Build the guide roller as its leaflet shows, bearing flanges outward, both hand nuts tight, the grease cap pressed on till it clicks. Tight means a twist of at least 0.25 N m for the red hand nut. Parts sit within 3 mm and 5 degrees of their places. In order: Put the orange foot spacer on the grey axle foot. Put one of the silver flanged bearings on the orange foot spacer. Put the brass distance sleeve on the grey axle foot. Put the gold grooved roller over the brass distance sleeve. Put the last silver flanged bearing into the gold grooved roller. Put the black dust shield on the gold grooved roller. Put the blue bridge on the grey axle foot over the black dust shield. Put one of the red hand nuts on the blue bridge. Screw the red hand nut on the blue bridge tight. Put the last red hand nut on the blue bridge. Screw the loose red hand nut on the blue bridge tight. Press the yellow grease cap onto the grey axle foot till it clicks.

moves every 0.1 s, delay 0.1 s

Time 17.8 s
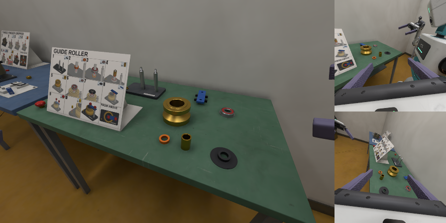C535 R557523298438536570565475571128e634565243 L429541284592528528536472411128e372572209

hold
R500498500 L500498500
R500493500e500493500 L500493500e500493500
R500487500e500487500 L500487500e500487500
R500482500e500481500 L500481500e500482500
R500477500e501476501 L500476500e499477501
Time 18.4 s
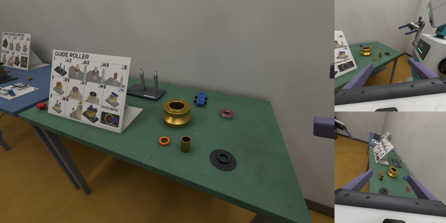C535 R557523298438536570565474571128e634565243 L429541284592528528536472411128e371573209

R500474500e501474501 L500475500e499475501
R500476500e501476500 L500477500e499477500
R500480500e500481500 L500481500e500480500
R500482500e499482500 L500481500e500481500
R500481500e500481500 L500480500e500481500
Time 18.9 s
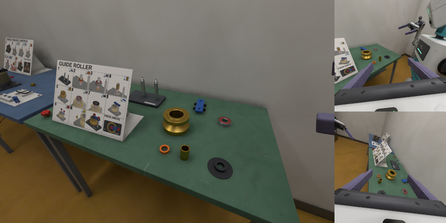C535 R557522298438536570565475571128e635564244 L429540284592528528536472411128e371572210

R500480500e500480500 L500480500e500480500
R500480500e500480500 L500481500e500480500
R500481500e500481500 L500481500e500481500
R500482500e500482500 L500482500e500482500
R500482500e500482500 L500482500e500482500
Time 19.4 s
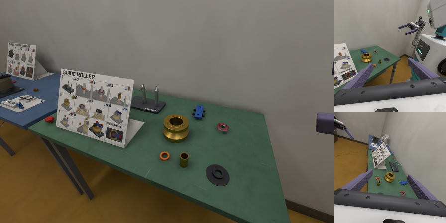C535 R557522298438536570565475571128e635564244 L429539284592528528536472411128e371572210

R500482500e499483500 L500483500e501483500
R500482500e499483499 L500482500e501482500
R500485500e498486499 L500484500e502483499
R500490500e498491499 L500490500e502488499
L500496500
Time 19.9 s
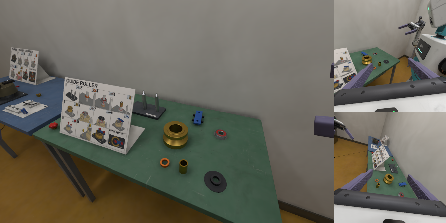C535 R557523298438536570565475571128e634565244 L429541284592528528536472411128e371573209

hold
hold
hold
hold
R500505514 L510509510
R501512529 L520519521500498502500
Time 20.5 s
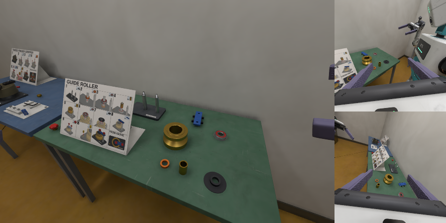C535 R557524298438536570565475571128e634565243 L429541284592528528536472411128e372572209

R502523538 L524524527500494506500
R502530540 L524526529499489511500
R502534539 L523528530498487513500
R502534537e495512488 L522527529498487513460
R502528531 L518522524498490511460
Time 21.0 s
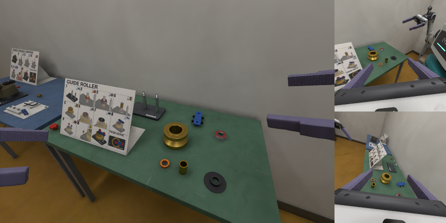C535 R557536317438536569565475572128e631572240 L441554298582541539551477417128e369566210

R502521522 L513517517499492508460e493468506
R502517518 L511514514499493506460e497487511
R501517519500501500460 L511514515498493506462e500506522
R501524525 L515519520497492508500e507526541
R501532533500500500500 L520525526496489511500e515533559
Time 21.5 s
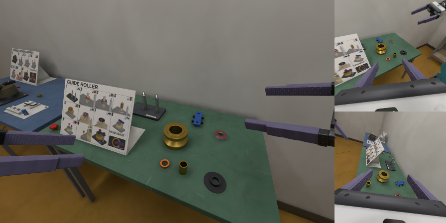C535 R558549330438536570565475571128e630575237 L449565308568555548566483427088e366554217

R502536537 L524528530494488513500
R503537538 L524529530493487513500
R503535536499503499500 L523529529493487512500
R503533533496507498500 L523530528492488512500
R504529528493511497500 L523531528491488511500
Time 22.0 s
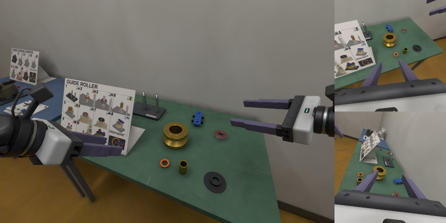C535 R559568349439538570566475571088e632571241 L462579323543573553583492444062e379567252

R504526524491513497500 L524531528491488510500
R505522520491514497500e504471523 L524530526493491508500
R507520518491514497500e495498524 L523528525495494505500
R506519518491514498500 L521526523497497502500
R504521520490515499500 L519525520
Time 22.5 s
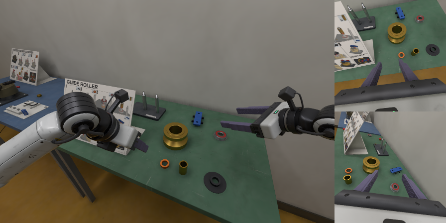C535 R561582362458552574579481558088e634560253 L475596339520586547592500461062e401569275

R503522520490515499500 L513520514
R504522519490515499500 L506511506
R504522518490515499500
R504523518490515500500
R504523518490516501500
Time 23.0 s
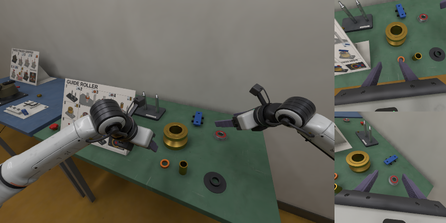C535 R563594373480567572592489536088e621575269 L481604345519587546592500461062e408572278

R503522517490516501500
R503521516490515501500
R503522516490515502500
R503522517491515503500
R503522516491515503500
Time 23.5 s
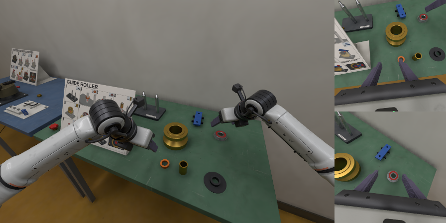C535 R565607383498580560599496509088e606580284 L481604345519586546592500461062e408572278

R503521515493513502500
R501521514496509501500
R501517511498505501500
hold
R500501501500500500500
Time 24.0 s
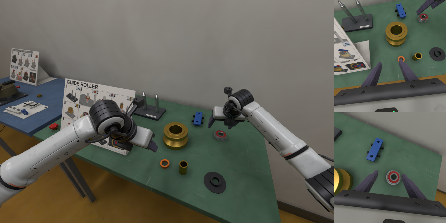C535 R566618391505587550599500489088e594580292 L481604345519586546592500461062e408572278

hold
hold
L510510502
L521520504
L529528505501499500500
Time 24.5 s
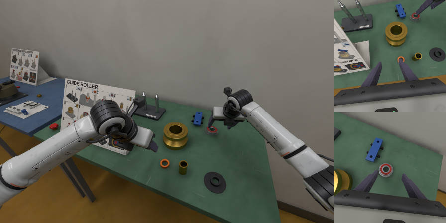C535 R566619391506587550599500489088e594580292 L483605345520586546592500461062e409573278

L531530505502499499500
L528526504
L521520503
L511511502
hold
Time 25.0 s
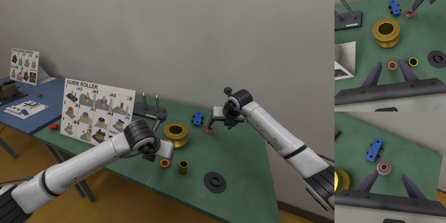C535 R566619391506587550599500489088e594580292 L497619347520586548593500462062e420579279

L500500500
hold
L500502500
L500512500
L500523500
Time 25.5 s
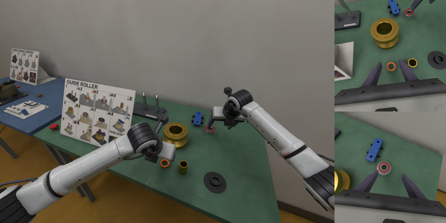C535 R566619391505587550599500489088e594580292 L498621348520586548593500462062e421579279

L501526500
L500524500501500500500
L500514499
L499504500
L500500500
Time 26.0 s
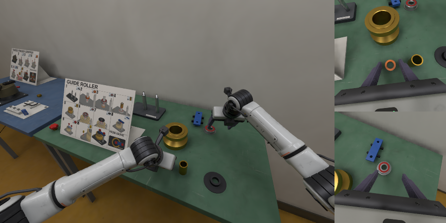C535 R566619391505587550599500489088e594580292 L498632348520585548593500462062e421584276

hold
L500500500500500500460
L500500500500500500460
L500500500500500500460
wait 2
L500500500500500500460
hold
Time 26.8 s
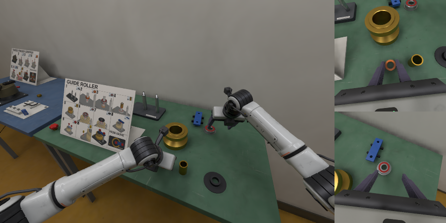C535 R566619391505587550599500489088e594580292 L498632348520585548593500462038e421584276

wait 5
R500484500501500500500 L494490501
R500467501 L486480502
R500455501503500500500 L476472504500497500500
R500450501504500499500 L469469505500494500500
R501448501504500499500 L466467505499493500500
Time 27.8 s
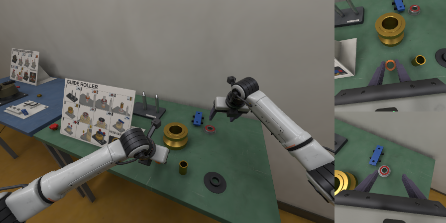C535 R566604391506585553599500489088e595576294 L491623349518585549594500465038e417581277

R500448501504500500500e504476510 L466466505499493500500
R500448501504500500500e505474509 L466466505500492501500
R500448501504500499500e504472509 L466467505500492501500
R500448501504500499500e503470509 L466467505500492500500
R500450501503500500500e500472508 L466466505500493500500
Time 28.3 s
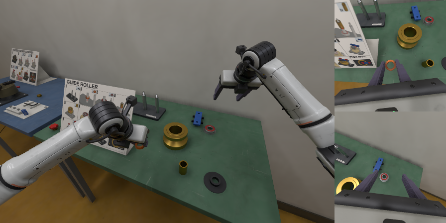C535 R566574392507580559599500489088e597563299 L472604351511585551598500479038e407572277

R500458501502500500500e500471507 L466466505500494500500
R500467501e501475504 L467468505500495500500
R501482500 L472473504499497501500
L479479503
L489489502500499500500
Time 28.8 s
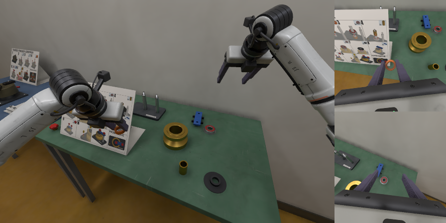C535 R566557392507579561599500489088e598549302 L455587354507586551599500487038e399564276

hold
hold
R500500500
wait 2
B501500503
B502500510
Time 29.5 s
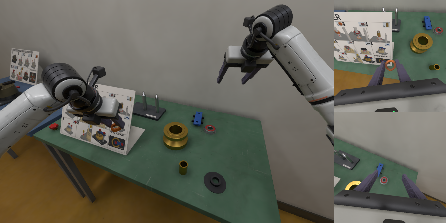C535 R566557392507579561599500489088e597549302 L453585354506585552599500488038e398562276

B505500521
R498500501 L499500500 B508500533
B510500544
L498501500 B512501553
R499500500 B514501560
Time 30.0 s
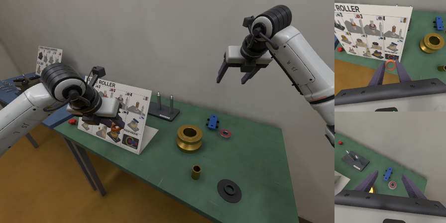C535 R566557392507579561599500489088e599549300 L453585354506585552599500488038e399562277

B515501566
R499500500 B516501571
L499500500 B517501575
R499499500 B518501577
B518501577
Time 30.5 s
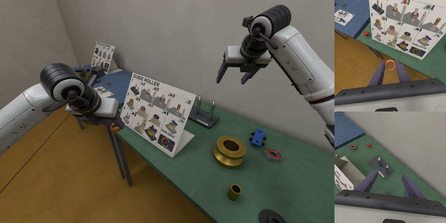C535 R566557392507579561599500489088e600549299 L453585354506585552599500488038e399562278

B517501575
B516502571
B515501565
B513501559
B511501551
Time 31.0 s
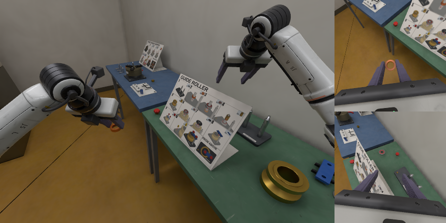C535 R566557392507579561599499489088e599549300 L453586354507585552599500488038e399562277

R501500499 L501499500 B510500542
R501500499 B508500531
L502500500500500501500 B505500520
R502500499 B502500509
R502499499 L502499500 B504500503
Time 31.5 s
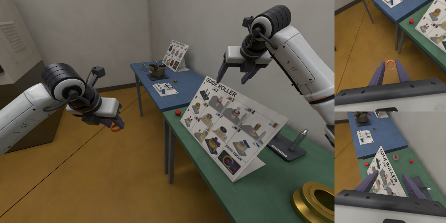C535 R566557392507579561599499489088e597549302 L453586354506585552599500488038e398562276

B511500501
R500501501 L500501501 B521500503
B532500505
B541500506
B548500507
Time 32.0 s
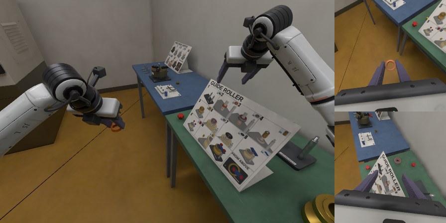C535 R566557392507579562599500489088e598550300 L453585354506585552599501488038e398562274

B554501508
B559501509
B563501509
B566500510
B567500510
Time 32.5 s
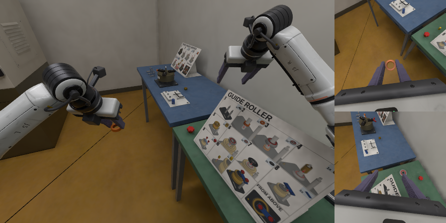C535 R566557392507579561599500489088e598549298 L453585354506585552599500488038e399562273

B567500510
B565501509
B562501509
B557501508
B551500508
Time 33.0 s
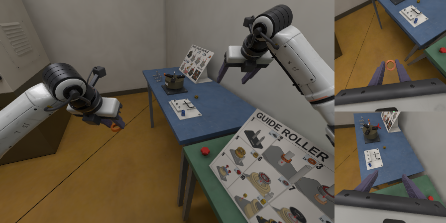C535 R566557392507579561599500489088e598549298 L453586354506585552599500488038e399562273

B543500507
B535500505
B527500503
B518500503
B508500501
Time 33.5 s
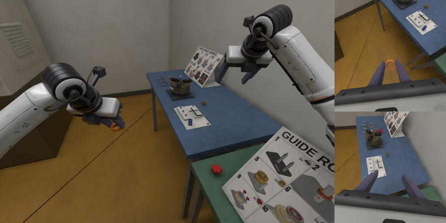C535 R566557392507579561599500489088e598549301 L453586354506585552599500488038e398562275

B502500497
B500500490
B501500482
B503500473
R501501500 L501500501 B505500465
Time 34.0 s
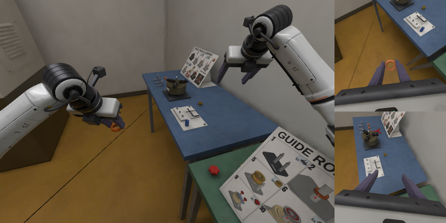C535 R566557392507579561599500489088e597549303 L453585354506585552599500488038e397562275

B506500457
R501500500 L501500500 B506500451
R501500500 L501500500 B507500444
B507499438
R501500500 B508499433
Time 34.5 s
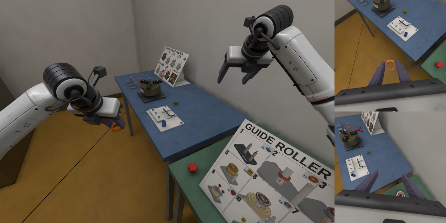C535 R567557392507579561599500489088e596550304 L454585354506585552599500488038e397562273

L501500500 B508500429
R501500500 B508500425
B509499423
B509499421
B509499419
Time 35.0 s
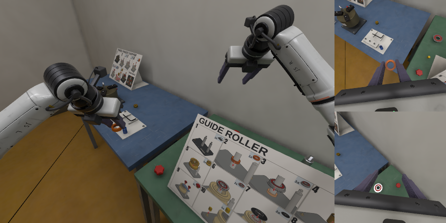C535 R567557392507579562599500489088e595550304 L454585354506585552599500488038e397562272

B509499419
R500499499500501500500 B509500420
B509500421
B509499423
R500500500 B509499427
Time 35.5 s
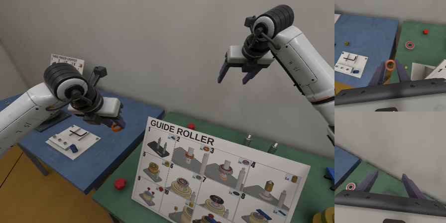C535 R567557392507579561599500489088e595550304 L454586354506586552599500488038e397562273

B508500431
B507500436
B506499442
B506499448
R500500500 B505500454
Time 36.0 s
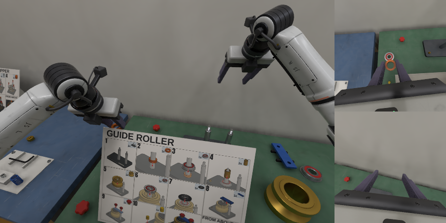C535 R567557392507579561599500489088e596550303 L454585354506585552599501488038e397562274

R498500500 L499500500 B505500462
B504500470
L499500500 B503500477
R500500501 B501500485
R499500501500499500500 L499499499
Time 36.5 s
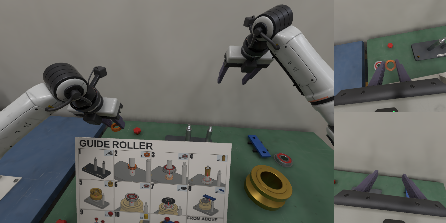C535 R567557392507579561599500489088e597550302 L453586354506585552599500488038e398562275

R498500500 B500500499
L499500500 B500500498
B501500496
R501500500 B501500494
B501500493
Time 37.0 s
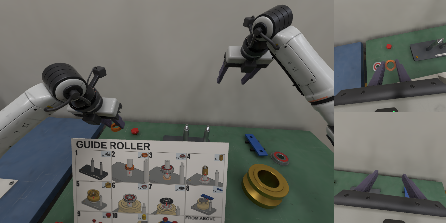C535 R566557392507579561599500489088e597550302 L453585354506585552599500488038e398562276

B501500491
B501500490
B501500488
B501500487
B502500486
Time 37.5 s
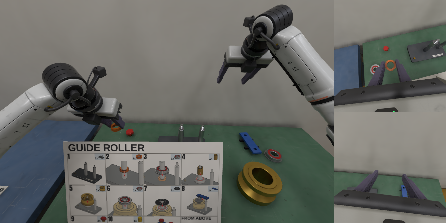C535 R566557392507579561599500489088e597549303 L453585354506585552599500488038e398562275

B502500486
B502500485
B502500484
B502500483
B502500483
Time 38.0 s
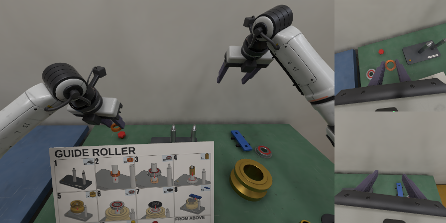C535 R566557392507579561599500489088e597549303 L453585354506585552599500488038e398562275

B502500483
B502500483
B502500483
B502500483
B502500483
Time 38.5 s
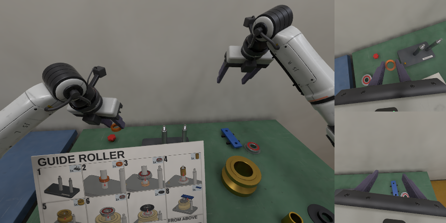C535 R566557392507579561599500489088e597550303 L453585354506585552599500488038e398562275

B501500484
B501500485
B502500486
B502500487
B501500489
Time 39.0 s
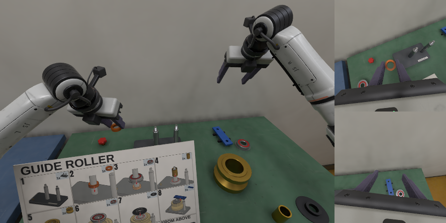C535 R566557392507579561599500489088e597550302 L453585354506585552599500488038e398562275

B501500490
B501500491
B501500493
B501500494
B501500496
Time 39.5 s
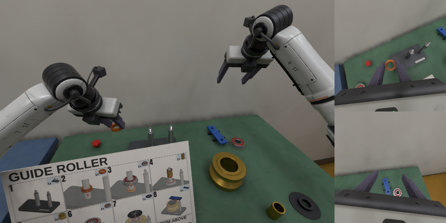C535 R566557392507579561599500489088e597549302 L453585354506585552599500488038e398562276

B500500497
hold
hold
hold
B500500499
B500500498
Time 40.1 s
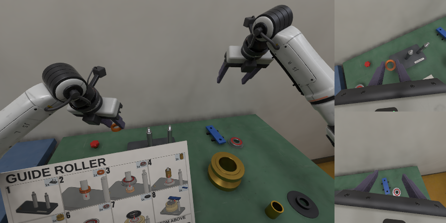C535 R566557392507579561599500489088e597549302 L453585354506585552599500488038e398562276

B501500497
B501500496
B500500496
B500500496
B501500495
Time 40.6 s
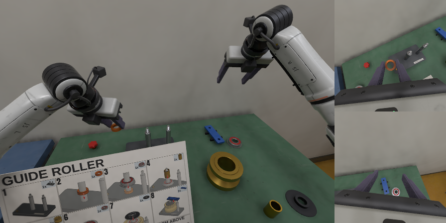C535 R566557392507579561599500489088e597549302 L453586354506585552599500488038e398562276

B501500494
B501500494
B501500494
B500500494
B500500493
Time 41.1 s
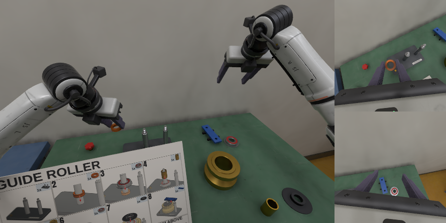C535 R566557392507579561599500489088e597549302 L453585354506585552599500488038e398562276

B501500493
B501500492
B501500492
B501500492
B501500492
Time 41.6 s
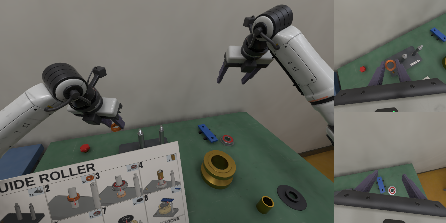C535 R566557392507579561599500489088e598549302 L453585354506585552599500488038e398562276

B501500491
B501500491
B501500491
B501500491
B501500491
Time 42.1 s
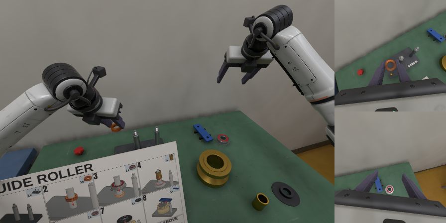C535 R566557392507579561599500489088e597549302 L453585354506585552599500488038e398562276

B501500492
B501500492
B501500491
B501500491
B501500492
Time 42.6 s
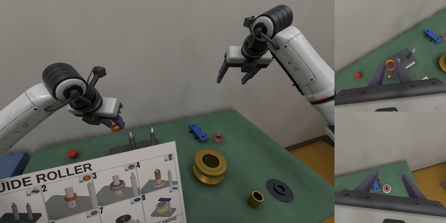C535 R566557392507579561599500489088e598549302 L453585354506585552599500488038e398562276

B501500492
B501500492
B501500493
B501500493
B501500493
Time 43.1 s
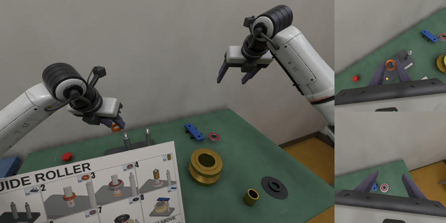C535 R566557392507579561599500489088e597549302 L453585354506585552599500488038e398562276

B500500494
B500500495
B501500495
B501500495
B501500495
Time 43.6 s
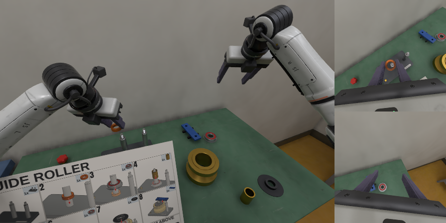C535 R566557392507579561599500489088e597550302 L453585354506585552599500488038e398562276

B500500496
B500500497
B500500498
B500500498
hold
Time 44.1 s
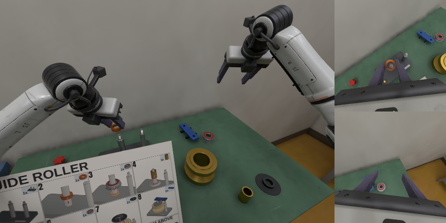C535 R566557392507579561599500489088e597549302 L453585354506585552599500488038e398562276

B500500499
hold
B501500496
B501500493
B501500494
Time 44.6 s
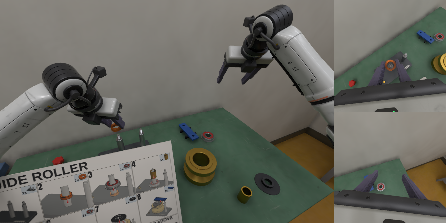C535 R566557392507579561599500489088e598550302 L453585354506585552599500488038e398562276

hold
hold
hold
Le496492500
Le490480499
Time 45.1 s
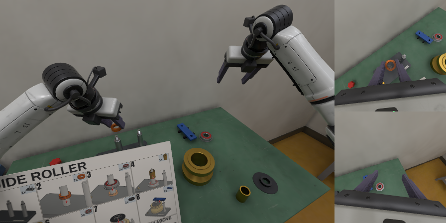C535 R566557392507579561599500489088e598549302 L453585354506585552599500488038e398562276

Le487472498
Le486470496
Le490471497
Le492471497
Le492469496
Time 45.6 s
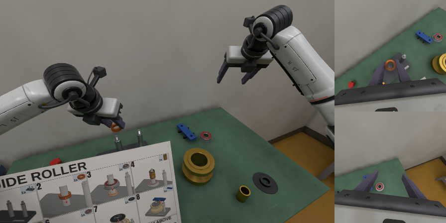C535 R566557392507579561599500489088e598550302 L453586354506585552599501488038e392548275

Le496468497
Le498469497
Le500470497
Le501470496
Le503473497
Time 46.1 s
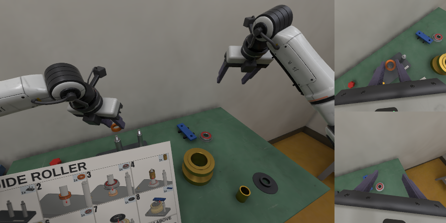C535 R566557392507579561599500489088e597550302 L453586354506585552599501488038e390531273

hold
hold
hold
hold
L497511500
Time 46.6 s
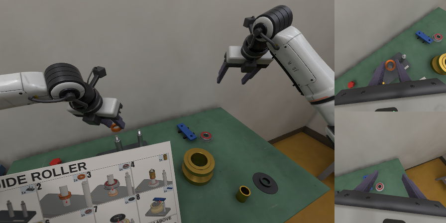C535 R566557392507579561599500489088e598550302 L453586354506585552599500488038e391524272

L494522499
L494526500
L495525500e498509500
L497522500e499506500
L499519500
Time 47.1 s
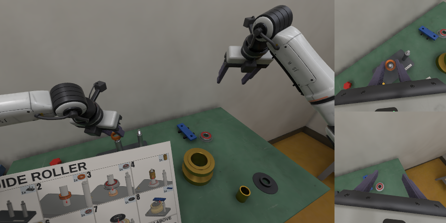C535 R566557392507579561599500489088e598550302 L451597354506585552599500488038e389529272

L500521500
L500526500
L500535500
L500541500
L500542500
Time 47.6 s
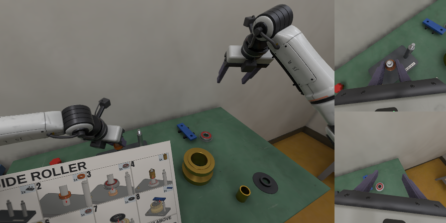C535 R566557392507579561599500489088e597549302 L451612354506586551599501488038e390535273

L500538500e504517503
L500528500
L500518500
L501509500
hold
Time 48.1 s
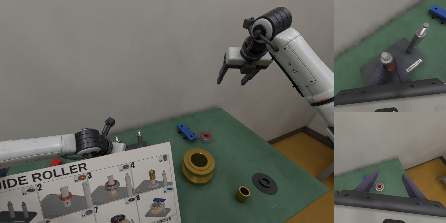C535 R566558392507579561599500489088e598550302 L451629354506585552599500488038e392545275

L500501500
hold
L500501500500500500524
hold
hold
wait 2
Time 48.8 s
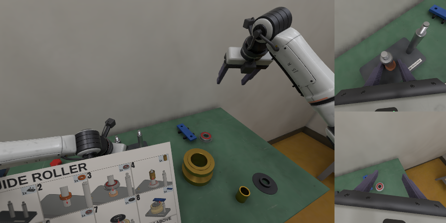C535 R566558392507579561599500489088e598550302 L451629354506585552599500488062e392545275

hold
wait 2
R500516500 L500494492500504500500
R501534499499499500500 L500489483501508500500
R501545498497498500500 L500487481501512500500
R501550497496498501500 L502487483501516499500
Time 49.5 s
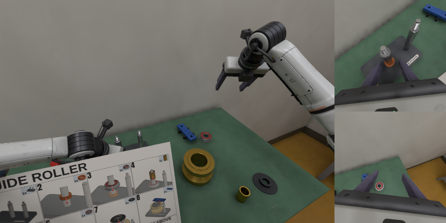C535 R567568392506579560600500490088e599554300 L451626349510585552598501480062e389544272

R501553497495498501500 L502488483501518499500
R502553498495498500500 L503488482501518499500
R501552498496498500500e502522492 L504487483502518499500e487488483
R501552497496498500500 L504487483501518499500
R501552497496498500500 L505487483501518499500
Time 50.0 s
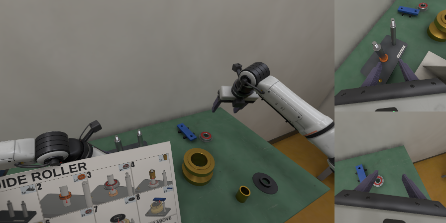C535 R567596390503584554600500494088e602564295 L452618340528583548586501448062e380538262

R501550498496498500500 L507486483501519499500
R501543498 L510486484501519499500
R501533499 L512486487501518499500
R501518499 L515487491501518499500
L517488496501519498500
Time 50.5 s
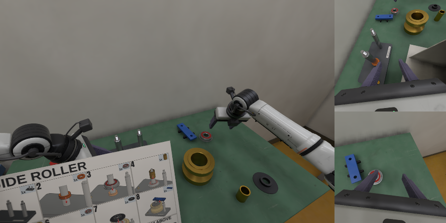C535 R568619389502587550600500496088e602573291 L457610331545581537563501422062e376535256

L519491500500519498500
L520494503500518499500
L520496507501518499500
L519498509501519498500
L517499510500519498500
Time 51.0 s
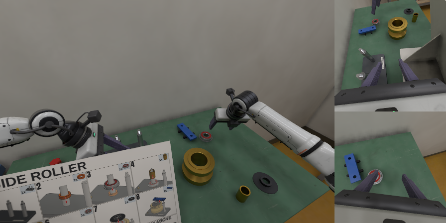C535 R568619389502587550600500496088e602573291 L468606333557580520532500405062e380538263

L517499510501518498500
L518500510501518498500
L518500510500518499500
L522500512500516499500
L527500514501513499500
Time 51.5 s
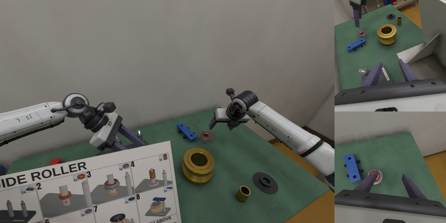C535 R568619389502587550600500496088e602573291 L478606339563577498498499400062e393544276

L537500515501508499500
L545500515500502500540e541499521
L550500509500500500540e537498516
L551500502501499500540e531497512
L550502493501499500540
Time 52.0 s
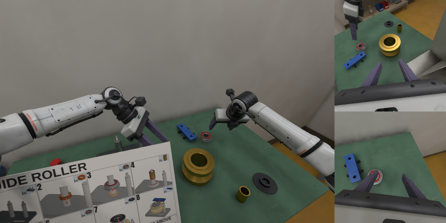C535 R568619389502587550600500496088e602573291 L501606345564576491487499401062e415546288

L548501488501499500540
L540504488501500500540
L530507490500500500527
L516506495
L505502499
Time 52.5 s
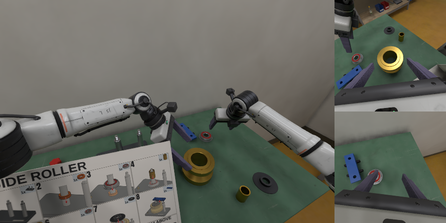C535 R568619389502587550600500496088e602573291 L522608339563577492487500401128e427546292

hold
hold
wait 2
R493500501500505500500
R485500501500510500500
R482500500500514500500
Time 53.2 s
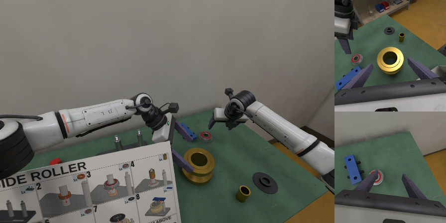C535 R565619389505587550600500491088e601573292 L523608340564577492488500401128e428546292

R483500500500518500500
R483500500500519500500
R482499500500518500500e476494514
R481500499500514500500e482487514
R483499500500509500500e485489511
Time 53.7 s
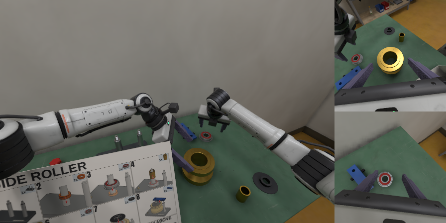C535 R556619389520587546592500460088e588574299 L523608340564577492488500401128e428546292

R490500500500504500500e491495506
R497500500
hold
hold
R499513500
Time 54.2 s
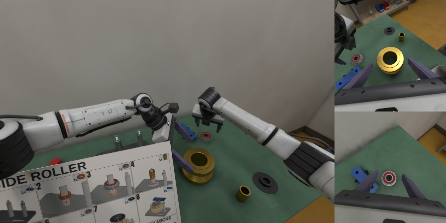C535 R552619389523587544589500455088e584570302 L523608340564577492488500401128e428546292

R499526500
R499530500e499507497
R500525501e501501499
R501515500e501500500
hold
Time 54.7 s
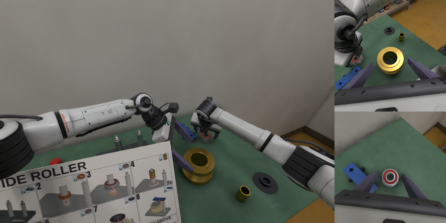C535 R552631389523587544589500455088e584573301 L523608340564577492488500401128e428546292

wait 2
R500500500500500500460
R500500500500500500460
R500500500500500500460
hold
R500500500500500500460
R500500500500500500460
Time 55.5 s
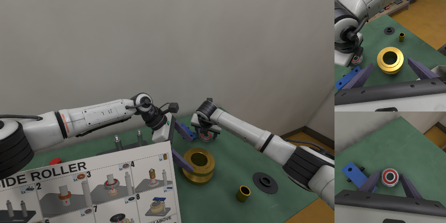C535 R552631389523587544589500455065e584573301 L523608340564577492488500401128e428546292

R500500500500500500490
R500500500500500500490
R500500500500500500490
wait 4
L489488501
L477476502
L468469502
L463469501
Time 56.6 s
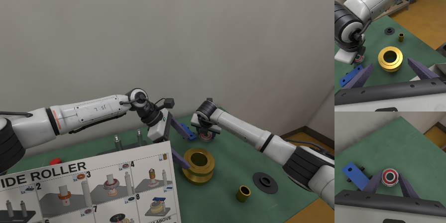C535 R552631389523587544589500455062e584573301 L518603340564577492488500401128e423543291

L459470501
L457472500500500500500
L455476499500498500500
R499498500 L455481498500494501500e467488483
R495486498 L461487499499489501500e468486480
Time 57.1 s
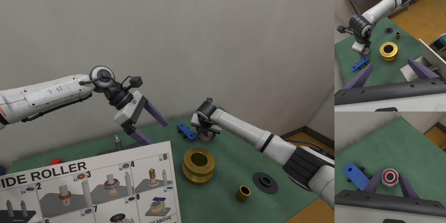C535 R552631389522587544589500455062e584573301 L495587340564577494490501401128e406536285

R489472496500499500500 L469492500499485501500e471487479
R478464493500495500500 L472494500500483502500e473489478
R467463490500489500500 L472495500500482502500
R459466487500484500500 L471497499499482501500
R456470486500482500500 L471498499499482501500
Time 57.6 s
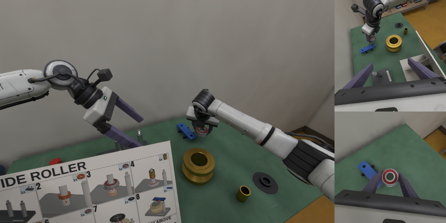C535 R542618386518587546593500463062e583569303 L477582340561578512518501402128e390529272

R454473485500482500500 L472499499499482502500
R452474485500482500500 L472500499499483502500
R452476484500481500500 L471501498499483501500
R451478484500481500500 L470502497499482501500
R451479484500481500500 L471502497499482501500
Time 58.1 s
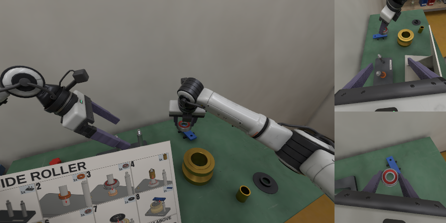C535 R517603378502587550600500497062e578564306 L461582339552580530550500414128e380526260

R450479483500481501500 L471504497499482502500
R450481482500481501500 L471505497499482502500e491494482
R450482482500481500500 L471505496499482501500e492495482
R450484482500481500500 L470506496498482501500
R449485482500482501500 L470508496498482501500
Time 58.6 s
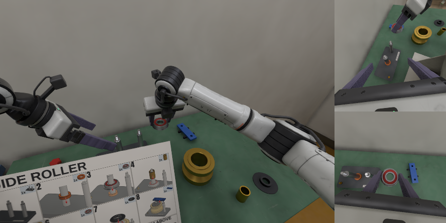C535 R490592368484587547594500533062e566559309 L445584338537581545577500436128e373524249

R449487481500482501500 L471508495498482501500
R448490481500483500500 L472509495498482501500
R449495481501488500500 L472509495499482501500
R451500482501494501500 L471510494499482501500
R463509487 L472510494498482501500e496501491
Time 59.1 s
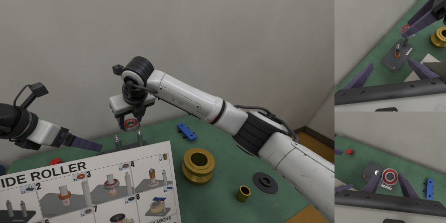C535 R461587358470587539580500560062e548554310 L429589335519583552594500466128e370525241

R476515491 L472511493498482500500e498500493
R489512496 L473511494498482500500
R497504499 L473512493498482501500
L473512493498483501500
L474513493499483500500
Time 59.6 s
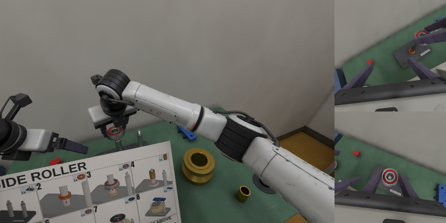C535 R449592354469586540579500562062e539555307 L413595332500585553600500500128e368527237

L474514492499482500500
L475514492498483500500
L477513493498488500500
L480512493499493500500
L487507496
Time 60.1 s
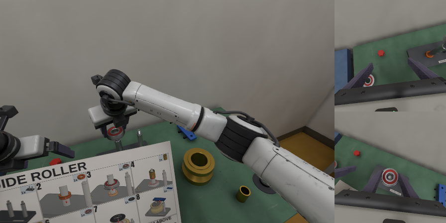C535 R449592354469587539579500562062e540555307 L399602327485587548595500530128e367530235

hold
L500500500
hold
hold
hold
Re501497501
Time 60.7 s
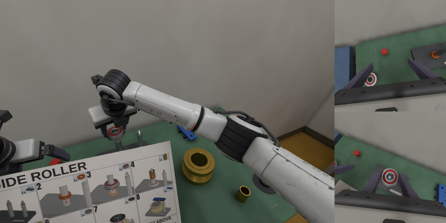C535 R449592354469587539579500562062e540555307 L396604326484587547595500533128e367531233

Re506485504
Re508471507
Re508468506 Le501496501
Re506468504
Re503468502
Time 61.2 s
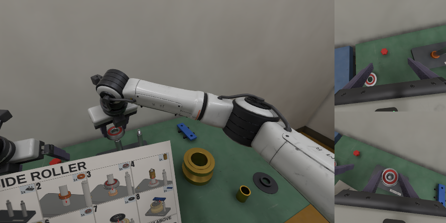C535 R449592353469586540579500561062e542545309 L396604327484587547595500532128e367530233

Re502469499 Le500500501
Re500469498
Re498470496
Re495468494
R500499499e493469492
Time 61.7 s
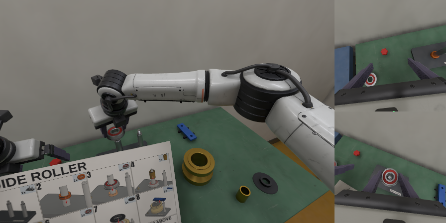C535 R449592354469587539579500561062e543528309 L396604326484587547595500532128e367530233

Re493475492
R500499500
hold
hold
hold
hold
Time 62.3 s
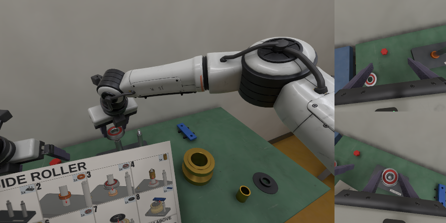C535 R449592354469587539579500561062e541518306 L396604326484587547595500532128e367530233

R500509499
R500518499
R500519499e497506501
R500516500e497506501
R500518500e497507501
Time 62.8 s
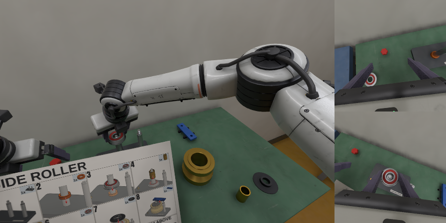C535 R449599353469587539579500561062e540521306 L396604326484587547595500532128e367530233

R500523500
R500531499
R500536499
R500536500
R500531500
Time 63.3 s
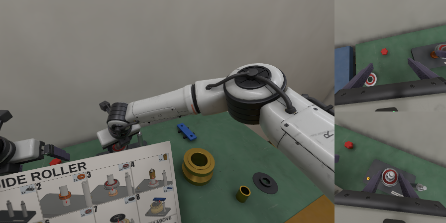C535 R449615353469587539579500561062e538528307 L396604326484587547595500532128e367530233

R500522499
R500514499
R500506500
hold
hold
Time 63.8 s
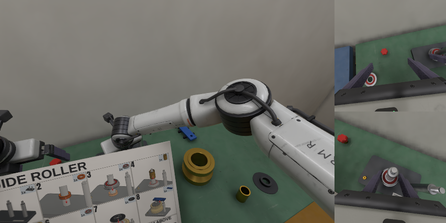C535 R449625353469587539579500561062e536535307 L396604326484587547595500532128e367530233

hold
R500500499500500500527
hold
hold
hold
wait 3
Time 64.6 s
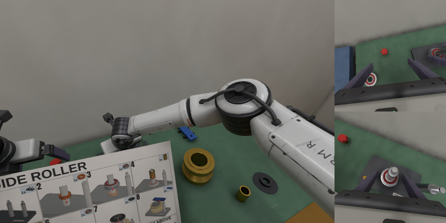C535 R449625353469587539579500561089e536535307 L396604326484587547595500532128e367530233

hold
hold
hold
R501500501
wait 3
R505486494
R511472488
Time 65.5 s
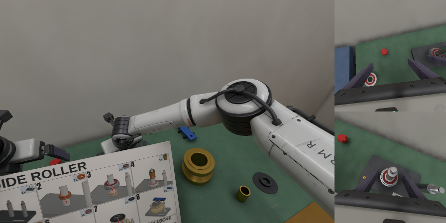C535 R450624353469587539579500561089e536535308 L396604326484587547595500532128e367530233

R516462484500499500500
R519459482500498500500e525464499
R522458482499497500500e529464497
R526460483499496499500
R531462486499496499500
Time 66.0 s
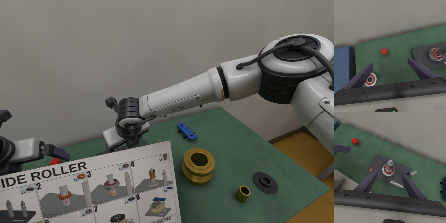C535 R460603344467586539577500564089e549518308 L396604326484587547595500532128e367530233

R535465488499496499470
R540470491499496499500
R544476495500495500500
R548484500499495500500
R550490503499496499500e550499486
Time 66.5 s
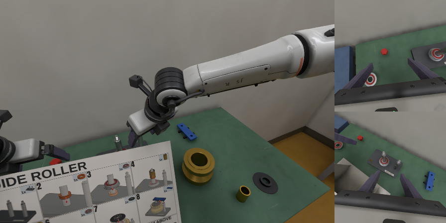C535 R481586339464586536571500571063e573507304 L396604326484587547595500532128e367530233

R551495505499496499500e548503484
R551499505499496499500e548508482
R551500503500496499500
R551501500500496499500
R551501495499496499500
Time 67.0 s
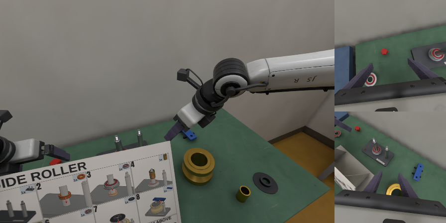C535 R509584341462586533565500576059e601510294 L396604326484587547595500532128e367530233

R550500490499496499500
R548500485500496500500
R547501481500496500500
R545501477499496499500
R543501474499496499500
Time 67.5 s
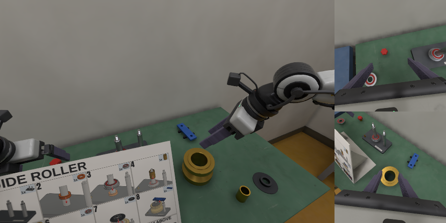C535 R535584334459586530559500581059e624522276 L396604326484587547595500532128e367530233

R542505472499496499500
R541510471499497499500
R537519473500497499500
R533528476
R525538482499499499500e504528464
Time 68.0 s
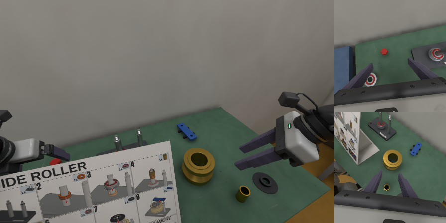C535 R557590319458586527553499585059e637540250 L396604326484587547595500532128e367530233

R517543487
R510539493
R505532496
R502518499
hold
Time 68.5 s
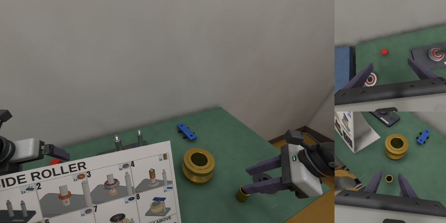C535 R564610314458587526553500585059e638549237 L396604326484587547595500532128e367530233

hold
hold
hold
R500510500e501494501
R500519499e500491504
R500524499e501490505
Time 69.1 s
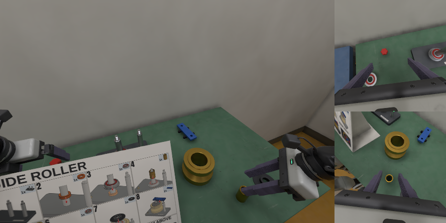C535 R564613314458587526553500585059e638548237 L396604326484587547595500532128e367530233

R500525500e500492508
R501523500
R501518500
R500510500
hold
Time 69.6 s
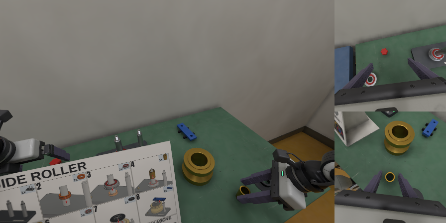C535 R564625314458587526553500585059e638544241 L396604326484587547595500532128e367530233

R500500500
hold
R500500500500500500460
R500500500500500500460
R500500500500500500460
hold
R500500500500500500460
R500500500500500500490
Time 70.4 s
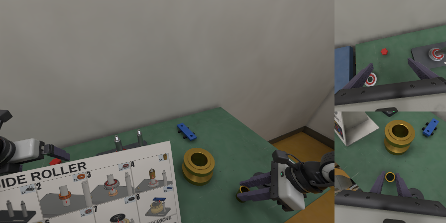C535 R564625314458587526553500585034e638544241 L396604326484587547595500532128e367530233

R500500500500500500490
R500500500500500500490
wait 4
R497486501
R491471503
R479464507500501500500
R468464512500502500500
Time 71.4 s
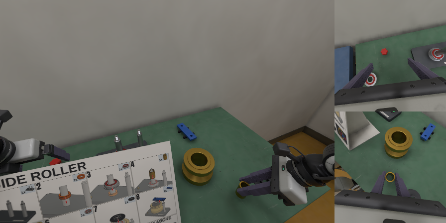C535 R561617315458587526553500585033e638544241 L396604327484587547595500532128e367530233

R460468515500503500500
R456473516500504501500
R453478516500504501500
R452480517501504501500
R451483517501504500500e468477553
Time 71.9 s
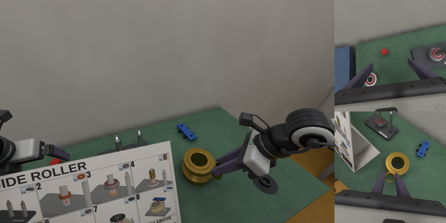C535 R538602323460587528559500581033e632536265 L396604326484587547595500533128e367530233

R451485517500504500500e463478550
R451486518500504501500e460480544
R451487517501504501500e457483539
R451488517501504501500e453485535
R450489517500504501500e451489531
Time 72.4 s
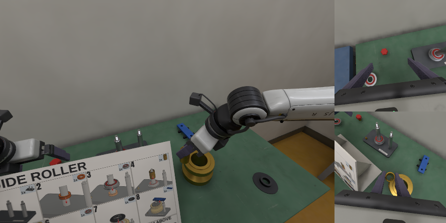C535 R511595332463587532565500576033e611524292 L396604326484587547595500533128e367530233

R450490518500504501500e451490526
R450490518501504501500
R451491518501504500500
R451492518501504500500
R450492518501504501500
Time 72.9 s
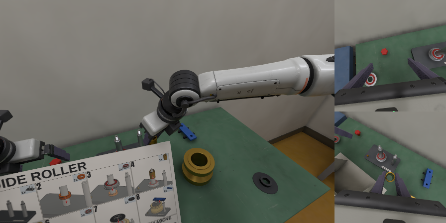C535 R483590342466588534570500571033e582519306 L396604326484587547595500533128e367530233

R450493518501503501500
R450493519
R452494518
R459495516
R468497513
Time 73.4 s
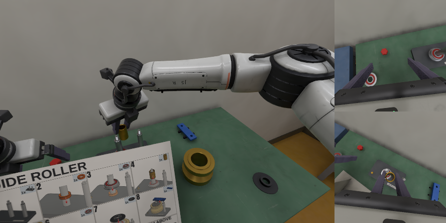C535 R455586351467587535573500568033e553521309 L396604326484587547595500533128e367530233

R483498508
hold
R502499502
hold
hold
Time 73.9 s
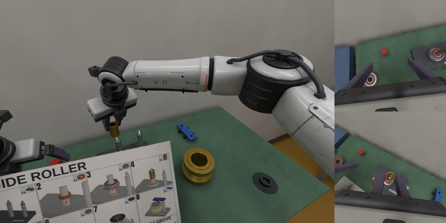C535 R449586353466587536573500569033e544523308 L396604326484587547595500532128e367530233

hold
R500510501e498501500
R500520502
R500521501
R501518500
R501523500
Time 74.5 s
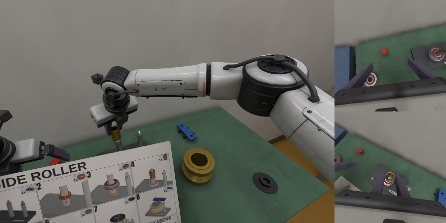C535 R449593354466587536573500568033e543525308 L396604326484587547595500532128e367530233

R501532500500501500500
R500536501
R500535500
R500527500
R500517500
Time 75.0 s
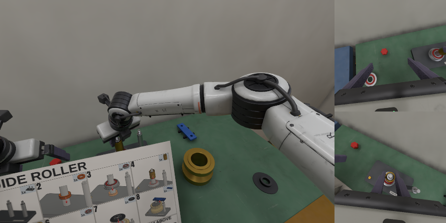C535 R449609354466587536573500568033e542533309 L396604326484587547595500532128e367530233

R500508500
hold
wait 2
R500500500500500500525
hold
hold
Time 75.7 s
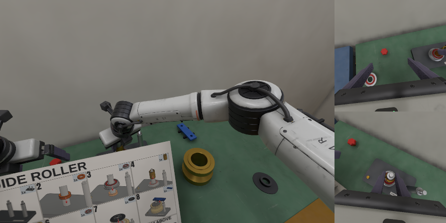C535 R449614354466587536573500568033e541536309 L396604326484587547595500532128e367530233

hold
hold
hold
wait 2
R507487495 L510496505500503500500
R514474489500499500500 L519493510501507500500
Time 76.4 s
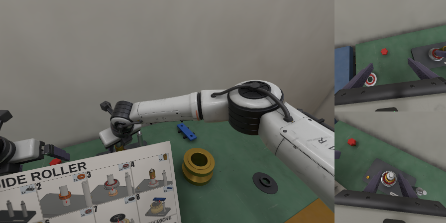C535 R449614354466587536573500568058e541536309 L397604327484587547595500532128e367530233

R520466486501495501500 L522493512501511501500
R525464484501490501500 L522496512502515501500
R531466484501488501500 L522499511502518500500
R535470484501487502500 L523499510502518500500
R539476486501487502500e555488493 L523499511502518500500
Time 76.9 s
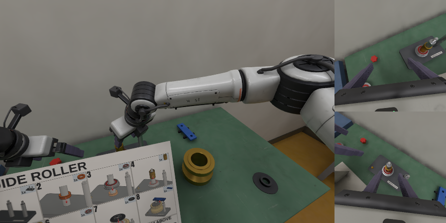C535 R463595345459585533563500578058e560525310 L409602333497585552600500506128e368529238

R543481488501487502500e556492489 L523499511501518499500
R546487490501487502500 L522499511501518499500
R547492491501487503500 L523500510502518500500
R548498492501486503500 L523500510502518500500
R548502494500486502500 L522500510502518499500
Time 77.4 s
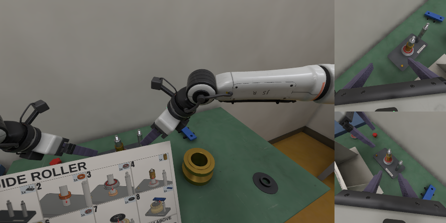C535 R487587340448582524542500591058e591523304 L421602339515584552596500472128e370528242

R548506496500487502500 L522500510502518499500
R547509496500487502540 L522499510502518499500e507499515
R547513497500487503540 L523499509501518499500
R547515498500487503540 L523499509501518499500
R546518499500487503540 L522500509502519499500
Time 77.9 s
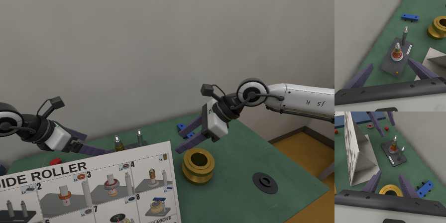C535 R513592337439579511519500598075e615534290 L434601344534582546581500441128e373529250

R544520500500488502540 L522500509502519499500
R542524501500492501530 L522500508501518499500
R540527502 L522500507501518499500
R530526502500499500500e508503489 L522500507501518498500
R519523501e504501494 L522500507501518498500
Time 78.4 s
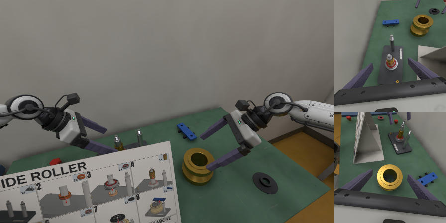C535 R536604338435576502504501600128e625542278 L446601349550580533555500417128e378533260

R509514501e501503498 L522500506501518499500
L523500504501518499500
L523500502501518498500
R500500500 L523500501501518498500
L523500500501518499500
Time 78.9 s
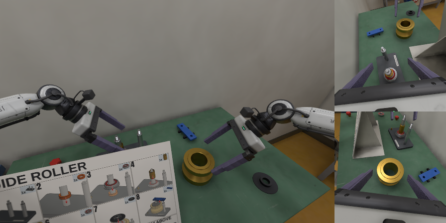C535 R540609338436576502504501600128e626543277 L459601351561578514523499403128e388539272

L525500498501517499500
L531500496500514499500
L538500494500510499500
L545500491500505499500e518497512
L549500489
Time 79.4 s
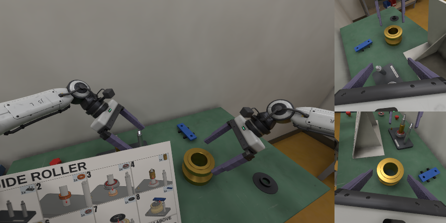C535 R540609338436577502504501600128e626543277 L476601349564576498497500400128e401542282

L550500489
L550500489
L551500489
L550500489
L550504488
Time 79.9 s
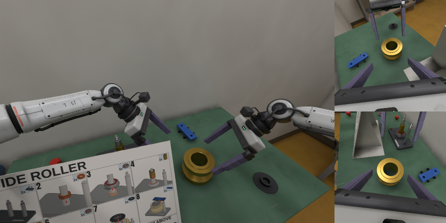C535 R540609338436577502504501600128e626543277 L505601343564577498497500400128e411540287

L546510489
L534518492
L519522496
L508515499501500500500
hold
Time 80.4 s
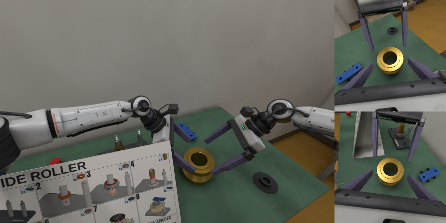C535 R540609338436577502504501600128e626543277 L523609338564577497497500400128e424543291

hold
hold
L500500500e500497500
Le502487501
Le505481501
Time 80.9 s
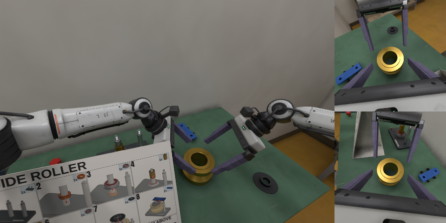C535 R540609338436577502504501600128e626543277 L523609339564577498497501400128e424543291

Le506480501
Le507482501
Le507482500
hold
Le503494500
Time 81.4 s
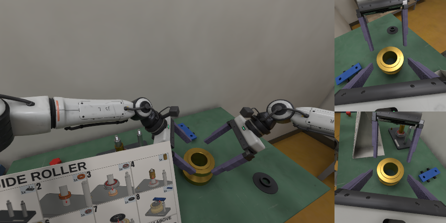C535 R540609338436577502504501600128e626543277 L523609339564577498497501400128e427533292

hold
hold
hold
R499510500 L500511500
R498521500501500500500 L500522500
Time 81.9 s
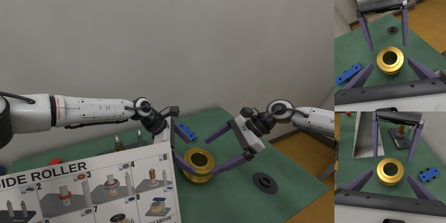C535 R540610338436576502504500600128e626543277 L523610339564577498497501400128e428532292

R496526501 L503526500
R493524501 L506524501
R490521500 L510521500
R489516500 L512516500500500500500
R492509500 L508509499
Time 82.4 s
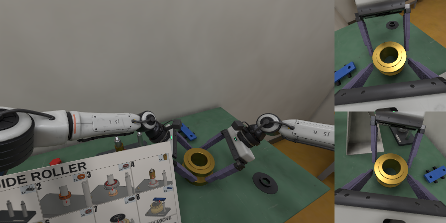C535 R536622338436576502504500600128e624547280 L526623339564577498496500400128e432541293

hold
R500500500 L500500500
hold
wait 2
R500500500500500500460 L500499500500500500460
R500500500500500500460 L500500500500500500460
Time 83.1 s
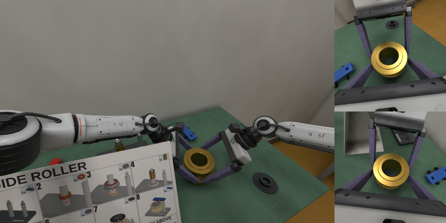C535 R535624338436577503504500600128e623548281 L528624339564577498496500400128e434543293

R500500500500500500460 L500500500500500500460
hold
R500500500500500500490 L500500500500500500460
R500500500500500500490 L500500500500500500490
R500500500500500500490 L500500500500500500490
L500500500500500500490
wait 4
R499496500 L501496500
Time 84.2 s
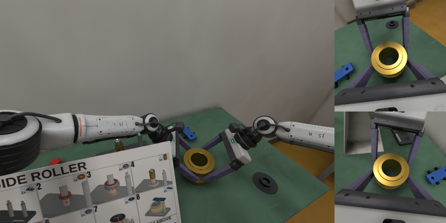C535 R535624338436577503504500600116e622548281 L528624339564577498496500400115e434542293

R499492500 L501492500
R498487500 L502487500
R497482500 L502482500
R496474501 L501474501
R494468501 L500468501
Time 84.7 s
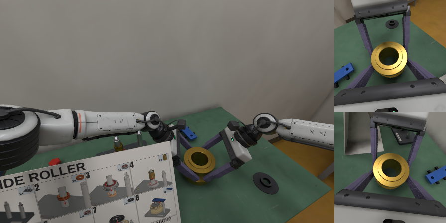C535 R534621337438578502504501600116e622546280 L527622338562578497496499400115e434540292

R492456501 L495457501
R488450501501499503500 L491451501501499497500e484472496
R481450503e496485507 L484450503e481471494
R476454503501499503500 L478455503501499497500
R471457505501498503500 L473457505501499497500
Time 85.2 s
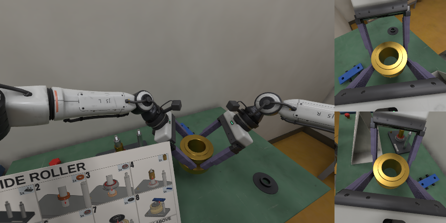C535 R529603339438578501503500600116e622541282 L522603339562578498497499400115e429528291

R467460505 L470460505501498497500
R465464505501498503500 L467464505
R463467505 L466467505501499497500
R461470505501499503500 L464470505501499498500
R460472506501498503500e473490520 L463472505501499498500e477493489
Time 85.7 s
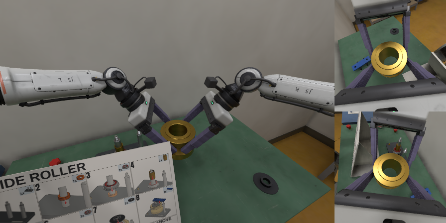C535 R511588342438579500500501600116e612535292 L504588342563578500500499400115e416520285

R459474506e471490519 L462474506501498497500e478494489
R459476506501499503500e470492518 L462476505e479497489
R458478505501499504500e469493516 L461478505501499498500e479500489
R458479506501498504500e467494515 L461479506501499498500e481500489
R458481506e465495514 L461481506501498497500e483500490
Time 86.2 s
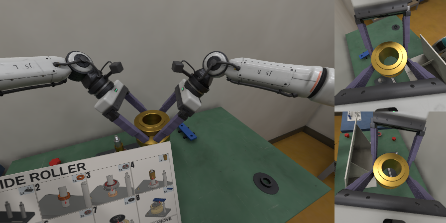C535 R489580346438578498497501600116e595530303 L482580346562578501503499400115e405518279

R457482506501498503500e463497512 L460483505e484502491
R457484505e462498510 L460484505e486503491
R457485505e462499508 L460486505502499498500e488504494
R458488505501499504500e461501506 L461488505e490505496
R460491505e462502504 L463491505e492507497
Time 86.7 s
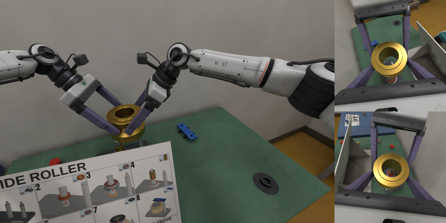C535 R466577350438579496495501600116e572528309 L459577349563578502505499400115e398519275

R469498503e471505502 L472498504e495508500
R480504502e482509501 L483505502e496508500
R491512500e494512501 L494513500e496511501
R498519499e501515502 L501519499e496515501
R501523498e504517502 L503523498e497515502
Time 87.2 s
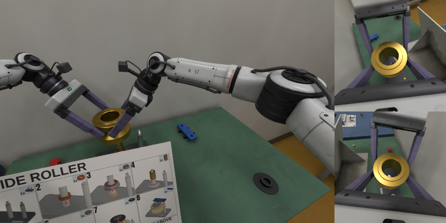C535 R453584352438578496495501600116e557531310 L446584352563578503505499400115e395524275

R501523498e506514501 L504523498e499512502
R501522497 L504522498e499513501
R501521497 L504522497e500514503
R501518498 L503519498
R501514498 L503514498
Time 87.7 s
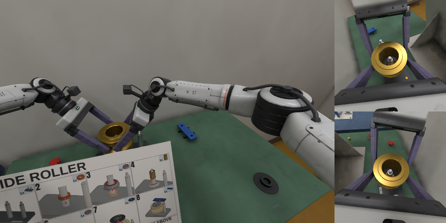C535 R454602352438578496495501600116e558540311 L447602351563578503505499400115e395532276

R500503498 L503503499
R501494498 L503494498
hold
hold
R500494498 L503494499
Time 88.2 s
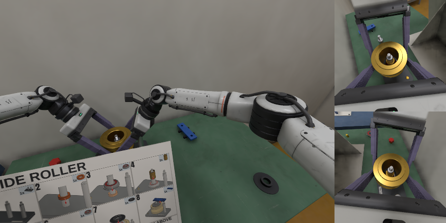C535 R454606352438578496495501600116e557543311 L447607351563578503505499400115e395535277

R501498498 L503498498
R501500497 L504501498
R501500498 L504500498
R501499498 L504499498
R501499498 L503499498
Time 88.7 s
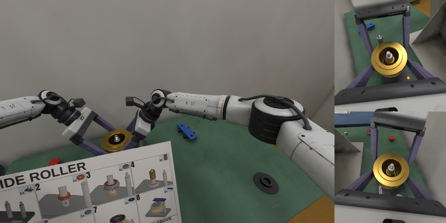C535 R454611352438578496495500600116e557545311 L447611351563578503505500400115e396537277

R501499498 L503500498
R500499498 L503500498
R500500498 L503500498
R500499498 L502499498
R500496498 L503496498
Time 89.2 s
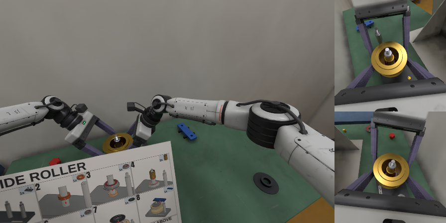C535 R454615352437578496495500600116e557548310 L447616351563578503505500400115e396540277

hold
hold
R499499498500500502515 L504500499500500498515
hold
R499499498500500501500
hold
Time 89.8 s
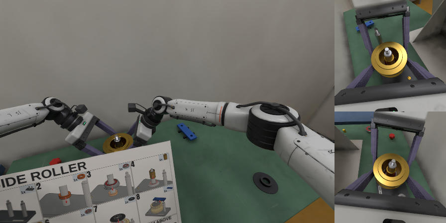C535 R454616352436577497495500600116e557549311 L447616352563577504505500400115e396541278

hold
hold
hold
R501502500
hold
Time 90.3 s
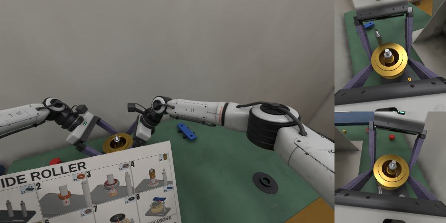C535 R453615352436577497495500600128e557549311 L448616352564576504505500400128e396541278

hold
hold
R515495499 L485493496
R531490498500501500500 L468487492
R540488499500506500500 L458485487
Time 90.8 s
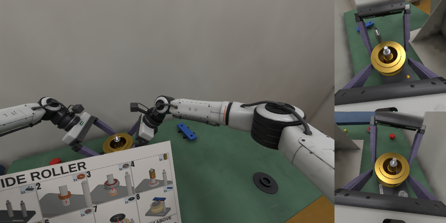C535 R458614352436577497495500600128e559549311 L443614351564577504506500400128e395541277

R541491498500511499500 L456488482e479490480
R541494498499515498500 L457492480500496501500
R539496497499517498500 L462495480500491501464
R539498496499517498500 L469498483499486501500
R539498496499518498500 L475499488499483502500
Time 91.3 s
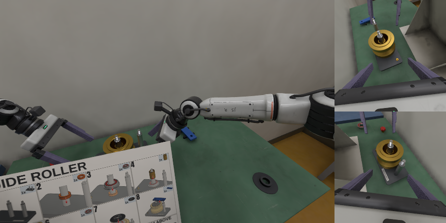C535 R480611351439578513520499598128e583539309 L421610341563577510515501401128e381537264

R540499496499518498500e526474487 L479500489499482502500
R540500495499518498460e524477486 L479500489499482502500
R539501494498518498460e522485486 L478501488499482502500
R539501494498518498460e524493485 L479501487499482502500
R540501495498518498500e525497484 L479501487499482502500e488502466
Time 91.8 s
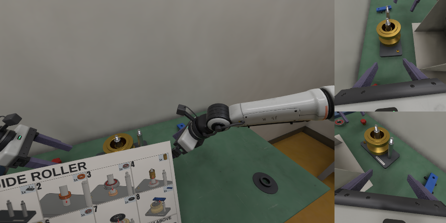C535 R502611348449580531552500585128e599527301 L409610335553580529548500412092e371533246

R540502494498518499460e525501483 L479502487499482502500e490507467
R540503494499518499460e524504482 L479503486498481501500e491508468
R540503493499518498500 L479502487498481501500
R540503493498518498500 L479503486498482501500
R540503493498518499500 L479503485498482501500
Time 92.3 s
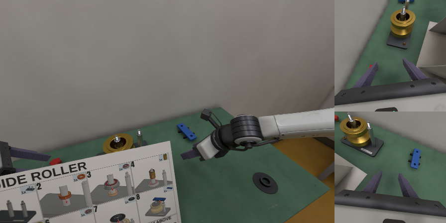C535 R524612344464582545578500563060e613528291 L397611327537582543576500435092e365535227

R540504493498518499500 L479504485498481501500
R540504492498518498500e516503482 L479504485498481501500
R540504492498518498500e515502482 L479504485498482501500
R540504492498518499500e517508479 L479505484498482501500
R541505491498518499500e516513478 L480505483498481501500
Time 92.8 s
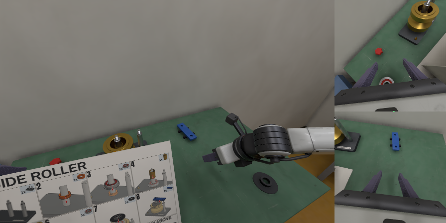C535 R546614340482584551595500533060e623532280 L385613319519584551594500465092e364539213

R541505490498518499500 L480506483497481501500
R540504490498518499500 L480506483497482500500
R540504491498518500500 L481507483498483500500
R542505490498517500500 L483508484499486500500
R545506488498515499500 L486509486499491500500
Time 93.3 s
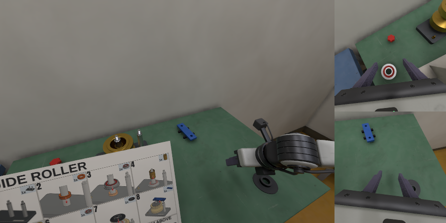C535 R569616335500586551600501499060e631537267 L375617309501586551600500498092e365543203

R547507487499509499500 L492506492499495500500
R547506488
R541505490
R531505492
R517503495
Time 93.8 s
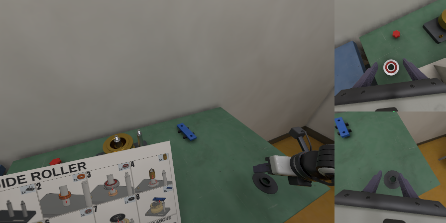C535 R593620329506587550599500488060e638543244 L372619306497586550600500505092e366545200

hold
L500500500
hold
R500500500
hold
L500506499
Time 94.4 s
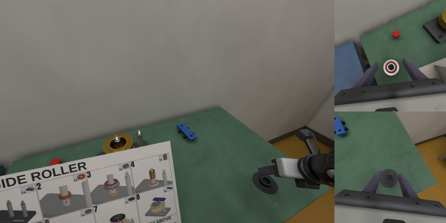C535 R596620328506587549599500488060e638544239 L372619306497586550600500505092e366545200

L499517498
L499525498
L500526499
L500518500
L500508500
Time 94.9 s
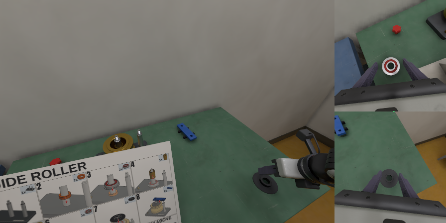C535 R596620328506587549599500488060e638544239 L372628306497587550600500505092e366544202

hold
hold
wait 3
L500499501
hold
hold
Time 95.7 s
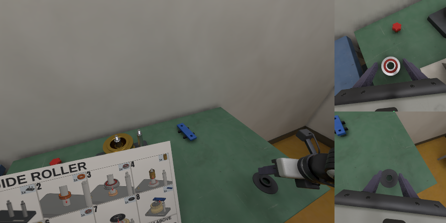C535 R596620328506587549599500488060e638544239 L372630306497586550600500505092e365543203

hold
L500500500500500500460
L500500500500500500460
L500500500500500500460
hold
L500500500500500500460
L500500500500500500460
L500500500500500500490
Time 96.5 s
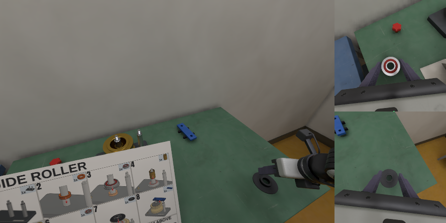C535 R596620328506587549599500488060e638544239 L372630306497586550600500505069e365543203

L500500500500500500490
L500500500500500500490
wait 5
L507490504
L516480509
L527472517500501500500
L534471521
L538471523500502500500
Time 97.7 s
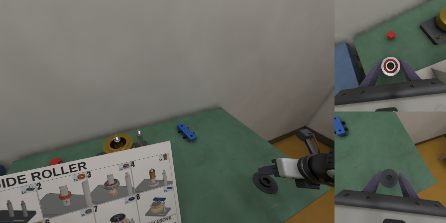C535 R596620328506587549599500488060e638544239 L380621311498587550600500505069e365542206

L539472524
L539473524500502500500
L539474524500502500500
L540475524501502499500
L540475524
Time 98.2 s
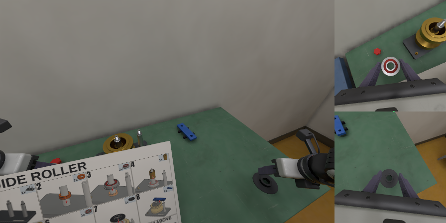C535 R596620328506587549599500488060e638544239 L402607324499587549600500501069e365535225

L540475524501502500500
L540476524
L540477525500502500500
L541478525
L541480525501502500500e524483537
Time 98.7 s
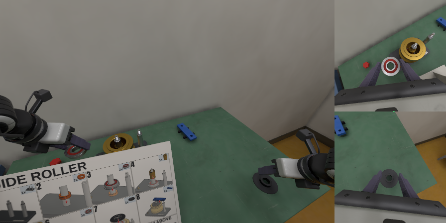C535 R596620328506587549599500488060e638544239 L424594338501587549600500498069e372527247

L542482525501502500500e527483536
Re500503498 L543486526e530487536
L542492525
L532503520
L521512513
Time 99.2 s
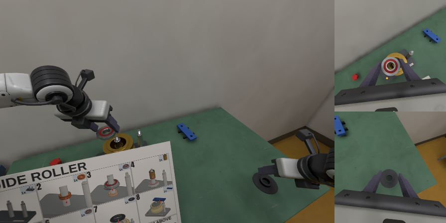C535 R596620328506587550599500488060e638545238 L447587352501587550600500496069e388520268

L510510506
hold
hold
hold
L499508501
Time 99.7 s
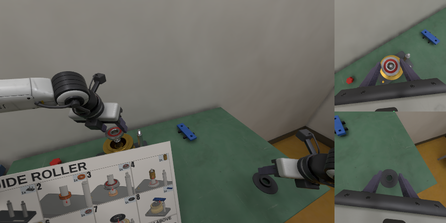C535 R596620328506587550599500488060e638545238 L451591354502587550600500496069e393521273

L499517501
L499518500
L500513500
L501510500
L500510500
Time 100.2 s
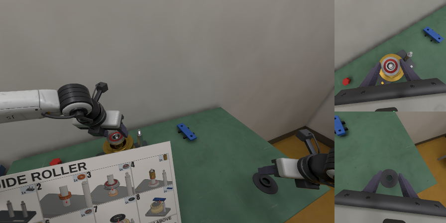C535 R596620328506587549599500488060e638545238 L450598355502587550600500496069e393525274

L499510499
L500509499
L500509500e502502502
L500509500e502502502
Le501501501
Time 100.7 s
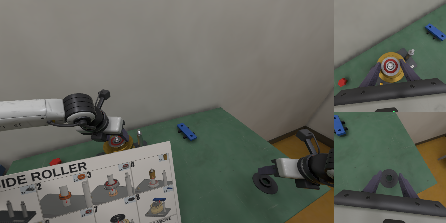C535 R596620328506587549599500488060e638545238 L450604355502587550600500496069e393527274

L500501499
hold
hold
L500500500500500500523
hold
L500499500
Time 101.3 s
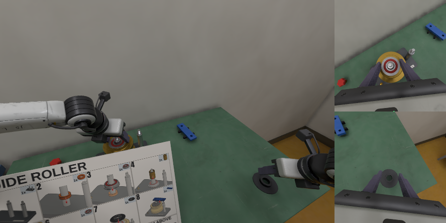C535 R596620328506587549599500488060e638545238 L450605355502587550600500496071e393527275

hold
hold
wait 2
L496488495
L491475489501499500500
L488466484503498500500
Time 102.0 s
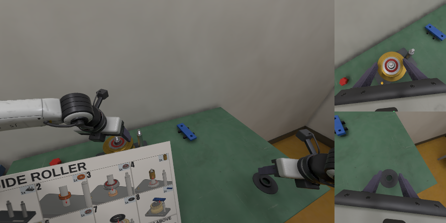C535 R596620328506587549599500488060e638545238 L449601353502586551600500497092e392526273

L487462483504497500470e485482479
L486460483504496500500e486481478
L486460482503496500500
L486459482504496500500
R500502500 L486459483504496500500
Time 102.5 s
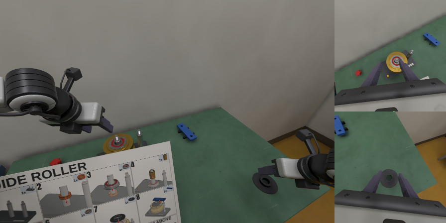C535 R596620328506587550599500488060e638545238 L442580344499582557600500503062e383518262

R500512500 L487460483503496500500
R500523500 L487462483503497501500
R500526500 L489468486e494489481
R500523500 L492475489500499500500
R499514500 L495487494
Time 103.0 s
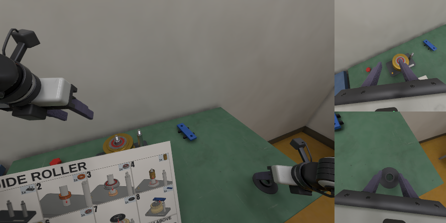C535 R596629328506587549599500488060e638544242 L435560335495579562600500508062e378512250

hold
hold
L500500500
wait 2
R500500500500500500460
R500500500500500500460
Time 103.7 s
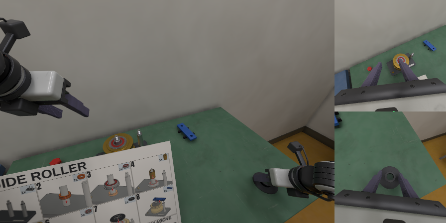C535 R595632328506587549599500488060e638543244 L434557334495579561600500508062e377511248

R500500500500500500460
R500500500500500500460
R500500500500500500490
R500500500500500500490
R500500500500500500490
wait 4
R495491506
R488481513
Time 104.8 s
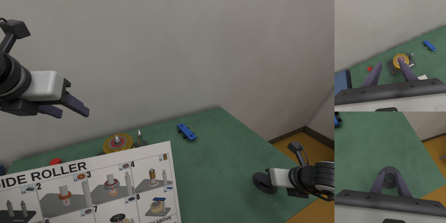C535 R595631328506587549599500488039e638543244 L434557334495579561600500508062e377511248

R480474521500498500500
R475471526500496500500
R473470529500496500500
R472470529500496500500
R473469529500496500500
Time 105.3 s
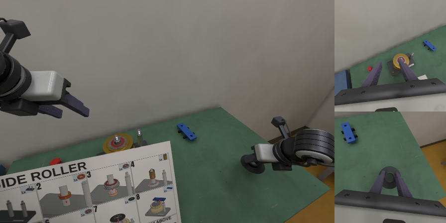C535 R583616341504587550600500493039e635540257 L434557334495579561600500508062e377511248

R474470528501496500500
R477475524
R483481518
R491489510
R497496503
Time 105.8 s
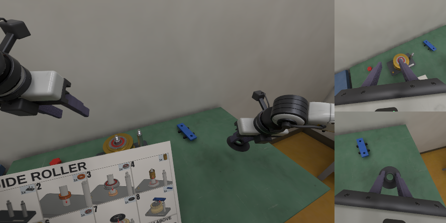C535 R571603354502587550600500497039e628533273 L434557334495579561600500508062e377511248

hold
hold
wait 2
B500500503
B499500514
B498500529
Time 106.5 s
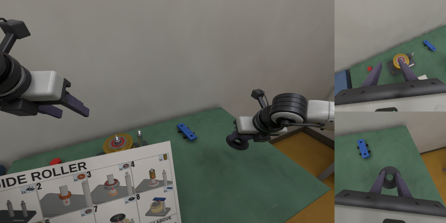C535 R571603354502586550600500497039e628533273 L434557334495579561600500508062e377511248

R498500500 B497500543
L498500499 B496500554
R499499501500499500500 B495500563
B494499569
B494499571
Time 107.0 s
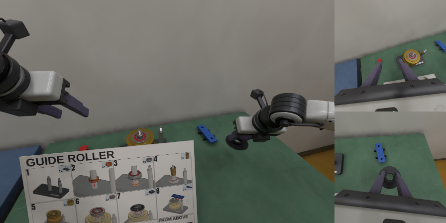C535 R570603354501587550600500498039e627533274 L434557333495579561600500508062e377511248

R500500500 B494500569
B495500564
B496500556
B497500545
R501500499 B498500532
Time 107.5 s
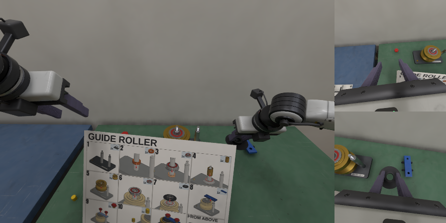C535 R570603354501587550600500498039e628533274 L434557334495579561600500508062e377511248

R501500499 L501500501 B499500517
R502500499 L502500501
hold
hold
hold
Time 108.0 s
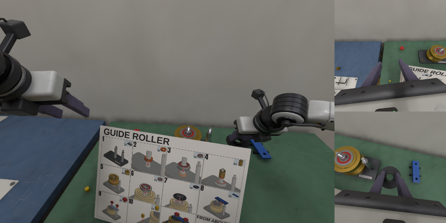C535 R571603354501586550600500498039e628533273 L434557334495579561600500508062e377511248

hold
R492489502500499500500
R483478505500497500500
R471476509500495500500
R461478512500493500500
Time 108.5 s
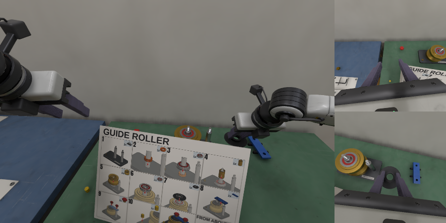C535 R567598355500586550600500500039e626531275 L434557334495579561600500508062e377511248

R456482513500491500500
R455485513500491500500e475486526
R454489513500491500500e473486525
R453492514500491500500e470490525
R453497514500492501500e469494524
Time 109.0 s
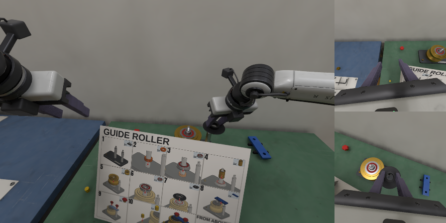C535 R544589361492587549599500516039e613524290 L434557334495579561600500508062e377511248

R455502513500493501500
R466509510
R478514506501498500500
R490510503
hold
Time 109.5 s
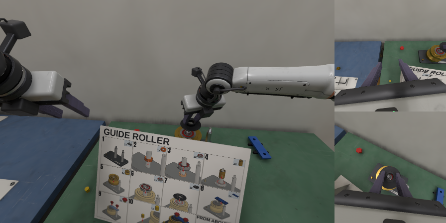C535 R523592367487587548597500526039e598524301 L434558334495579561600500508062e378511248

hold
hold
R500510500
R500520500
R500520500
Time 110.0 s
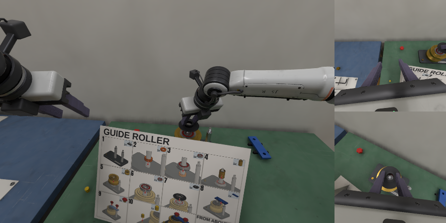C535 R522594368487587548597500526039e597525301 L434558334495579561600500508062e377511248

R500515500
R500512500
R500511500
R500506500
hold
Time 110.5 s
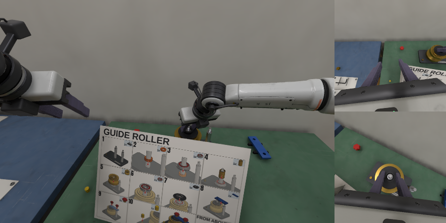C535 R522603368487587548597500526039e597529302 L434558334495579561600500508062e377511248

hold
hold
R500500500500500500521
hold
hold
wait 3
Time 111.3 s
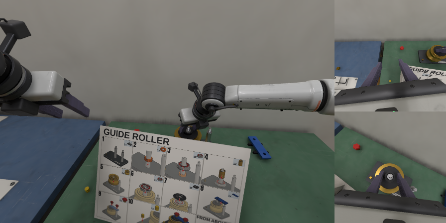C535 R522603368487587548597500526059e597529302 L434558334495579561600500508062e377511248

hold
hold
R509487501505500502500
R521474503511501503500
R535474504515502503500e537496474
R546483504516502502505
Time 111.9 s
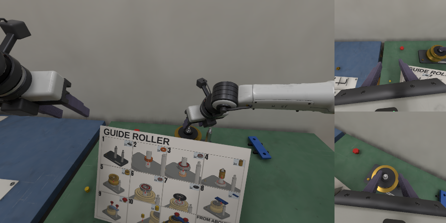C535 R529596369485580558597500525060e603528298 L434558334495579561600500508062e377511248

R552490504515504501500
R554495504513506500500
R554500503511506499497
R554503502508506498500e526510466
R554507501504506498500e520507469
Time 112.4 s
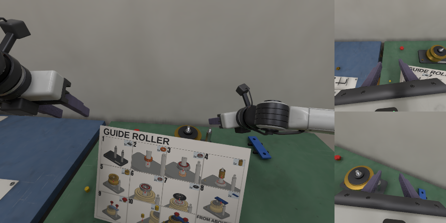C535 R558592370491563577599495516065e624534280 L434557334495579561600500508062e377511248

R554509501501506498500e516508472
R554513500497507498500e513507475
R553516499494507499500e509504479
R551519499491506500500e507503484
R550522498488505501500e504502489
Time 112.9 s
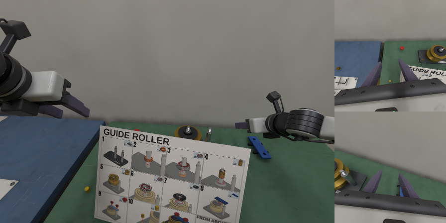C535 R587599371502566575600493504062e632538264 L434558334495579561600500508062e377511248

R547527497485504503500
R541532496484502504500
R529532497486500503500
R517528497489499503500
R507517498494500502500
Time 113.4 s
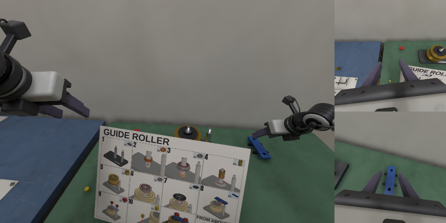C535 R608615369500583555600499502062e633539263 L434558334495579561600500508062e377511248

hold
hold
hold
hold
hold
R501514500
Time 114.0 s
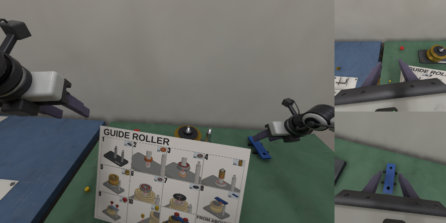C535 R609618369499585552600500502062e632539265 L434558334495579561600500508062e377511248

R501527500499500500500
R501531500
R501526500e496503510
R501516500e498501506
Re500499502
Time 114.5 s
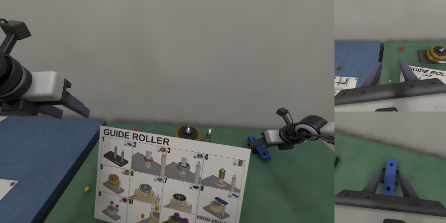C535 R610630369499586551600500502062e630541269 L434558334495579561600500508062e377511248

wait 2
R500500499
hold
R500500500500500500460
R500500500500500500460
R500500500500500500460
hold
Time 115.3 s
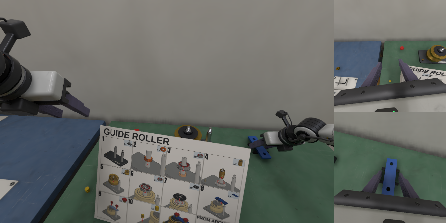C535 R610631369499586552600500502062e630540269 L434557334495579561600500508062e377511248

hold
R500500500500500500460
R500500500500500500490
R500500500500500500490
R500500500500500500490
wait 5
R495487500
R489475500500499500500
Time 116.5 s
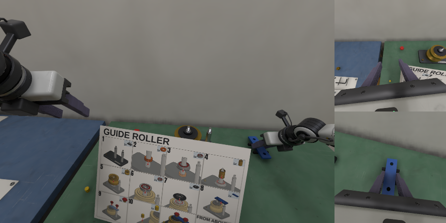C535 R610631369499586552600500502040e630540269 L434557334495579561600500508062e377511248

R481469502501493500500
R476472500501487500500
R474475501501483500500
R474478500500482500500
R473480500500482500500
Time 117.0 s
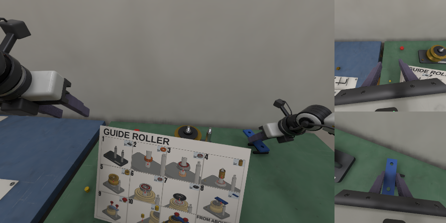C535 R600618369491586551598500519040e631538267 L434557334495579561600500508062e377511248

R473480500500482501500
R473481499500482501500
R473481499501482500500
R473482499501482500500
R473482499500482500500e494493510
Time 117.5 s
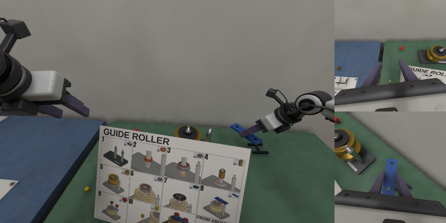C535 R585608368474586544586500551040e630536269 L434557334495579561600500508062e377511248

R473483498500482500500e493491511
R473483498500482500500
R473485497500482500500
R472485498501482500500
R472485498500482500500
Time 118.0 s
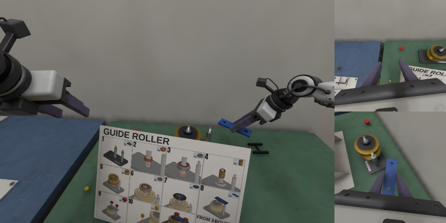C535 R570599367460586532563500578040e626533276 L434557334495579561600500508062e377511248

R472485498500482501500
R472486498500482501500
R472487497500482500500
R472487497501482500500
R471488497501483500500
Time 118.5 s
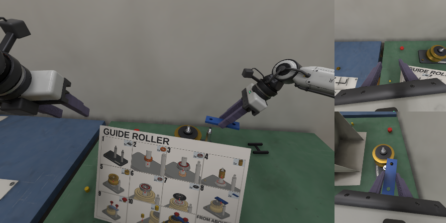C535 R554591366451586516532501595040e618531286 L434557334495579561600500508062e377511248

R466491498500486500500
R461495499500490500500
R467505500e483499514
R478514500501499501500e491502508
R490515499e497505504
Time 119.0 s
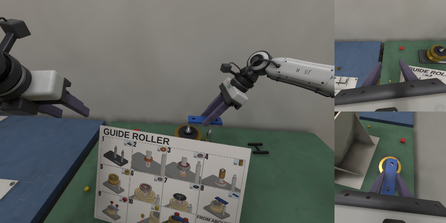C535 R536589365449586505510500600040e607530296 L434557334495579561600500508062e378511248

R498510499e500504501
R501503500
hold
hold
hold
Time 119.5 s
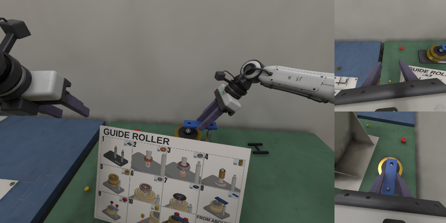C535 R533594365448585505510500600040e606532297 L434557334495579561600500508062e377511248

hold
hold
hold
R499498499
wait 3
R501502501
R501506501
R501508500
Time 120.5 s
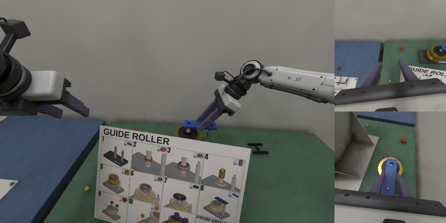C535 R533595365448585505510500600040e606532297 L434557334495579561600500508062e377511248

R501509500
R500511500
R500512500
R500508499
hold
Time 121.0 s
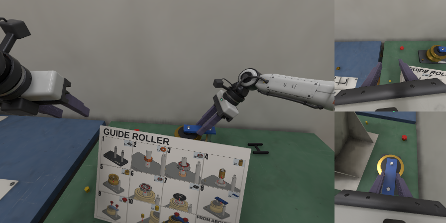C535 R533601365448585505510500600040e606534297 L434557334495579561600500508062e377511248

hold
R500500500499500500522
hold
hold
hold
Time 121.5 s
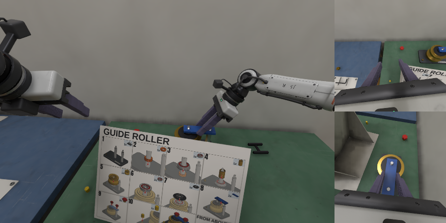C535 R533601365448585505510501600040e606535297 L434557334495579561600500508062e377511248

hold
hold
hold
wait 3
R500493501500505500500 L499500484
R501486502500510499500 L497502467
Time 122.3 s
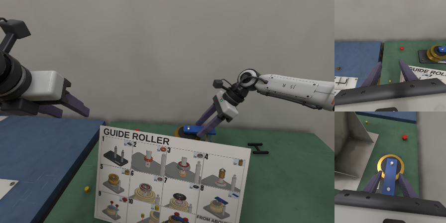C535 R533601365448585505511501599062e606535297 L434557333495579561600500508062e377511248

R501482501500514499500 L493513459
R500483502500517499500 L490527460499500500500
R501484503500518499500 L489536464494497499500
R501483503500517499500 L488539467489494499500e493511488
R502483502500514499500 L488541470485493498500e497507494
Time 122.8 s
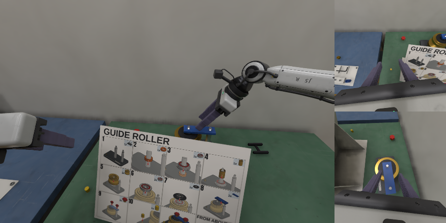C535 R534592366454586520539500592062e610529293 L430570312494582557599499511062e370519236

R501484501499509500500 L489541472483492497500
R500490500499505500500 L489542473483491497500
L489542475483491497500
L489542476483491496500
L490542477484491495500
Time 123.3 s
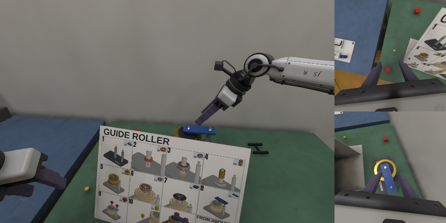C535 R534587367457587525551500586062e611525292 L424593297492596528596500527062e368525234

L492543479485492495500
L493543481485492495500e499509503
L494537486488494496500
L496529491492496497500
L498517495
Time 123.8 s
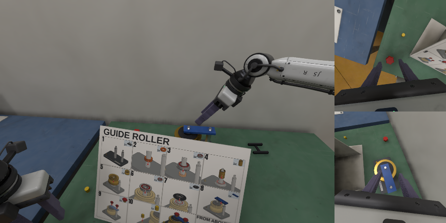C535 R534587367457587525551500586062e611525292 L420615287499600502592500540062e367531235

hold
L500500500500500500500
hold
hold
L501503500500506500500
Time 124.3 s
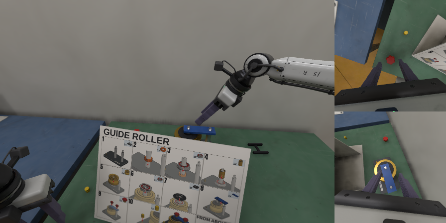C535 R534587367457587525550500586062e611525292 L419618287500600500591500541062e367533236

L501507500500513500500
L501509500500516500500
L501509499500517500500
L500509500501517500500
L500509500501517500500
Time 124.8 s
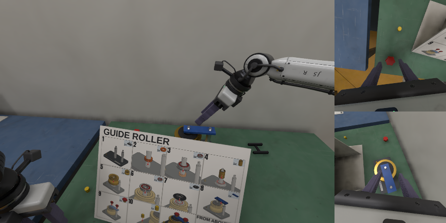C535 R534587367457587525550500586062e611525292 L420622287500600500599500517062e367534237

L501509499500517500500e501500503
L501511500500516500500e501500504
Re499496500 L500516501500511500500e501503505
L499521500e502505507
L500515500
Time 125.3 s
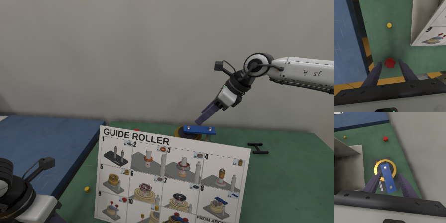C535 R534586367457587525550500586062e611524292 L420629287500600500600500490062e368535239

hold
hold
hold
L500500500500500500460
L500500500500500500460
L500500499500500500460
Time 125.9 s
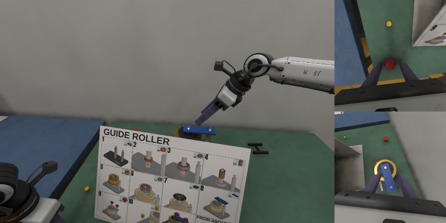C535 R534587367457587525550500586062e611524292 L420632287500600500600500490062e368536240

hold
L500500500500500500460
L500500500500500500490
L500500500500500500490
L500500500500500500490
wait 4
L499485503
L499470508500499500500
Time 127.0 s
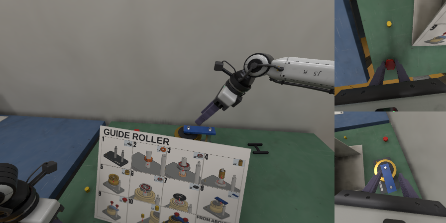C535 R534587367457587525550500586062e611524292 L420632286500600500600500490035e368536240

L498461517500495500500
L496458527500491500500
L495459535500489500500
L495463539500489500500e511481521
L495466541500489500500
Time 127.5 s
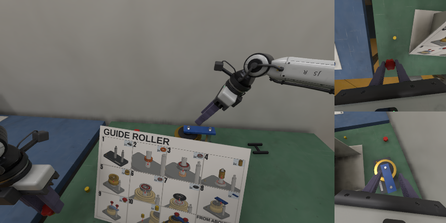C535 R534587367457587525550500586062e611524292 L418612298500600500600500502035e369530242

L494467542500489500500
L493469544500489500500
L493471546500489501500
L494473547501490501500
L494476546501492501500
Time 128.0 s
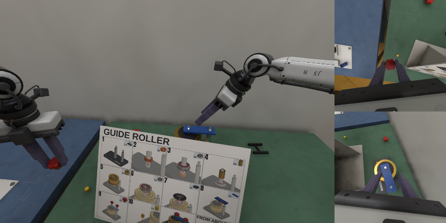C535 R534587367457587525551500586062e611524292 L415594321500600499597500523035e378521256

L494483540501496500500e524492526
L495489532
L496494519
hold
hold
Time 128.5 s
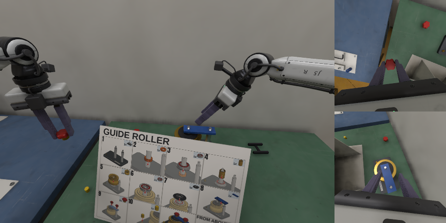C535 R534586367457587525550500586062e611524292 L412585340501600499595499530035e389518269

hold
hold
hold
B500500497
B500500489
B499500478
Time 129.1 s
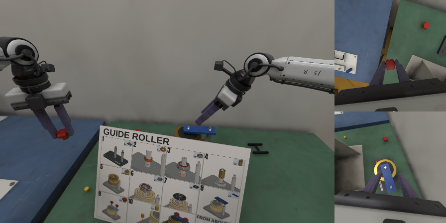C535 R534586367457587525550500586062e611524292 L412585340500600500595500530035e389518269

R502500500 L502500501 B499500466
R502500500 B499500455
B499500446
R501500500 L501500501 B498500439
B498500432
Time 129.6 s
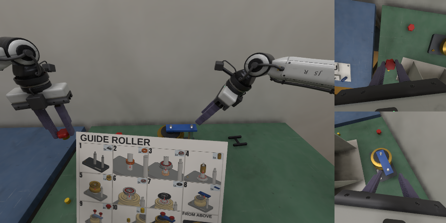C535 R534586367457587525550500586062e611524291 L412585341500600500595500530035e390518269

B498500427
B498500424
R500500500 B498500424
L500499500 B498500425
B498501427
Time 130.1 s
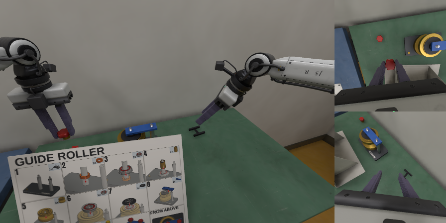C535 R535586367457587525550500586062e611524291 L413585341500600500595500530035e390518269

B499501431
B499500437
L499500500 B499500445
B499500454
R499500500 L499500499 B499500464
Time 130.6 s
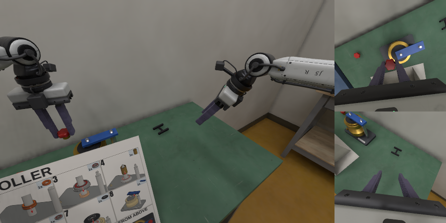C535 R535586367457587525550500586062e611524291 L413585341500600500595500530035e390518269

R498500500 B499500476
L499500499 B499500487
R498500500 L498500499
hold
hold
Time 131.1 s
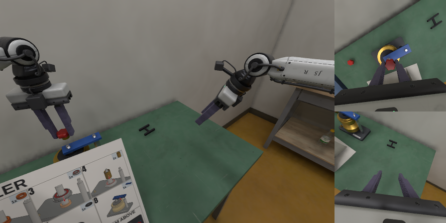C535 R534586367457587525550500586062e611524292 L412585340500600500595500530035e389518269

hold
hold
L499502500500487500500
L497504500500472500500
L497504500500463500500
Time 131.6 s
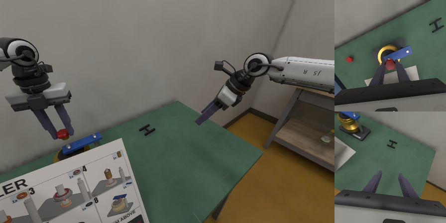C535 R534586367457587525550500586062e611524292 L412586341500600500590500543035e389518269

L499503500500459500500
L499502499500457500500
L499503499500456500500
L499503499500455500500e502495501
L499503500500455500500
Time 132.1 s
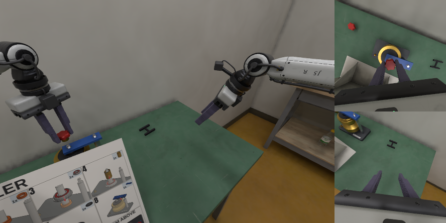C535 R534586367457587525550500586062e611524292 L411588340500600500532499595035e389518268

R500500500 L499503500500456500500
L499503499499458500500
L500504499499464500500
L500505500500473500500
L500507500500485500500
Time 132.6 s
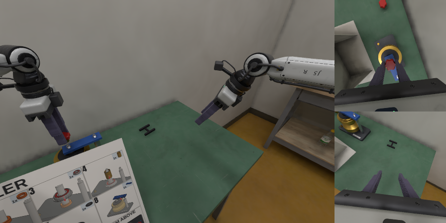C535 R534586367457587525550500586062e611524292 L410590340500600500458500591035e390516268

L500508500500495500500
L500505500
hold
hold
L500500500
hold
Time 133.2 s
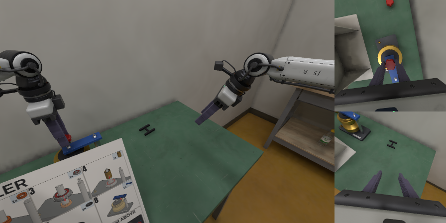C535 R534586367457587525550500586062e611524292 L410592340500600500450500587035e390517268

hold
L500500499
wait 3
L500503500
L500506499
L500507499
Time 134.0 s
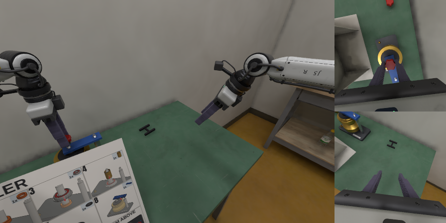C535 R534586367457587525550500586062e611524292 L410593340500600500450500587035e389517268

L500506500500503500500
L500504500500522500500
L500501500500542500500
L500501500500551500500e499502500
L500501500500552500500
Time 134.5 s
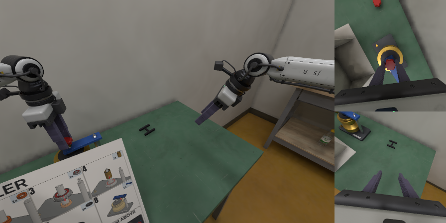C535 R534586367457587525550500586062e611524292 L410595340500600500481500598035e389519268

L500501500500552500500
L500501500500552500500
L500501500500552500500
L500501500500552500500
L500501499500553500500
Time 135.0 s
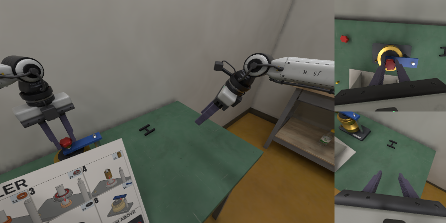C535 R534587367457587525550500586062e611524292 L410595340500600500572500570035e388522268

L500501499500553500500e499501499
L500501499500552500500
L500501499500552500500
L500501499500552500500
L500501499500552500500
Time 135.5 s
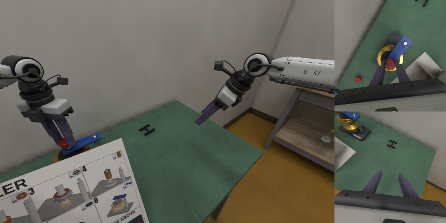C535 R534586367457587525550500586062e611524292 L410595340500600500597500478035e387523268

L500501499500553500500
L499501499500553500500
L499501499500552500500e500500501
L499501500500552500500
L499501500500552500500
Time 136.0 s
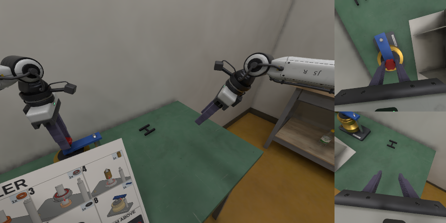C535 R534586367457587525550500586062e611524292 L410595340500600500534500406035e387525268

L499501500500552500500
L499501500500552500500
L499501500500552500500
L499501500500553500500
L499501500500553501500e500500500
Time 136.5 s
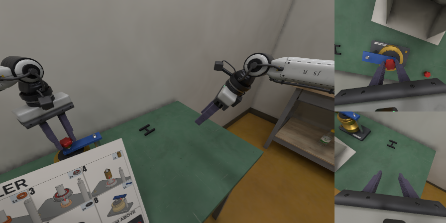C535 R534587367457587525550500586062e610524292 L410595340500600500440500420035e386527268

L499501500500552501500
L499501500500548500500
L500501500500530500500
L500501500500511501500
hold
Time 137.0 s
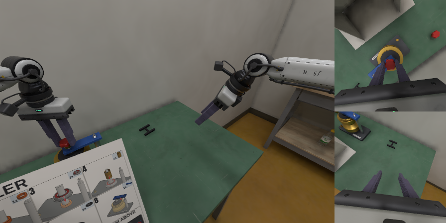C535 R534587367457587525550500586062e610524292 L410596340500600500400500493035e386528269

hold
L500501500500500500515
hold
hold
hold
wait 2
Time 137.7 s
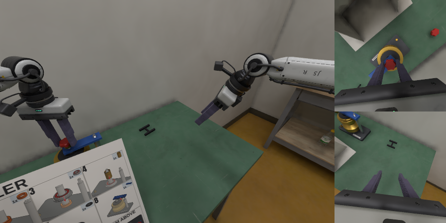C535 R534587367457587525550500586062e611524292 L410596340500600500400500496050e386529269

L500499500500488500500
L500499500500466500500
L500500500500452500500
L500500500500448500500e501495500
L500500500500447500500
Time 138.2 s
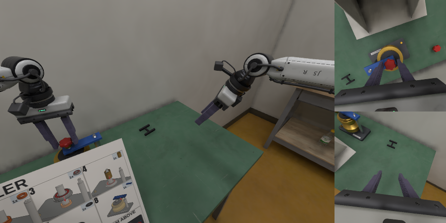C535 R534587367457587525550500586062e611524292 L410596340500600500411500454050e386528269

L500499501500447500500
L500500500500447500500
L500500500500447500500
L500500500500448500500e500496498
L500500500500448500500
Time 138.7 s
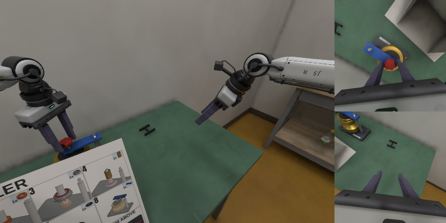C535 R534586367457587525550500586062e611524292 L410596340500600500492500400050e387527269

L500500500500447500500
L500500500501447500500
L500500500500447500500e501494499
L500500500500447500500
L500500500500448501500
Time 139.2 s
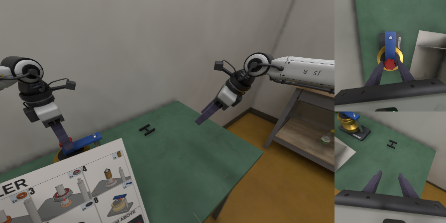C535 R534586367457587525550500586062e611524292 L410596340500600500580500440050e387524268

L501500500500448500500
L500500500500447500500
L500500500500447500500
L500500500500447500500e501494499
L500500500500447500500
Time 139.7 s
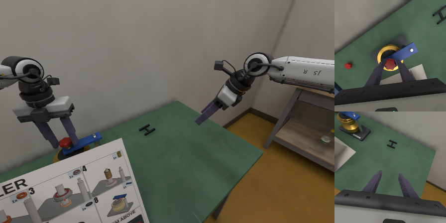C535 R534586367457587525550500586062e611524292 L410596339500600500593500535050e387523268

L500500500500448500500
L500500500500448501500
L500500500500447501500
L500500500500447500500
L500500500500447500500e502493498
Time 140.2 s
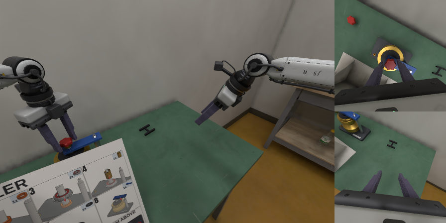C535 R534587367457587525550500586062e611524292 L410596340500600500520500598050e388521268

L500500499500447500500
L500499500500460500500
L500500500500481500500
hold
hold
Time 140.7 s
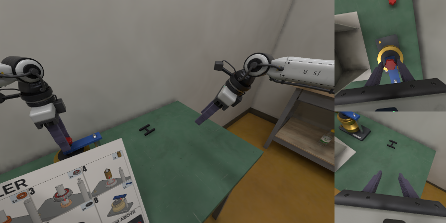C535 R534586367457587525550500586062e611524292 L410596340500600500446500584050e389518268

L500500500500500500460
L500500500500500500460
L500500500500500500460
L500500500500500500460
L501500499500501500490
L500500499500501500490
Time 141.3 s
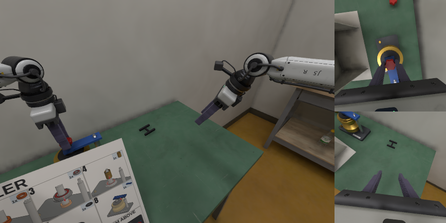C535 R534586367457587525550500586062e611524292 L410596340500600500445500584035e389518268

L500500499500512500490
L500500499500533500500
L501500499499548500500
L501500499499553500500
L501500499500553500500e499502500
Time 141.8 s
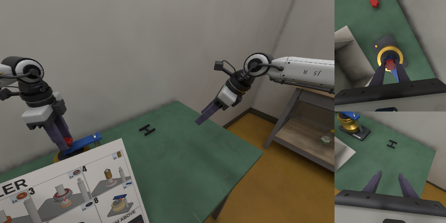C535 R534586367457587525550500586062e611524292 L410596340500600500485500599035e388520268

L501500499500553500500
L500500498499554500500
L500500498499554500500
L501500498500554500500
L500500498500553500500
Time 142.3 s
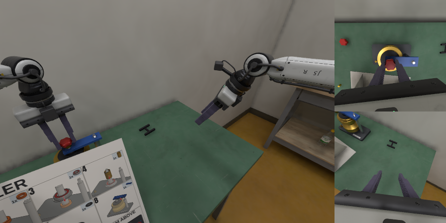C535 R534586367457587525550500586062e611524292 L410596340500600500576500565035e388522268

L500500498499553500500
L500500498499554500500e500501500
L500500498500554500500
L500500498500553501500
L500500498500553501500
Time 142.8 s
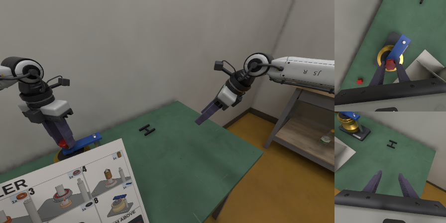C535 R534587367457587525550500586062e611524292 L410596340500600500596500471035e387524268

L500500498500554501500
L500500498500554501500
L500500498500553501500
L500500498500553501500e500500500
L499500499500554501500
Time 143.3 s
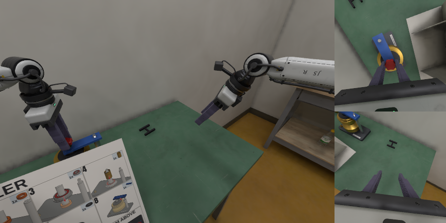C535 R534587367457587525550500586062e611524292 L411596340500600500527500404035e386526268

L499500499500554500500
L499500499500553500500
L500500499500553501500
L500500499500553500500e499501499
L500500499500553500500
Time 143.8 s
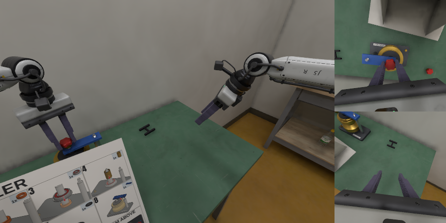C535 R534586367457587525550500586062e611524292 L411596340500600500432500427035e386528268

L500500499500553500500
L500500499500541500500
L500500499500519500500
hold
hold
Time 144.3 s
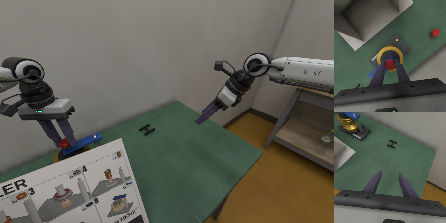C535 R534587367457587525550500586062e611524292 L410596340500600500400500495035e386529268

L500500499500500500515
hold
hold
hold
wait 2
L500500501500496500500
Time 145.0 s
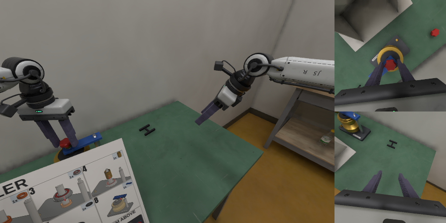C535 R534586367457587525550500586062e611524292 L410596339500600500400500495050e386529269

L500499500500477500500
L500500500500458500500e500495498
L500500500500449500500
L500500501500447500500
L500500500500447500500
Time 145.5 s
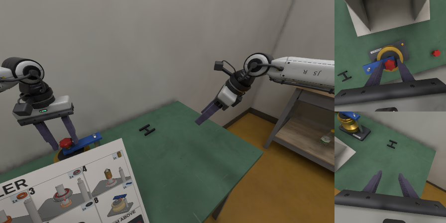C535 R534586367457587525550500586062e611524292 L410596339500600500416500445050e386527268

L500500500500447500500
L500500500500447500500
L500500500501448500500e500495499
L500500500501448500500
L500499500500447500500
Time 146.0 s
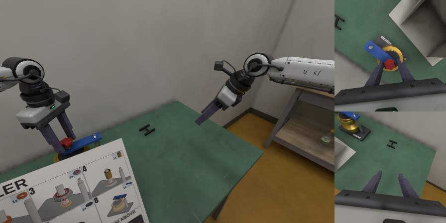C535 R534586367457587525550500586062e611524292 L410596339500600500502500400050e386526268

L500500500500447500500
L500500500500447500500
L500500500500447500500e501496500
L500500500500448500500
L500500500500448500500
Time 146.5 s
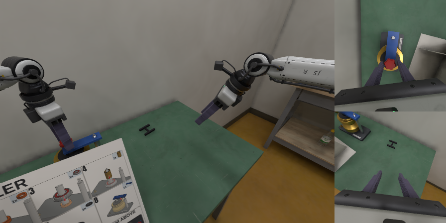C535 R534586367457587525550500586062e611524292 L410596339500600500586500448050e387525268

L500500500500447500500e501494499
L500500500501447500500
L501500500500447500500
L500500500500447500500
L500500500500448500500
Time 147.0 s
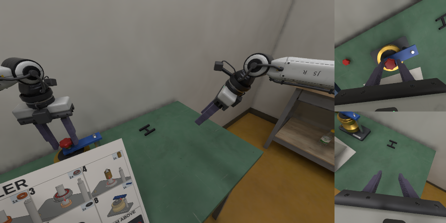C535 R534587367457587525550500586062e611524292 L410596339500600500589500545050e387523268

L500500500500448500500
L500500500500447500500e503493500
L500500500500447500500
L500499500500447500500
L500500500500447500500
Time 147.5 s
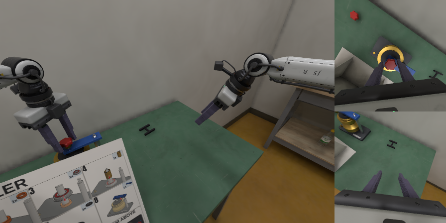C535 R534586367457587525550500586062e611524292 L410596339500600500510500599050e388520268

L500500500500451500500
L500500500500470500500
hold
hold
L500500500500500500460
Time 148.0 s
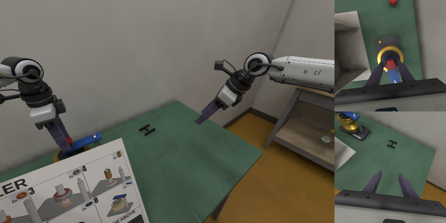C535 R534586367457587525550500586062e611524292 L410596339500600500446500584050e389518268

L500500500500500500460
L500500500500500500460
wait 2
L501500499499500500464
L501500499499504500500
L501500499500523500500
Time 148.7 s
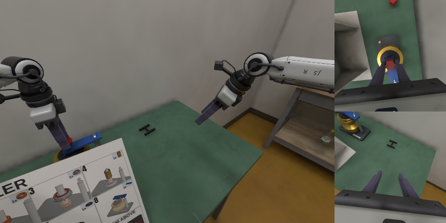C535 R534586367457587525550500586062e611524292 L410596340500600500446500584035e389518268

L501500499500543500500
L501500499499551500500
L501500499499553500500e500502501
L501500499499553500500
L501500499499554500500
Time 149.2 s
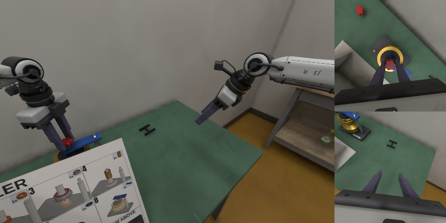C535 R534586367457587525550500586062e611524292 L410596340500600500515500599035e388520268

L501500498500554500500
L501500498500553500500
L501500498499553501500
L501500498499554500500e501501501
L500500498500554500500
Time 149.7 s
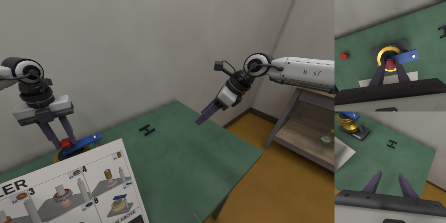C535 R534587367457587525550500586062e611524292 L410596340500600500592500540035e387523268

L500500498500554501500
L500500498499553501500
L500500498499553500500
L500500498500554500500
L500500498500554501500
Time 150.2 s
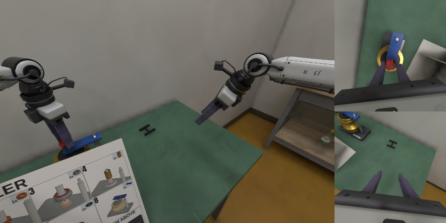C535 R534586367457587525550500586062e611524292 L411596340500600500583500444035e387525268

L499500498500553501500e500499500
L499500498500553501500
L499500498500553501500
L499500499500554501500
L499500499500554501500
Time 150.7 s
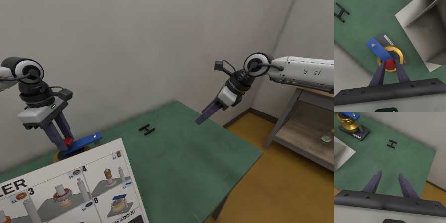C535 R534586367457587525550500586062e611524292 L411596340500600500497500400035e386526268

L499500499500553500500
L499500499500553500500
L499500499500553500500
L500500499500553500500e500499500
L500500499500549500500
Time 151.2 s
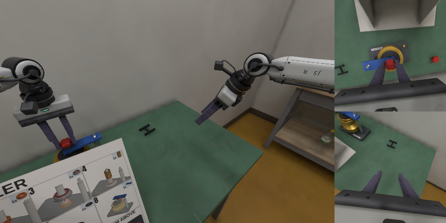C535 R534586367457587525550500586062e611524292 L410596339500600500413500450035e386528268

L500500499500530500500
L500500499500510500500
hold
hold
L500500499500500500515
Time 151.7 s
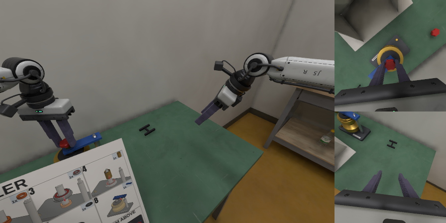C535 R534587367457587525550500586062e611524292 L410596339500600500400500495035e386528268

hold
hold
hold
L500500501500487500500
L500500501500466500500
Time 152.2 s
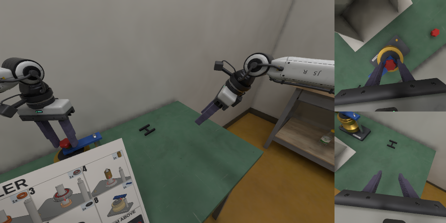C535 R534586367457587525550500586062e611524292 L410596339500600500400500493050e386528268

L500500500500452500500
L500500500501448500500
L500500500501447500500e500494499
L500499500500447500500
L501499500500448500500
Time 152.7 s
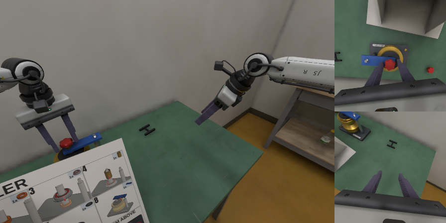C535 R534586367457587525550500586062e611524292 L410596339500600500445500417050e386527268

L500500500500447500500
L500500500500447500500
L500500500500447500500
L500500501500448500500
L500500501500448500500e501495499
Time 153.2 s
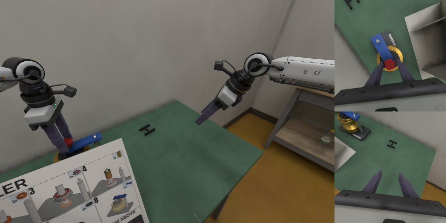C535 R534586367457587525550500586062e611524292 L410596339500600500541500409050e387526268

L500500500501447500500
L500500499501447500500
L500500500500447500500
L500500500500447500500
L500500500500448500500e502494500
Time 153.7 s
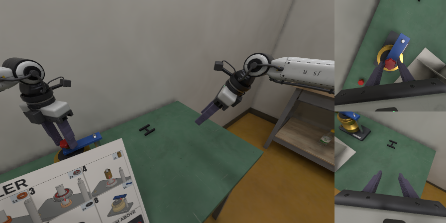C535 R534587367457587525550500586062e611524292 L411596339500600500599500486050e387525268

L500500500500448500500
L500500500500447500500
L500500500500447500500
L500500500500447500500
L500500500500447500500
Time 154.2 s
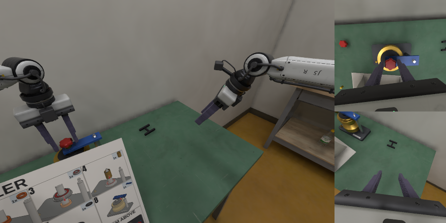C535 R534586367457587525550500586062e611524292 L410596339500600500565500576050e388522268

L500500500500448500500e502493500
L500500500500448500500
L500499500500447500500
L500500500500447500500
L500500500500459500500
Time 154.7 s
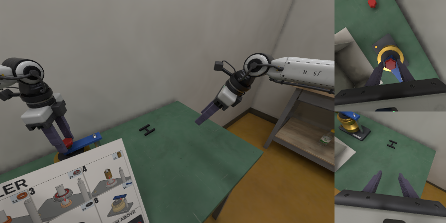C535 R534587367457587525550500586062e611524292 L410596339500600500470500595050e388520268

L500500500500481500500
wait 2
L500500500500500500460
L500500500500500500460
L500500500500500500460
hold
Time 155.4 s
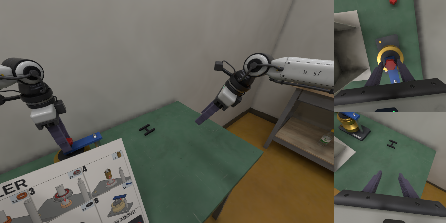C535 R534587367457587525550500586062e611524292 L410596339500600500446500584050e389519268

L500500500500500500460
L501500499500500500490
L501500499500512500490
L501500499499534500490
L501500499500549500500
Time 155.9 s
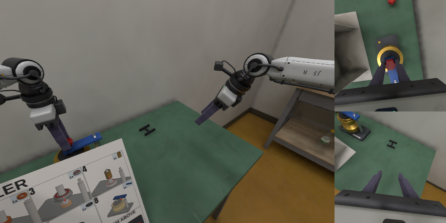C535 R534587367457587525550500586062e611524292 L410596340500600500452500587035e388519268

L501500499500553500500
L501500499500553500500e500502501
L501500499500553500500
L501500498500554500500
L501500498500554500500
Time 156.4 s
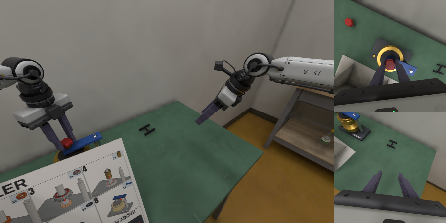C535 R534586367457587525550500586062e611524292 L410596340500600500544500590035e388521268

L501500498500554500500
L501500498500554500500
L501500498500554500500e499502500
L500500498500553500500
L500500498500553500500
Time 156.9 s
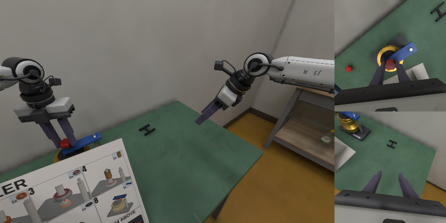C535 R534586367457587525550500586062e611524292 L410596340500600500599500510035e387524268

L500500498500554500500
L500500498500554500500
L500500498500553500500
L500500498500553500500e499500499
L499500498500554500500
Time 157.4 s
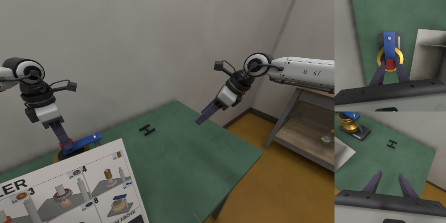C535 R534587367457587525550500586062e611524292 L411596340500600500562500422035e387526268

L499500498500554500500
L499500498500554500500
L499500499500554500500
L499500499500553500500
L499500499500553500500e499499498
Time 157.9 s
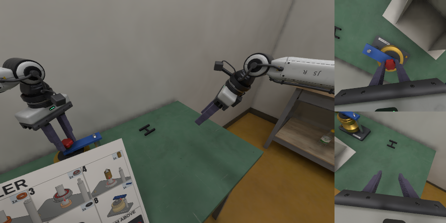C535 R534587367457587525550500586062e611524292 L411597340500600500466500406035e386528268

L499500499500553500500
L499500499500553500500
L500500499500553500500
L500500499500541500500
L500500499500519500500
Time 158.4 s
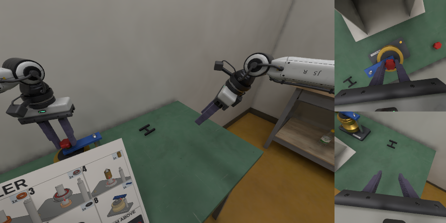C535 R534586367457587525550500586062e611524292 L410597339500600500402500478035e386528268

hold
hold
L500500500500500500515
hold
hold
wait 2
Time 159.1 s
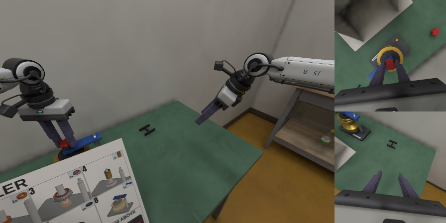C535 R534586367457587525550500586062e611524292 L410597340500600500400500495043e386529269

hold
L500500500500496500500
L500500500500477500500
L500500500500458500500
L500500500500449500500
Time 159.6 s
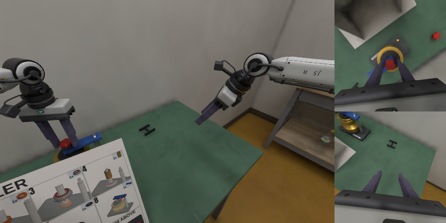C535 R534586367457587525550500586062e611524292 L410597339500600500402500480050e386529268

L500500500500447500500e500495498
L500500500500447500500
L500499500500448500500
L500500500500448500500
L500500500500447500500
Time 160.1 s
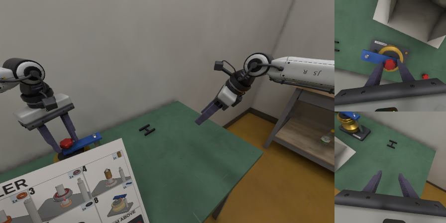C535 R534586367457587525550500586062e611524292 L410597339500600500462500407050e386527269

L500500500500447500500e500496498
L500500500501447500500
L500500500501447500500
L500500500500447500500
L500500500500448500500e502493500
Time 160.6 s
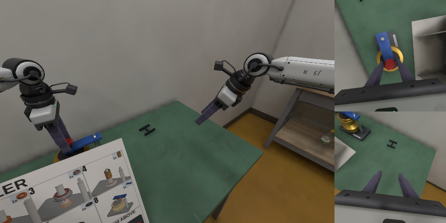C535 R534586367457587525550500586062e611524292 L410597339500600500559500419050e386526268

L500500500500448500500
L501499500500447500500
L500500500500447500500
L500500500500447500500
L500500500500447500500
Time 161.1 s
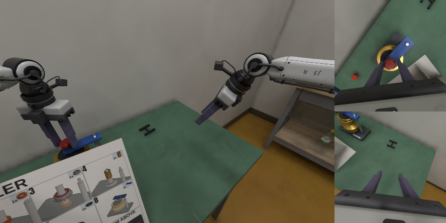C535 R534586367457587525550500586062e611524292 L410596339500600500600500506050e387524268

L500500500500448500500
L500500500500448500500
L500500500500447500500e502493500
L500500500500447501500
L500500500500448501500
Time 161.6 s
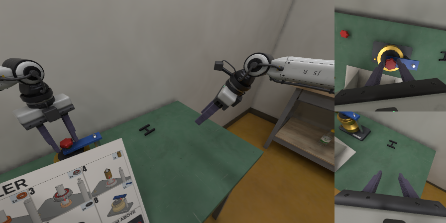C535 R534586367457587525550500586062e611524292 L410597339500600500548500588050e388522268

L500500500500448500500
L500500500500447500500
L500500500500451500500
L500500500500470500500
L500500500500489500500
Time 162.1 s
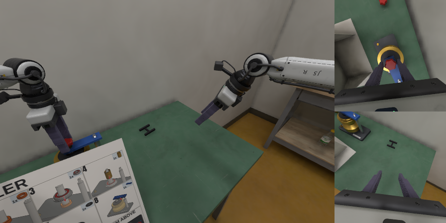C535 R534587367457587525550500586062e611524292 L410597339500600500454500589050e389520268

hold
L500500500500500500460
L500500500500501500460
L500500500500501500460
L500500500500500500462
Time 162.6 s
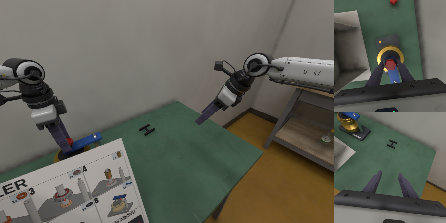C535 R534587367457587525550500586062e611524292 L410597339500600500446500584038e389520268

L501500499500504500500
L501500499500523500500
L501500499500544500500e499502500
L501500499500553500500
L501500499500555500500
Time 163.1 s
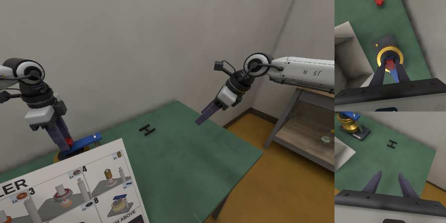C535 R534587367457587525550500586062e611524292 L410597340500600500477500597035e388520268

L501500499500556500500
L501500499499556500500
L501500498499555500500e500501500
L501500498499555500500
L501500498499556500500
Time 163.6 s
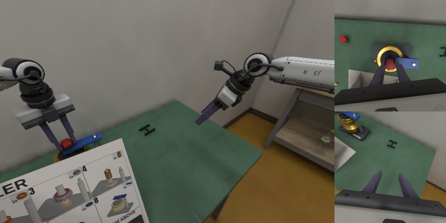C535 R534586367457587525550500586062e611524292 L410597340500600500572500570035e388522268

L501500498499556500500
L500500498499555500500
L500500498500555500500
L500500498500555501500
L500500498500556501500e500499500
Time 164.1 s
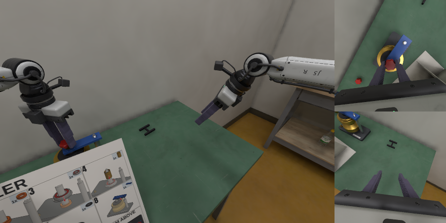C535 R534586367457587525550500586062e611524292 L410597340500600500596500473035e387525268

L500500498500556501500
L500500498500555501500
L499500498500555501500
L499500498500555501500
L499500499500555501500
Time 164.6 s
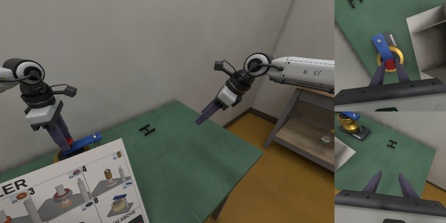C535 R534586367457587525550500586062e611524292 L411597340500600500525500403035e387526268

L499500499500554501500
L499500499500547500500
L499500499500539500500
L499500499500535500500e499499498
L499500499500532500500
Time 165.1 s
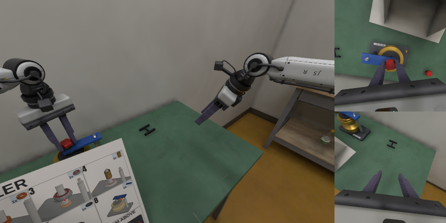C535 R534587367457587525550500586062e611524292 L411597340500600500438500421035e386528269

L500500499500520500500
L500500499500508500500
hold
hold
L500500499500503500527
hold
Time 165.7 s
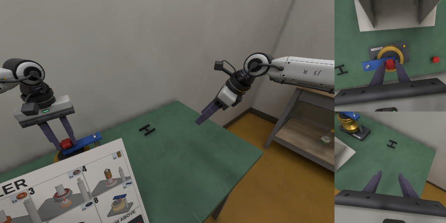C535 R534586367457587525550500586062e611524292 L411597339500600500419500442035e386528268

hold
hold
hold
hold
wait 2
L494494508512500504500
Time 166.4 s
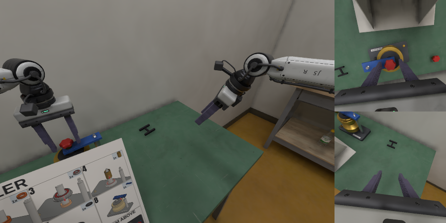C535 R534586367457587525550500586062e611524292 L411597339500600500417500444062e386528268

L488488515525500507500
L481483516531500509500
L475482514530497509500
L473488507520484500500
L473495500510471490500
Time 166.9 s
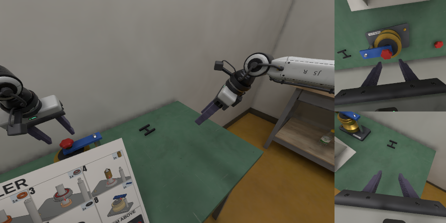C535 R534586367457587525550500586062e611524292 L402590346487591540418512445062e375528253

L473501496506465485500
L475504494506463484500e495502490
L476506492506462484500
L478506491506463484500
L479508490506463484500
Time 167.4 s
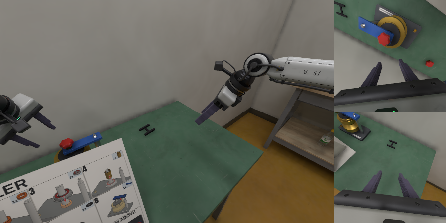C535 R534586367457587525550500586062e611524292 L388591344482588544472538412062e371530245

L479509490505462484500
L479510489503462484500
L480510488502463483500
L482511488500463483500
L483511487498462484500e501498502
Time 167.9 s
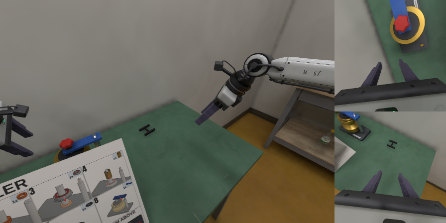C535 R534587367457587525550500586062e611524292 L377596338481591537548541423062e369534241

L483511487496462485500
L483510487495462486500
L484512486495462486500
L484512486494462488500
L485511486493461489500
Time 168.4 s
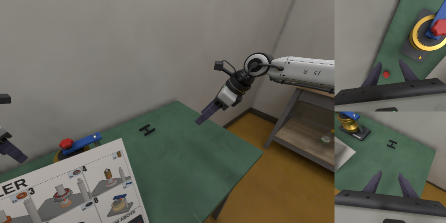C535 R534586367457587525550500586062e611524292 L367602330488598518596516477062e369534243

L486511487494461491500
L484512487494461493500
L483513486495463494500
L477517483497475497500
L471521479498488499500
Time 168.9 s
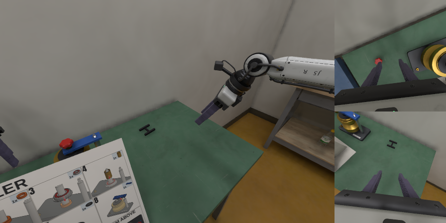C535 R534586367457587525550500586062e611524292 L359608323499600502588500548062e371537248

L472520480
L478516484
L488509491
hold
L500500500
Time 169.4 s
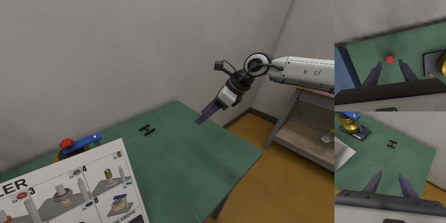C535 R534586367457587525550500586062e611524292 L347617314500600500582500557062e369540243

hold
L500503500
L499515500
L499527501500501500500
L499532501e503507505
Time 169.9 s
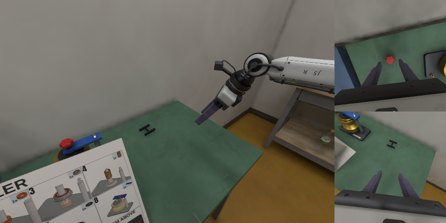C535 R534586367457587525550500586062e610524292 L346620314500600500582500557062e369541244

L500529501
L500517500
hold
hold
hold
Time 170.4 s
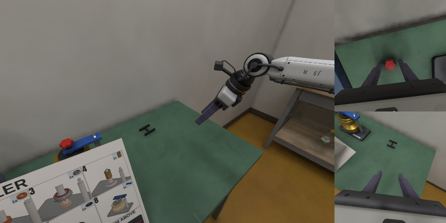C535 R534586367457587525550500586062e611524292 L346632314500600500583500556062e371545246

hold
L500500500500500500460
L500500500500500500460
L500500500500500500460
L500500500500500500460
L500500500500500500464
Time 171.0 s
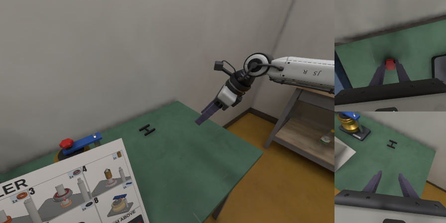C535 R534587367457587525550500586062e611524292 L346632314500600500583500556035e370545246

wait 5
L502487501
L505473502500499500500
L512463506500493500500
L520460510500486500500
L528461513500480500500
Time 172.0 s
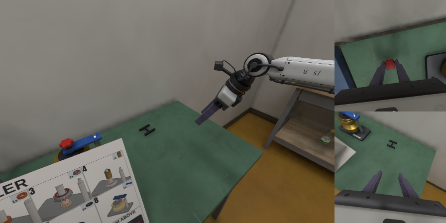C535 R534586367457587525550500586062e611524292 L349622315500600500580500560035e370541244

L533465515500476500500
L535468517500475500500
L537471518500475499500
L539474519500474499500
L540476519499474499500e512488520
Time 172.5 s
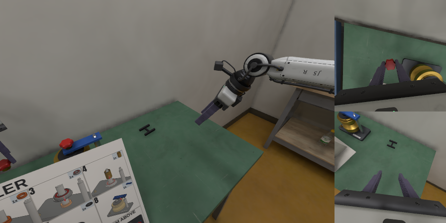C535 R534586367457587525550500586062e611524292 L367603324499600501547500588035e372535248

L540478519499475500500e514486521
L541480520500475500500
L542481520500475500500
L542483521500474499500
L543485521500474499500
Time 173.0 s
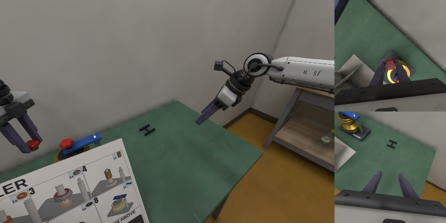C535 R534586367457587525550500586062e611524292 L389591335499600500501500600035e380528261

L544487521500475500500
L545490522501475500500
L544493522501477500500
L544498521500485500500
L542504520500493500500
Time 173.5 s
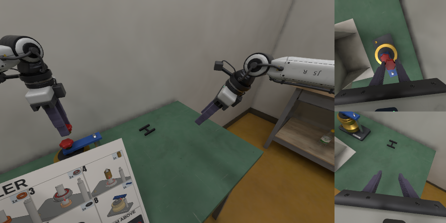C535 R534586367457587525550500586062e611524292 L413584347500600500455500589035e394524275

L532513516
L519519510
L508517504
L502511501
L500505500
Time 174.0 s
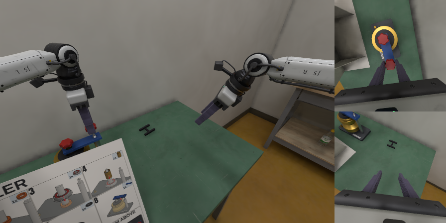C535 R534586367457587525550500586062e611524292 L428591354500600500449500586035e405527283

hold
hold
L500503500
L500506500
L500507500
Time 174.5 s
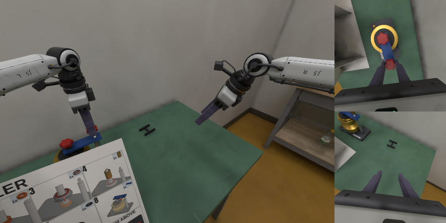C535 R534586367457587525550500586062e611524292 L428593354500600500450500586035e404528283

L500506500500503500500
L500504500500522500500
L500501500500542500500
L500501500500551500500
L500501500500553500500
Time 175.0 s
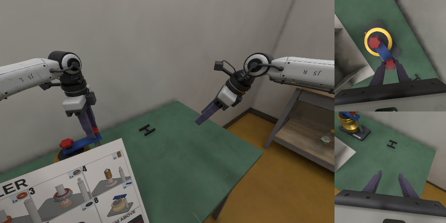C535 R534586367457587525550500586062e611524292 L428595354500600500490500599035e404530283

L500501501500553500500
L500501501500553500500
L500501501500553500500
L500501500500553500500
L500501500500553500500e499498499
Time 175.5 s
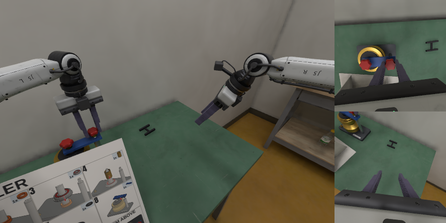C535 R534586367457587525550500586062e611524292 L428595354500600500579500561035e404531283

L500501500500552500500
L500501501500552500500
L500501501500553500500
L500501501500553500500
L500501500500553500500
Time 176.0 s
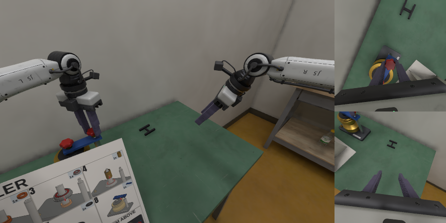C535 R534586367457587525550500586062e611524292 L428595354500600500594500466035e403531283

L500501500500553500500
L500501501500553500500
L500501501500553500500
L500501501500553501500
L500501500500553501500
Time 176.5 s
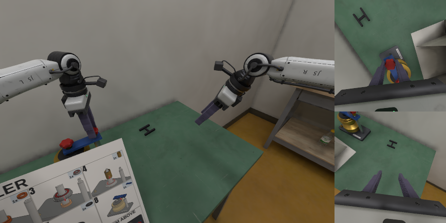C535 R534586367457587525550500586062e611524292 L428595354500600500522500402035e403532283

L500501500500553500500
L500501500500553500500
L500501501500553501500
L500500501500553501500
L500500501500553500500
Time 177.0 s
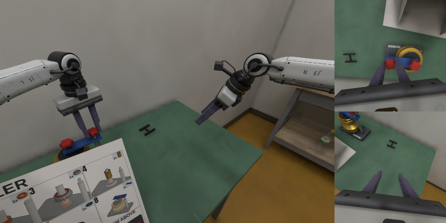C535 R534586367457587525550500586062e611524292 L428596354500600500429500430035e404533283

L500500500500553500500
L500500500500549500500
L500500501500530500500
hold
L500500501500502500500
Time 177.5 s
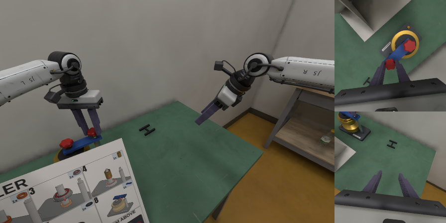C535 R534586367457587525550500586062e611524292 L428596354500600500400500499035e404533283

hold
hold
L500501500500499500515
hold
hold
hold
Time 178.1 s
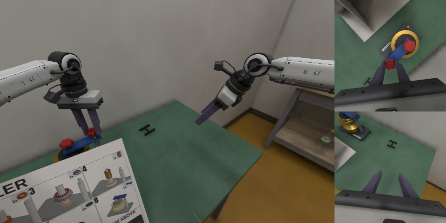C535 R534586367457587525550500586062e611524292 L428596354500600500400500499035e404533283

hold
hold
L500499500500497500500
L500499500500478500500
L500500501501458500500
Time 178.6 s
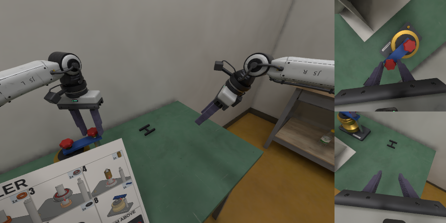C535 R534586367457587525550500586062e611524292 L428596354500600500400500497050e404534283

L500500500501449500500e499496500
L500500500500447500500
L500500500500447500500
L500500500500447500500
L500500500500447500500
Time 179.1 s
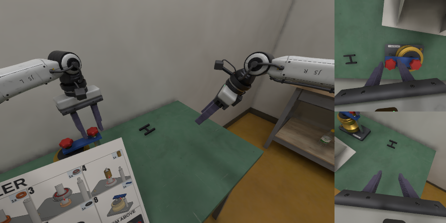C535 R534586367457587525550500586062e611523292 L428595354500600500441500419050e404532283

L500500500500447500500
L500500500500448500500
L500500500500448500500
L500500500501447500500
L500500500501447500500
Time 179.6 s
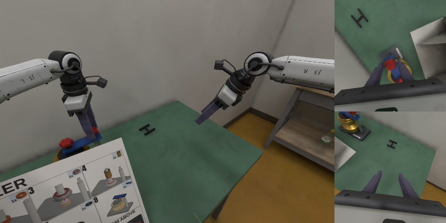C535 R534586367457587525550500586062e611523292 L428595354499600500537500407050e404532283

L500500500500447500500
L500500500500447499500
L500500500500448500500e500494499
L500500500500448500500
L500499500500447500500
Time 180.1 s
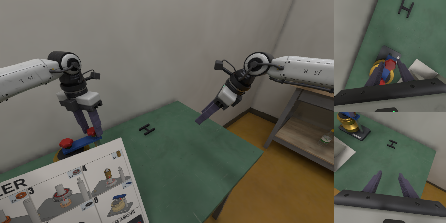C535 R534586367457587525550500586062e611524292 L428596354500600500598500482050e404531283

L500500500500447500500
L500500500500447500500
L500500500500447500500
L500500500500447501500
L500500500500448501500
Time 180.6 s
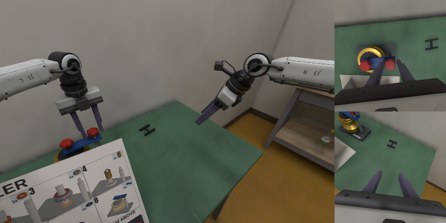C535 R534587367457587525550500586062e611524292 L428596354500600500568500574050e404530283

L500500500500448500500
L500500500501447500500
L500500500500447500500
L500500500500451500500
L500500500500470500500
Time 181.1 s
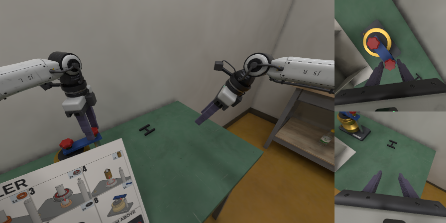C535 R534586367457587525550500586062e611524292 L428596354500600500474500597050e404529283

L500500500500490500500
hold
L500500499500500500460
L500500499500500500460
L500500500500500500460
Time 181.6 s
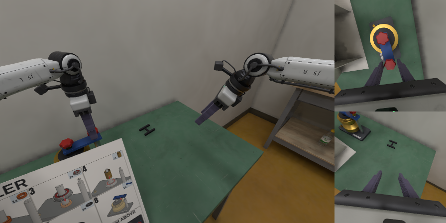C535 R534587367457587525550500586062e611524292 L428596354500600500449500586050e404529282

L500500500500500500460
L500500500500500500490
L500500500500500500490
L500500500500504500490
L500500500500522500500
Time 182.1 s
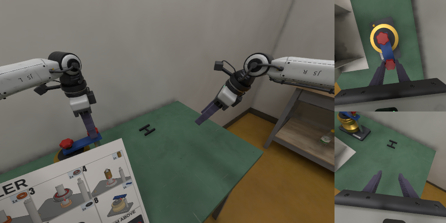C535 R534587367457587525550500586062e611524292 L428596354500600500450500586035e404529282

L500500500500542500500
L500500500500551500500
L500500500500553500500
L500500500500553500500
L500500501500553500500
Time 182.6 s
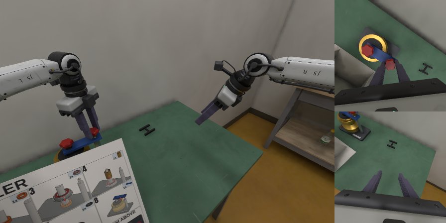C535 R534587367457587525550500586062e611524292 L428596354500600500530500595035e403530282

L500500501500553500500
L500500501500553500500
L500500501500553501500
L500500501500553501500
L500500501500553500500
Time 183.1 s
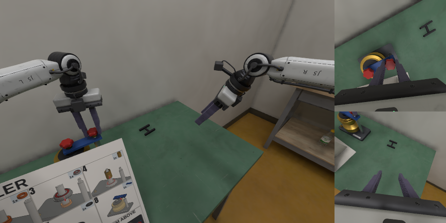C535 R534586367457587525550500586062e611524292 L428596354500600500597500526035e403531283

L500500501500553500500
L500500501500553501500
L500500501500553501500
L500500501500552500500
L500500501500552500500
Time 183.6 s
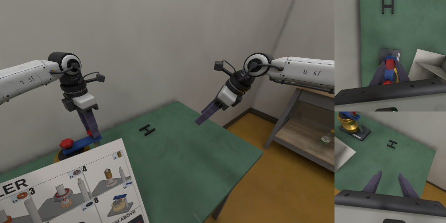C535 R534586367457587525550500586062e611524292 L428596354500600500573500432035e404532283

L500500501500553501500
L500500501500553500500
L500500501500553500500e501496500
L500500501500553500500
L500500501500553500500
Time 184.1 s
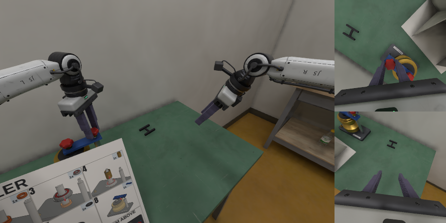C535 R534586367457587525550500586062e611524292 L428596354500600500482500402035e404532283

L500500500500553500500
L500500500500553500500
L500500500500553500500
L500500500500553500500
L500500500500549500500
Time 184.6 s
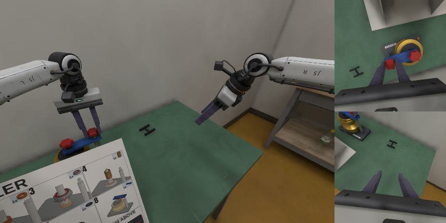C535 R534586367457587525550500586062e611524292 L428596354500600500407500463035e404533283

L500500500500531500500
hold
hold
hold
L500500500500500500515
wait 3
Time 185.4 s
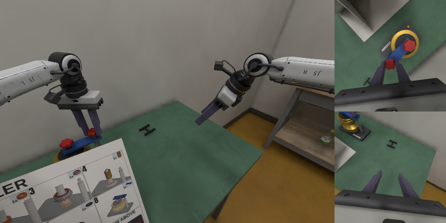C535 R534586367457587525550500586062e611524292 L428596354500600500400500499035e403533283

hold
hold
L500500500500488500500
L500500500500467500500
L500500500500452500500
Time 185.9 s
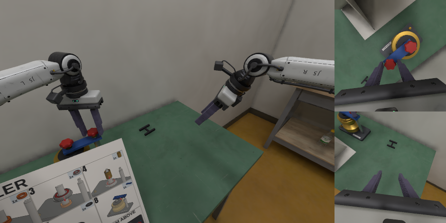C535 R534586367457587525550500586062e611524292 L428596354500600500401500485050e404533283

L500500500500448500500
L500500500500447500500
L500500500500447500500
L500500500500447500500
L500500500501447500500
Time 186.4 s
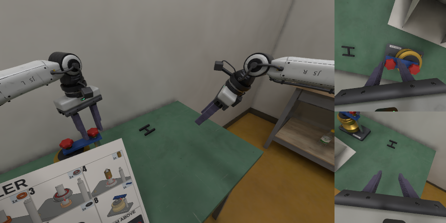C535 R534586367457587525550500586062e611524292 L428596354500600500459500409050e404533283

L500500500501447500500
L500500500500448500500
L500500500500448500500e501496500
L500500500500447500500
L500500500501447500500
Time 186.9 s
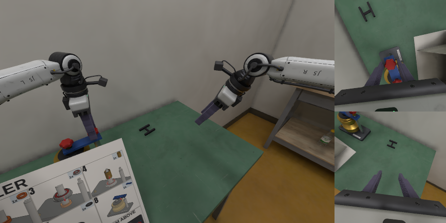C535 R534586367457587525550500586062e611524292 L428596354499600500555500416050e404532283

L500500500501447500500
L500500500500447500500
L500500500500448499500
L500500500500448500500
L500500500500447500500
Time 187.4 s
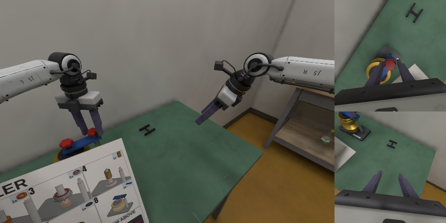C535 R534586367457587525550500586062e611524292 L428596354500600500600500502050e403531283

L500500500500447500500
L500500500500447500500
L500500500500447500500
L500500500500448500500e500495499
L500500500500448500500
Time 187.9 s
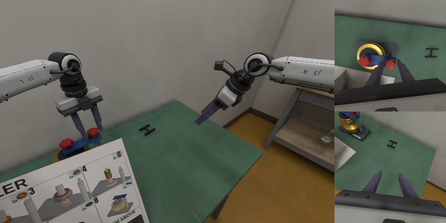C535 R534586367457587525550500586062e611524292 L428596354500600500552500586050e404531283

L500500500500447500500
L500500500500447500500
L500499500500447500500
L500499500500459500500
L500500500500481500500
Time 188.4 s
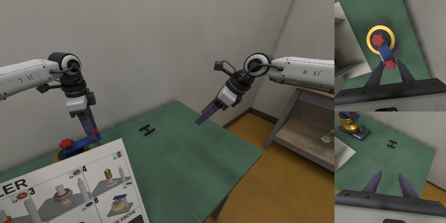C535 R534587367457587525550500586062e611524292 L428596354500600500457500590050e404529282

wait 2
L500500500500500500460
L500500500500500500460
L500500500500500500460
hold
L500500500500500500460
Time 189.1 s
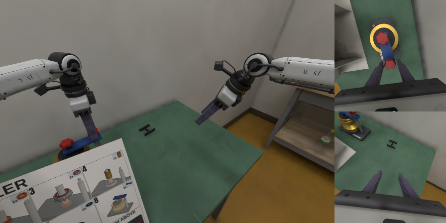C535 R534587367457587525550500586062e611524292 L428596354500600500449500586042e404529282

L500500500500500500490
L500500500500512500490
L500500500500534500490
L500500500500548500500
L500500500500552500500
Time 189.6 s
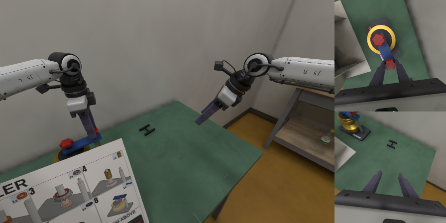C535 R534587367457587525550500586062e611524292 L428596354500600500471500596035e404530282

L500500500500553500500
L500500501500553501500
L500500501500553501500
L500500501500553500500
L500500501500553500500
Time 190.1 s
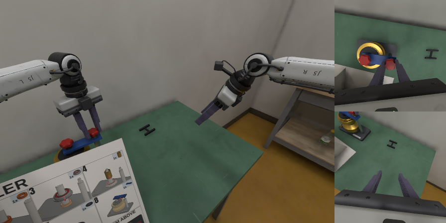C535 R534586367457587525550500586062e611524292 L428596354500600500565500576035e404531283

L500500501500553501500
L500500501500553500500
L500500501500553500500
L500500501500553500500
L500500501500552500500
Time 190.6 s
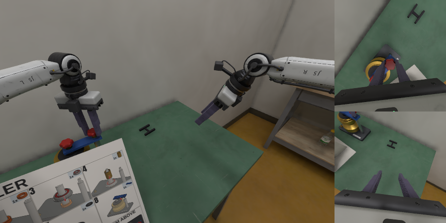C535 R534586367457587525550500586062e611524292 L428596354500600500599500486035e404532283

L500500501500552500500
L500500501500553500500
L500500501500553500500
L500500501500553500500
L500500501500553500500
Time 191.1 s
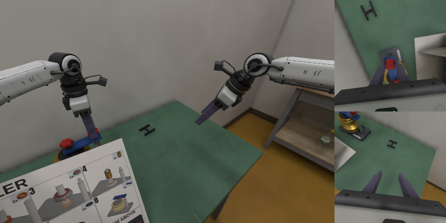C535 R534586367457587525550500586062e611524292 L428596354500600500541500409035e404533283

L500500501500553500500e501496500
L500500501500553500500
L500500500500553500500
L500500500500553500500
L500500500500553500500
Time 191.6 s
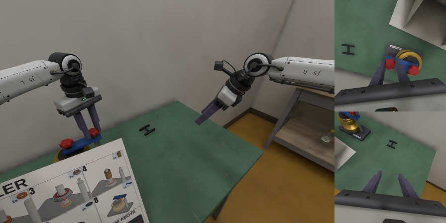C535 R534586367457587525550500586062e611524292 L428596354500600500445500417035e403532283

L500500500500553500500
L500500500500553500500
L500500500500541500500
L500500500500519500500
hold
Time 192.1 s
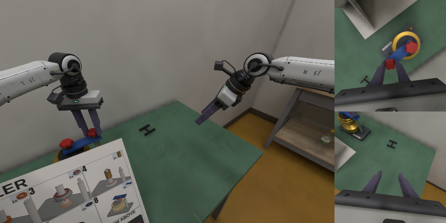C535 R534586367457587525550500586062e611524292 L428596354500600500400500495035e403533283

hold
L500500500500500500515
hold
hold
hold
hold
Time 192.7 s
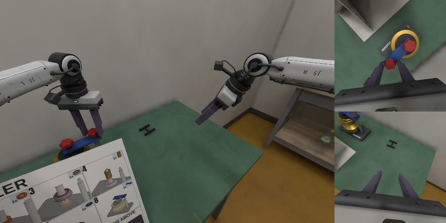C535 R534586367457587525550500586062e611524292 L428596354500600500400500499050e403533283

hold
L500500500500497500500
L500500500500478500500
L500500500500458500500
L500500500500449500500
L500500500500447500500
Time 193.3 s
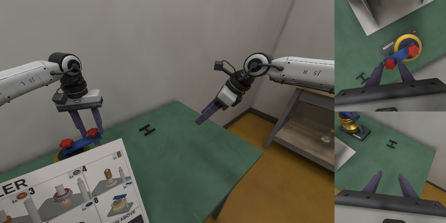C535 R534586367457587525550500586062e611524292 L428596354500600500406500467050e403533283

L500500500500447500500
L500500500500447500500
L500500500500447500500
L500500500500448500500
L500500500501448500500
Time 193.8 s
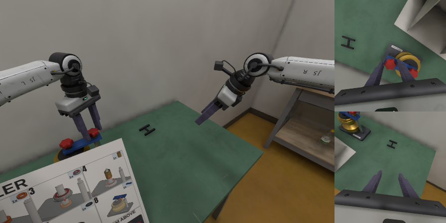C535 R534586367457587525550500586062e611524292 L428596354500600500478500402050e404533283

L500500500501447500500
L500500500500447500500e501496500
L500500500500447500500
L500500500500447500500
L500500500501447500500
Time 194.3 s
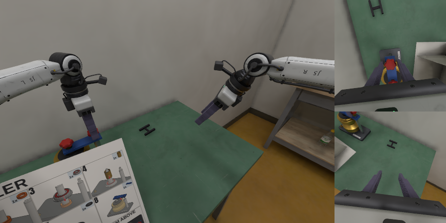C535 R534586367457587525550500586062e611524292 L428596354499600500571500429050e404532283

L500500500501448500500
L500500500500448500500
L500500500500447500500
L500500500500447500500
L500500500500447500500
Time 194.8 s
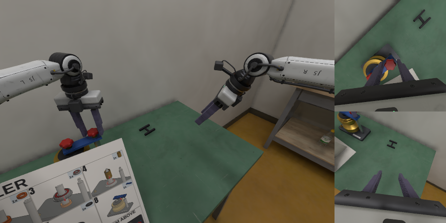C535 R534586367457587525550500586062e611524292 L428596354500600500598500522050e404531283

L500500500500447500500
L500500500500448500500
L500500500500448500500
L500500500500447500500e500496499
L500500500500447500500
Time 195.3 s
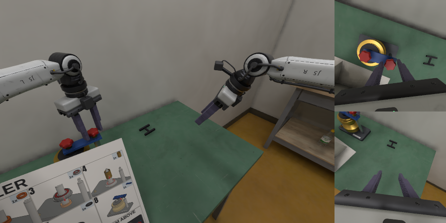C535 R534586367457587525550500586062e611524292 L428596354500600500534500594050e404531283

L500500500500447500500
L500500500500451500500
L500499500500470500500
L500499500500490500500
L500500500
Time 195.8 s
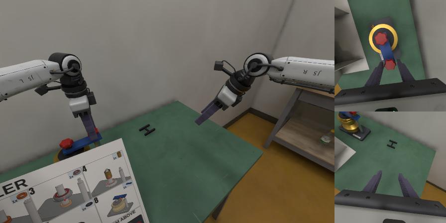C535 R534586367457587525550500586062e611524292 L428596354500600500450500587050e404530283

L500500500500500500460
L500500500500500500460
L500500500500500500460
L500500500500500500462
L500500500500504500500
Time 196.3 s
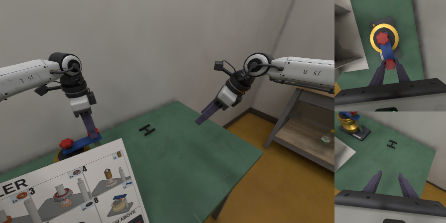C535 R534586367457587525550500586062e611524292 L428596354500600500449500586035e404530283

L500500500500523500500
L500500500500542500500
L500500500500551500500
L500500500500553500500
L500500501500553500500
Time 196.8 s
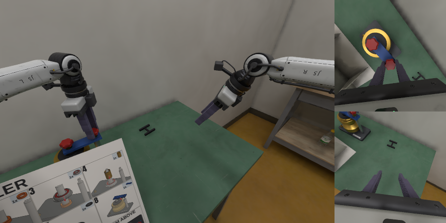C535 R534586367457587525550500586062e611524292 L428596354500600500500500600035e404530283

L500500501500553500500
L500500501500553500500
L500500501500553500500
L500500501500553500500
L500500501500552500500
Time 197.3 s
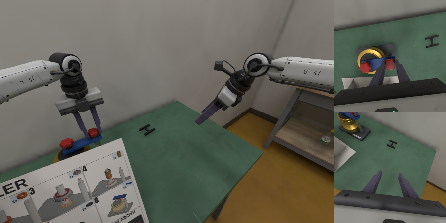C535 R534586367457587525550500586062e611524292 L428596354500600500585500553035e404532283

L500500501500552500500
L500500501500553500500
L500500501500553500500
L500500501500553500500
L500500501500553500500e501496500
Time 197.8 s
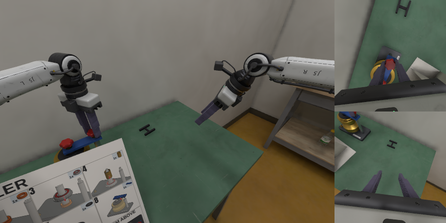C535 R534586367457587525550500586062e611524292 L428596354500600500590500457035e403533283

L500500501500553500500
L500500501500553500500
L500500501500553500500
L500500501500553500500
L500500501500553500500
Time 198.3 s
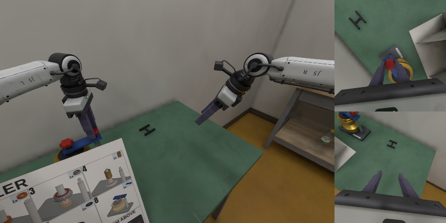C535 R534586367457587525550500586062e611524292 L428597354500600500512500401035e403532283

L500500500500553500500
L500500500500552500500
L500500500500552500500
L500500500500553500500
L500500500500553500500
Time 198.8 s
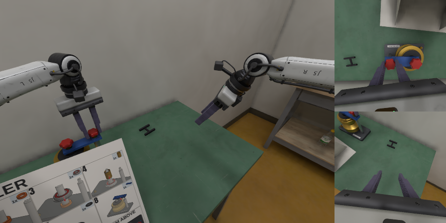C535 R534586367457587525550500586062e611524292 L428597354500600500423500437035e403533283

L500500500500549500500
L500500500500531500500
hold
hold
hold
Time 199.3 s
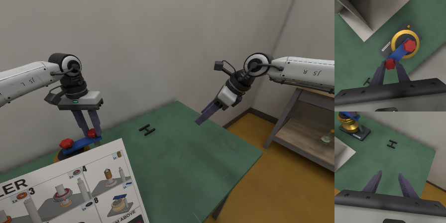C535 R534586367457587525550500586062e611524292 L428597354500600500400500499035e403534283

L500500500500500500515
hold
hold
hold
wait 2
L500500500500488500500
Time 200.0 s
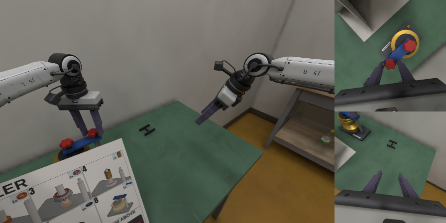C535 R534586367457587525550500586062e611524292 L428597354500600500400500499050e403534283

L500500500500467500500
L500500500500452500500
L500500500500448500500
L500500500500447500500
L500500500500447500500
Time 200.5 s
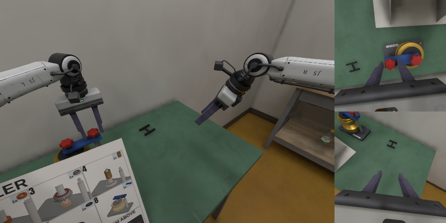C535 R534586367457587525550500586062e611524292 L428597354500600500426500432050e403534283

L500500500500447500500
L500500500500447500500
L500500500500448500500e500495499
L500500500500448500500
L500500500500447500500
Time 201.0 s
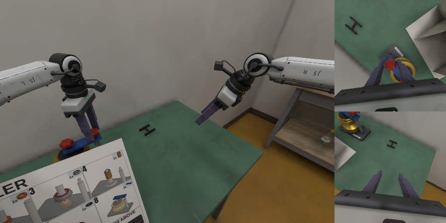C535 R534586367457587525550500586062e611524292 L428597354500600500518500402050e404533283

L500500500500447500500
L500500500501447500500
L500500500501448500500
L500500500500448500500
L500500500500447500500
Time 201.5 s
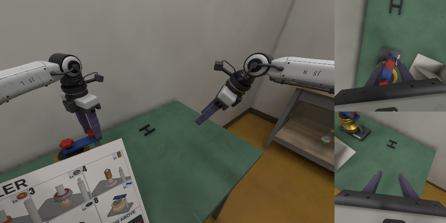C535 R534586367457587525550500586062e611524292 L428597354500600500593500462050e403532283

L500500500500447500500
L500500500500447500500
L500500500500447500500
L500500500500447500500
L500500500500448500500
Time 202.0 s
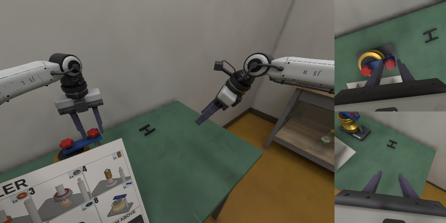C535 R534587367457587525550500586062e611524292 L428597354500600500581500559050e404532283

L500500500500448500500
L500500500500447500500
L500500500500447500500e501494500
L500500500500447500500
L500500500500447500500
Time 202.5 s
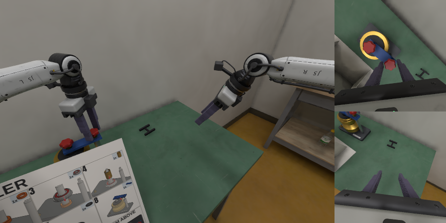C535 R534586367457587525550500586062e611524292 L428597354500600500494500600050e404530283

L500500500500460500500
L500500500500481500500
L500500500
hold
L500500500500500500460
L500500500500500500460
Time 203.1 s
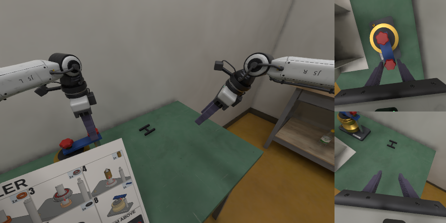C535 R534586367457587525550500586062e611524292 L428597354500600500449500586050e404529282

L500500500500500500460
L500500500500500500464
hold
hold
L500500500500513500500
L500500500500534500500
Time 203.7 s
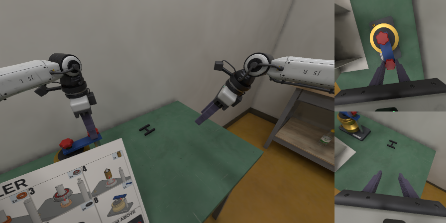C535 R534586367457587525550500586062e611524292 L428597354500600500449500586035e404529282

L500500500500549500500
L500500500500554500500
L500500500500554500500
L500500501500554500500
L500500501500554500500
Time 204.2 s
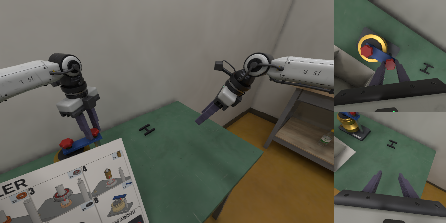C535 R534586367457587525550500586062e611524292 L428597354500600500532500595035e403531283

L500500501500554500500
L500500501500554500500
L500500501500554500500
L500500501500554500500
L500500501500554500500
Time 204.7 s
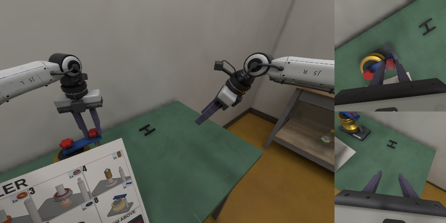C535 R534586367457587525550500586062e611524292 L428597354500600500598500522035e404532283

L500500501500554500500
L500500501500554500500
L500500501500554500500
L500500501500554500500
L500500501500554500500
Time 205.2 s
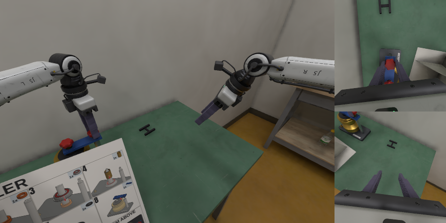C535 R534586367457587525550500586062e611524292 L428597354500600500569500428035e403533283

L500500501500554500500
L500500501500554500500
L500500501500554500500
L500500500500550500500
L500500500500542500500
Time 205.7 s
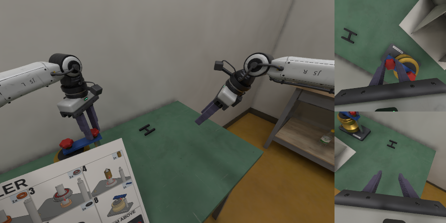C535 R534586367457587525550500586062e611524292 L428597354500600500474500404035e403534283

L500500500500536500500
L500500500500534500500
L500500500500527500500
L500500500500514500500
hold
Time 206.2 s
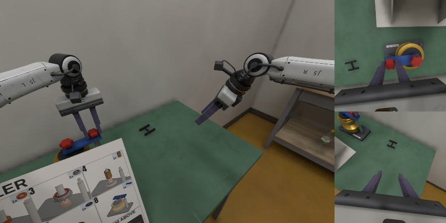C535 R534586367457587525550500586062e611524292 L428597354500600500420500440035e403534283

hold
L500499500500503500527
hold
hold
L500499500500502500500
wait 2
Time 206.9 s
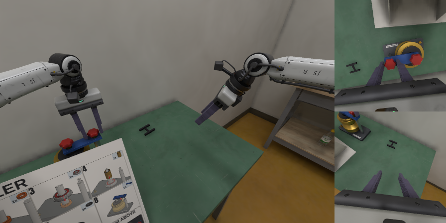C535 R534586367457587525550500586062e611524292 L428597354500600500418500442056e403534283

hold
hold
L500497501505500501500e490494493
L499492503511500501500
L498489503514500501500
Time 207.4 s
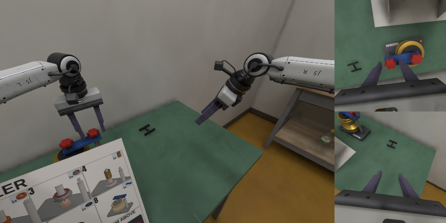C535 R534586367457587525550501586062e611524292 L428596354499600506418502443062e402533282

L497488503516500501500
L496487502517500502500
L495486500517500502500
L490485495517500503500
L486485491514499502500
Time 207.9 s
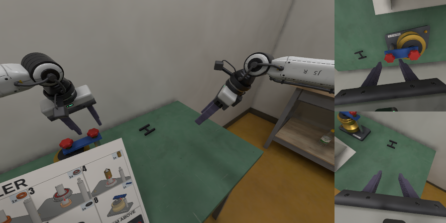C535 R534586367457587525550500586062e611524292 L426588355495593536417517446062e387530270

L485489487508493498500
L486494485501488493500
L487498486498485491500
L487499487498485491500
L488500487498485490500
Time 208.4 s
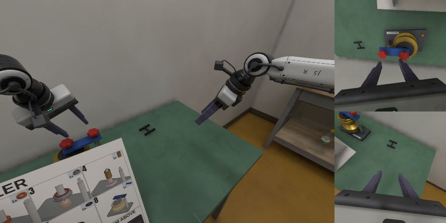C535 R534586367457587525550500586062e611524292 L418584348495590544431528434062e378531258

L488500487498485490500
L488501487499485490500
L488501487499485490476
L489501487499485490500
L489500488500485490500
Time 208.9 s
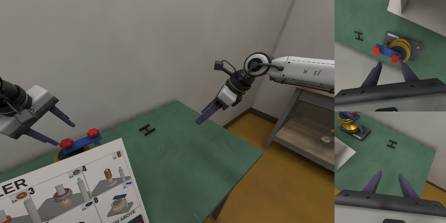C535 R534586367457587525550500586062e611524292 L411584340500591541459537417062e373533250

L488500488501485489500
L488500488501485489500
L488500489501485490500
L488500489501485490500
L488499488502485490500
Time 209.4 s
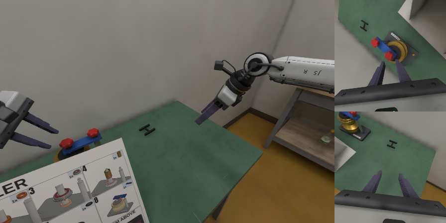C535 R534586367457587525550500586062e611524292 L405584334506590544493544410038e368535239

L488499488503485490500
L488499489503486490500
L488499489503486490500
L488500489503485490500
L487500489504485490500
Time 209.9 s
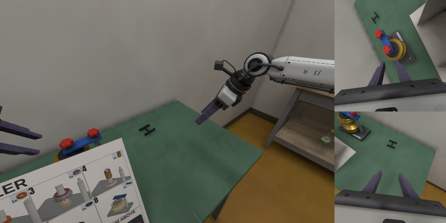C535 R534586367457587525550500586062e611524292 L398584327509586551527547416038e365537225

L487499489505485490500
L487499489505485491500
L487499489505486491500
L487499489505486491500
L486499489505485491500
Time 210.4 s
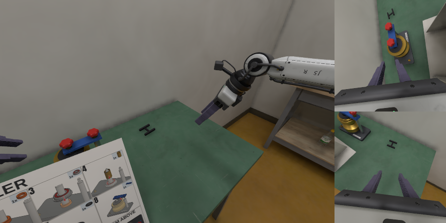C535 R534586367457587525550500586062e611524292 L391583321508578561557547433038e364539210

L486499489506485492500
L486499489506485492500
L486498489506485492500
Re500499500 L486498489507485493500e507504475
L486499489507485493500e508505475
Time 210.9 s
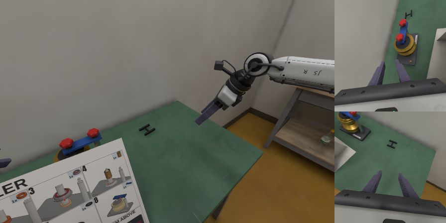C535 R534586367457587525550500586062e611524292 L383582315501570571581542458038e367540195

L485498489508485493500e509503477
L484499487507486494500e510503478
L478500481503489497500
L472500475499493500500
L476503476493497497500
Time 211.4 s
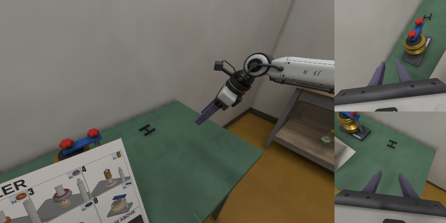C535 R534587367457587525550501586062e611524292 L373582307488563577592537484038e372542182

L485505482488499492500
L491504487486500489500
L494504488486500488500
L495505489487500489500
L495505490488500490500
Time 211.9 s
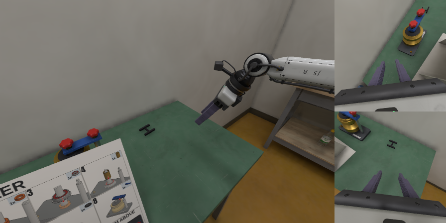C535 R534586367457587525550500586062e611524292 L366584298499579561596517479038e372540181

L496505492490500490500
L498505494492500492500
L499503496496500496500
L500501499499500499500
hold
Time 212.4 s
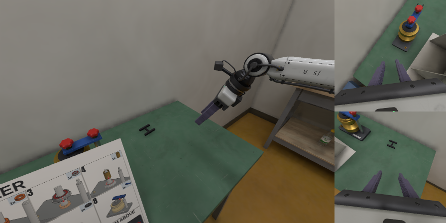C535 R534586367457587525550500586062e611524292 L365586294511586549598500478038e369540188

hold
B499500501
B491500511
B477499528
R499498498 L499499496 B463499545
R498497497 B454498555
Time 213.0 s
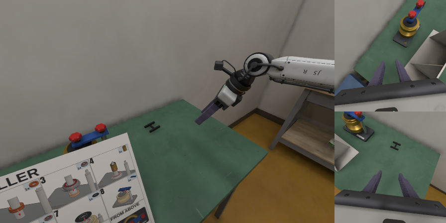C535 R534587366457587524550501586062e612524291 L365587294511587549598500478038e369539191

L499499497 B453498556
B459498548
L501500502 B472499534
B488499516
R502502502 L501501505
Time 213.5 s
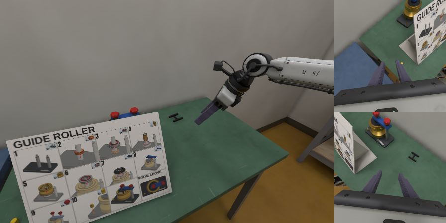C534 R533586367457587525551500586062e611524293 L364586294511586550598500478038e369540190

hold
hold
L499500498
hold
hold
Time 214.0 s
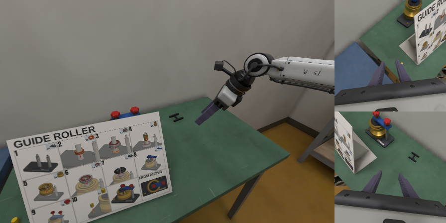C535 R534586367457587525550500586062e611524292 L364586294511586549598500478038e369540188

hold
hold
L507514501500504500500
L516529502500508500500
L521538502500513500500
L524541501500517500500
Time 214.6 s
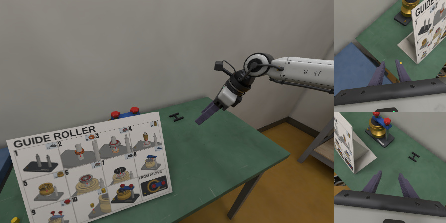C535 R534586367457587525550500586062e611524292 L368593295514586548596500472038e369539188

L525543501500519500500
L524542501500518500500
L521536500500512500500
L516529500500505500500
L509516500500502500500
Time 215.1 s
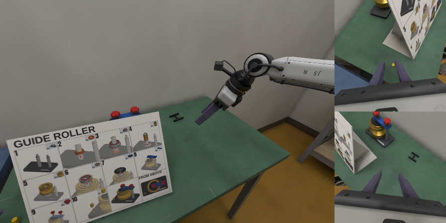C535 R534587367457587525550500586062e611524292 L381615295528587542583500445038e367539194

L503505500
hold
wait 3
L500499501
hold
hold
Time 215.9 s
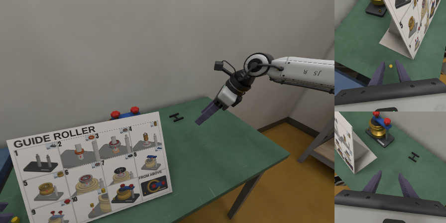C535 R534586367457587525550500586062e611524292 L383619295528587541582500443038e367539196

hold
L500513501
L500526501
L500530501
L500527500
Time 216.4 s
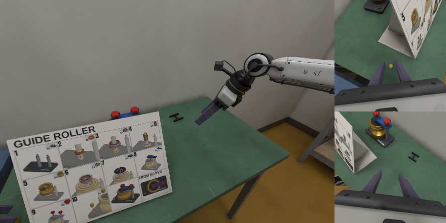C535 R534587367457587525550500586062e611524292 L383626296528587541582500443038e366540198

L500516499
hold
L499500500
hold
L500500500500500500462
hold
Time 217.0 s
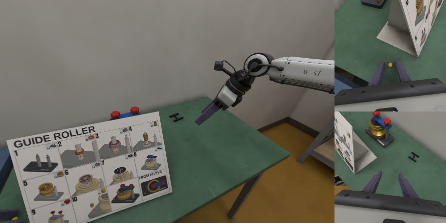C535 R534586367457587525550500586062e611524292 L383632296528587541582500443038e366540201

hold
hold
hold
hold
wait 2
L499487503
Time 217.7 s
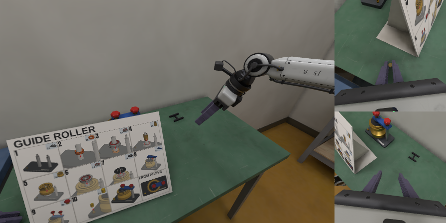C535 R534586367457587525550500586062e611524292 L383632296528587541582500443014e366540201

L498473507
L495467517499501500500
L490467528500502500500
L487475539500503500500
L485483544500504500500
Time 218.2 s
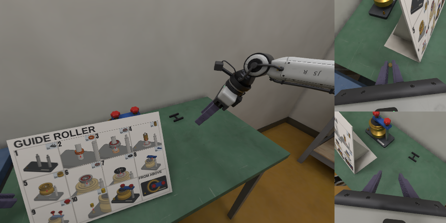C535 R534587367457587525550500586062e611524292 L379617305529587541581500442014e365540203

L484490547500504500500e498503549
L484495548500503500500e502500550
L485498549501503501500
L487499549501504501500
L493501549500504501500
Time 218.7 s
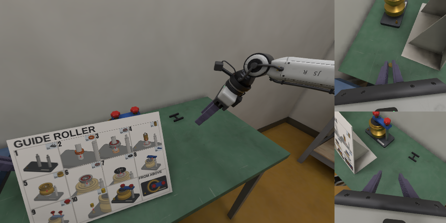C535 R534587367457587525551500586062e611524292 L371613331533586538576499435014e366542231

L501501549500503501500
L514501546501503501500
L526501541501503501500
L535502533500503501500
L542501525500504501500
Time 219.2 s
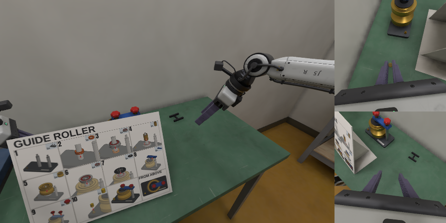C535 R534587367457587525551500586062e611524292 L379613356536586535571499430014e378545260

L547500517501504501500
L550500511501504500500
L550501509500503500500e505496505
L550502508500503500500e507495508
L550503508e508497509
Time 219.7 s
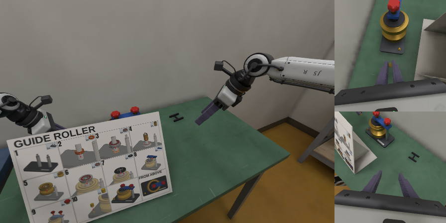C535 R534586367457587525550500586062e611524292 L405614364537587533566500425014e384544267

L548506508500501499500e511501512
L539511506e511504512
L527514504
L514513502
L505510501
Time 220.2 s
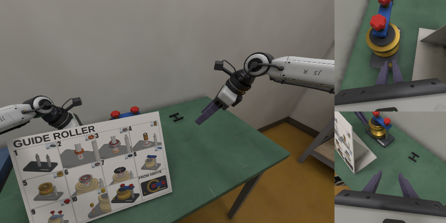C535 R534586367457587525550500586062e611524292 L426619367538587532565500424014e389545272

L500505500
hold
hold
hold
Le501494502
Le502487503
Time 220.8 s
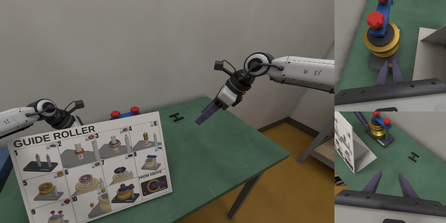C535 R534586367457587525550500586062e611524292 L426621367538586532565500424014e390546273

Le503485504
Le503485504
Le505485504
Le506485505
hold
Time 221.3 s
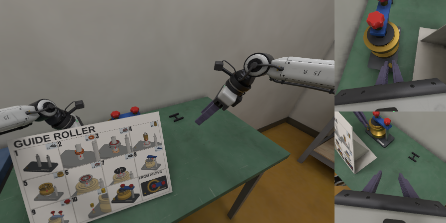C535 R534587367457587525550500586062e611524292 L426621367538586532565500424014e391539275

Le503494502
hold
hold
hold
hold
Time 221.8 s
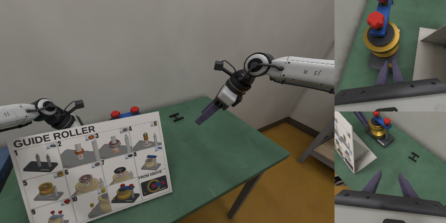C535 R534586367457587525550500586062e611524292 L426621367538586532565500424014e393535276

L499504500
L499508500
L500509500
L500509500
L500509501
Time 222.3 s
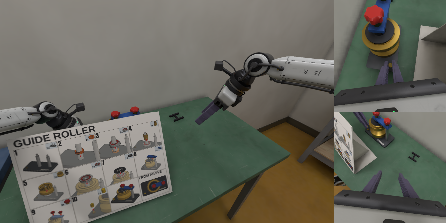C535 R534586367457587525550500586062e611524292 L426624367538587532565499424014e393537276

L500509500
L500509500
L499511499
L499512500
hold
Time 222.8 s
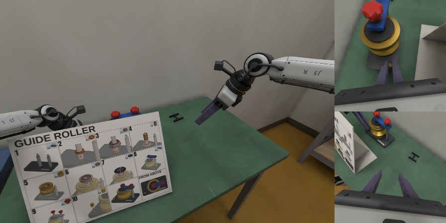C535 R534586367457587525550500586062e610524292 L426626368539586533565500424014e393539277

hold
L499508500
L499505500
L500502500
L500499500
hold
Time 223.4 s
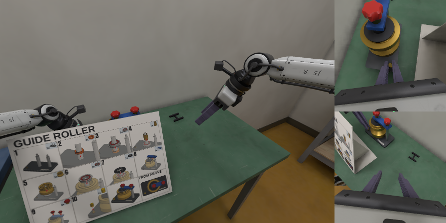C535 R534586367457587525550500586062e611524292 L426626367538586533565500424014e393539276

L500498500
hold
hold
L500498500500500500524
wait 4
L499501499
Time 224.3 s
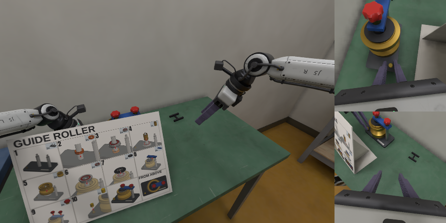C535 R534586367457587525550500586062e611524292 L426625368538586533565500424035e393538276

hold
hold
hold
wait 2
L501501500
hold
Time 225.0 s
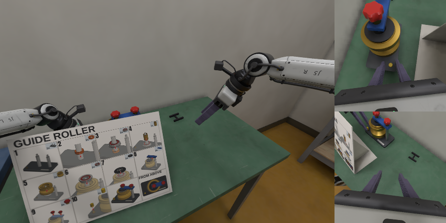C535 R534586367457587525550500586062e611524292 L426625367538586533565500424038e393538276

hold
hold
L494486494
L487470488
L481459485
L480456483
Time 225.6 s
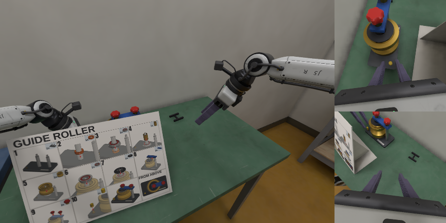C535 R534586367457587525550500586062e611524292 L423619365538586533565500424038e390534273

L480455483500498500500
L480454483500496499500
L479454483500492499500
L478454484500489499500e484484470
L479453485500488498500e484492469
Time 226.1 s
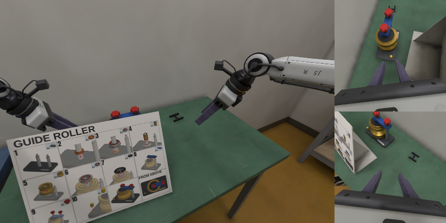C535 R534586367457587525550500586062e611524292 L412594356536586536570501429038e379521258

L479453485501488499500
L478454485503488500500
L478454485505488500500
L480459488509490501500
L483464491513491503500
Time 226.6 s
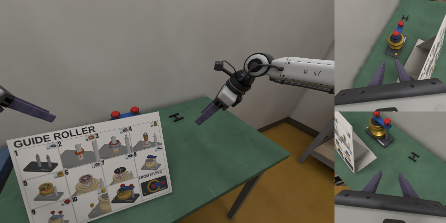C535 R534587367457587525550501586062e611524292 L400568347527583549585503447038e372517240

L485468494516492505500
L488470495517494505500
L494470495517494504500
L502470497516493503500
L520474501515492500500
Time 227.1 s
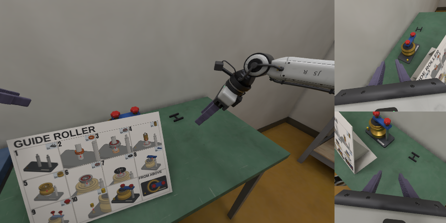C535 R534587367457587525550501586062e611524292 L393550343513566574591523464038e366523222

L537480505514492496500
L547489508510491492500
L551496510507491489500
L552499511505491488500
L552499510504491488500
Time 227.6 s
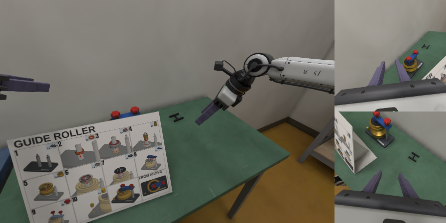C535 R534586367457587525550500586062e611524292 L412541346504547588597520485038e368520226

L552499510503491488500e521473541
L551499510503491488500e527473543
L552499508503491489500e531476544
L547500503502492490500e531482539
L523500488500495494500e513491514
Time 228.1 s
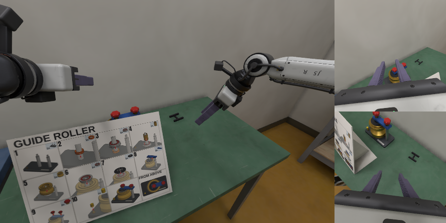C535 R534586367457587525551500586062e611524292 L441540351498541591600499503038e380506249

L495501474498498498500e492500487
L477506471493500501500e483503473
L474512475487500502500
L479518481482500502500
L484521485481500501500
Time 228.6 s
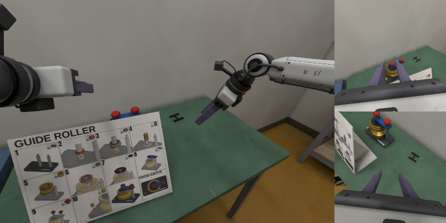C535 R534586367457587525550500586062e611524292 L440543341495550586600497508038e379504245

L489523488482500500500
L493523491483500500500
L496521494485500500500
L498518496488500499500
L499511497
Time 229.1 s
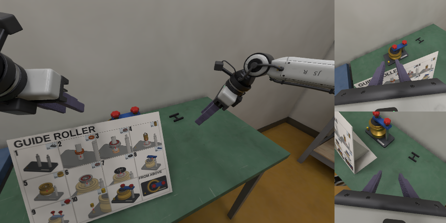C535 R534587367457587525550500586062e611524292 L434555334495575566600500508038e378505244

L500503499498500500500
hold
hold
R494508498500495504460 L500500500
R488517496501490508460
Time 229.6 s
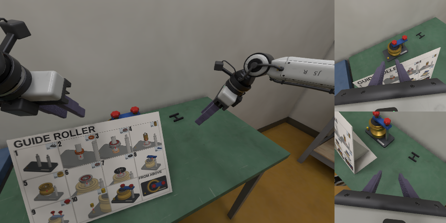C535 R534586367457587525550500586062e611524292 L434557334495579561600500508038e379505245

R484521494501487510460
R482520493501486511460
R480520491502485511464
R479519490502485512500
R478518490501485512500
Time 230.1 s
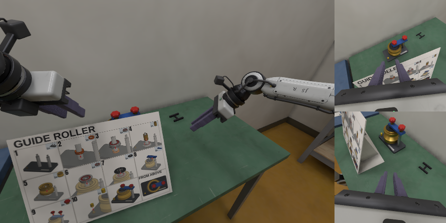C535 R525597363437577513528506596018e611535293 L434557334495579561600500508038e379505245

R478518489501485511500
R478517489502485511500
R478516489502485512500
R478516489501485512500
R477516489501485511500
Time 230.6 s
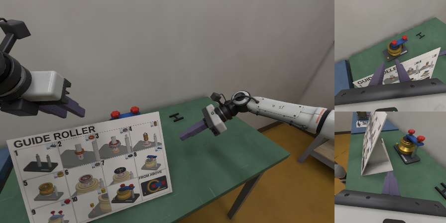C535 R513606357421561494498506600000e604550298 L434557334495579561600500508038e379505245

R477514488502485511500
R476514488502486511500
R473516490501489508500
R470517491500493505500
R469515492500497503500
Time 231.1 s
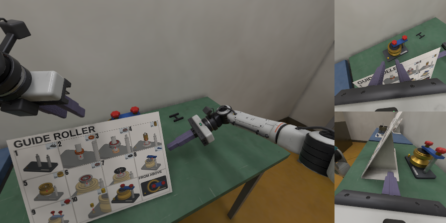C535 R500615351414544473471501596000e587563303 L434557334495579561600500508038e379505245

R470514493
R471514493 L500500500
R471514494e483504502
R473514494
R476511495
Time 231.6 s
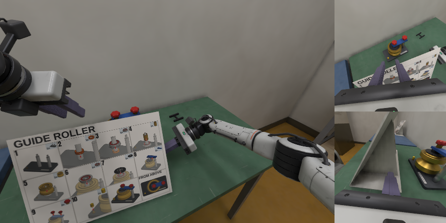C535 R483623347414542471468500595000e575569305 L434558334495579561600500508038e379505245

R482507495
R487501495
R489500494
R489500494
R489500494
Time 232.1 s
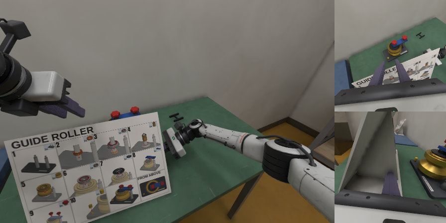C535 R473626344414542471468500595000e570571305 L434558334495579561600500508038e379505245

R489500494
R489500494
R490500494500499500500
R494500497
R498500499
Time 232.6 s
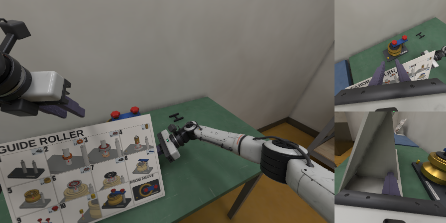C535 R468626341414542471468500595000e569571305 L434558334495579561600500508038e379505245

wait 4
R500501501
hold
hold
hold
R513495504
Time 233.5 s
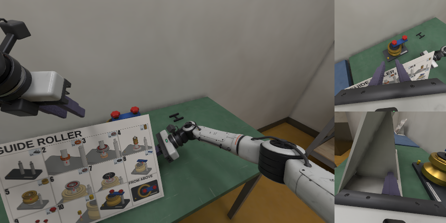C535 R467626340414542470467500595000e568571305 L434558334495579561600500508038e379505245

R527489508
R535486511
R537485511
R538484511
R538484510500500500500
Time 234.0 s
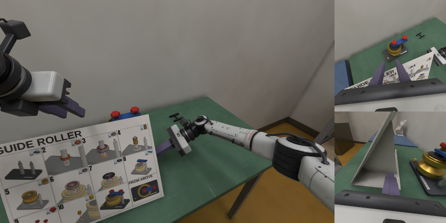C535 R481621345414542471468500595000e577568305 L434558334495579561600500508038e379505245

R538483510500501499500
R538482511500502498540e524484496
R534484511500507494540e530479495
R528485511500511490540
R526484510500513489540
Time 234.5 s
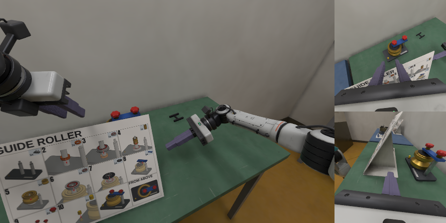C535 R501612351415547476473501596000e592560302 L434558334495579561600500508038e379505245

R525483510500513489540
R525482510500513489540
R524481510500513488530
R523480509500513488500
R522479509500513488500
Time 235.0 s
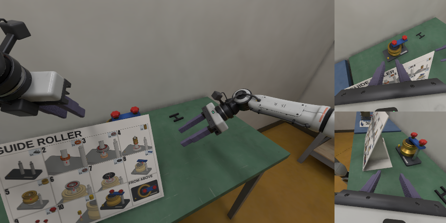C535 R515602356424564497499504600070e607546296 L434558334495579561600500508038e379505245

R521478509500514488500
R520477508500513489500
R517480506500511491500
R513485505500508493500e501482497
R506492503500504496500
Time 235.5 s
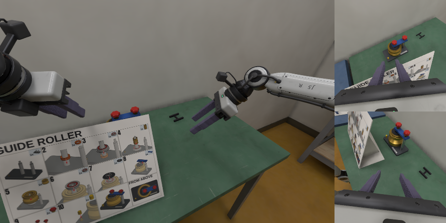C535 R527590361440579514524501597070e613533292 L434558334495579561600500508038e379505245

hold
R500501500500500499500
hold
R500500500500500500500
hold
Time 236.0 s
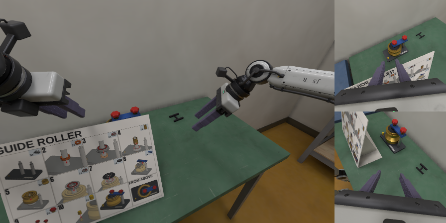C535 R528588362444581517528500596070e613530291 L434558334495579561600500508038e379505245

hold
hold
hold
hold
hold
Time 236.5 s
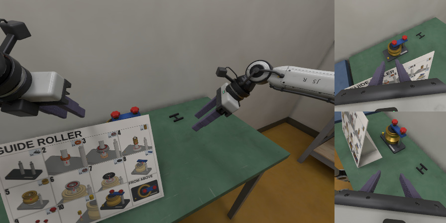C535 R528588362444581517528500596070e613530291 L434558334495579561600500508038e379505245

hold
hold
hold
hold
hold
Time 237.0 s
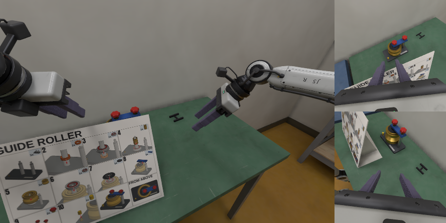C535 R528588362444581517528500596070e613530291 L434558334495579561600500508038e379505245

done
